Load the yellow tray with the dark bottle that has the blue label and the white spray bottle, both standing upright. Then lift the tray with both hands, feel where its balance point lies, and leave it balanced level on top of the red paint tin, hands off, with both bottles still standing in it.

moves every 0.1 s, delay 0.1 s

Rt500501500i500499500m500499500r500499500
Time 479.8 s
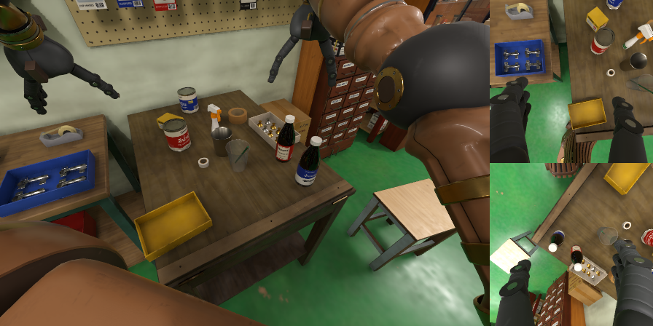C545 R535551379500600500405500530126t500425645i523574647m500574647r477574647e545522299 L400555362485590540595502531126t500576645i523426647m500426647r477426647e359537278

R501504505501498502500t500509500i500491500m500491500r500491500e503509503
R503511512504495504500t500512500i500488500m500488500r500488500e507523509 Le500500500
R505521519506492506500i500492500m500492500r500492500e510538513
R508528524509490508500t500507502i500498501m500498501r500498501e512544514
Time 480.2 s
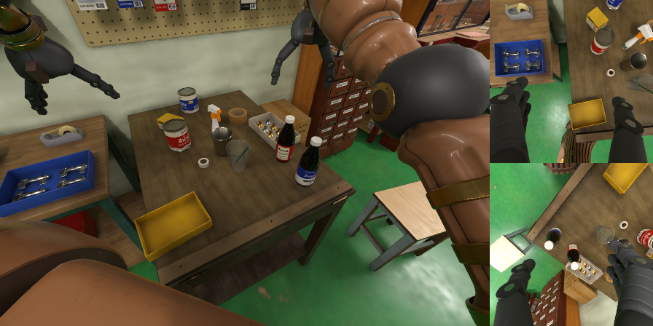C545 R536554383496600504403495525113t500434646i523564647m500564647r477564647e547526301 L400556362485590540595502531126t500576645i523426647m500426647r477426647e359538279

R510532526511489508500t500498499i500498499m500498499r500498499 L501499500e500498499
R512535524512489508500t500500499
R514537520513489507500t500501498i500498499m500498499r500498499 L500499499
R516540516514489506500t500508501i500497501m500497501r500497501
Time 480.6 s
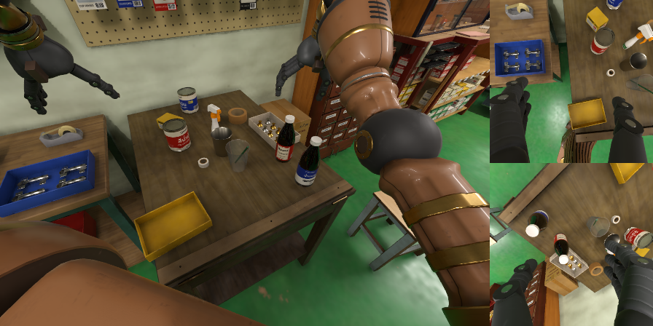C545 R540568394482597518402481507108t500435645i523561647m500561647r477561647e552546306 L400555362485590540595502531126t500576645i523426647m500426647r477426647e359537278

R518542512515490505500t500519502i500491502m500491502r500491502
R521543506516491504500t500500499i500501500m500501500r500501500
R523543499516492502500t500496499i500502499m500502499r500502499
R525543492516493500500i500505499m500505499r500505499
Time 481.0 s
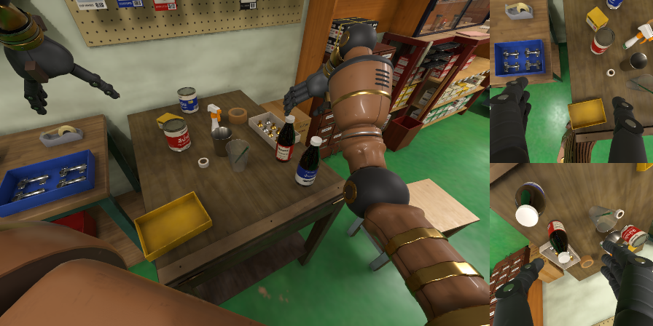C545 R548587398472589536404475487095t500445646i523557648m500557648r477557648e557574304 L400556362485590540595502531126t500576645i523426647m500426647r477426647e359537278

R524541485517493498500
R523540479517493496500
R522536473516494494500
R521532468515495493500
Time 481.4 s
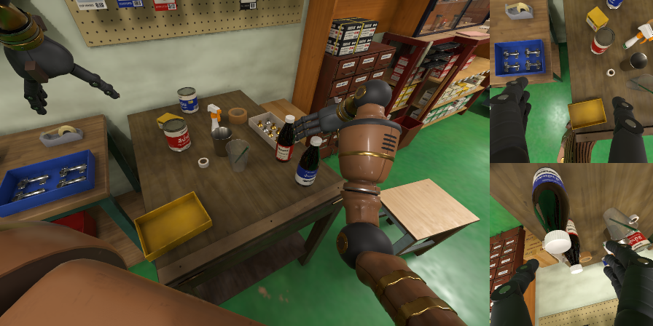C545 R559605391471579554405484472105t500438645i523561647m500561647r477561647e559603292 L400556362485590540595502531126t500576645i523426647m500426647r477426647e359537278

R516525469512496493500
R512517473509497494500
R506509482506498496500
R502504493
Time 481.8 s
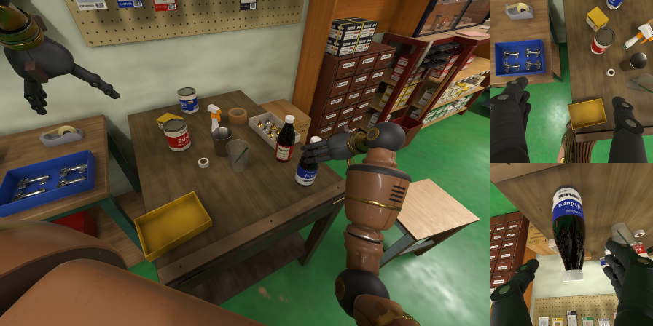C545 R565614380474572565406498465106t500438645i523561647m500561647r477561647e558622276 L400555362485590540595502531126t500576645i523426647m500426647r477426647e359537278

hold
hold
hold
hold
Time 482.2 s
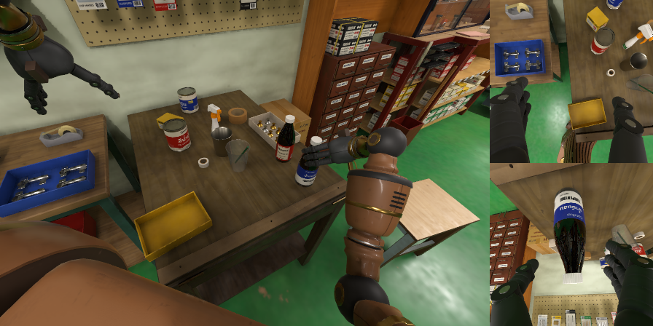C545 R565615378475571566406500465106t500438645i523561647m500561647r477561647e558624274 L400556362485590540595502531126t500576645i523426647m500426647r477426647e359537278

L503501500500500499500
L507504501499501497500
L511508502499502495500
L515511503499502493500
L519514504498502490500
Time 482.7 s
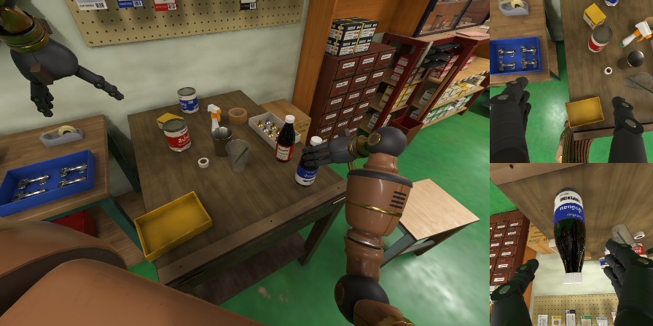C545 R565615378475571566406500465106t500438645i523561647m500561647r477561647e558624274 L403557362489591539595499530126t500576645i523426647m500426647r477426647e359537279

L524516504497502488500
L529518503497502486500
L533518501496502484500
L537519501495502481500
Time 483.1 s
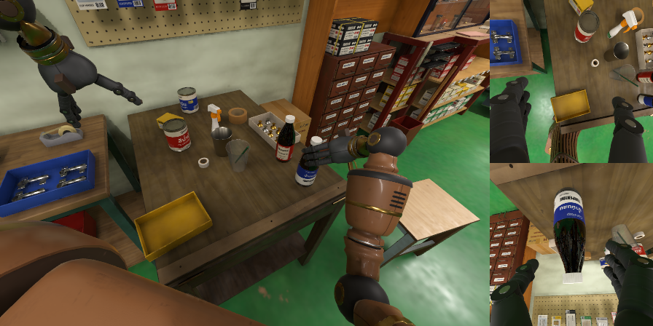C545 R565615378475571566406500465106t500438645i523561647m500561647r477561647e558624274 L414565364506593536595483528126t500576645i523426647m500426647r477426647e359540281

R500500499 L540520500494501480500e501515507
R500499497 L542519497493500477500e502533515
R499498497 L544515495492498475500e504540517
R498499501 L546513497490497474500e502522507
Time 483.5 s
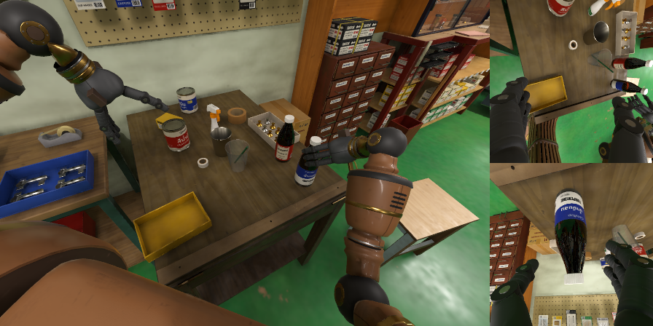C545 R565615378475571566406500465106t500438645i523561647m500561647r477561647e558624274 L431573363534590527586458529126t500576645i523426647m500426647r477426647e359549285

L545512498488495473500e500504501
L544509498486493471500e499501498
L541504497484491469500e501508501
L537499498482489468500e501501500
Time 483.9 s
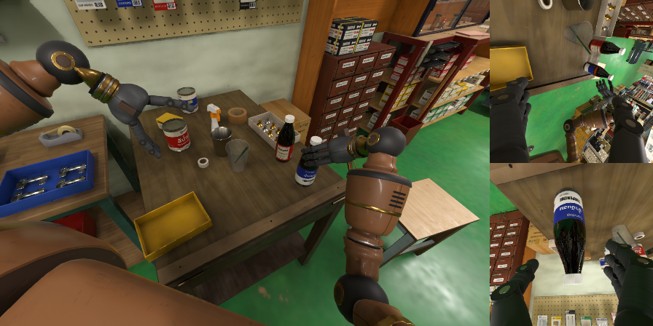C545 R565615378475571566407500464106t500438645i523561647m500561647r477561647e558624273 L452578361567573516561435545126t500576645i523426647m500426647r477426647e360555287

L534498503479487468500e502531502
R501500501 L528498509477485469500
L522498514475483468500
L513500517473481469500
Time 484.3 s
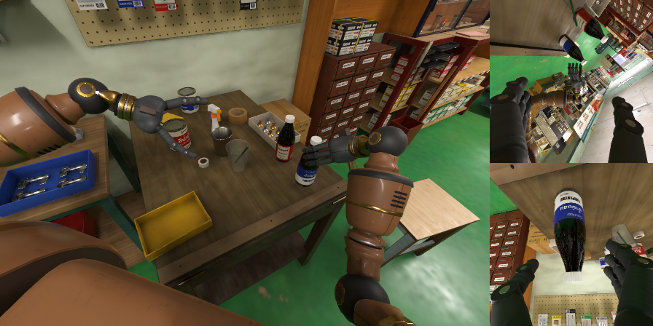C545 R565614378475571566406500465106t500438645i523561647m500561647r477561647e558624274 L466577362589544513523432570126t500576645i523426647m500426647r477426647e361566288

L505499521473480471500
L498500525474479472500
L492501529475479473500
L487502531476478476500
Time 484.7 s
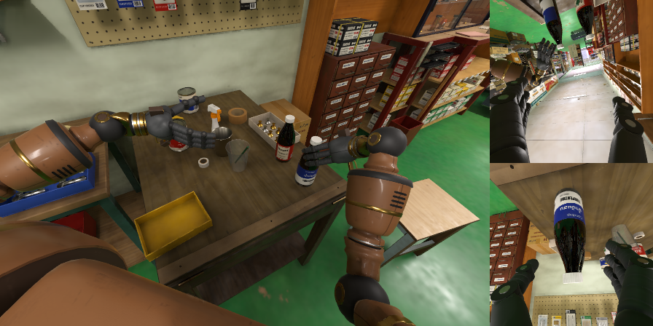C545 R565615378475571566406500465106t500438645i523561647m500561647r477561647e558624274 L470576372594506533469473591126t500576645i523426647m500426647r477426647e362577286

L482503531478478479500
L479505529479479481500
L478509527479479483500
L477514524478479485500
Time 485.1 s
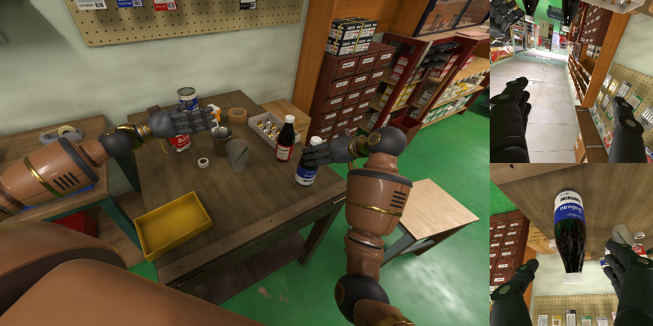C545 R565615378475571566406500465106t500438645i523561647m500561647r477561647e558624274 L462578386578493562440519578126t500576645i523426647m500426647r477426647e363583283

R500500499 L477522519477481487500
L479529514475482489500
L482534508474484491500
L485538501474486493500
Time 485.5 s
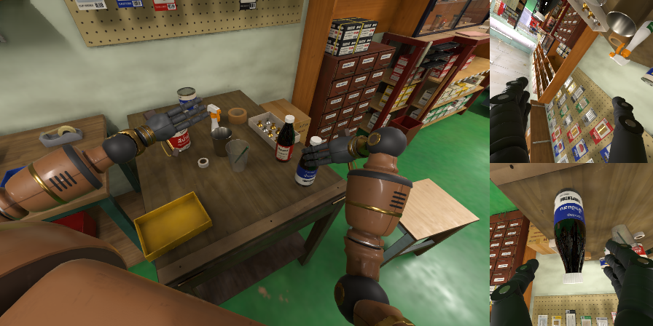C545 R565615378475571566406500465106t500438645i523561647m500561647r477561647e558624274 L452588396556506583429555544126t500576645i523426647m500426647r477426647e364586282

L488540495474488494500
R500499500 L492539489475490495500
L497538483475492497500
L500536477475494498500
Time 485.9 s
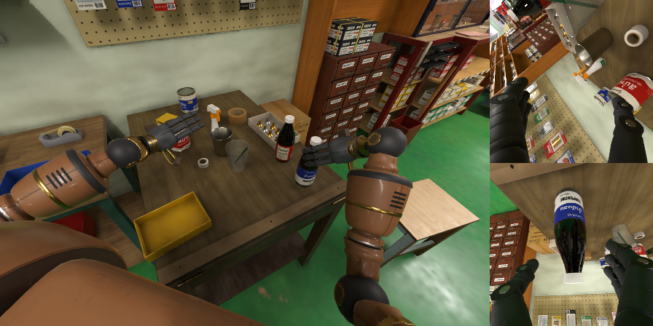C545 R565615378475571566406500465106t500438645i523561647m500561647r477561647e558624274 L446606394543534584431572506126t500576645i523426647m500426647r477426647e365589281

L502532471476496498500
L505529469477499498500
R502500499 L509527470478501499500
L510524470480501500500
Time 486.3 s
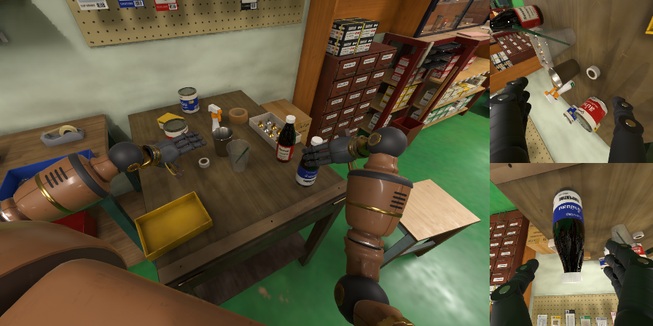C545 R565615378475571566406500465106t500438645i523561647m500561647r477561647e559624274 L447620384539558572433571479126t500576645i523426647m500426647r477426647e366592280

R500500501 L509520470482502500500
L507516470483503500500
L506513471484503500500
L506510474486503500500
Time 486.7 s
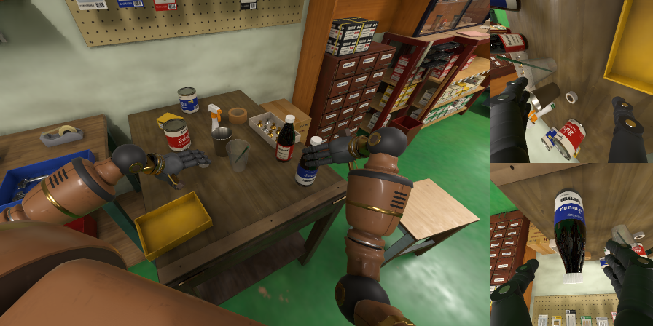C545 R566615378475571566406500465106t500438645i523561647m500561647r477561647e559624274 L451631369541577549433562459126t500576645i523426647m500426647r477426647e368596279

L505508476488503500500
L504506479489503500500
L503505482491503500500
L502503485493503500500
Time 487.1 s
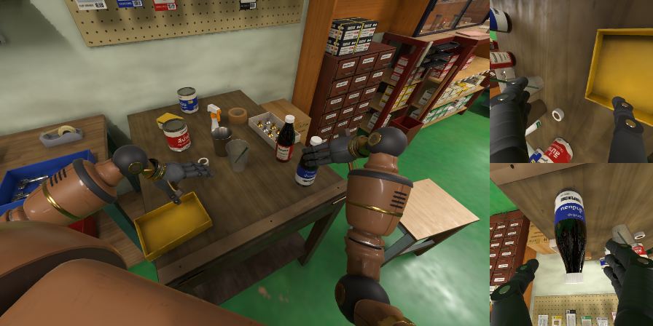C545 R566615378475571566406500465106t500438645i523561647m500561647r477561647e558624274 L454635358543585532431553451126t500576645i523426647m500426647r477426647e368598279

L501502489495502500500
R500499500 L501501494
L501500497
hold
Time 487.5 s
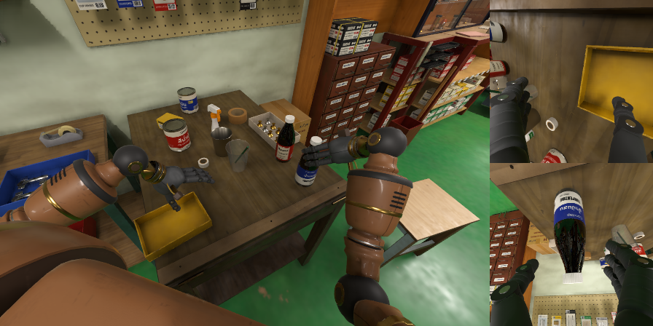C545 R565615378475571566406500465106t500438645i523561647m500561647r477561647e558624274 L454636353544587524430550450126t500576645i523426647m500426647r477426647e368598279

hold
R499505502 L500502500t500497500i500503500m500503500r500503500
R498509505 L501505501t500489500i500511500m500511500r500511500
R497512506 L501508501t500488500i500512500m500512500r500512500
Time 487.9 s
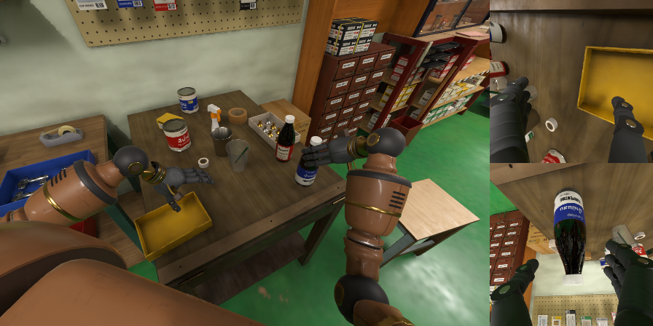C545 R565616379475571566406500465106t500438645i523561647m500561647r477561647e558624274 L455637353544587524429550450126t500574645i523428647m500428647r477428647e369598279

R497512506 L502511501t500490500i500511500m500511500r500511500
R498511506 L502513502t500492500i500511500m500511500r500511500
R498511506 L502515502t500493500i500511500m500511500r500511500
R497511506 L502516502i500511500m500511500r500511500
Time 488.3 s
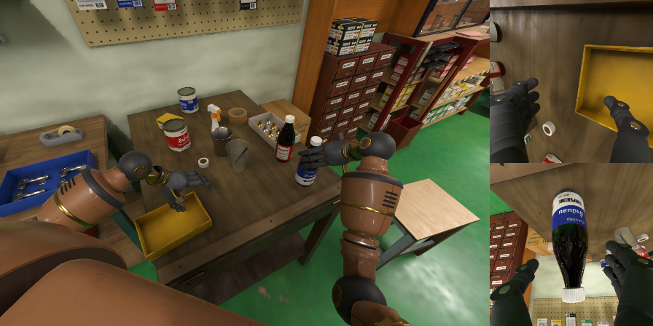C545 R564621382475571566406500465106t500438645i523561647m500561647r477561647e557625273 L455642354544587524429550450102t500562646i523443647m500443647r477443647e373606277

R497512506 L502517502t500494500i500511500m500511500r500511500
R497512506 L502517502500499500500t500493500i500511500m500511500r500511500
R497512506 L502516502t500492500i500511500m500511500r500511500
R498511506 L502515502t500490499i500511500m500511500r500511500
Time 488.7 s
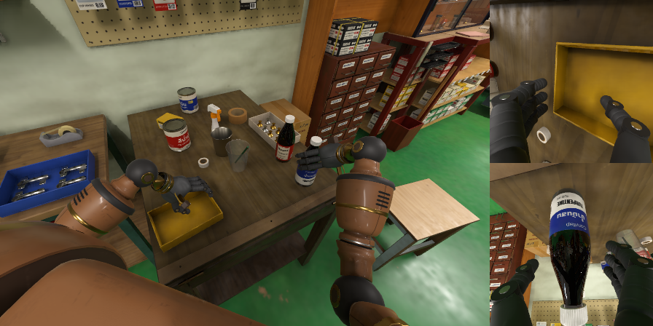C545 R563626384475571566406500465106t500438645i523561647m500561647r477561647e556625273 L456649354544586524430550449085t500556646i523454647m500454647r477454647e379614274

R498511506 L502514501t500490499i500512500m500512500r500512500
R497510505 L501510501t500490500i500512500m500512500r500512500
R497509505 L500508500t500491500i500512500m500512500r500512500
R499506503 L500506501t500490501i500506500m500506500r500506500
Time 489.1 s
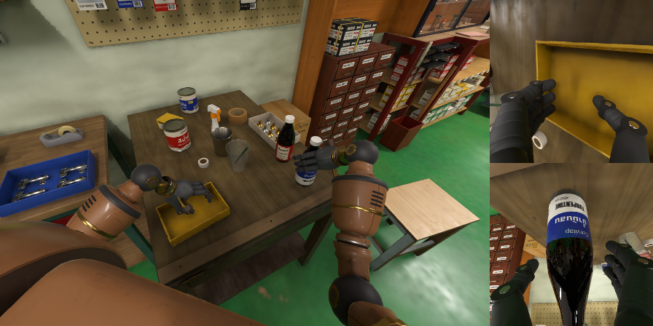C545 R561632387475571566406500465106t500438645i523561647m500561647r477561647e555625274 L457654355544587524430550449055t500542645i523469647m500469647r477469647e383620272

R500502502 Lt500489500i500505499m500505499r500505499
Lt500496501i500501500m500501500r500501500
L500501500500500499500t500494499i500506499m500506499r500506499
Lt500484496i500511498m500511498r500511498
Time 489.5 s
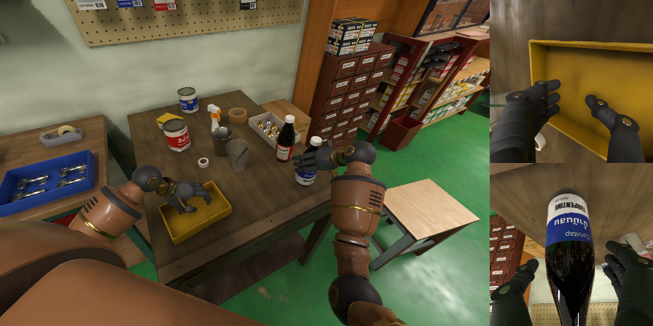C545 R561633388475571566406500465106t500438645i523561647m500561647r477561647e555625273 L457656355544587524430550449039t500531645i523474647m500474647r477474647e384621271

Lt500475491i500516496m500516496r500516496
Rt500506500i500497500m500497500r500497500 L501498500t500479493i500511497m500511497r500511497
Rt500514500i500489500m500489500r500489500 L502490501t500506503i500493502m500493502r500493502
Rt500513500i500489500m500489500r500489500 L504483503
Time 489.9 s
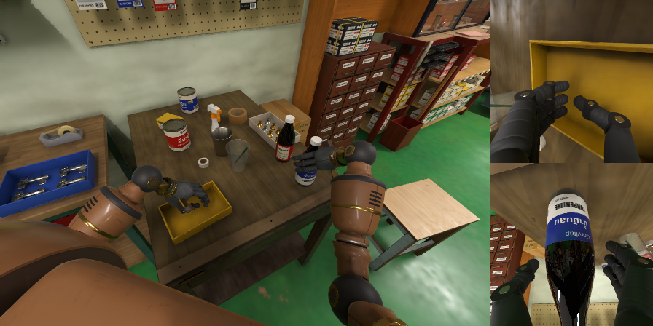C545 R561633388475571566406500465102t500440645i523560647m500560647r477560647e555625273 L457655355544586524430550449005t500511639i523488643m500488643r477488643e384620271

Rt500509500i500489500m500489500r500489500 L512484510
Ri500489500m500489500r500489500 L521490517
Rt500503500i500489500m500489500r500489500 L527495521i500498500m500498500r500498500
Rt500504500i500489500m500488500r500488500 L528499522
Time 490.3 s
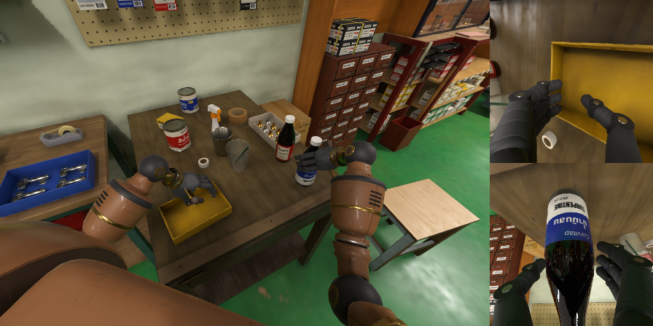C545 R562632388475571566406500465078t500450645i523546647m500546647r477546647e555625273 L464650361545586524430550449030t500525645i523477647m500477647r477477647e393626276

Rt500507500i500495500m500495500r500495500 L523505519
Rt500509500i500500499m500501500r500495500 L517511513
Rt500498500i500499500m500499500r500499500 L509515507
Rt500508499i500492499m500492499r500494499 L503515502
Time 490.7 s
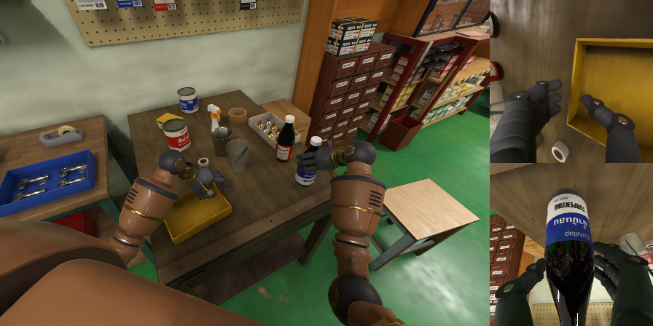C545 R561633388475571566406500465070t500454645i523541647m500542647r477538647e555625273 L473653368545586524430550449032t500526645i523476647m500476647r477476647e413635282

Rt500519497i500485498m500485498r500489498 L500510500
Rt500530494i500482497m500481497r500485497
hold
Rt500532493i500479497m500478497r500486498
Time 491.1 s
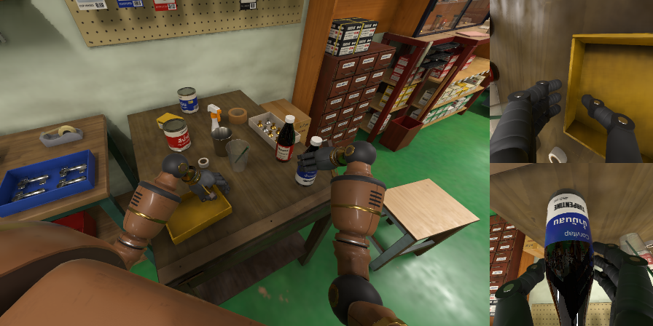C545 R562633388475571566406500465067t500455645i523539646m500540646r477532646e555625273 L473656368545586524430550449032t500525645i523476647m500476647r477476647e415636280

hold
hold
Rr500487497
R500499499
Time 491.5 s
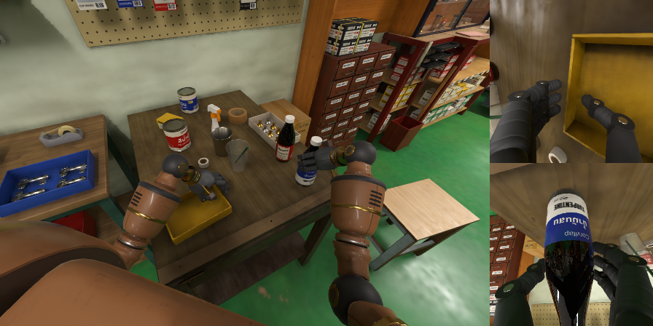C545 R561633388475571566406500465066t500455645i523539647m500540647r477531646e555625273 L473656368544586524430550449032t500525645i523476647m500476647r477476647e415636280

Lt500501500
R500499499
hold
hold
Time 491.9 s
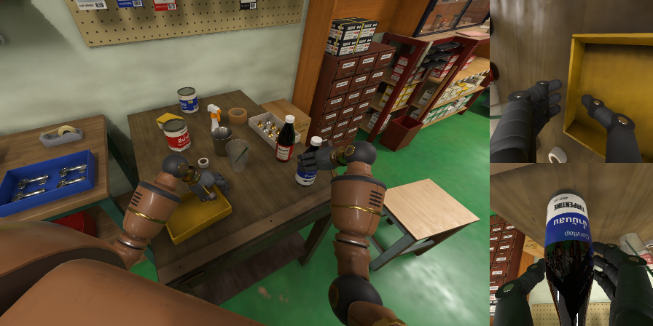C545 R561633388475571566406500465066t500455645i523539647m500540647r477531646e555625273 L473656368544586524430550449031t500525645i523476647m500476647r477476647e415636280

R500493499 Lt500495500i500505500m500505500r500505500
R500486499
R501479500 Li500505500m500505500r500505500
R503476498 Lt500495500i500505500m500505500r500505500
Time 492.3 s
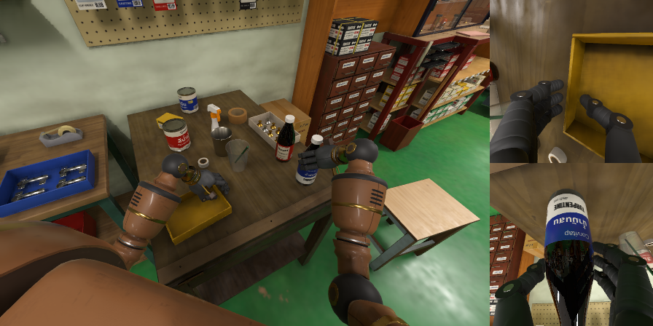C545 R561630388475571566406500465066t500455645i523539647m500540647r477531646e555624274 L473657368544586524430550449025t500522645i523480647m500480647r477480647e415636280

R507475496500498500500 Lt500495500i500505500m500505500r500505500
R511478494500497500500 Lt500495500i500505500m500505500r500505500
R518484492500497500500 Lt500495500i500505500m500505500r500505500
R522489490500496500500 L502499500t500495500i500505500m500505500r500505500
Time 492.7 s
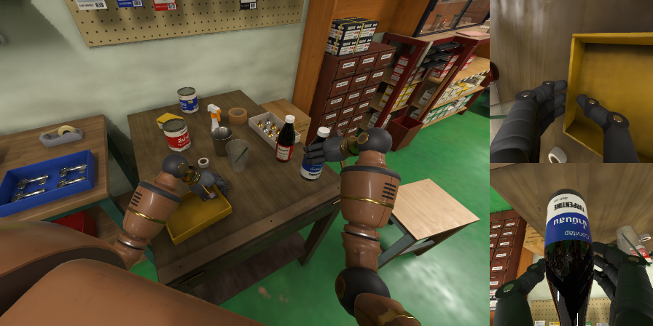C545 R565621386473571565407500462066t500456645i523539647m500540647r477531646e559622276 L473657368545586524430550449014t500517645i523485647m500485647r477485647e415636280

R524492488501495500500 L511499502t500495500i500505500m500505500r500505500
R525493488501495500500 L522499504500502500500t500495500i500505500m500505500r500505500
R526495488500495500500 L533499507500503500500t500501500i500506500m500506500r500506500
R526496489500496500500 L540499510500504501500i500506500m500506500r500506500
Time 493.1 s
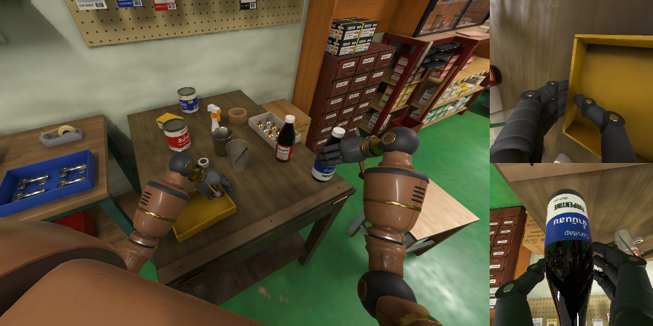C545 R574619382469571564410500457066t500456645i523538647m500539647r477531646e570622275 L478657369545586523429550450005t500513645i523490647m500490647r477490647e422637281

R524497490500496500500 L544500512500504501500t500494498i500502499m500503499r500503499
R521496490500496500500 L545500512500504500500t500482492i500507496m500506496r500506496
R517496492500497500500 L546500513500504500500t500472485i500511493m500510494r500510494
R512496494500498500500 L546499514501503500500t500472484i500514493m500513493r500513493
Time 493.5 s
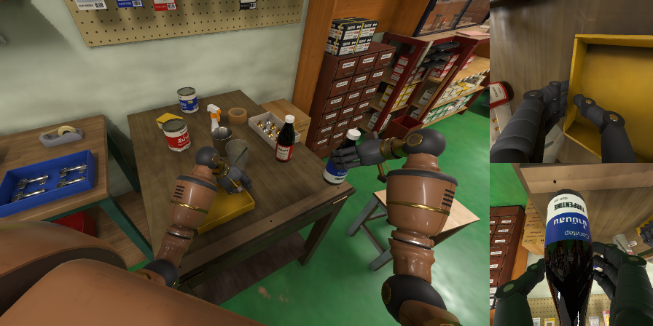C545 R585618377465571561413500451066t500456645i523538647m500539647r477531646e581621272 L499657375546587519426549455001t500511644i523493646m500493646r477492647e445638287

R506497496 L546498515501502500500m500514493r500515493
R502498497500499499500 L545499515500502500500t500475486i500515493
L545499516500503499500t500476486
L545499517501503499500
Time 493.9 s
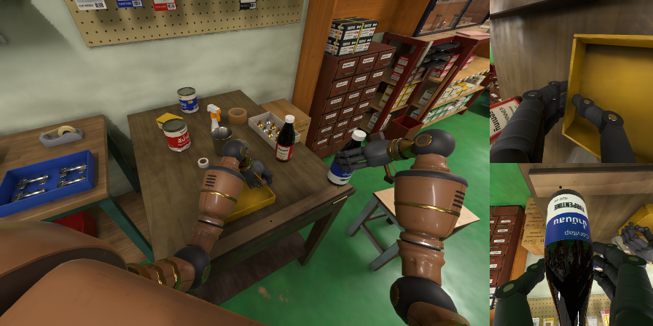C545 R588618376464571560414500449066t500456645i523538647m500539647r477531646e585620271 L520657381546587517424549458000t500509644i523493646m500493646r477492646e464632293

L545498517501502499500
L545498517501502499500
R500497499 L544499518501503500500
L543499518501504500500
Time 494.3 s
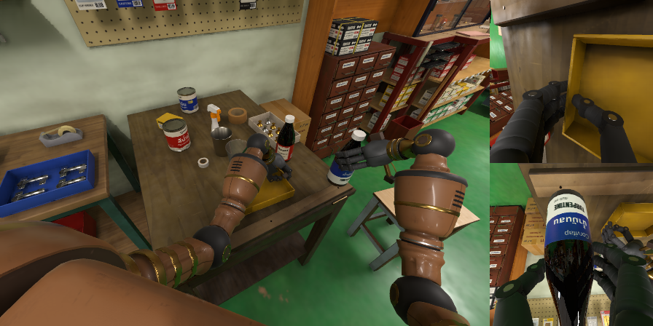C545 R588618376464571560414500449066t500456645i523538647m500539647r477531646e585620271 L540657389547587515422549461000t500509644i523493646m500493646r477492646e477622301

L538498516501507499500
L532498512500509499500
L525499507500511499500
L518499500501515499500
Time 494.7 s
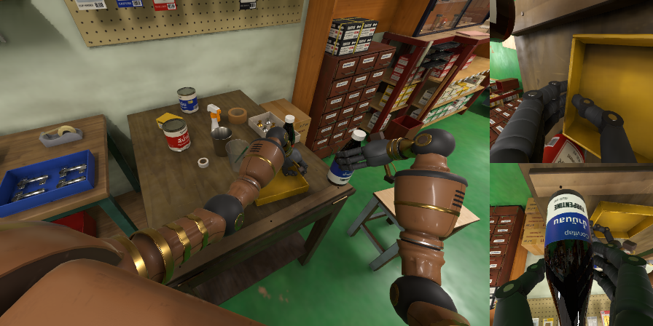C545 R588617376464571560414500449066t500456645i523538647m500539647r477531646e585620271 L556657395548587509418549471000t500509643i523493646m500493646r477492646e485606313

L510498495501517499500
L504498491500518499500
L499499489500518499500
L496499489500517499500
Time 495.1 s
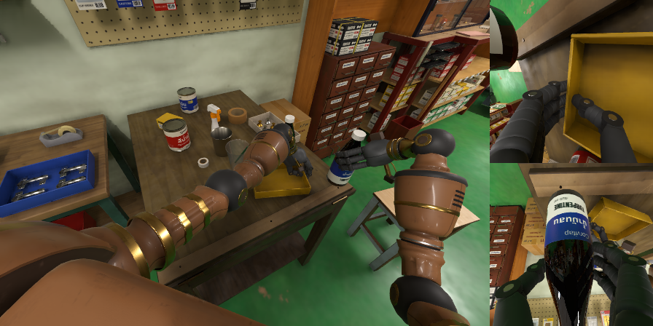C545 R588617376464571560414500449066t500456645i523538647m500539647r477531646e585620271 L560657393550587499414549490000t500509643i523493647m500493646r477493646e487593321

L495499489500514500500
L495499491500511500500
L496499493500508500500
L497499497500504500500t500477487i500517492m500515493
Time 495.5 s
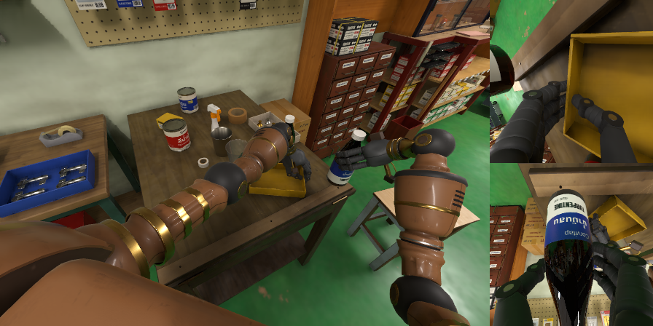C545 R588617376464571560414500449066t500456645i523538647m500539647r477531646e585620271 L559657388548587488414550510000t500509643i523492647m500493646r477493646e487589323

hold
L499499499
hold
hold
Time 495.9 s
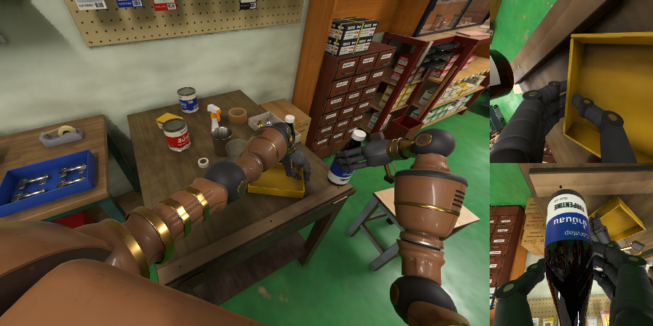C545 R588617376464571560414500449066t500456645i523538647m500539647r477531646e585620271 L558657387548587487414549511000t500509643i523492647m500493646r477493646e487588323

Lt500487493i500510495m500509496r500508496
Lt500499500i500501500m500501500r500501500
Lt500501500i500499500m500499500r500499500
Lt500502500i500497500m500497500r500497500
R500498499 L500499499t500503500i500497500m500496500r500496500
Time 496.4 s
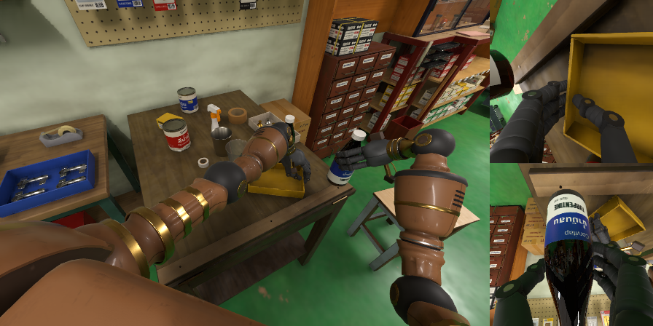C545 R588617376464571560414500449066t500456645i523538647m500539647r477531646e585620271 L558657387548587487414549511002t500511644i523491647m500491647r477491647e487588323

Lt500508500i500491499m500492499r500491499
Lt500517501i500486500m500486500r500486500
Lm500488500
Lt500509501i500492500
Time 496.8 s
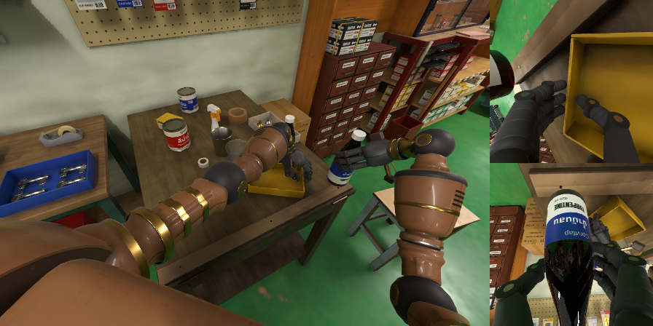C545 R588618376464571560414500449066t500456645i523538647m500539647r477531646e585620271 L558657387548587487414550511021t500520644i523481647m500481646r477481646e487589323

hold
hold
Lt500503501
hold
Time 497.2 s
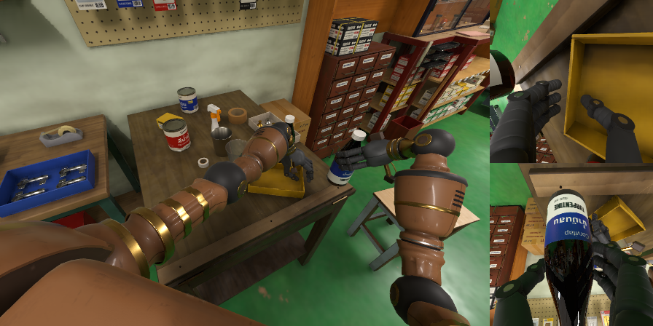C545 R588618376464571560414500449066t500456645i523538647m500539647r477531646e585620271 L559657387548587487414550512030t500524644i523476647m500476647r477476647e487588323

Lt500504501
L498494500
L496482500
L493472501499498498500t500501500
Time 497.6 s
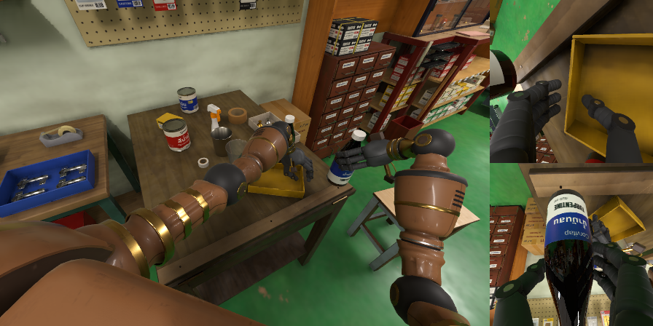C545 R588618376464571560414500449066t500456645i523538647m500539647r477531646e585620271 L558655387548587487414550511033t500526645i523476647m500476647r477476647e487589323

L490465502497492496500t500499500
L485463505495486494500
L479463508494479490500
R497497499 L474464511492474488500
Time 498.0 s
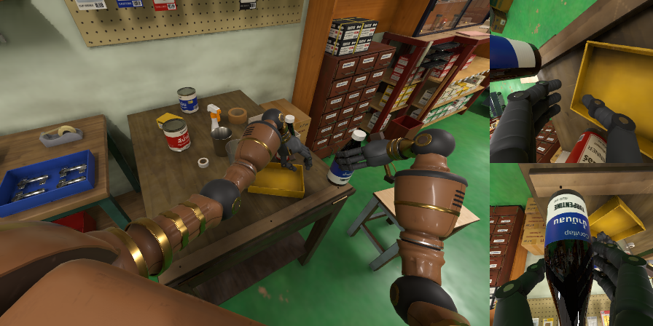C545 R588618376464571560414500449066t500456645i523538647m500539647r477531646e585620271 L553640390556582491417556496033t500526645i523476647m500476647r477476647e483599319

R491497501501498500500 L471464512491473487500
R484497502501495500500 L471464513491473487500
R478497503500493500500 L471465513491472487500
R474497504500492500500 L471465513491472487500
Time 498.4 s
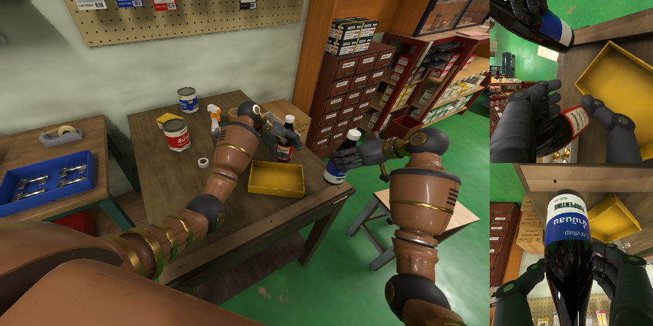C545 R583617377461571559417500445066t500456645i523538647m500539647r477531646e583620272 L541625396570571507438566457032t500526645i523476647m500476647r477476647e473611316

R471496505500491500500 L470466514491473486500
R470496505500490500500 L469468516491473486500
R470496505500490500500 L467470517491472487500
R470496505500490500500 L466473518491472487500
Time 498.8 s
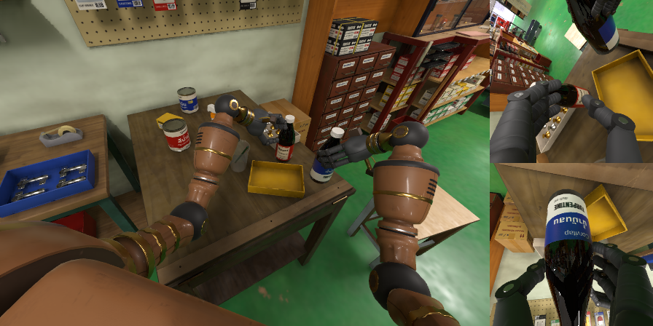C545 R570617380453571552425500433066t500456645i523538647m500539647r477531646e576618277 L528610403575559529476566429032t500526645i523476647m500476647r477476647e462617315

R470496504500490500500 L465476519492473487500
R470497505501491500500 L464479521492473488500
R470496505501491500500 L463483522491472488500
R469496505500490500500 L462486523492472487500
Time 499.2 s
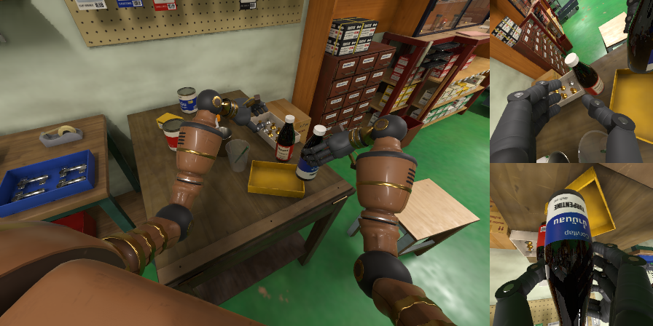C545 R557617382446571546436500423066t500456645i523538647m500539647r477531646e569615282 L512600413568551552519556420032t500526645i523476647m500476647r477476647e453619315

R470497505500490500500 L462489524492472487500
R471497505500491501500 L462493525492473487500
R474497504500492501500 L462496526492473488500
R478497503500493500500 L461499527491472488500
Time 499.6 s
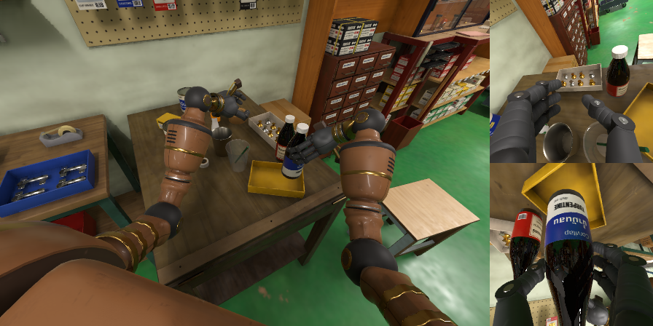C545 R544616385439571537448499415066t500456645i523538647m500539647r477531646e562611286 L495597425552548571560538430032t500526645i523476647m500476647r477476647e445618316

R484500502501495500500 L462500528491472488500
R490502501501497500500 L462501528492472488500
R496501500500498500500 L463502528492472488500
L464505530491472488500
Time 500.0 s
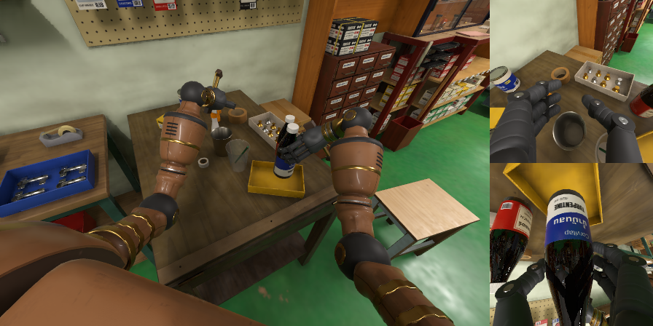C545 R538617386437570533453500412066t500456645i523538647m500539647r477531646e558608288 L480597436532550580586519454032t500526645i523476647m500476647r477476647e443614320

L466509532491471488500
L470513532492472488500
L478518531492474489500
L486521528493479491500
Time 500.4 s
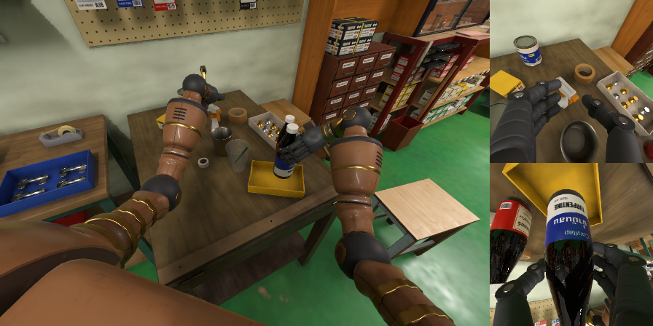C545 R538617386437571532454500411066t500456645i523538647m500539647r477531646e558608289 L463603452505559581600496497032t500526645i523476647m500476647r477476647e445605327

L494522520496488495500
L498519512499495499500
L500510505
hold
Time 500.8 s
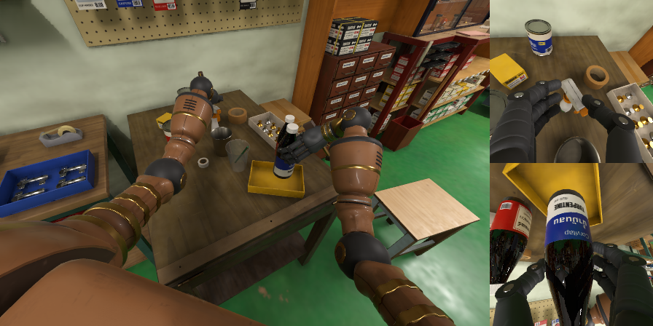C545 R538618386437571532454500411066t500456645i523538647m500539647r477531646e558608289 L460612461496563578599490514032t500526645i523476647m500476647r477476647e449595332

hold
hold
hold
hold
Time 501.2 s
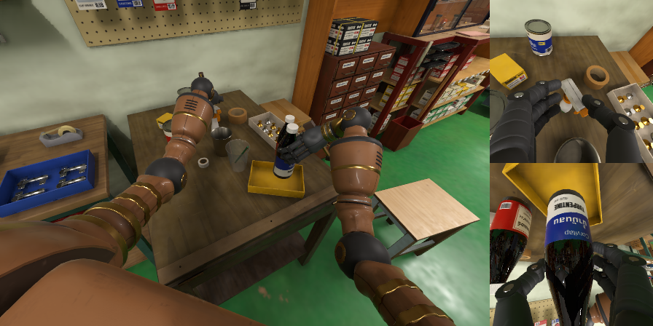C545 R538617386437571532454500411066t500456645i523538647m500539647r477531646e558608289 L461612461496563578599490514032t500526645i523476647m500476647r477476647e449594333

L500498499
hold
hold
hold
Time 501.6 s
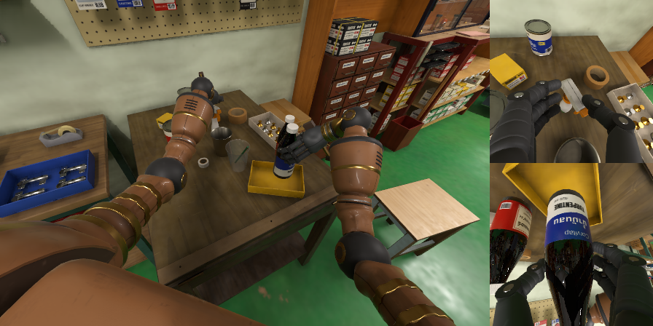C545 R538617386437571532454500411066t500456645i523538647m500539647r477531646e558608289 L461612461496563578599490514032t500526645i523476647m500476647r477476647e450594333

R500508499 Lt500506500i500494500m500494500r500494500
R501518499 Lt500514500i500486500m500486500r500486500
R501523498 Lt500518500i500482500m500482500r500482500
R501522498 L500500500t500515500
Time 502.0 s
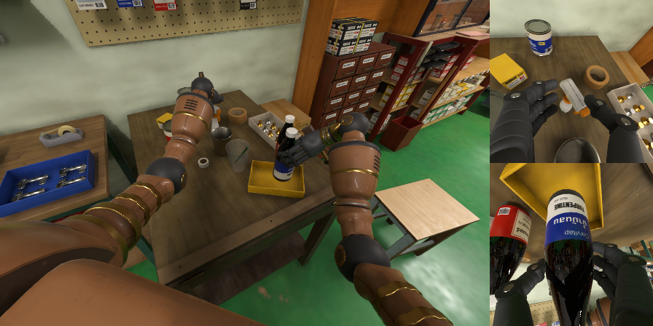C545 R538623386437571532454500411066t500456645i523538647m500539647r477531646e558609288 L461612461496563578599490514047t500532645i523468647m500468647r477468647e450594333

R500516498 L500506504
R500509499 L500512508500501499500
R500506499 L500515510
R500505499 L500516510501501500500
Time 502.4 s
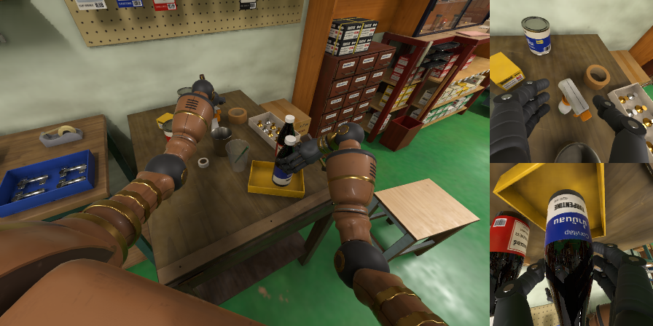C545 R538630386437570532454500411066t500456645i523538647m500539647r477531646e558612286 L461616463497563578599489513069t500544645i523458647m500458647r477458647e450592334

R501502499 L501515510
L500514509500501500500
L500508506
hold
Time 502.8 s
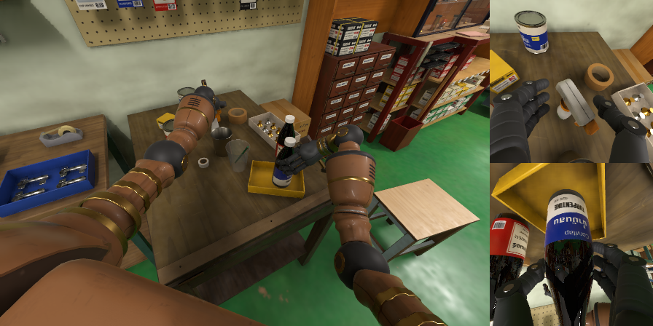C545 R538631386437570532454500411066t500456645i523538647m500539647r477531646e558612286 L461622468498563578599489512069t500544645i523457647m500457647r477457647e451584337

R500500499500500499500
hold
hold
R501498499
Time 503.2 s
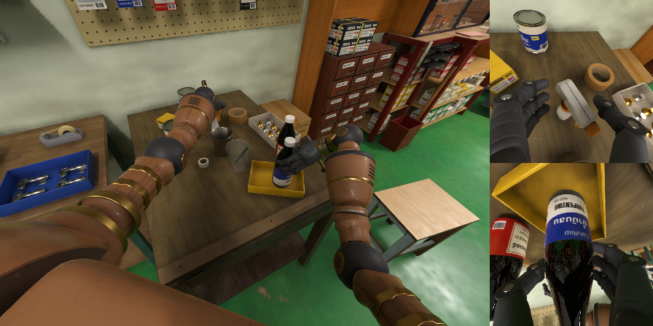C545 R538631386437571532454500411066t500456645i523538647m500539647r477531646e558612286 L461623468498563578599489511069t500544645i523457647m500457647r477457647e452582338

hold
hold
L500499499
hold
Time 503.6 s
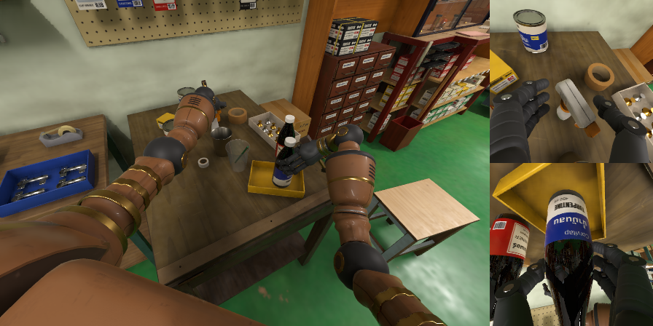C545 R538631386437571532454500411066t500456645i523538647m500539647r477531646e558612286 L461623468498563578599489512069t500544645i523457647m500457647r477457647e452582338

hold
hold
hold
Rt500530494i500480496m500480496 Lt500499500i500501500m500501500r500501500
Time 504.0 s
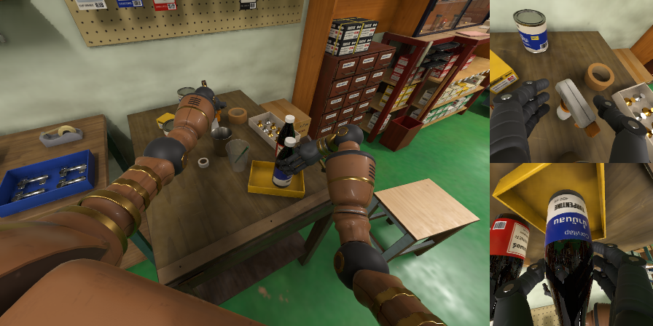C545 R538631386437571532454500411066t500456645i523538647m500539647r477531646e558612286 L461623468498563578599489512069t500544645i523457647m500457647r477457647e452582337

R500500499t500515499i500490499m500490499r500494499 Lt500491500i500509500m500509500r500509500
R500500500t500499500i500501500m500500501r500501500 Lt500488500i500512500m500512500r500512500
R500501500t500498500i500502500m500502500r500502500 Lt500488500i500512500m500512500r500512500
Rt500498500i500503500m500503500r500503500 Lt500488500i500512500m500512500r500512500
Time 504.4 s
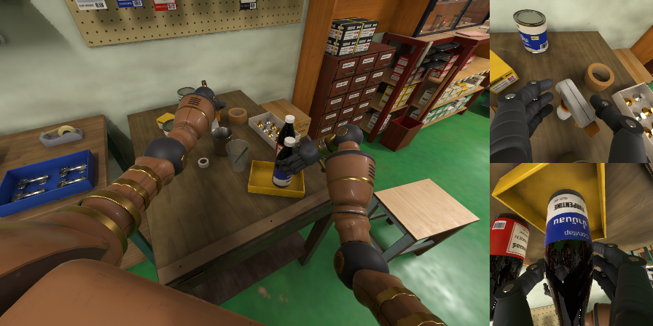C545 R538631386437571532454500411069t500454645i523540647m500540647r477532646e558612286 L461623468498563578599489511054t500537645i523465647m500466647r477466647e452582338

Rt500497500i500504500m500504500r500504500 Lt500488500i500512500m500512500r500512500
Rt500492500i500509500m500508500r500514500 Lt500487500i500512500m500513500r500513500
Rt500482500i500517500m500516500r500527500 Lt500500499i500513500m500513500r500513500
Rt500485500i500515500r500523500 Lt500498500i500501500m500506500r500506500
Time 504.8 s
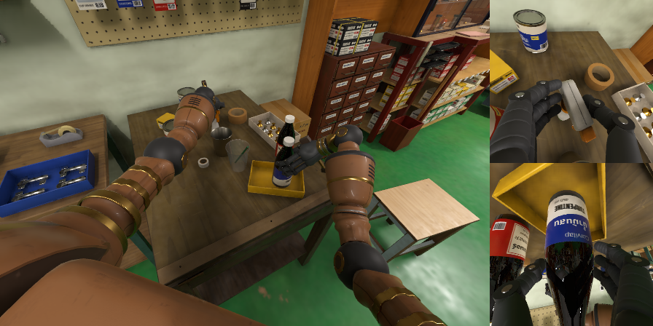C545 R538632386437571532454500411076t500451645i523544647m500544647r477537646e558612286 L461623468498563578599489512031t500526645i523476647m500477647r477477647e452582338

Rt500493499m500510499r500514499 Lt500491496i500503498m500502498r500502498
Rt500499499 Lt500481493i500503497m500502497r500503497
Rt500501500r500501500 Lt500478492i500508497m500505497r500505497
Lt500483494i500508497m500508497r500506497
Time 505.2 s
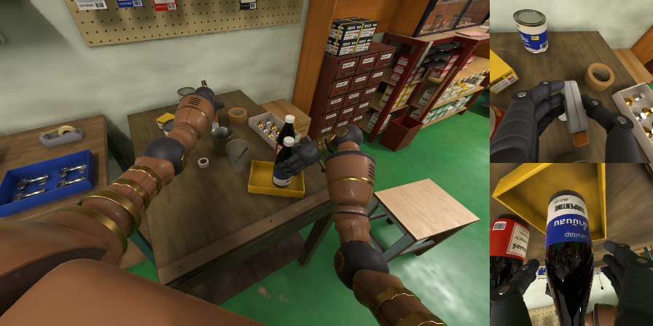C545 R538632386437571532454500411101t500439645i523558647m500558647r477559646e558612286 L461623468498563578599489512023t500521644i523481646m500481646r477484646e452582338

Lt500483494i500512497m500513496r500511497
Lt500481493i500514496m500515495r500513496
Lt500479491i500515495m500516494r500515495
Lt500477489m500516494
Lt500476489i500514495m500517494r500515494
hold
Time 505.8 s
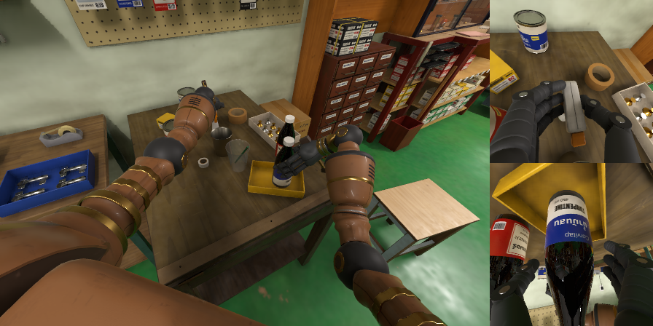C545 R538632386437571532454500411102t500439645i523558647m500559647r477559647e558612286 L461623468498563578599489512020t500519644i523483646m500482646r477483646e452582338

R503492498
R508482495
R513472493
R516467491
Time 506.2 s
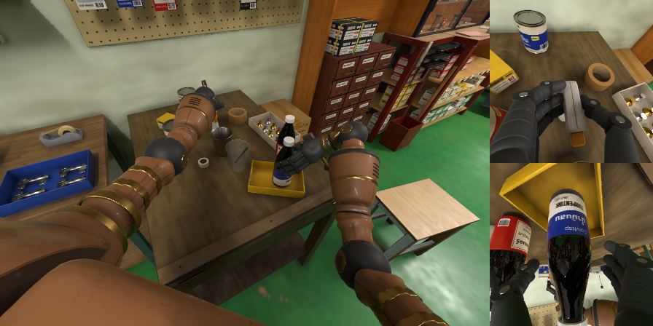C545 R540627385438571533454500411102t500439645i523558647m500559647r477559647e559612286 L461623468498563578599490512020t500519643i523483646m500482646r477483646e452582338

R516468491
R513472493
R509481496
hold
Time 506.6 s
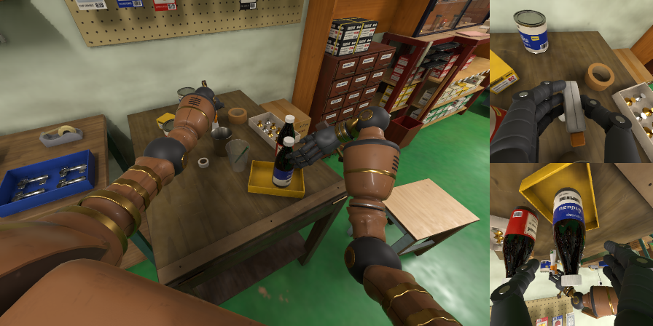C545 R546614382438571533454500411102t500439645i523558647m500559647r477559647e563610287 L461623468498563578599490511020t500519643i523483646m500482646r477483646e452582338

R500499499
hold
Rt500502500m500499500r500499500
R506500498499501501500t500510500i500492500m500490500r500491500 L499492499
R516500495t500513500i500489500m500488500r500488500 L498480497
R520500494497503503500i500489500m500488500r500488500 L494473493
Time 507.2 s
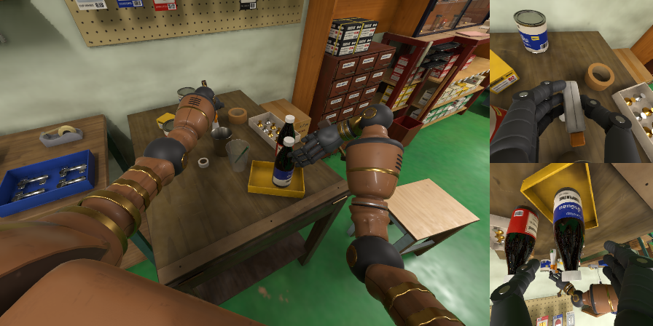C545 R548613381437571532454499411098t500441645i523557647m500557647r477558647e565609287 L461622468498563578599489512019t500518643i523483646m500482646r477484646e452583337

R517501496494506505500i500489500m500488500r500488500 L489474485501501500500r500516493
R514502498492507505500t500504500i500489500m500488500r500488500 L485477480500502500500
R512503500491507505500t500504500i500489500m500488500r500488500 L484482475500504500500
R512505501491508506500t500507500i500488500m500488500r500488500 L484487469500506500500
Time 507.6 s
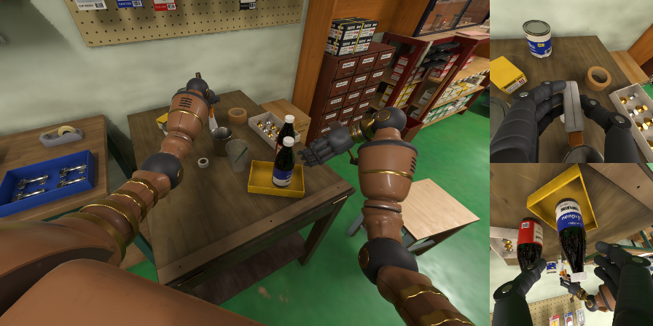C545 R554614380436570532448491415075t500451645i523545647m500544647r477544647e571609286 L457613464498562578599489511019t500518643i523483646m500482647r477483646e446593334

R513507501491508506500t500509500i500488500m500488500r500488500 L485492463500508500500
R514509501490509506500t500510500i500488500m500489500r500488500 L484492458500509500500
R513512502489511507500t500511500i500494500m500495500r500495500 L484494453500510500500
R511514503489511508500t500512500i500494500m500496500r500495500 L488495449500511500500
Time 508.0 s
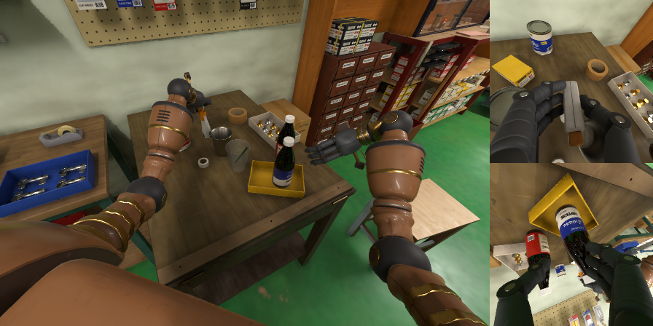C545 R561617380433568529439472425052t500458645i523530647m500528647r477529647e576608286 L450608447507563578599489499019t500518643i523483646m500482647r477484646e433607325

R510515504489511508500t500512500 L494496448500512500500
R508517505488511508500t500503499i500496499m500497500 L504496449500512500500
R506518504488511508500t500511497i500492498m500493498r500493498 L513496450499512499500
R504518504488511508500t500503500i500498500m500499500r500499500 L521497452499511499500t500478490m500518493
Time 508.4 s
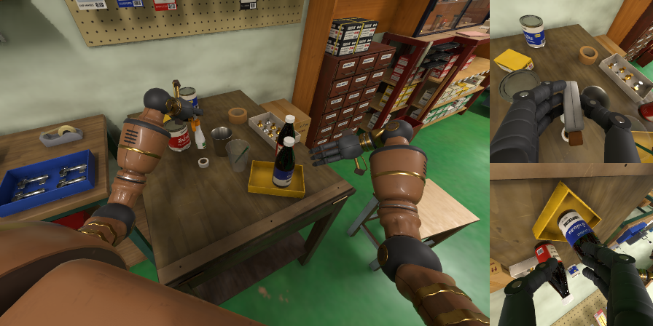C545 R565623382430565529433455441038t500469645i523525647m500525647r477525647e580606286 L447606428518562576598490485019t500518643i523483646m500482647r477484646e414616312

R503519504488511507500t500512498i500495499m500496499r500495499 L526498455500511500500
R501519504489511507500t500501501i500503501m500503501r500503501 L531498459500512500500
R499518503489511508500 L534499461499512500500
R499518503489510508500 L536499463499511499500
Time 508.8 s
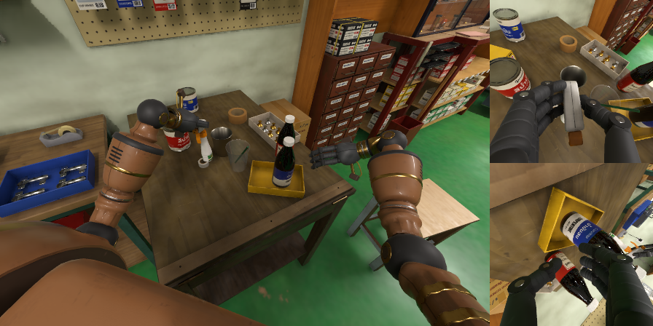C545 R566631384427562529432438462027t500476644i523520646m500521646r477521646e581605286 L457606407530562572595490469019t500518643i523484646m500482646r477484645e407620303

R499518503490509507500i500502500 L537498465500511499500
R497518503493507504500 L539498466500511500500
R495517502496504502500 L541498468500511500500
R496511501 L542499471499511500500
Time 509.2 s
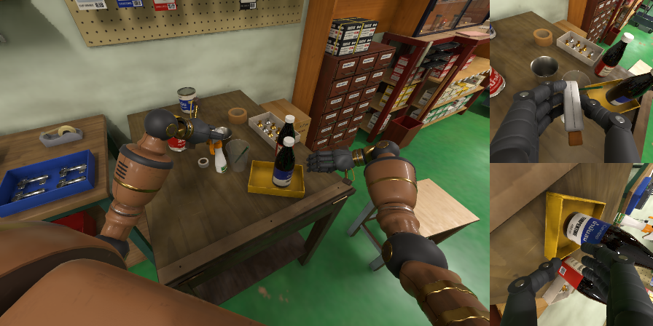C545 R565641386425558530436425483031t500475645i523523647m500523647r477524647e581604287 L475605389543562565587490452019t500518643i523484646m500482646r477484645e416627298

L544500474499511500500
L547499479500511499500
L548499485500511499500
L547500494500510500500
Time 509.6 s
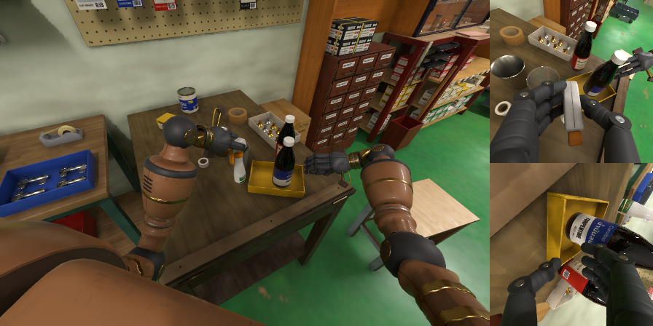C545 R564644386425558531436425485031t500475645i523524647m500524647r477524647e581604287 L492606379552562558579490440019t500518643i523484646m500482646r477484645e439634294

L543502503500509500500
L533503510
L522502513
L511501508
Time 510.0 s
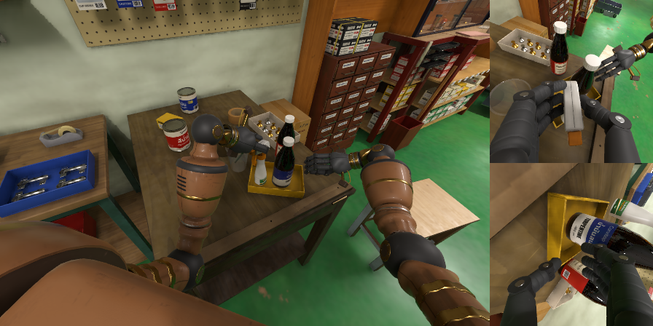C545 R564644386425558531436425485031t500475645i523524647m500524647r477524647e580604287 L513607378560562550570490429019t500518643i523484646m500482646r477484645e462633293

R500499499 L503499502500500500500
hold
Lt500478491m500518492r500517493
hold
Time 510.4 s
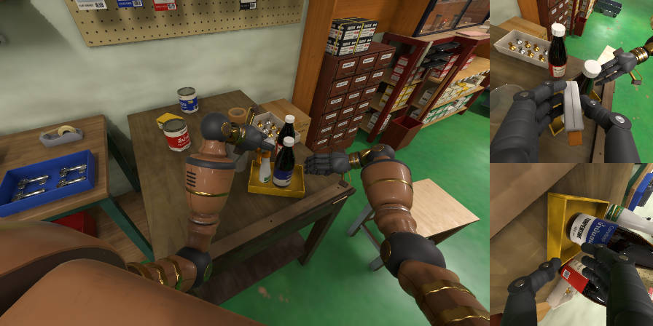C545 R564644386425558531436425485031t500475645i523524647m500524647r477524647e581604287 L516607381560562550570490429019t500518643i523484646m500482646r477484645e466632293

hold
hold
L499499500
hold
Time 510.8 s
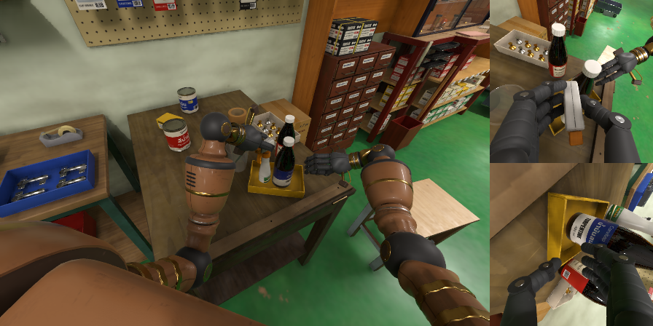C545 R564644386425558531436425485031t500475645i523524647m500524647r477524647e581604287 L516607380560562550570489429019t500519644i523484646m500482646r477484645e465632293

hold
hold
L499503498503501500500
L499507498506502500500
L499511498507502501500
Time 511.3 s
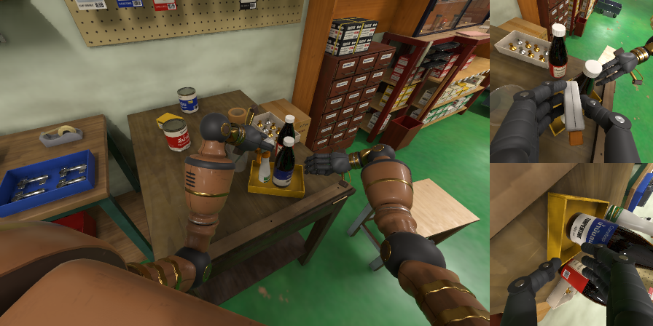C545 R564644386425558531436425485031t500475645i523524647m500524647r477524647e580604287 L516608381560562551569491428019t500519644i523484646m500482646r477484645e465633292

L499514498507502501500
L500518498505501500500
L500520499
L500516499
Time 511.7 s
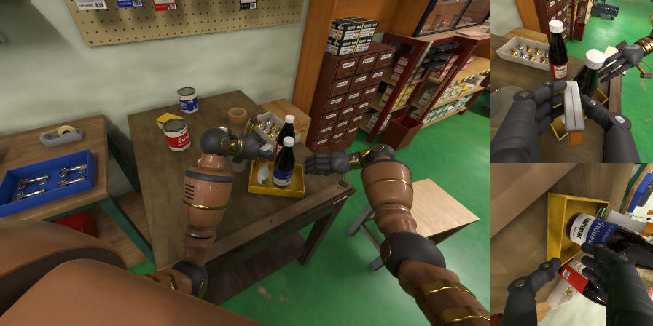C545 R564644386425558531436425485031t500475645i523524647m500524647r477524647e581604287 L516613380561558554567498426019t500519644i523484646m500482646r477484645e463636285

L499510499
L499507499
L500505500
L500503499
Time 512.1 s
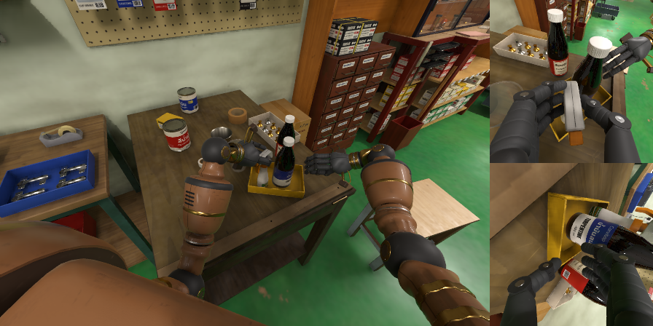C545 R564644386425558531436425485031t500475645i523524647m500524647r477524647e581604287 L516620380561557555568498426019t500519644i523484646m500482646r477484645e461638281

L500500499
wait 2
L500500499t500488496i500506498m500509497r500509497
Lt500499500i500501500m500501500r500501500
Lt500501500i500498500m500498500r500498500
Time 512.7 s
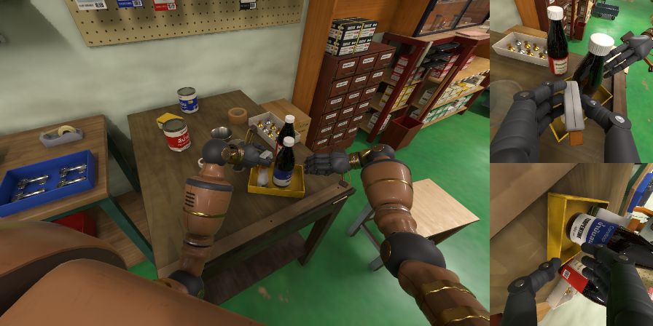C545 R564644386425558531436425485031t500475645i523524647m500524647r477524647e581604287 L516621380561557555568498426019t500519644i523484646m500482646r477484645e461638281

Lt500503500i500497500m500497500r500497500
Lt500504500i500495500m500497500r500497500
L499498499t500509500i500490500m500492499r500491500
L494489495t500516501i500483501m500485500r500484501
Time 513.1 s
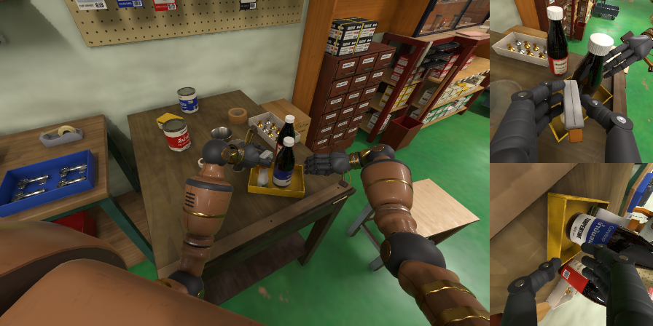C545 R564644386425558531436425485031t500475645i523524647m500524647r477524647e581604287 L516621380561557555568498426025t500522644i523482646m500479647r477481646e461638281

L489479490500501500500
L485472487501501501500t500510500r500490500
L482468487502503503500r500495500
L476465492505510510500i500498500
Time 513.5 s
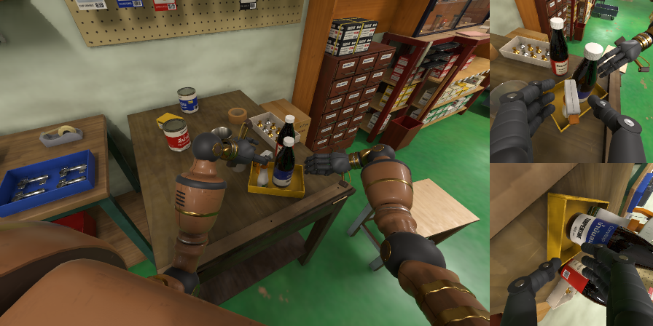C545 R564644386425558531436425485031t500475645i523524647m500524647r477524647e581604287 L512614377561557555567499426052t500535645i523466647m500466647r477467647e458638283

L468466500507516518500t500501500
L461473510509519522500
L458481518510520523500
L457488523510520523500
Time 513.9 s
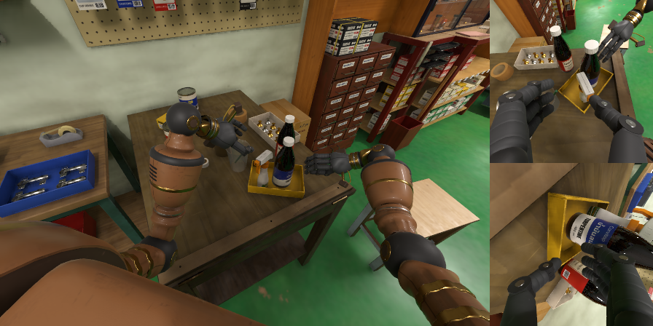C545 R564644386425558531436425485031t500475645i523524647m500524647r477524647e580604287 L498600376558565549548521415056t500538645i523465647m500465647r477465647e442631301

L458493526509520522500
L458497528509519522500
L458499528510519522500
L459500528510520522500
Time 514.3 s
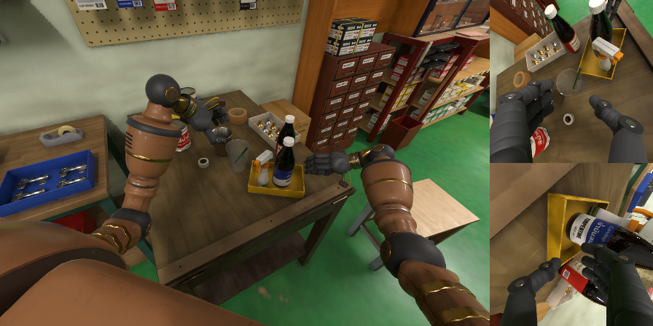C545 R564644386425558531436425485031t500475645i523524647m500524647r477524647e581604287 L477597389546577543505546411056t500538645i523465647m500465647r477465647e425618314

L459501529510519522500
L460503529510519522500
L460503528511519523500
L460503529511519523500
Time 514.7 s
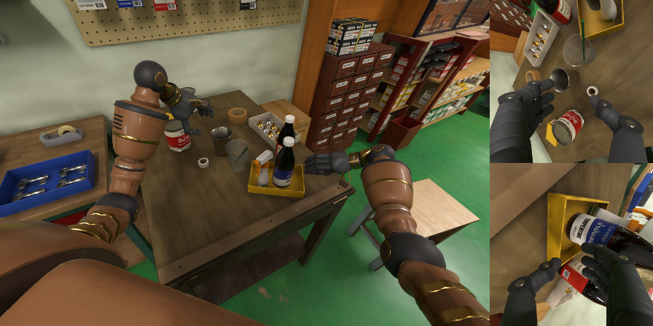C545 R564644386425558531436425485031t500475645i523524647m500524647r477524647e581604287 L459598402533584543464554424056t500538645i523465647m500465647r477465647e418610319

L460504529510519523500
L461505528510520522500
L461506529511520522500
L460506529511519523500
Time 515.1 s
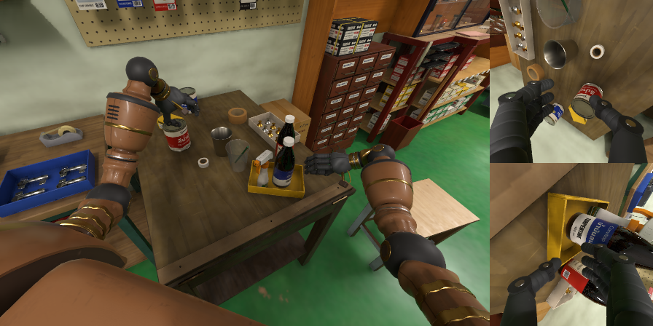C545 R564644386425558531436425485031t500475645i523524647m500524647r477524647e581604287 L441601415519585549427545449056t500538645i523465647m500465647r477465647e414605321

L461508529511519523500
L462511529511519523500
L465514529510519522500
L471520527510518521500
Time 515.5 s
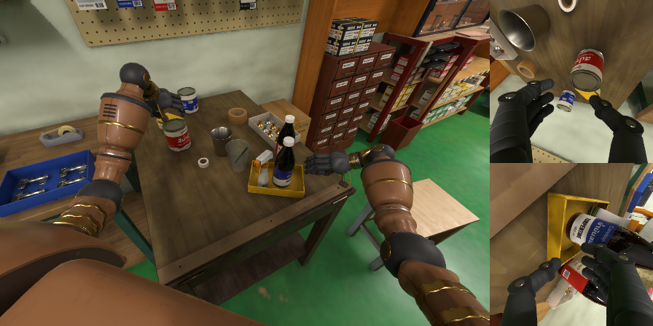C545 R564644386425558531436425485031t500475645i523524647m500524647r477524647e581604287 L424605428506581558405523479056t500538645i523465647m500465647r477465647e411603322

L479525525509516519500
L489526519506511513500
L496522513504506506500
L500513507
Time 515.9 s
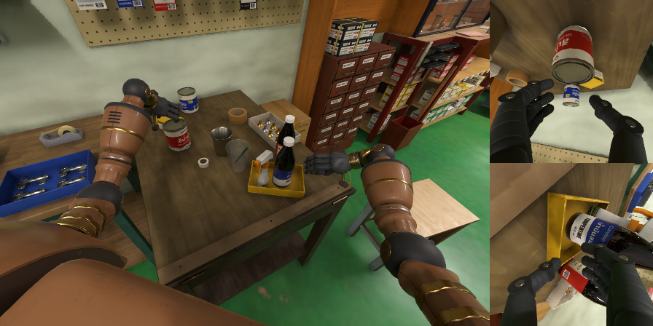C545 R564644386425558531436425485031t500475645i523524647m500524647r477524647e581604287 L416615438501575566400501501056t500538645i523465647m500465647r477465647e410604321

hold
hold
hold
hold
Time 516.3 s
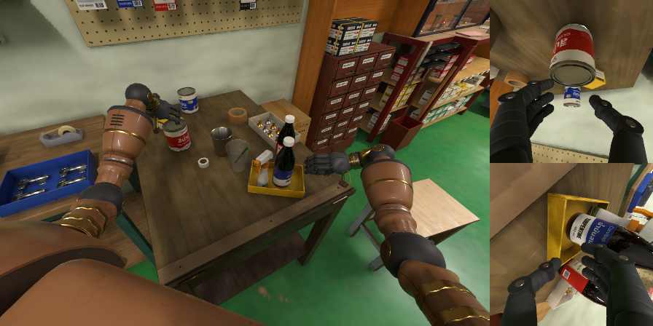C545 R564644386425558531436425485031t500475645i523524647m500524647r477524647e581604287 L416617439501575567400500502056t500538645i523465647m500465647r477465647e411604320

hold
L500501500t500508500i500491500m500491500r500491500
L500502501t500517500i500483500m500483500r500483500
L500504502t500524500i500476500m500476500r500476500
L500505503t500528500i500475500m500475500r500475500
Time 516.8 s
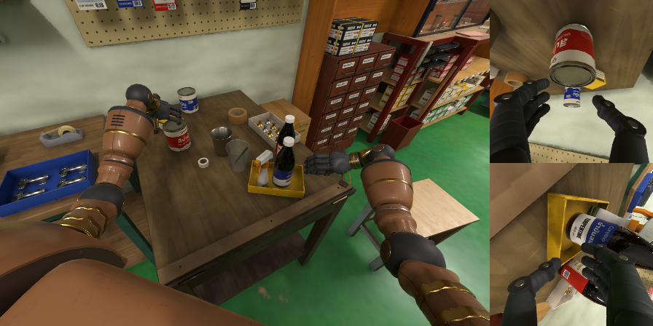C545 R564644386425558531436425485031t500475645i523524647m500524647r477524647e581604287 L416618440502574567400501502075t500546645i523454647m500454647r477454647e411604320

L500508503t500527499i500480500m500480500r500480500
L500510504t500518499
L500514507t500510499i500491499m500491499r500491499
L500517509500499501500t500503500
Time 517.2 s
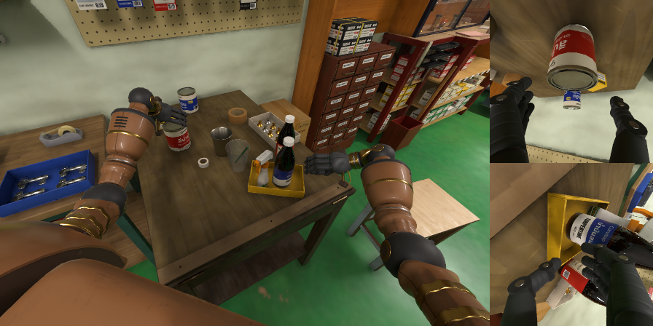C545 R564644386425558531436425485031t500475645i523524647m500524647r477524647e581604287 L416622442502575567400500502126t500574645i523431647m500430647r477431647e412605321

L500520510t500501500
L501522510
L500522510
L500519510
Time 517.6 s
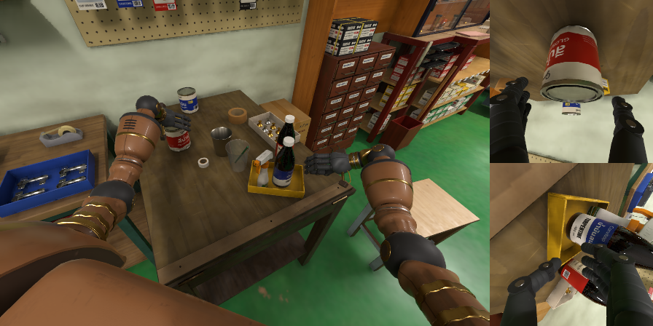C545 R564644386425558531436425485031t500475645i523524647m500524647r477524647e581604287 L416632446500575566400500501126t500576645i523426646m500426646r477426646e417604323

L500514507
L500510504
L500504502
hold
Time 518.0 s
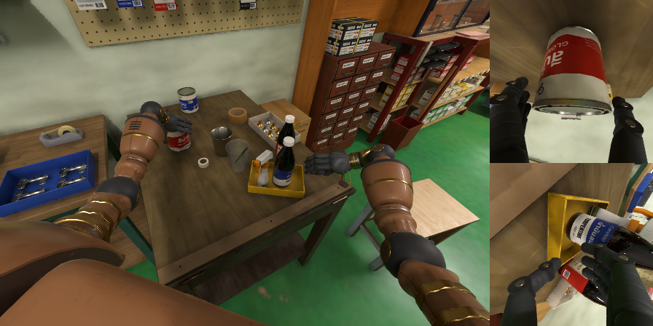C545 R564644386425558531436425485031t500475645i523524647m500524647r477524647e581604287 L416638449500575567400500501126t500576645i523426646m500426646r477426646e420603325

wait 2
Lt500496500i500505500m500505500r500505500
Lt500488500i500513500m500513500r500513500
Lt500488500
Lt500490500i500512500m500512500r500512500
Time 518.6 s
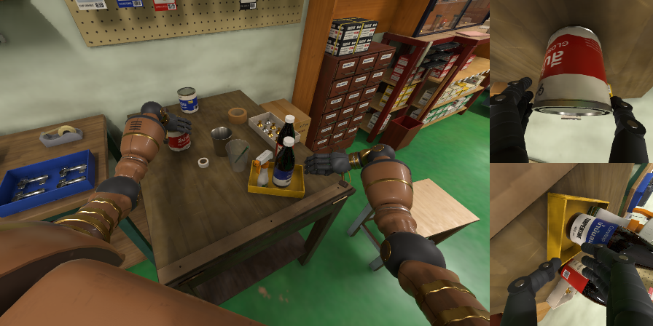C545 R564644386425558531436425485031t500475645i523524647m500524647r477524647e581604287 L417638449500575567400500501117t500569646i523435647m500435647r477435647e420603325

Lt500493500i500512500m500512500r500512500
Lt500495500i500505500m500505500r500505500
Lt500506499i500499500m500500501r500505500
Lt500492502i500505501m500506501r500504501
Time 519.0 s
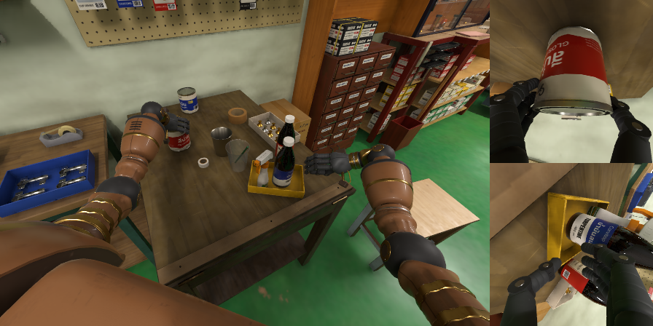C545 R564644386425558531436425485031t500475645i523524647m500524647r477524647e580604287 L417638449500575567400499501106t500565645i523443646m500441646r477444646e420603325

Lt500478503i500512501m500513501r500511501
Lt500466502i500519501m500519501r500517501
Lm500519501r500518501
Lt500467500i500521500m500523500r500521500
hold
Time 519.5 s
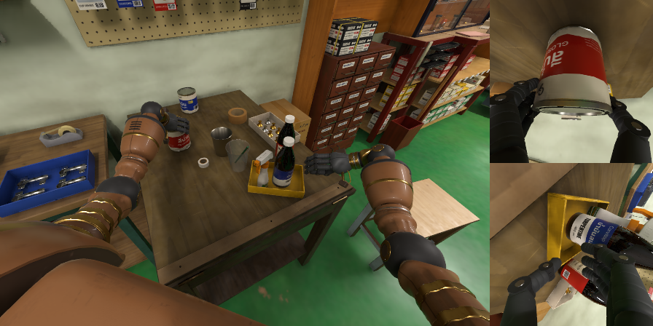C545 R564644386425558531436425485031t500475645i523524647m500524647r477524647e581604287 L417638449501575567400500501102t500562646i523444647m500442647r477445647e420603325

hold
L500488500
L499477497500500500500
L498470484501503500500
L498473466501508500500
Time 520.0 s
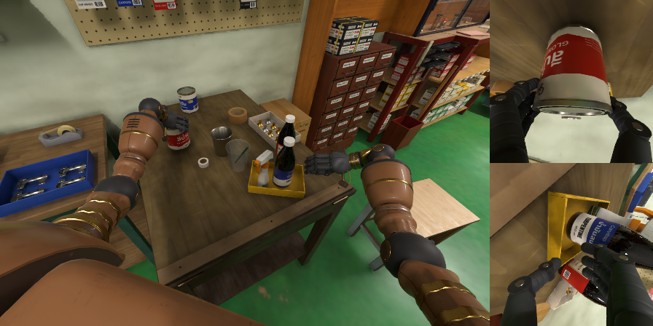C545 R564644386425558530436425486031t500475645i523524647m500524647r477524647e581604286 L416633447501575566400500502102t500562645i523445647m500443647r477446647e419602324

L498480452501510500500
L498486446501511500500
L501493444501512500500
L509495447500512500500
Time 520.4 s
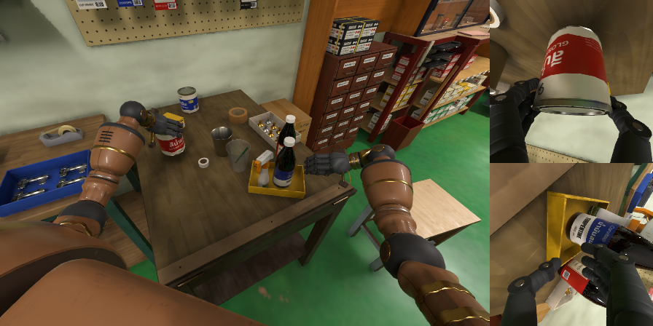C545 R564644385425558530436425485031t500475645i523524647m500524647r477524647e581605286 L415629428511575566401500516102t500562645i523445647m500443647r477446647e402609310

R503499499 L519495451500512500500
L526495454500512500500
L530496455500511499500
R500499499 L531496457500511499500
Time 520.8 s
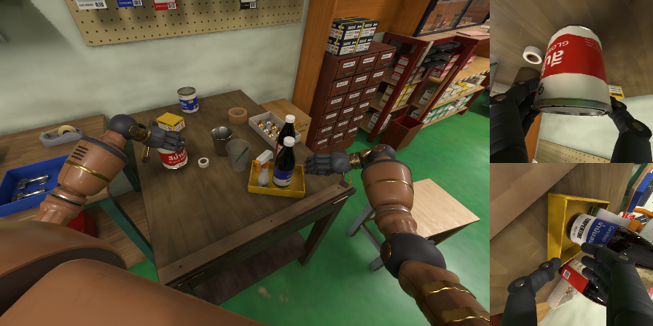C545 R565644386425558531436425486031t500475645i523524647m500524647r477524647e581605286 L423629408521575563405499533102t500562645i523445647m500443647r477446647e384608294

R500499499 L532496459500511499500
L535495461500510500500
L537495463500510500500
R501499499 L539495464500511499500
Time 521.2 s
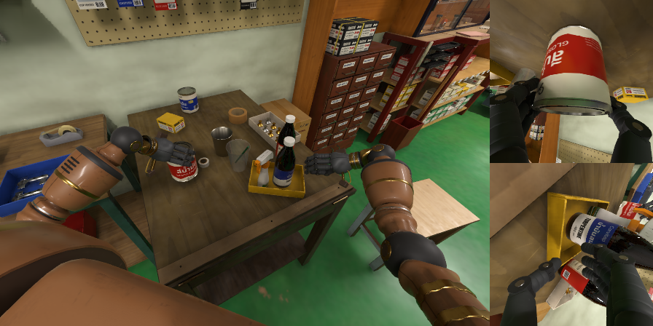C545 R565644386425558531436425485031t500475645i523524647m500524647r477524647e581604287 L438629391530575559411499546102t500562645i523445647m500443647r477446647e376604286

L539495465500510499500
L539496465500510500500
R499499498 L539496466500510500500
L540495466500510499500
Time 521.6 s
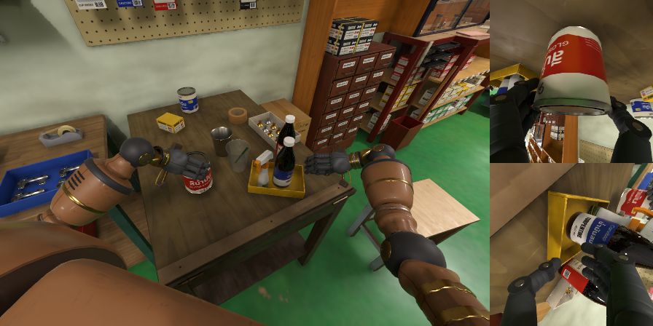C545 R565644386425558531436425485031t500475645i523524647m500524647r477524647e581604287 L455629376539575554419500559102t500562645i523445647m500443647r477446647e379610282

L541495468500509500500
L542496469500509500500
L542497471500509499500
L541498473500509500500
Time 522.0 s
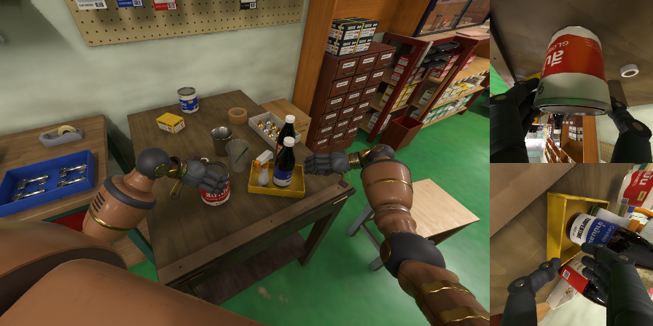C545 R564644386425558531436425485031t500475645i523524647m500524647r477524647e581605287 L471628364545575548427500569102t500562645i523445647m500443647r477446647e396627278

L541498477500508500500
L540497481500507500500
L541499488500507500500
L543502497500508499500
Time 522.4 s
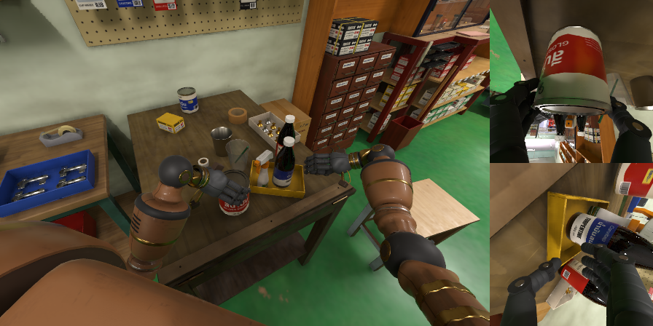C545 R564644386425558531436425485031t500475645i523524647m500524647r477524647e581604287 L491629353551575542437499578102t500562645i523445647m500443647r477446647e428642272

L538506503500507499500
R500499499 L526509503500504500500
L513507501500502500500
L504501499
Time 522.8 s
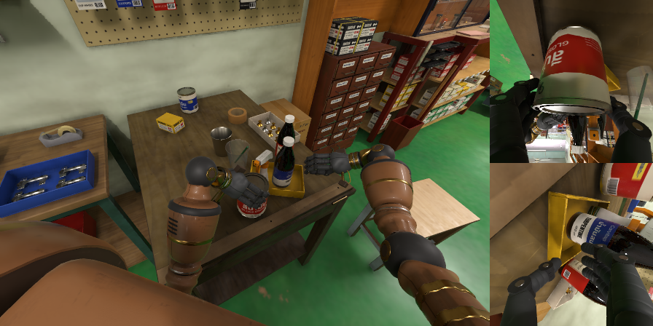C545 R564644386425558531436425485031t500475645i523524647m500524647r477524647e580604287 L505634354555575537444500583102t500562645i523445647m500443647r477446647e455643267

hold
hold
hold
hold
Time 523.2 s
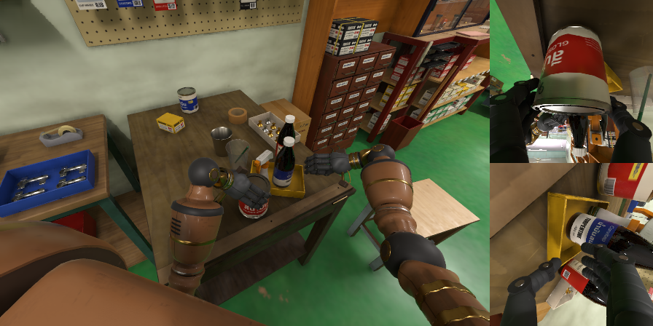C545 R564644386425558531436425485031t500475645i523524647m500524647r477524647e581604287 L506634354555575537445500583102t500562645i523445647m500443647r477446647e457643266

hold
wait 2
L499499498501500500500
L499502498
L499504498501501500500
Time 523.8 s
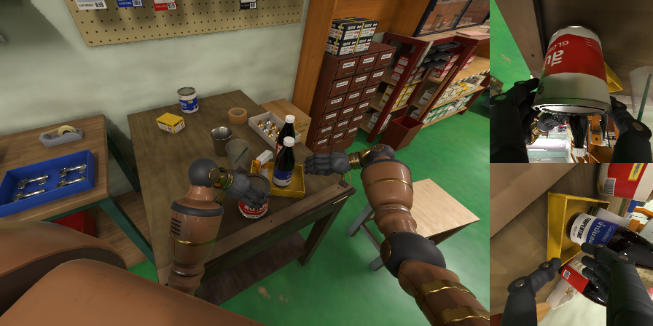C545 R564644386425558531436425485031t500475645i523524647m500524647r477524647e580604287 L506635354555575537445500583102t500562645i523445647m500443647r477446647e457643266

L499503498
L499501498
hold
hold
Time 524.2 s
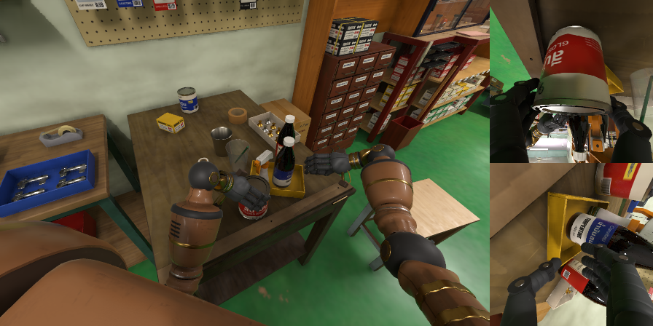C545 R564644386425558531436425485031t500475645i523524647m500524647r477524647e581604287 L506637354556574537445499584102t500562645i523445647m500443647r477446647e456643264

L499497499
hold
hold
hold
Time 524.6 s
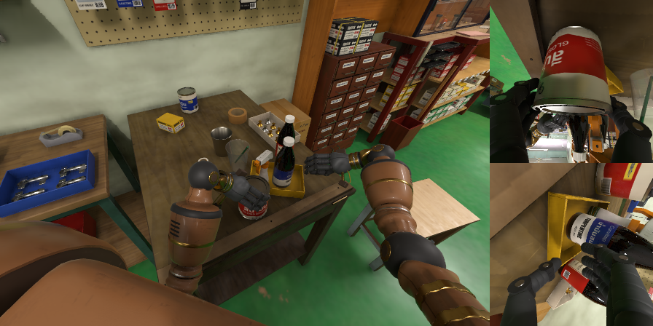C545 R564644386425558531436425485031t500475645i523524647m500524647r477524647e581604287 L506637354556574537445500584102t500562645i523445647m500443647r477446647e456643265

L499496498500500500500
hold
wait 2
L500496499501500500500t500469501i500519500m500521501r500518500
L500499499t500485502i500509501m500510501r500509501
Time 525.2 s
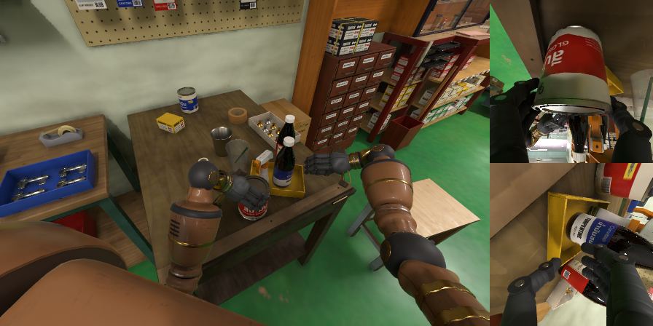C545 R564644386425558531436425485031t500475645i523524647m500524647r477524647e581604287 L506637354556575536445500584102t500562645i523445647m500443647r477446647e456643265

L500500498t500501500i500499500m500499500r500499500
L500501498t500501500i500498500m500498500r500498500
Lt500502500i500497500m500497500r500497500
Lt500502500i500496500m500496500r500496500
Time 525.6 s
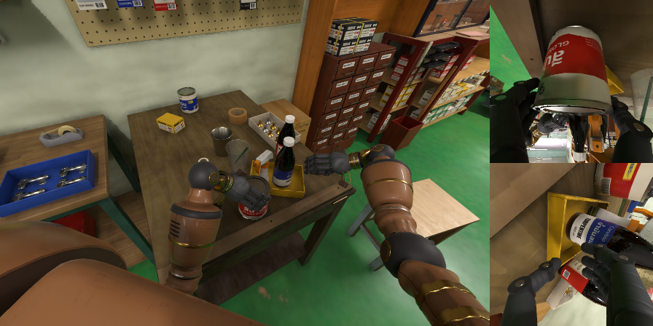C545 R564644386425558531436425485031t500475645i523524647m500524647r477524647e581604287 L506637354556574537445500584105t500565645i523444647m500442647r477445647e456643265

Lt500506500i500490500m500492500r500489500
Lt500509500i500487500m500490500r500486500
L500500499t500508500m500491500
Lt500503501
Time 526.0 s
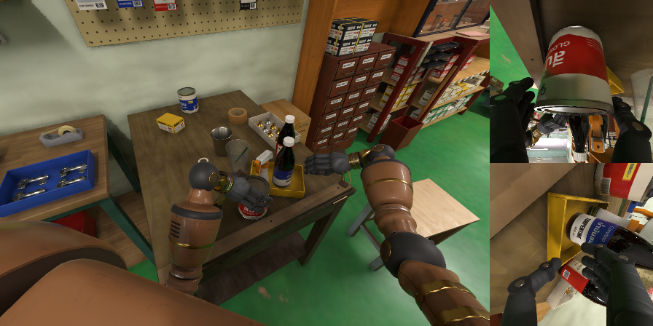C545 R564644386425558531436425485031t500475645i523524647m500524647r477524647e581604287 L506637354556574537445500584123t500573644i523432647m500432647r477432647e456643265

Lt500499501
hold
Lt500498500
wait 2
L497493498
L493483495
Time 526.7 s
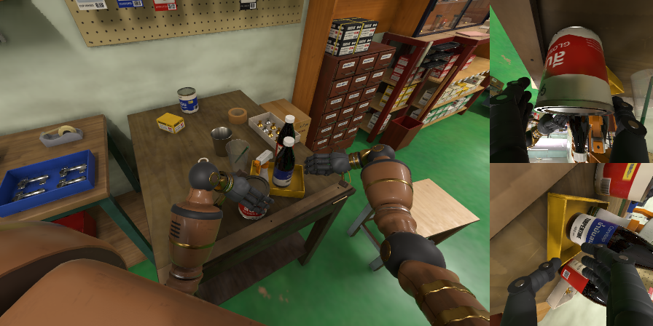C545 R564644386425558531436425485031t500475645i523524647m500524647r477524647e581604287 L506637354556574537445500584126t500573645i523429647m500429647r477429647e456643265

L488475491499499499500
L483472487496497498500
L478481482492495496500
L474498478488494495500
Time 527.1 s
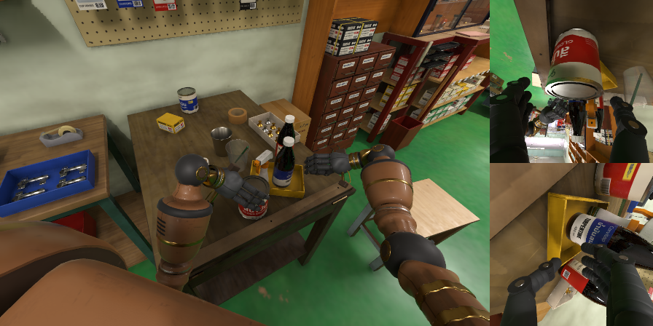C545 R564644386425558531436425485031t500475645i523524647m500524647r477524647e580604287 L500627350556574536442504582126t500573645i523429647m500429647r477429647e450643269

L472508486487494494500
L473508502488494494500
L474505514488494495500
L475503523487493494500
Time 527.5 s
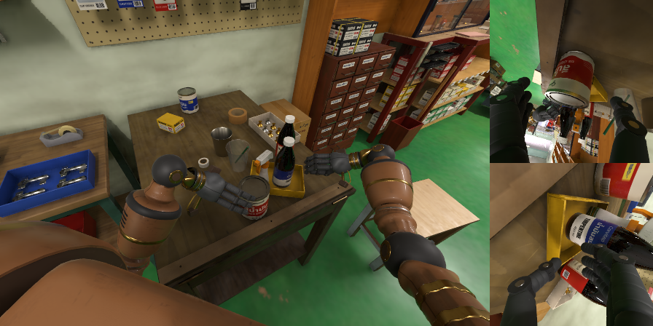C545 R564643386425558531436425485031t500475645i523524647m500524647r477524647e581604287 L488629347559576528436523573126t500573645i523429647m500429647r477429647e420639274

L477501530486492494500
L482501534486492494500
L488502536487492494500
L496503537487492494500
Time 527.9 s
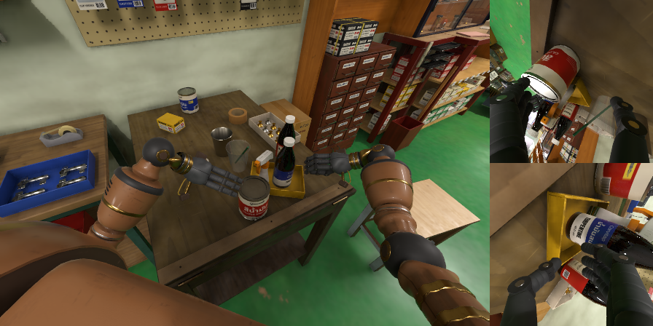C545 R564644386425558531436425485031t500475645i523524647m500524647r477524647e581604287 L479630360563576519431543558126t500573645i523429647m500429647r477429647e402628285

L503503535486492494500
R500498499 L508503532486492494500
R498499501 L509504531488492494500
R498500502 L509504527490492495500
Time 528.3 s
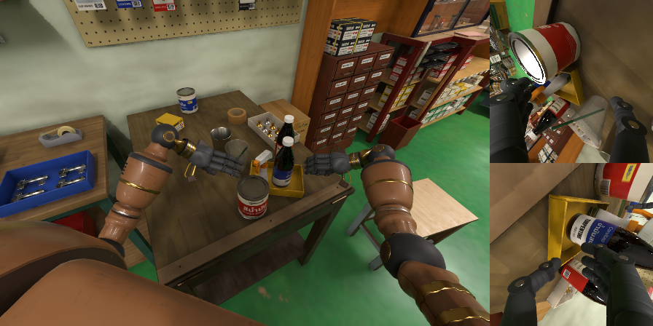C545 R564643386425558531436425485031t500475645i523524647m500524647r477524647e580605287 L481631375568573510430560539126t500573645i523429647m500429647r477429647e411627296

R498500501 L508503519492494497500
L505501509496497499500
L503499502
L503499499500500500500
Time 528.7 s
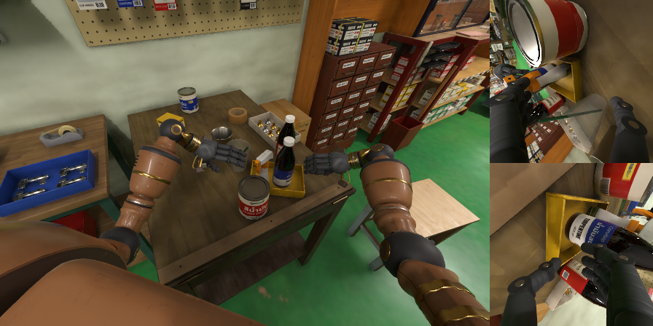C545 R564644386425558530436425485031t500475645i523524647m500524647r477524647e580604287 L484633382570571508430566528126t500573645i523429647m500429647r477429647e419626302

R501500501 L502499500
R500500501 L500500501
hold
L500499500t500496500i500504500m500504500r500503500
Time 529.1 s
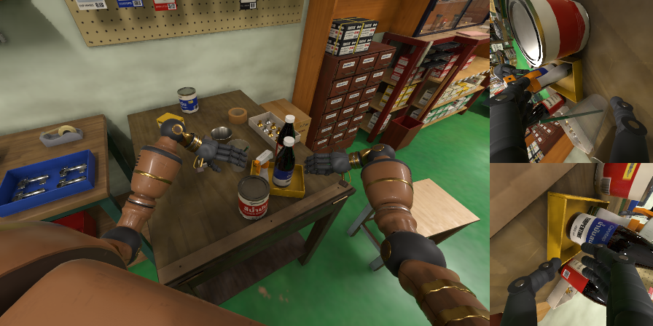C545 R564644386425558531436425485031t500475645i523524647m500524647r477524647e581604287 L485633382570571508430566528126t500573645i523429647m500429647r477429647e420626302

L501500500t500488500i500512500m500512500r500511500
R500500500 L501501501
L502503501500500499500t500490499i500511499m500511499r500510499
L503505501t500494499i500511499m500511499r500510499
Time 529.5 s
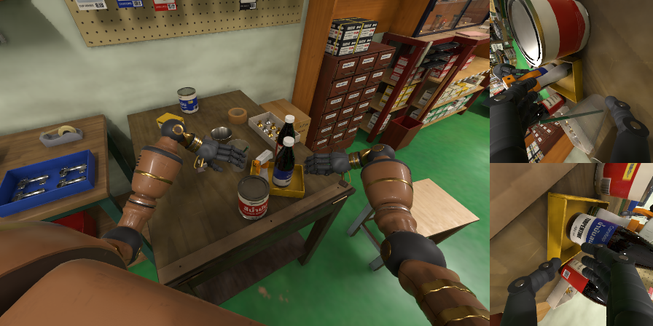C545 R564644386425558531436425485031t500475645i523524647m500524647r477524647e581604287 L485633382570571508430566528108t500564645i523439647m500439647r477438647e420626303

L506508500t500494500i500511500m500512500r500510500
R500501499 L509510500t500494500i500512500m500513500r500512500
R499504499502499500500 L511512501t500493500i500513500m500513500r500512500
R498508499503499501500 L511514501t500492500i500512500m500512500r500512500
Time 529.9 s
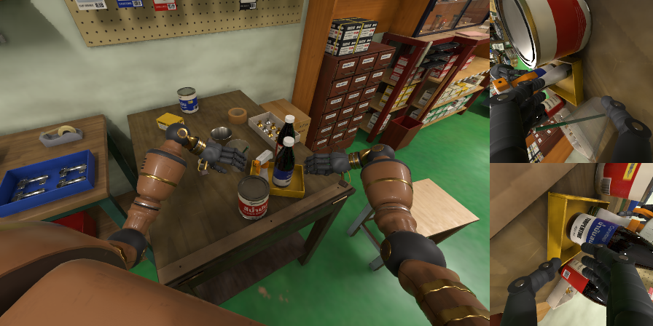C545 R564644386425558531436425485031t500475645i523524647m500524647r477524647e581604287 L488637383571570508431567528085t500556645i523453647m500454646r477451647e423627302

R496509499503500501500 L513515501t500491500i500512500m500512500r500512500
R496509499504500500500 L515515501t500490500i500512500m500512500r500512500
R496509500503499500500 L515515501t500490500i500512500m500512500r500512500
R497509500 L514516501t500490500i500512500m500511500r500512500
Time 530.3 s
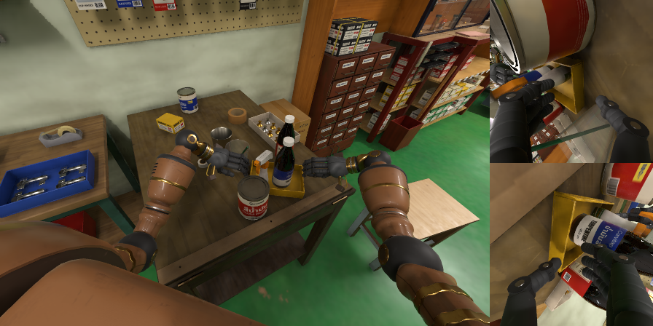C545 R563648386424556533436425480031t500475645i523524647m500524647r477524647e580606286 L494644383571570508431567528062t500547645i523467647m500468646r477465647e430630301

R497508500501500500500 L513517501t500489500i500505500m500505500r500506500
R496508500 L512516500t500488500i500505500m500504500r500505500
R496507499 L509514499t500488500r500504500
R499506499 L509513500t500488500m500502500
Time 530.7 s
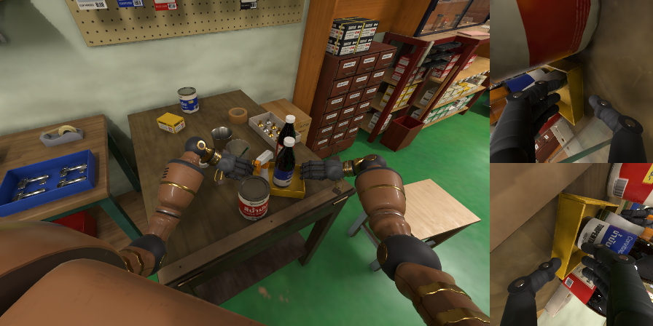C545 R561652386424555533437425479031t500475645i523524647m500524647r477524647e579606286 L500651384571570507431567527043t500536645i523475647m500475646r477474647e436631299

R500508500 L509511501t500497500i500502500m500502500
R501508502 L507508502t500488496i500507498m500507498r500508498
R500505501 L504503501t500497499i500501500m500501500r500501500
R499500500 L500500500t500488497i500505499m500504499r500505499
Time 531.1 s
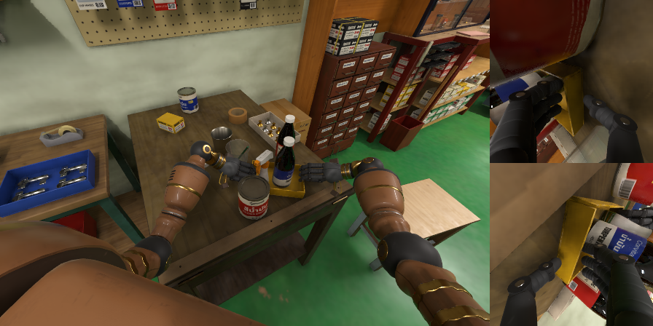C545 R561656387424555533437425480031t500475645i523524647m500524647r477524647e579605287 L503656384571570507431567528029t500526644i523480646m500479646r477479646e439632299

R498499500 Lt500500501i500497501m500497501r500497501
hold
R499500501 Li500496501
Lt500502501
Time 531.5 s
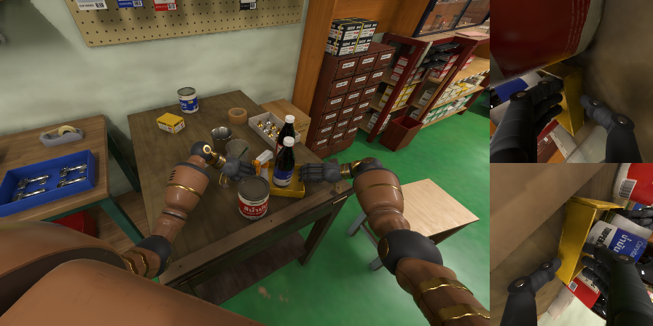C545 R561656387424556533437425479031t500475645i523524647m500524647r477524647e579603288 L503656385571570508431567528027t500523644i523479646m500478646r477478647e439632299

hold
Rt500504500i500496500m500496500r500496500 Lt500497501i500504500m500504500r500505500
Rt500505500i500495500m500495500r500495500 Lt500496500i500505500
Ri500495500r500495500 Lt500495500i500505500m500504500r500505500
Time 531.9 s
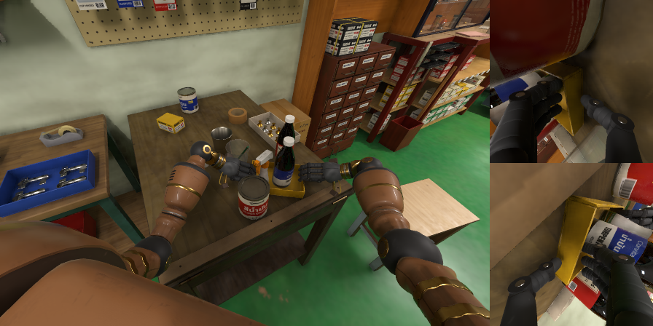C545 R561656387424556533437425479030t500475645i523523647m500523647r477523647e579603289 L503656385571570508431567528029t500524645i523478647m500478646r477478647e439632299

Rt500505500i500495500m500495500r500495500 Lt500495500i500505500m500504500r500506500
Rt500505500i500495500m500495500r500495500 L500499499t500495500i500505500m500504500r500505500
R500499499i500495500m500495500r500495500 Lt500495500i500505500m500504500r500506500
Rt500505500i500495500m500495500r500495500 Lt500495500i500505500m500504500r500506500
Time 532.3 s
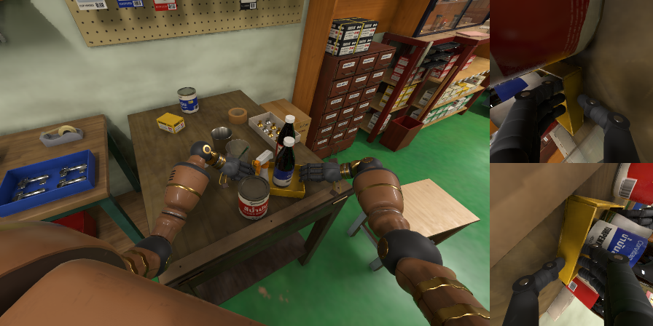C545 R561656387424556533437425479017t500482645i523517647m500516647r477517647e579604288 L503656385571570508431567528017t500518645i523485647m500484646r477486647e439632299

Rt500505500i500500499m500495500r500495500 Lt500495500i500505500m500504500r500506500
Ri500501500m500495500r500495500 Lt500495500i500505500m500504500r500506500
Rt500499500m500500499r500495500 Lt500495500i500506499m500505500r500501499
Rm500500499r500495500 Lt500501500i500500499m500505500
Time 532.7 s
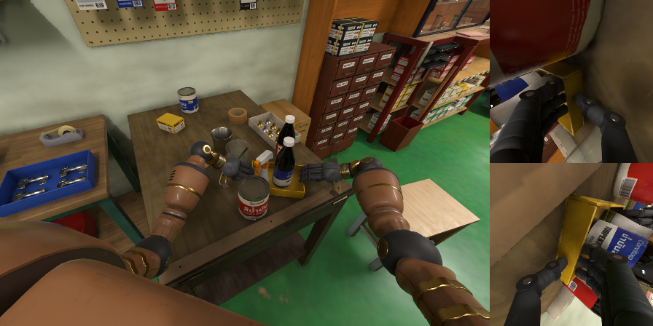C545 R561656387424556533437425479011t500485645i523517647m500514648r477511647e579604288 L503656385571570508431567528008t500513645i523489647m500488647r477490648e439632299

Rr500495500 Lt500499500i500502499m500501500r500502499
Rt500501499i500498499m500498499r500499499 Lt500489495i500507497m500504498r500509497
Rt500512496i500493498m500493498r500494497 Lt500478489i500513495m500509495r500515495
Rt500522489i500487495m500487495r500489494 Lt500471483i500517493m500514493r500518492
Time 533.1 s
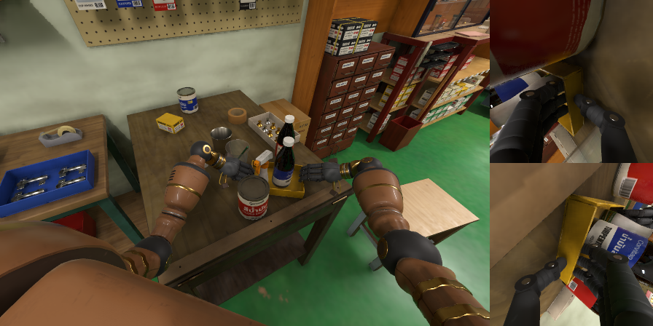C545 R561656387424556533437425479013t500484645i523517647m500515647r477509647e579604288 L503656385571570508431567528005t500512645i523490647m500489647r477491647e439632299

R500500499t500527485i500484494m500483493r500485493 Lt500473484
Rt500523487i500484493m500483493r500486493
Rt500520489i500483493m500482492 Lt500475486
Rt500517491i500482492m500481491 Lt500476486
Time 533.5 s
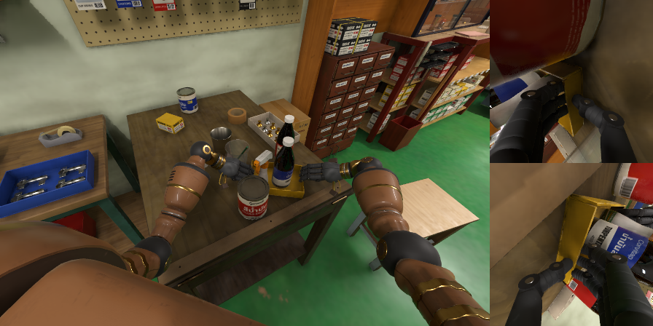C545 R560655387424556534436426480003t500493641i523516647m500514647r477506645e579604288 L502656384571570508431566527002t500510644i523491647m500490646r477491647e439632299

R499500499t500516492m500480491r500487494 Lm500514494
Rt500515493 L499499499
L500499500
R500501498
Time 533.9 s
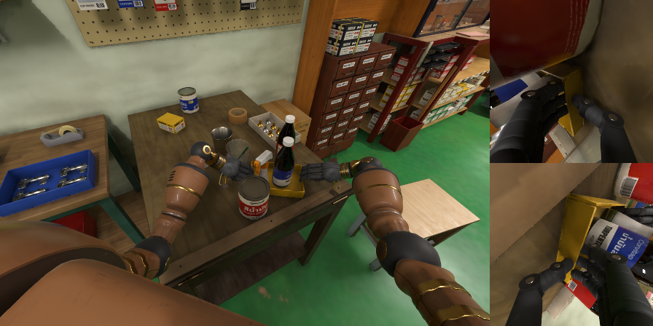C545 R561655388425556534436426480002t500494640i523515647m500514647r477505645e579604288 L503656384570571508430566527002t500510643i523490647m500490646r477491647e439632299

hold
R501501498 L501499501
hold
Rt500514493i500481491m500479490
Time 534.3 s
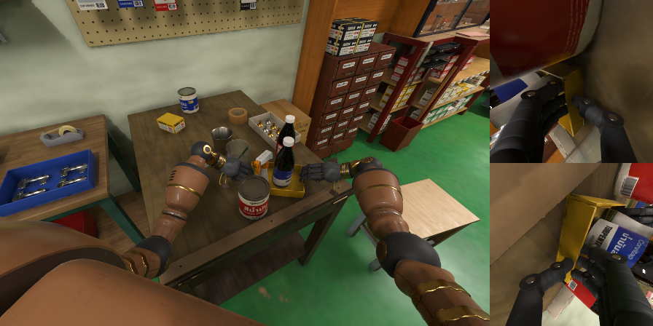C545 R561655388425556535436426480002t500495641i523515647m500514647r477505645e579605288 L503656385570571508430566528002t500510643i523491647m500490646r477491647e440632299

R500500498 L500498500
R500497498 L500496500
R500494498 L500492500
R500491498 L500490500
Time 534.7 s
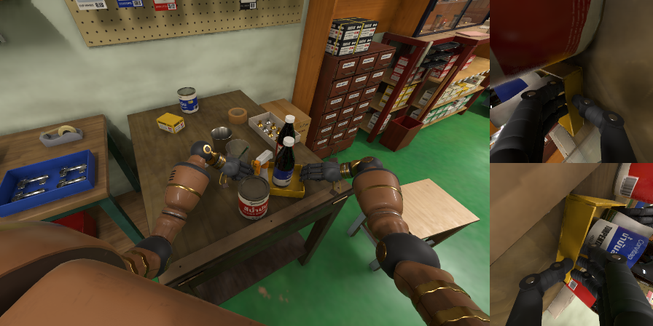C545 R561655387425557534435426480002t500494641i523515647m500513647r477504645e579605287 L503655384570571508430566527002t500510643i523491647m500490646r477491647e439632299

R499489498r500491496 L500489499
R499491498r500494497 L499492499
Lt500477487i500517492m500514493r500518492
hold
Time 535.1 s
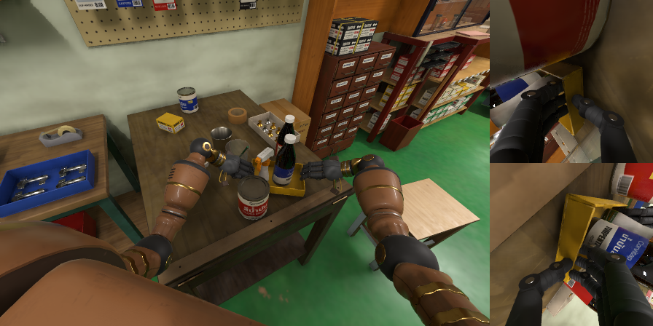C545 R561653387425557534435426480002t500493641i523514647m500512647r477502644e578606286 L503653384570571508430566527002t500510643i523490647m500490646r477491647e439632299

hold
hold
hold
R503491497501499502500m500480490r500495498 L502491500501500499500
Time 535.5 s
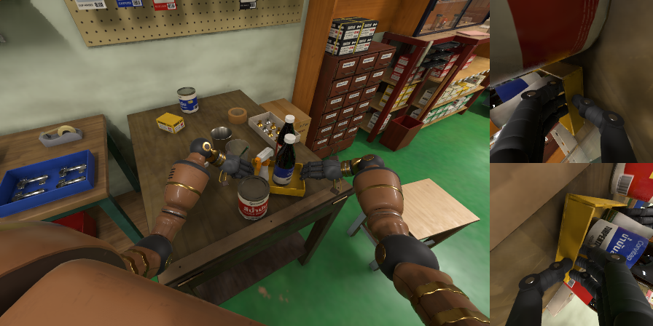C545 R561653387425557534435426480002t500493641i523514647m500512647r477502644e578606286 L503653384570571508430566527002t500510643i523491647m500490646r477492647e439632299

R506484497 L506485500502501499500
R510478496502499502500 L510479500503502499500
R512473495503499502500 L512475499503501499500
R513468494503499502500 L512468497502501499500
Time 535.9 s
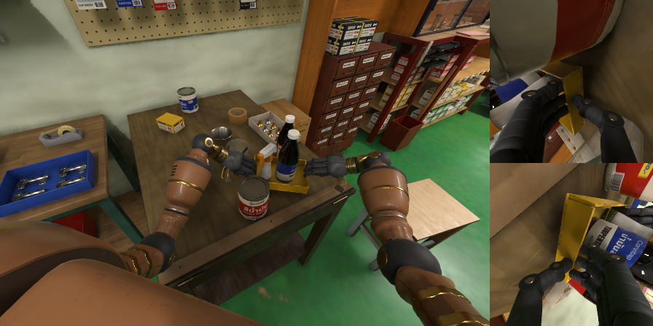C545 R564646387425555536435426479002t500493641i523514647m500512647r477502644e579608285 L506647385570571509430565530002t500510643i523491647m500490646r477492647e441631300

R514465493502499502500 L513464495502501499500
R514464491501499502500t500515493i500481490m500480488r500496498 L513464494
R513465490500499501500 L513466494500502499500
R511469492500500501500 L511468495
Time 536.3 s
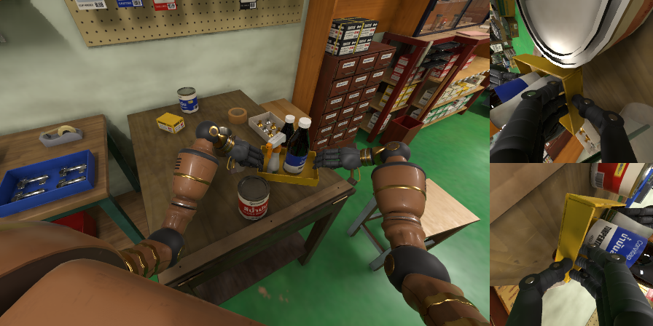C545 R570632384426555539435427479002t500493642i523514647m500512647r477502644e583610282 L512633383570571510431565532002t500510643i523491647m500490646r477492647e447629303

R509473493 L508472496500502499500
R504478490500499502500 L503478494
R499481487m500481490r500497499 L498482490
R492486481 L491486483500501499500
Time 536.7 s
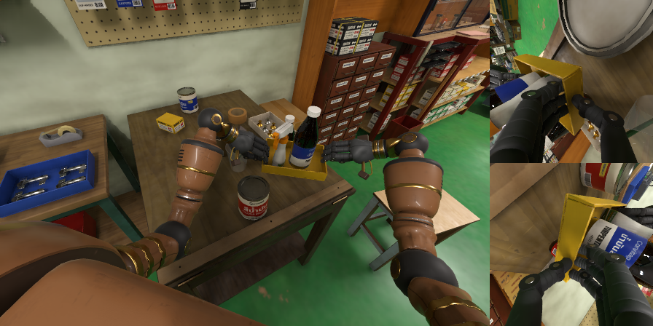C545 R573622381427555540434427480001t500492642i523513647m500511646r477501644e585610280 L515623381570571508431564533002t500510643i523491647m500490646r477492647e451626306

R486487476 L486488478
R481491471500498502500 L480491473t500478488m500515492r500518490
R477492470 L477493470
R475494471 L475495470
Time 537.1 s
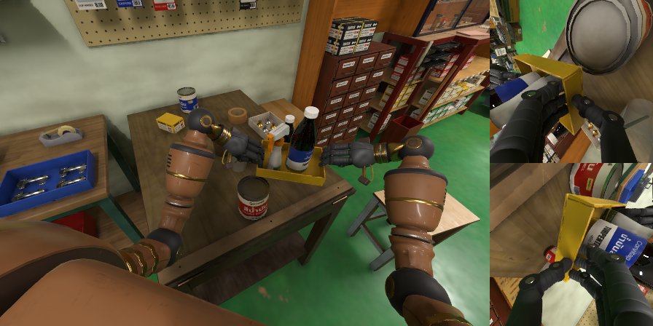C545 R566618371427555541434427481001t500492642i523513647m500511646r477501644e583618274 L508619371570571508431564534002t500510643i523491647m500490646r477492647e446629303

R474495473 L474496473
R473497478i500481489r500498499 L473497478
R472498483 L471499482
R469499487 L468500486
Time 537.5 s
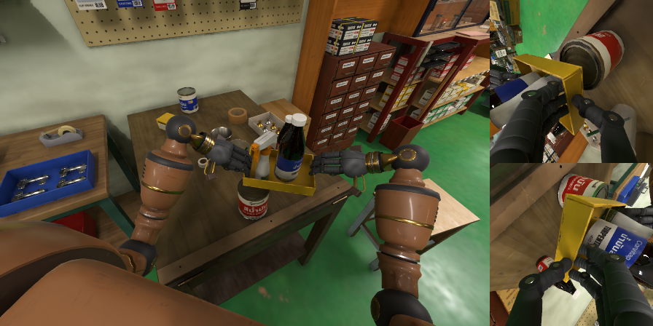C545 R555617361427555541435427480001t500492642i523513647m500511645r477501644e576627267 L497617361570571508431564534002t500510643i523491647m500490646r477492647e430631298

R466500488 L465501488
R466500489 L466501489
R470501491 L470501490
R476500492r500499500 L476500492
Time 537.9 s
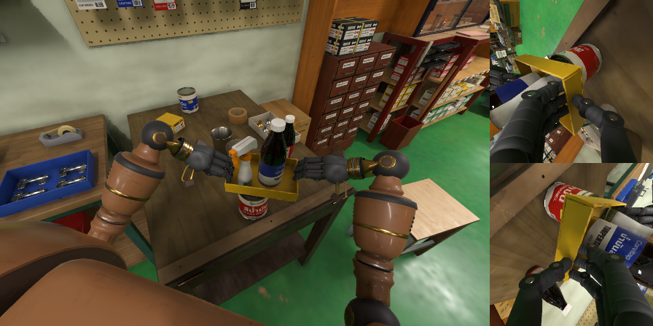C545 R541618357427555541435427480001t500492642i523513647m500511645r477501644e563631264 L483619357570571508431564533002t500510643i523491647m500491646r477492647e405626293

R483500494500497502500 L483500494
R491499496 L491499496
hold
R500498499500498501500
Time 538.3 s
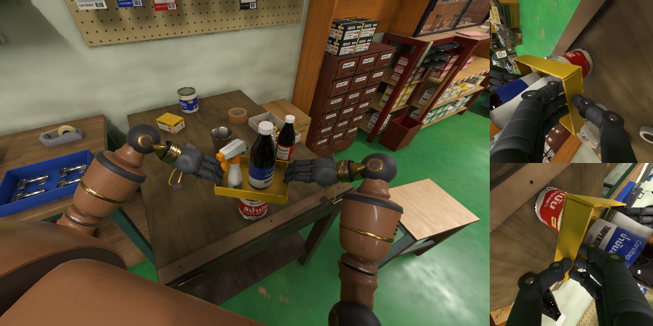C545 R535619355426554540435427480001t500492642i523513647m500511645r477501644e554632263 L476619355570571508431564533002t500510643i523491647m500490646r477492647e390617289

hold
hold
R501503498i500480488 L501503499
R502508498 L502508499
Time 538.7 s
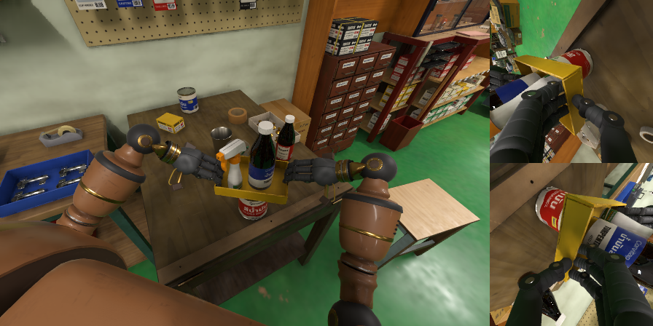C545 R535619356426554540435427480001t500492642i523513647m500511645r477501644e554632263 L476619355570571508431564533002t500510643i523491647m500490646r477492647e389617289

R502509498 L502509499
R501506498 L501506499
R500505498 L500505499t500479489i500517491
R500504498 L500503499
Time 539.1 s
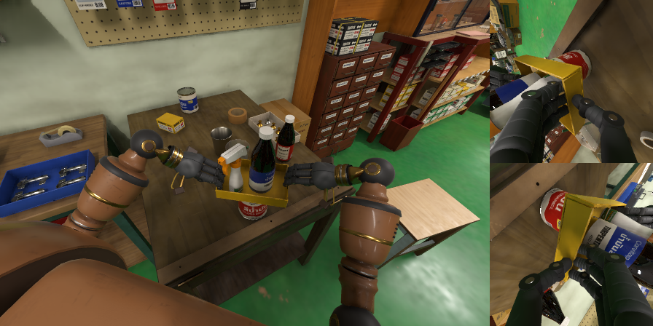C545 R535623355426554540435427480001t500492642i523513647m500511645r477501645e554633261 L477624355570571508431564533002t500510643i523491647m500490646r477492647e391620287

R500502498 L500501499
hold
hold
Rt500515493i500478487r500501500
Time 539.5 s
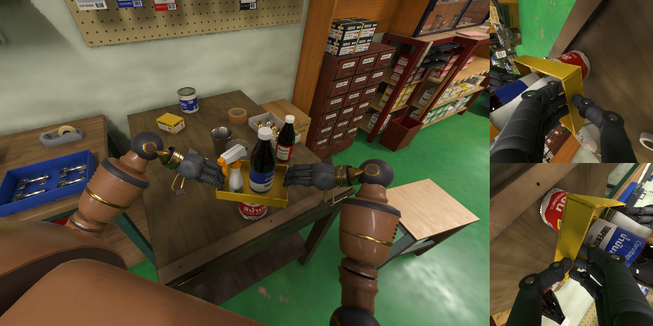C545 R535623356426554540435427479001t500492642i523514647m500511645r477501645e554633261 L477625355570571508431564533002t500510643i523491647m500491646r477492647e391620287

R500503499t500511496i500485493m500486494r500501500 L501500500t500484492i500514493m500512494r500513493
R500502499t500504498i500494497m500495498r500499500 Lt500494498i500505498m500504498r500505498
R500501498t500499500i500501500m500501500r500501500 Lt500501500i500499500m500499500r500499500
R500500499t500498500i500502500m500502500r500502500 L501499500t500502500i500498500m500498500r500498500
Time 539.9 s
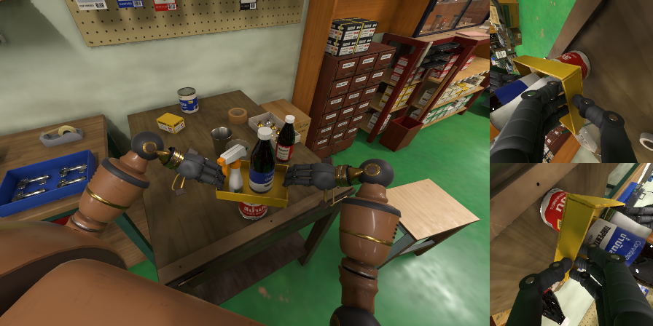C545 R535623356426554540435427479002t500492642i523515647m500512645r477501645e554633261 L477625355570571508431564533003t500510644i523490647m500490646r477492647e392620287

Rt500496500i500503499m500503499r500504500 Lt500503500i500497500m500497500r500497500
R500500499t500495500i500503499m500504499r500505500 Lt500504500i500496500m500496500r500496500
R501498499t500484502i500510499m500511501r500517501 L500498499t500512501i500489500m500490500r500488500
R505492497t500484503i500511500m500509502r500518502 L495492499t500514501i500491499
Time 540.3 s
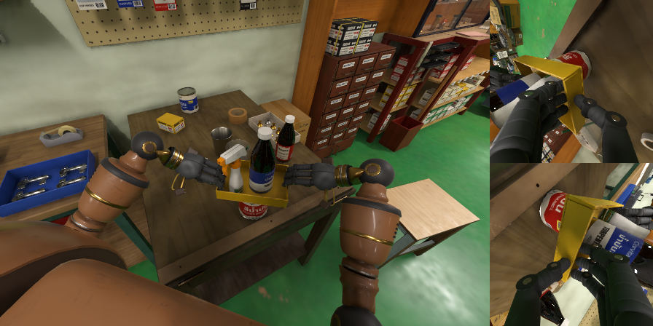C545 R535623355425554539436426479009t500488642i523518647m500515645r477505645e555633261 L477624355571570508432565533010t500514644i523487647m500486646r477488647e391620287

R509486495t500488503i500507500r500516502 L490485498499499499500r500492499
R514482492t500494501i500501500 L486482497495499498500t500504500m500497500
R517480488i500498500 L483484495489498496500i500499500
R523484482t500499500m500501500r500502500 L480492489483495493500t500498500
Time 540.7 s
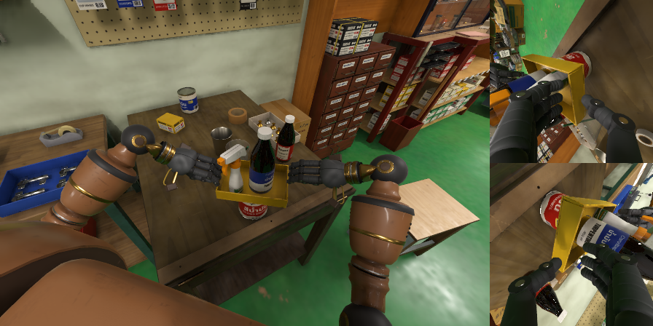C545 R539618353425554539436426478030t500476645i523526647m500523647r477522647e559632262 L473619354572570507432567531029t500525645i523479646m500479646r477479647e384612288

R527488476 L479501483478493490500
R530490471i500499500 L483510480477491489500
R531492470 L489516480478489488500
R531494470 L496519481479488487500
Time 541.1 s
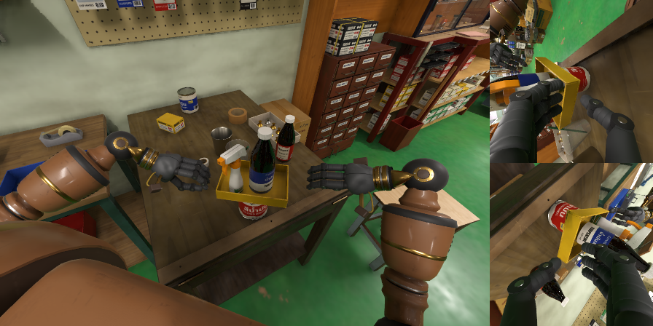C545 R550612343425554539436426479031t500475645i523524647m500524647r477524647e575634256 L465619348580560495440580502028t500524645i523479646m500478646r477479646e367592283

R529494472 L500521483480487487500
R525495476 L503521484481485488500
R518496482 L504521484481484488500
R509497490 L506520485482484488500
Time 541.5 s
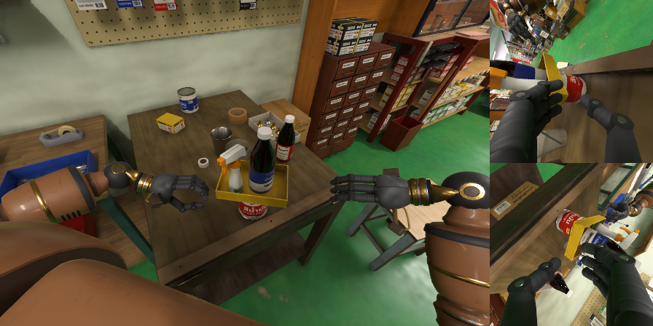C545 R564610330425554539436426479031t500475645i523524647m500524647r477524647e595632242 L465628340592540498462584461028t500523645i523479646m500478646r477479646e360582277

R503499497 L507519487483483488500
R500500500 L508518488483483488500
L510518489484483488500
L513515490484482488500
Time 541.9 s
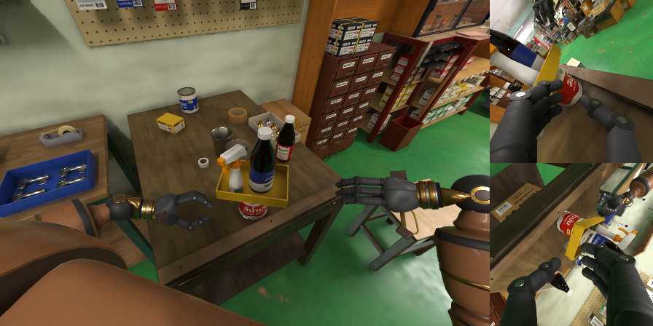C545 R565609329425554539436426479031t500475645i523524647m500524647r477524647e599630239 L468637334596524514491574434028t500523645i523479646m500478646r477479646e362591265

L515513492484481488500
L516512495484481489500
L517511497484482489500
L518509498484481489500
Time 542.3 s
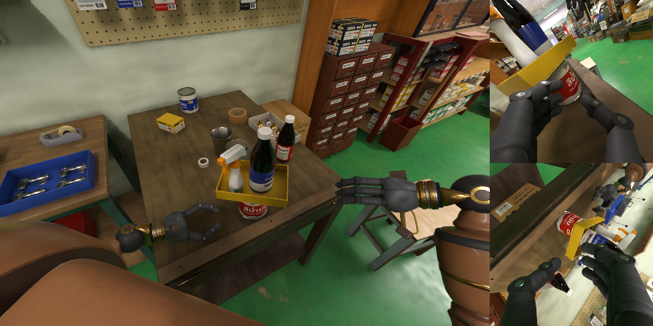C545 R565609329425554539436426478031t500475645i523524647m500524647r477524647e599630239 L475643332592513537524555420028t500523645i523479646m500478646r477479646e371609246

L518507499485481489500
L518505501485481489500
L518504502484481489500
L517502503485482490500
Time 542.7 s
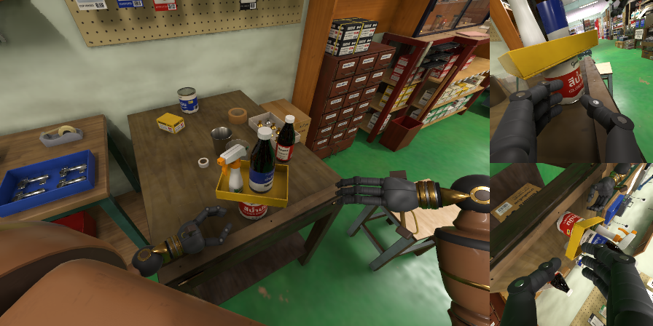C545 R565609329425554539436426478031t500475645i523524647m500524647r477524647e599630239 L482646332582510557551532420028t500523645i523479646m500478646r477479646e391624227

L516501504486483491500
L513500504487485491500
L511500503489487493500
L506501501494492496500
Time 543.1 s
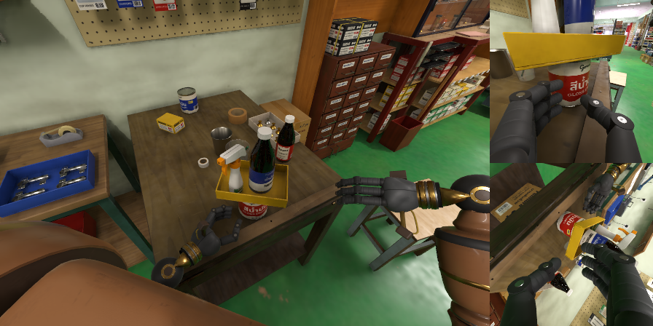C545 R565609329425554539436426478031t500475645i523524647m500524647r477524647e599630239 L488646334567513574573507432028t500523645i523479646m500478646r477479646e418631212

L502501500
L500500500499500500500
hold
hold
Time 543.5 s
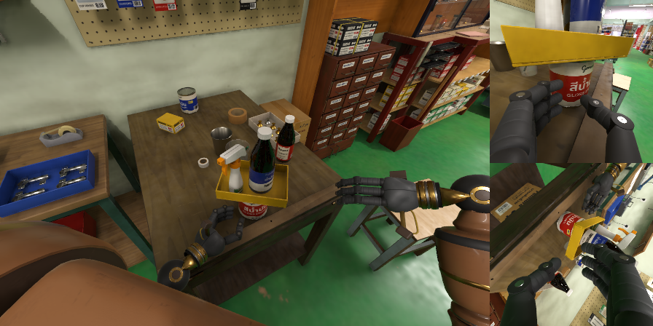C545 R565609329425554539436426478031t500475645i523524647m500524647r477524647e599630239 L490646335561515577578500438028t500523645i523479646m500478646r477479646e428632208

hold
L500500500
Lt500507500i500492500m500493500r500492500
Lt500516500i500484500m500484500r500484500
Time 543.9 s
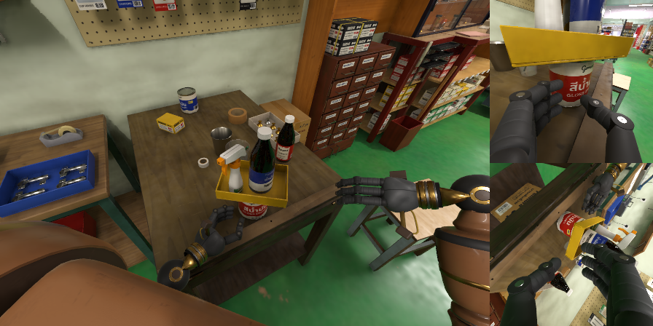C545 R565609329425554539436426478031t500475645i523524647m500524647r477524647e599630239 L490647335562515577578500438028t500523645i523478646m500478646r477479646e427632208

Lt500523500i500477500m500477500r500477500
L501500500t500528500i500473500m500473500r500473500
Lt500531500i500474500m500474500r500474500
Lt500531500i500472500m500472500r500472500
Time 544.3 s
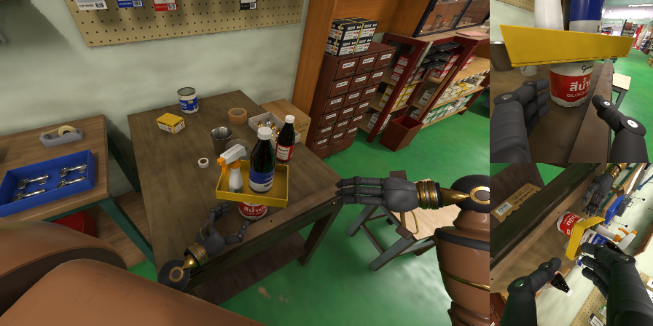C545 R565609329425554539436426478031t500475645i523524647m500524647r477524647e599630239 L490647335562515577578500438075t500546645i523453647m500453647r477453647e428632208

Lt500526499i500481500m500481500r500481500
Lt500516499i500489500m500489500r500489500
Lt500507499i500493499m500493499r500493499
hold
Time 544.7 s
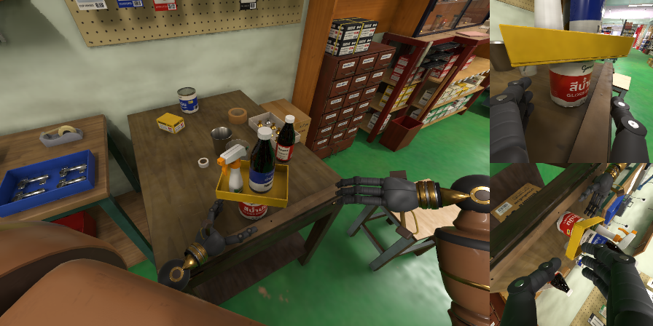C545 R565609329425554539436426478031t500475645i523524647m500524647r477524647e599630239 L490647335562515577578500438125t500573645i523431647m500431647r477431647e428632208

hold
hold
Lm500499500r500499500
L501500501
L502500503
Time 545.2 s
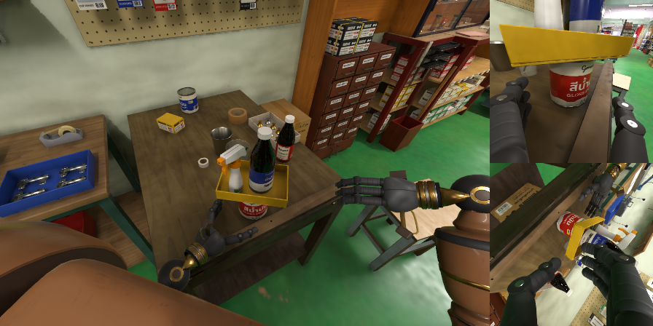C545 R565609329425554539436426478031t500475645i523524647m500524647r477524647e599630239 L490647335562515577578500438126t500575645i523427646m500426646r477426646e428632208

L502500504
L503501505
L505501507
L508501510
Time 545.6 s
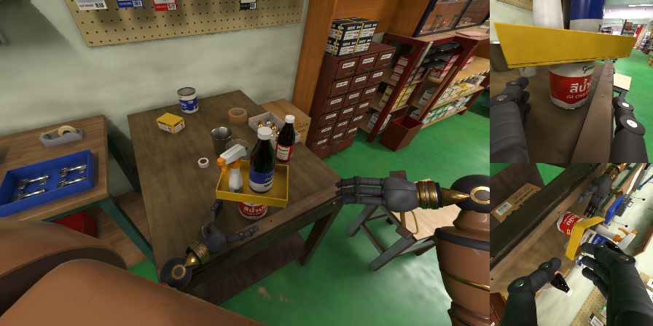C545 R565609329425554539436426478031t500475645i523524647m500524647r477524647e599630239 L491647336562515577578500438126t500576645i523427646m500426646r477426646e429633210

L511502513
L513503517
L514503519
L514504519
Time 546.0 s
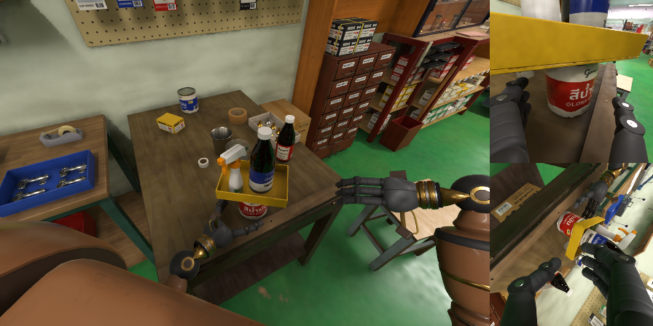C545 R565609329425554539436426478031t500475645i523524647m500524647r477524647e599630239 L496648342562515577578500438126t500576645i523427646m500426646r477426646e436636215

L513503517
L511502514
L508502510
L504501506
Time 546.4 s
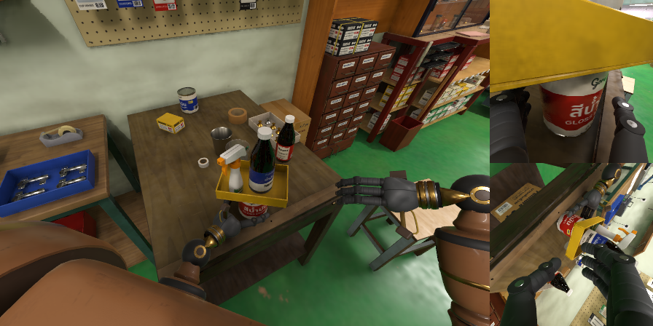C545 R565609329425554539436426479031t500475645i523524647m500524647r477524647e599630239 L501649349562515577578500438126t500576645i523427646m500426646r477426646e443640222

hold
hold
L500499500
L500500500500500499500
L500500500t500493500i500507500m500507500r500507500
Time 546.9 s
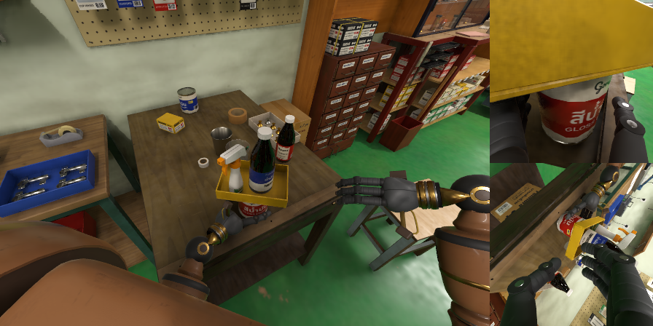C545 R565609329425554539436426478031t500475645i523524647m500524647r477524647e599630239 L503650351562515577578500438126t500576645i523427646m500426646r477426646e444640224

Lt500487500i500513500m500513500r500513500
Lt500488500i500512500m500512500r500512500
Lt500490500i500511500m500511500r500511500
Lt500493500i500511500m500511500r500512500
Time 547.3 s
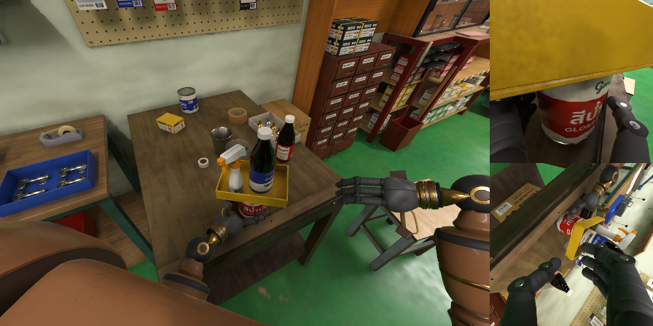C545 R565609329425554539436426478031t500475645i523524647m500524647r477524647e599630239 L503650351562514577578500438114t500567645i523436647m500435647r477435647e444640224

Lt500494500i500499500m500505500r500505500
Lt500494500i500498500m500498500r500499500
Lt500496502i500505501m500504501r500504501
Lt500484502i500513501m500512501r500512501
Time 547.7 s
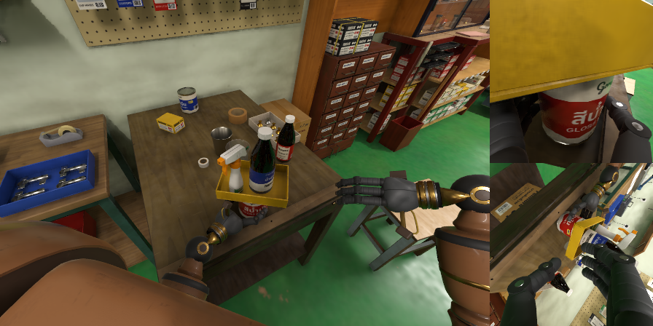C545 R565609329425554539436426479031t500475645i523524647m500524647r477524647e599630239 L503650351562514577578500437102t500560645i523440647m500441646r477442646e444640224

Lt500472501i500520501m500521501r500521501
hold
Lt500469498i500521500m500522500r500522500
Lm500521500r500521500
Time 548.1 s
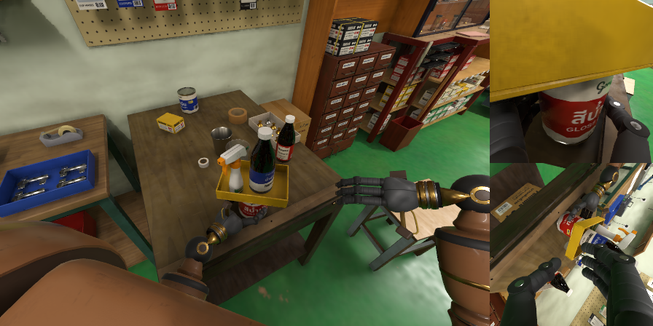C545 R565609329425554539436426479031t500475645i523524647m500524647r477524647e600630239 L503650351562514577578500437099t500559646i523442647m500443647r477443647e444640224

hold
Lt500468499
hold
hold
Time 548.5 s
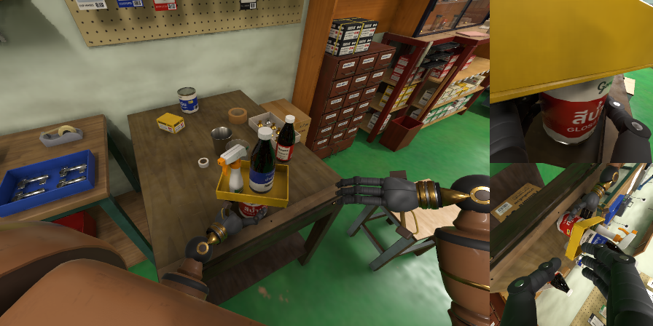C545 R565609329425554539436426479031t500475645i523524647m500524647r477524647e599630239 L503650351562514577578500437098t500559646i523443646m500444647r477444647e444640224

L502499499
L501498499
L500498499
L498497500501498500500
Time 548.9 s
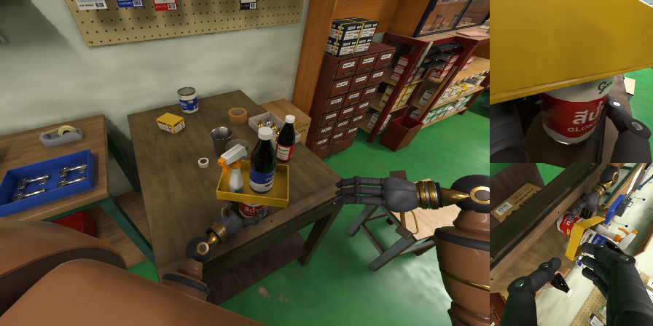C545 R565609329425554539436426479031t500475645i523524647m500524647r477524647e599630239 L503650351562515577578500438098t500559646i523444646m500444647r477444647e444640224

L496497500501497500500
L494497500500497500500i500517501m500518501r500518501
L492497501500496500500
L490497501501495500500m500516500r500516500
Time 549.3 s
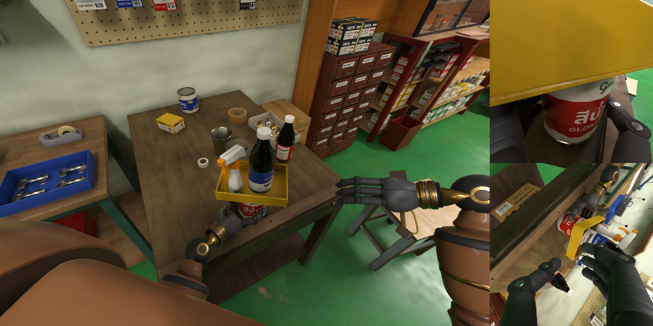C545 R565609329425554539436426479031t500475645i523524647m500524647r477524647e599630239 L501650352560515579580499439098t500561645i523445647m500446647r477446647e443640223

L488497501501494500500t500466499i500513500m500514500r500514500
L486497502501494500500
L485497502501493500500
L485497503501493500500
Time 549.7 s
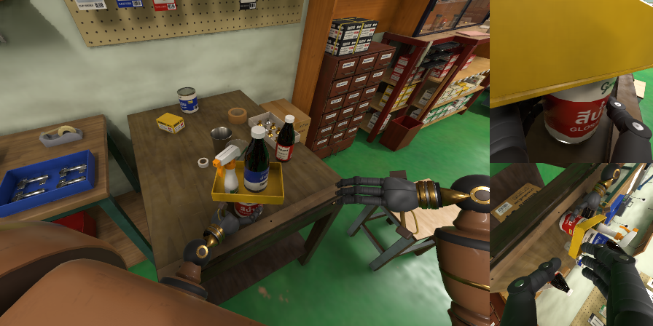C545 R565609329425554539436426478031t500475645i523524647m500524647r477524647e599630239 L497650352554515583584500445098t500562645i523446647m500447647r477447647e443640221

L483497503501493500500
L481497503501492500500t500468500m500513500r500513500
L479498504500492500500
L479498504500492500500i500512500r500512500
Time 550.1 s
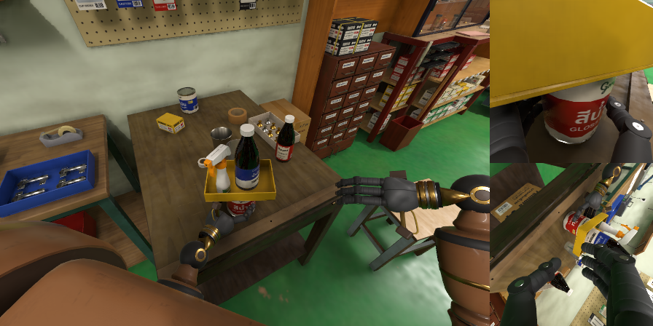C545 R565609329425554539436426478031t500475645i523524647m500524647r477524647e599630239 L491650354547515587588500452097t500561645i523446647m500447647r477447647e440639220

L479498504501493500500t500469500m500512500
L480498504501494500500
L480498504501494500500
L480498504501494500500
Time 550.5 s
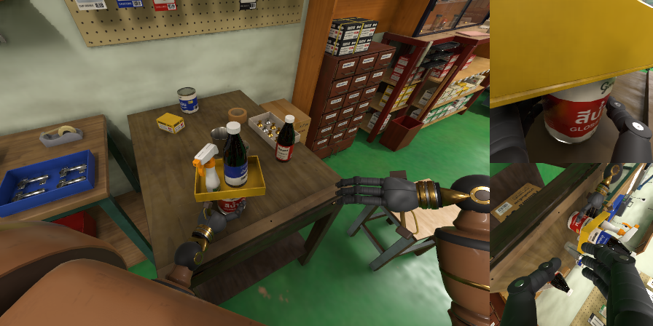C545 R565609329425554539436426478031t500475645i523524647m500524647r477524647e599630239 L483650356538515591592500461097t500561645i523446647m500447647r477447647e434639220

L480497504501495500500
L480497504500496500500t500471501i500511501m500511501r500511501
L479498505500497500500
L478498506501497500500
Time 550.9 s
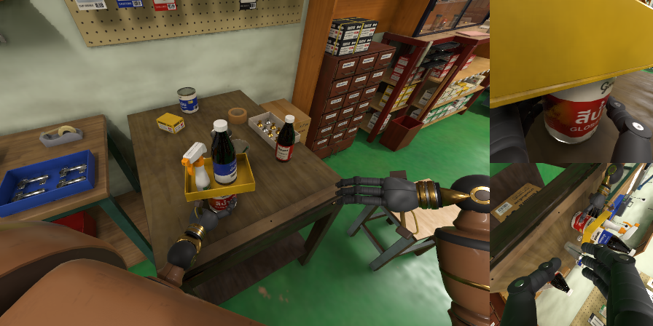C545 R565609329425554539436426479031t500475645i523524647m500524647r477524647e599630239 L473650358531515594595500468097t500561645i523446647m500447647r477447647e426638222

L478498508501496500500t500470500r500512500
L477498511500496500500t500468500i500512500m500513500
L476498514500496500500r500513500
L475498516500495500500
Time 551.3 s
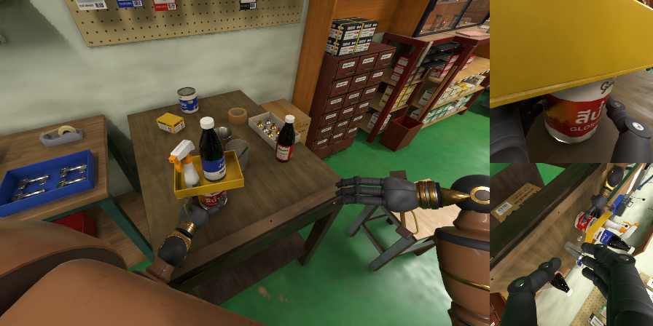C545 R565609329425554539436426478031t500475645i523524647m500524647r477524647e599630239 L465650361528515595596500472097t500561645i523446647m500447647r477447647e414636227

L475498517500495500500i500512501r500512500
L475498518501495500500t500469500m500512500
L476498520501495500500
L477498521500496500500
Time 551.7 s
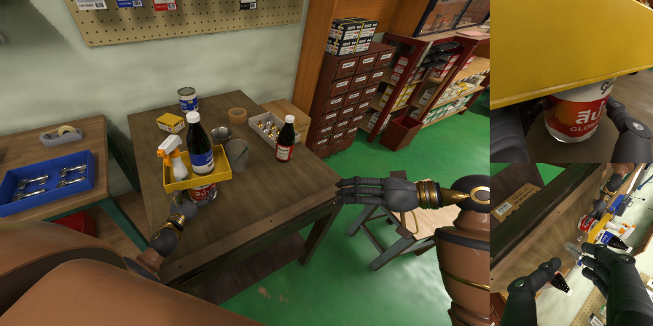C545 R565609329425554539436426478031t500475645i523524647m500524647r477524647e599630239 L454650368522515596597500477097t500561645i523446647m500447647r477447647e403634235

L477499521500496500500
L477499522500495500500
L478499522500495500500
L479499523500496500500t500470500i500511500m500511500r500511500
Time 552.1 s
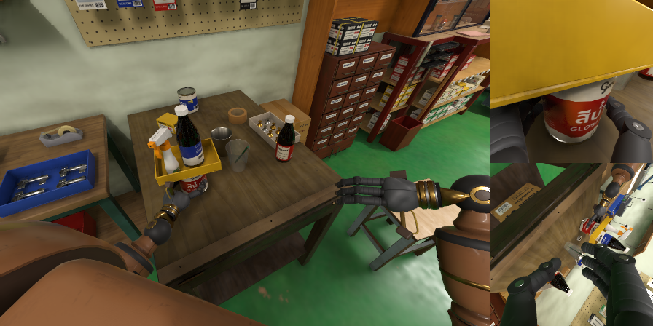C545 R565609329425554539436426478031t500475645i523524647m500524647r477524647e599630239 L443650378516515598599500484097t500561645i523446647m500447647r477447647e396632244

L480499524500496500500
L481499526500496500500
L483499526500495500500t500471501m500511501
L484499527500495500500t500472501i500511501
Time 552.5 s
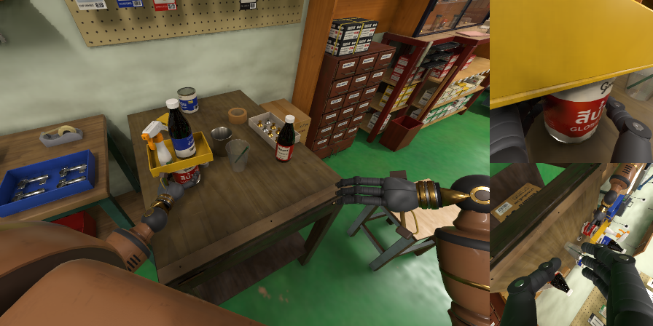C545 R565609329425554539436426478031t500475645i523524647m500524647r477524647e599630239 L434650389511515598599500489097t500561645i523446647m500446647r477447647e394630253

L485499528500496500500
L486499529500496500500r500511501
L487499529500496500500
L488499529500496500500
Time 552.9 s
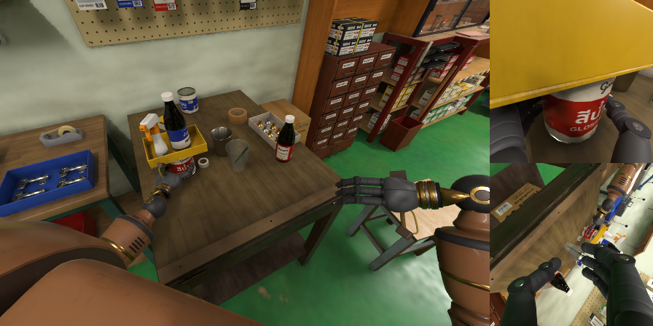C545 R565609329425554539436426478031t500475645i523524647m500524647r477524647e599630239 L428650399506515599600500494097t500561645i523446647m500446647r477447647e396631263

L490499529500496500500t500471500m500513500r500512500
L491499530500496500500t500470500i500513500r500513500
L491499531500496500500t500469500i500514501m500514501
L492499531500497500500
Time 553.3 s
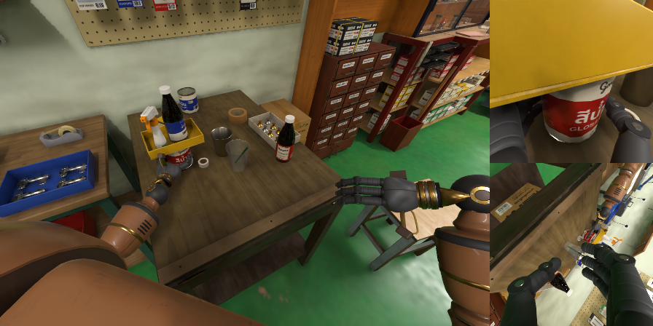C545 R565609329425554539436426478031t500475645i523524647m500524647r477524647e599630239 L423650413500514599600500500097t500560645i523445647m500446647r477446647e402632273

L493499531500497500500t500470500i500513501
L494499531500496500500
L495498530500496500500
L495498528500497500500
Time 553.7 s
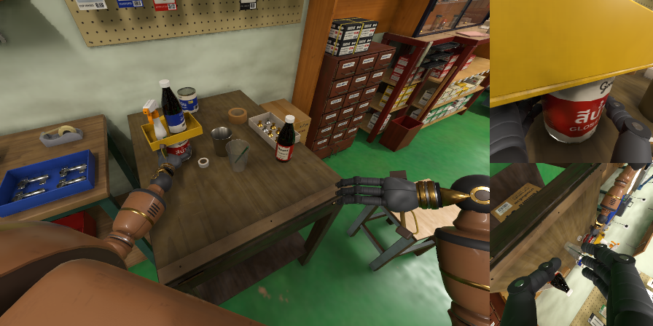C545 R565609329425554539436426478031t500475645i523524647m500524647r477524647e599630239 L420650427495514599600500505097t500560645i523445647m500446647r477446647e409632285

L496499526500497500500
L497499523
L498499520499498500500
L498499517499498500500
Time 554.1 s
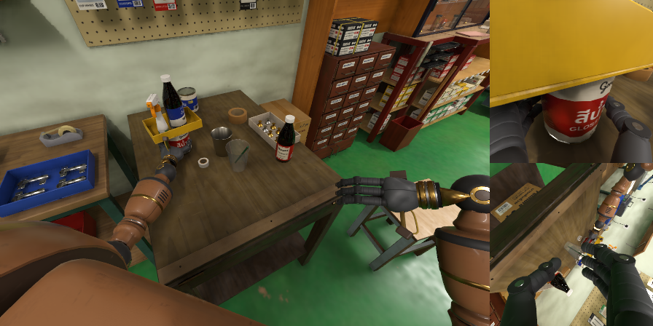C545 R565609329425554539436426479031t500475645i523524647m500524647r477524647e599630239 L418650438491514599600500509097t500560645i523445647m500446647r477446647e416629296

L498500514500498500500
L499501511
L499501507500499500500
Lt500469500i500514501r500514501
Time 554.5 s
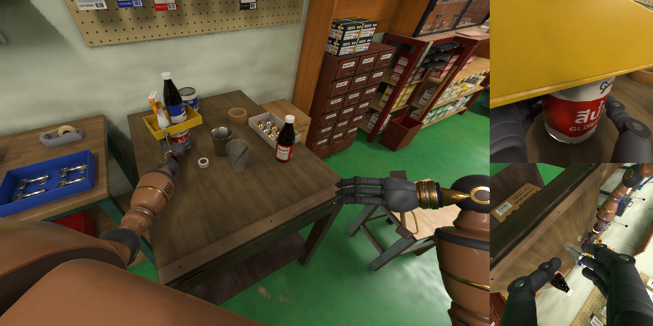C545 R565609329425554539436426478031t500475645i523524647m500524647r477524647e599630239 L418650444489515598599500512097t500560645i523445647m500446647r477446647e420626302

hold
hold
L500501500t500484502i500507501m500507501r500507501
Lt500501500i500501500m500501500r500501500
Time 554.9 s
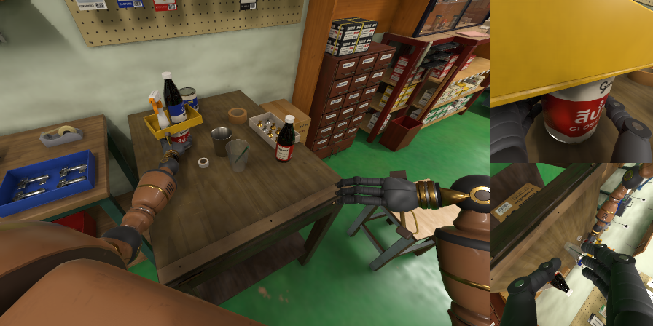C545 R565609329425554539436426478031t500475645i523524647m500524647r477524647e599630239 L418650445488514598599500512097t500560645i523445647m500446647r477446647e420626303

Lt500502500i500499500m500499500r500499500
L500501499t500503500i500497500m500497500r500497500
Lt500503500i500496500m500496500r500496500
L500501497t500506500i500492500m500492500r500491500
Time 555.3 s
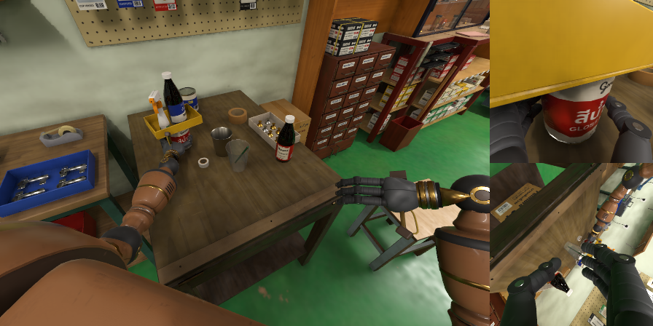C545 R565609329425554539436426478031t500475645i523524647m500524647r477524647e599630239 L418650445488515598599500512101t500563645i523443647m500444647r477444647e420626303

L501500488t500512499i500485500m500485500r500486500
L502500478t500512500i500490501m500490501r500485500
L503500472t500508500i500492500m500492500
L504498470t500503500i500496500m500496500
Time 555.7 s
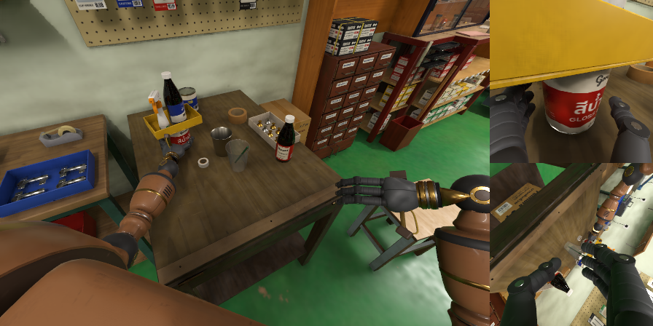C545 R565609329425554539436426479031t500475645i523524647m500524647r477524647e599630239 L418650441488515598599500512121t500570645i523432647m500432647r477433647e418628298

L504498469m500497499
L504496468
L505491465
L505485462
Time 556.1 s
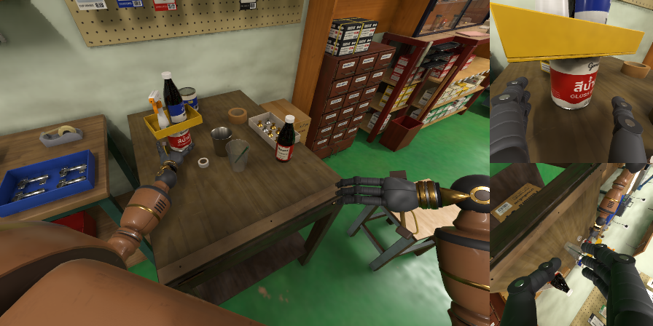C545 R565609329425554539436426478031t500475645i523524647m500524647r477524647e599630239 L420649426488515598599500512126t500575645i523426647m500427647r477426647e411633285

L505481460
L505479461
L504481468
L503485476
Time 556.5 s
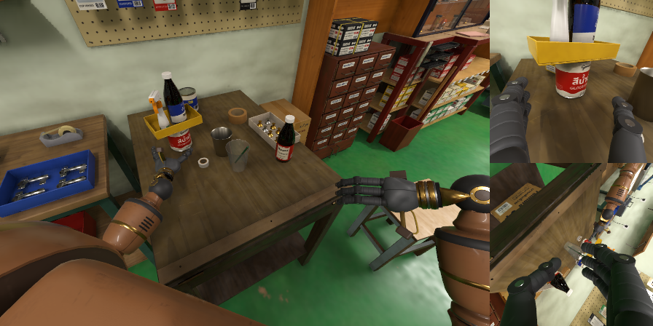C545 R565609329425554539436426478031t500475645i523524647m500524647r477524647e599630239 L422642409488515598599500512126t500576645i523426647m500426646r477426647e401632271

L502492487
L501497496
hold
hold
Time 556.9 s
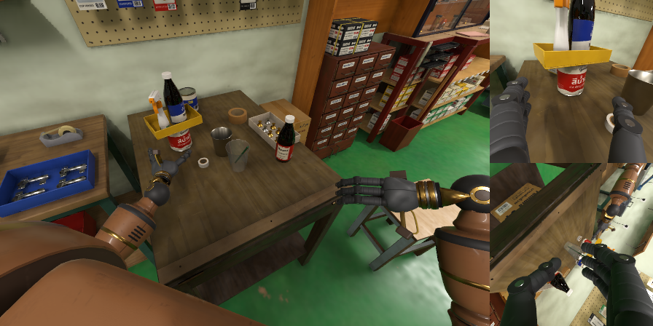C545 R565609329425554539436426478031t500475645i523524647m500524647r477524647e599630239 L423638403488515598599500512126t500576645i523426647m500426646r477426647e396631266

hold
hold
L499501500
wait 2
L500499500
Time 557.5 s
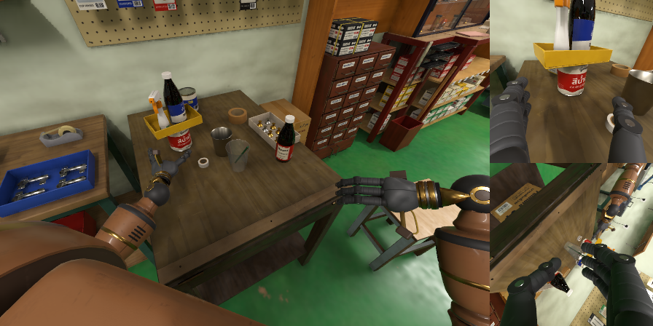C545 R565609329425554539436426478031t500475645i523524647m500524647r477524647e599630239 L422638403488515598599500512126t500576645i523426647m500426646r477426647e396631266

hold
hold
hold
hold
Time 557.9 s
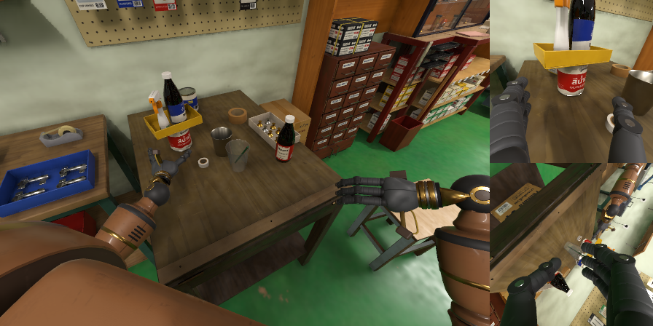C545 R565609329425554539436426478031t500475645i523524647m500524647r477524647e599630239 L422638403488515598599500512126t500576645i523426647m500426646r477426647e396631266

hold
hold
hold
hold
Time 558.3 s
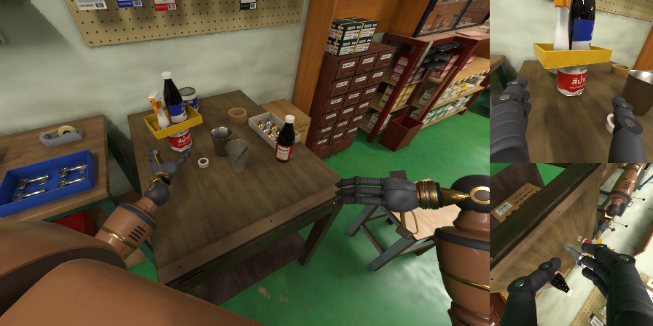C545 R565609329425554539436426478031t500475645i523524647m500524647r477524647e599630239 L422638403488515598599500512126t500576645i523426647m500426646r477426647e396631266

done
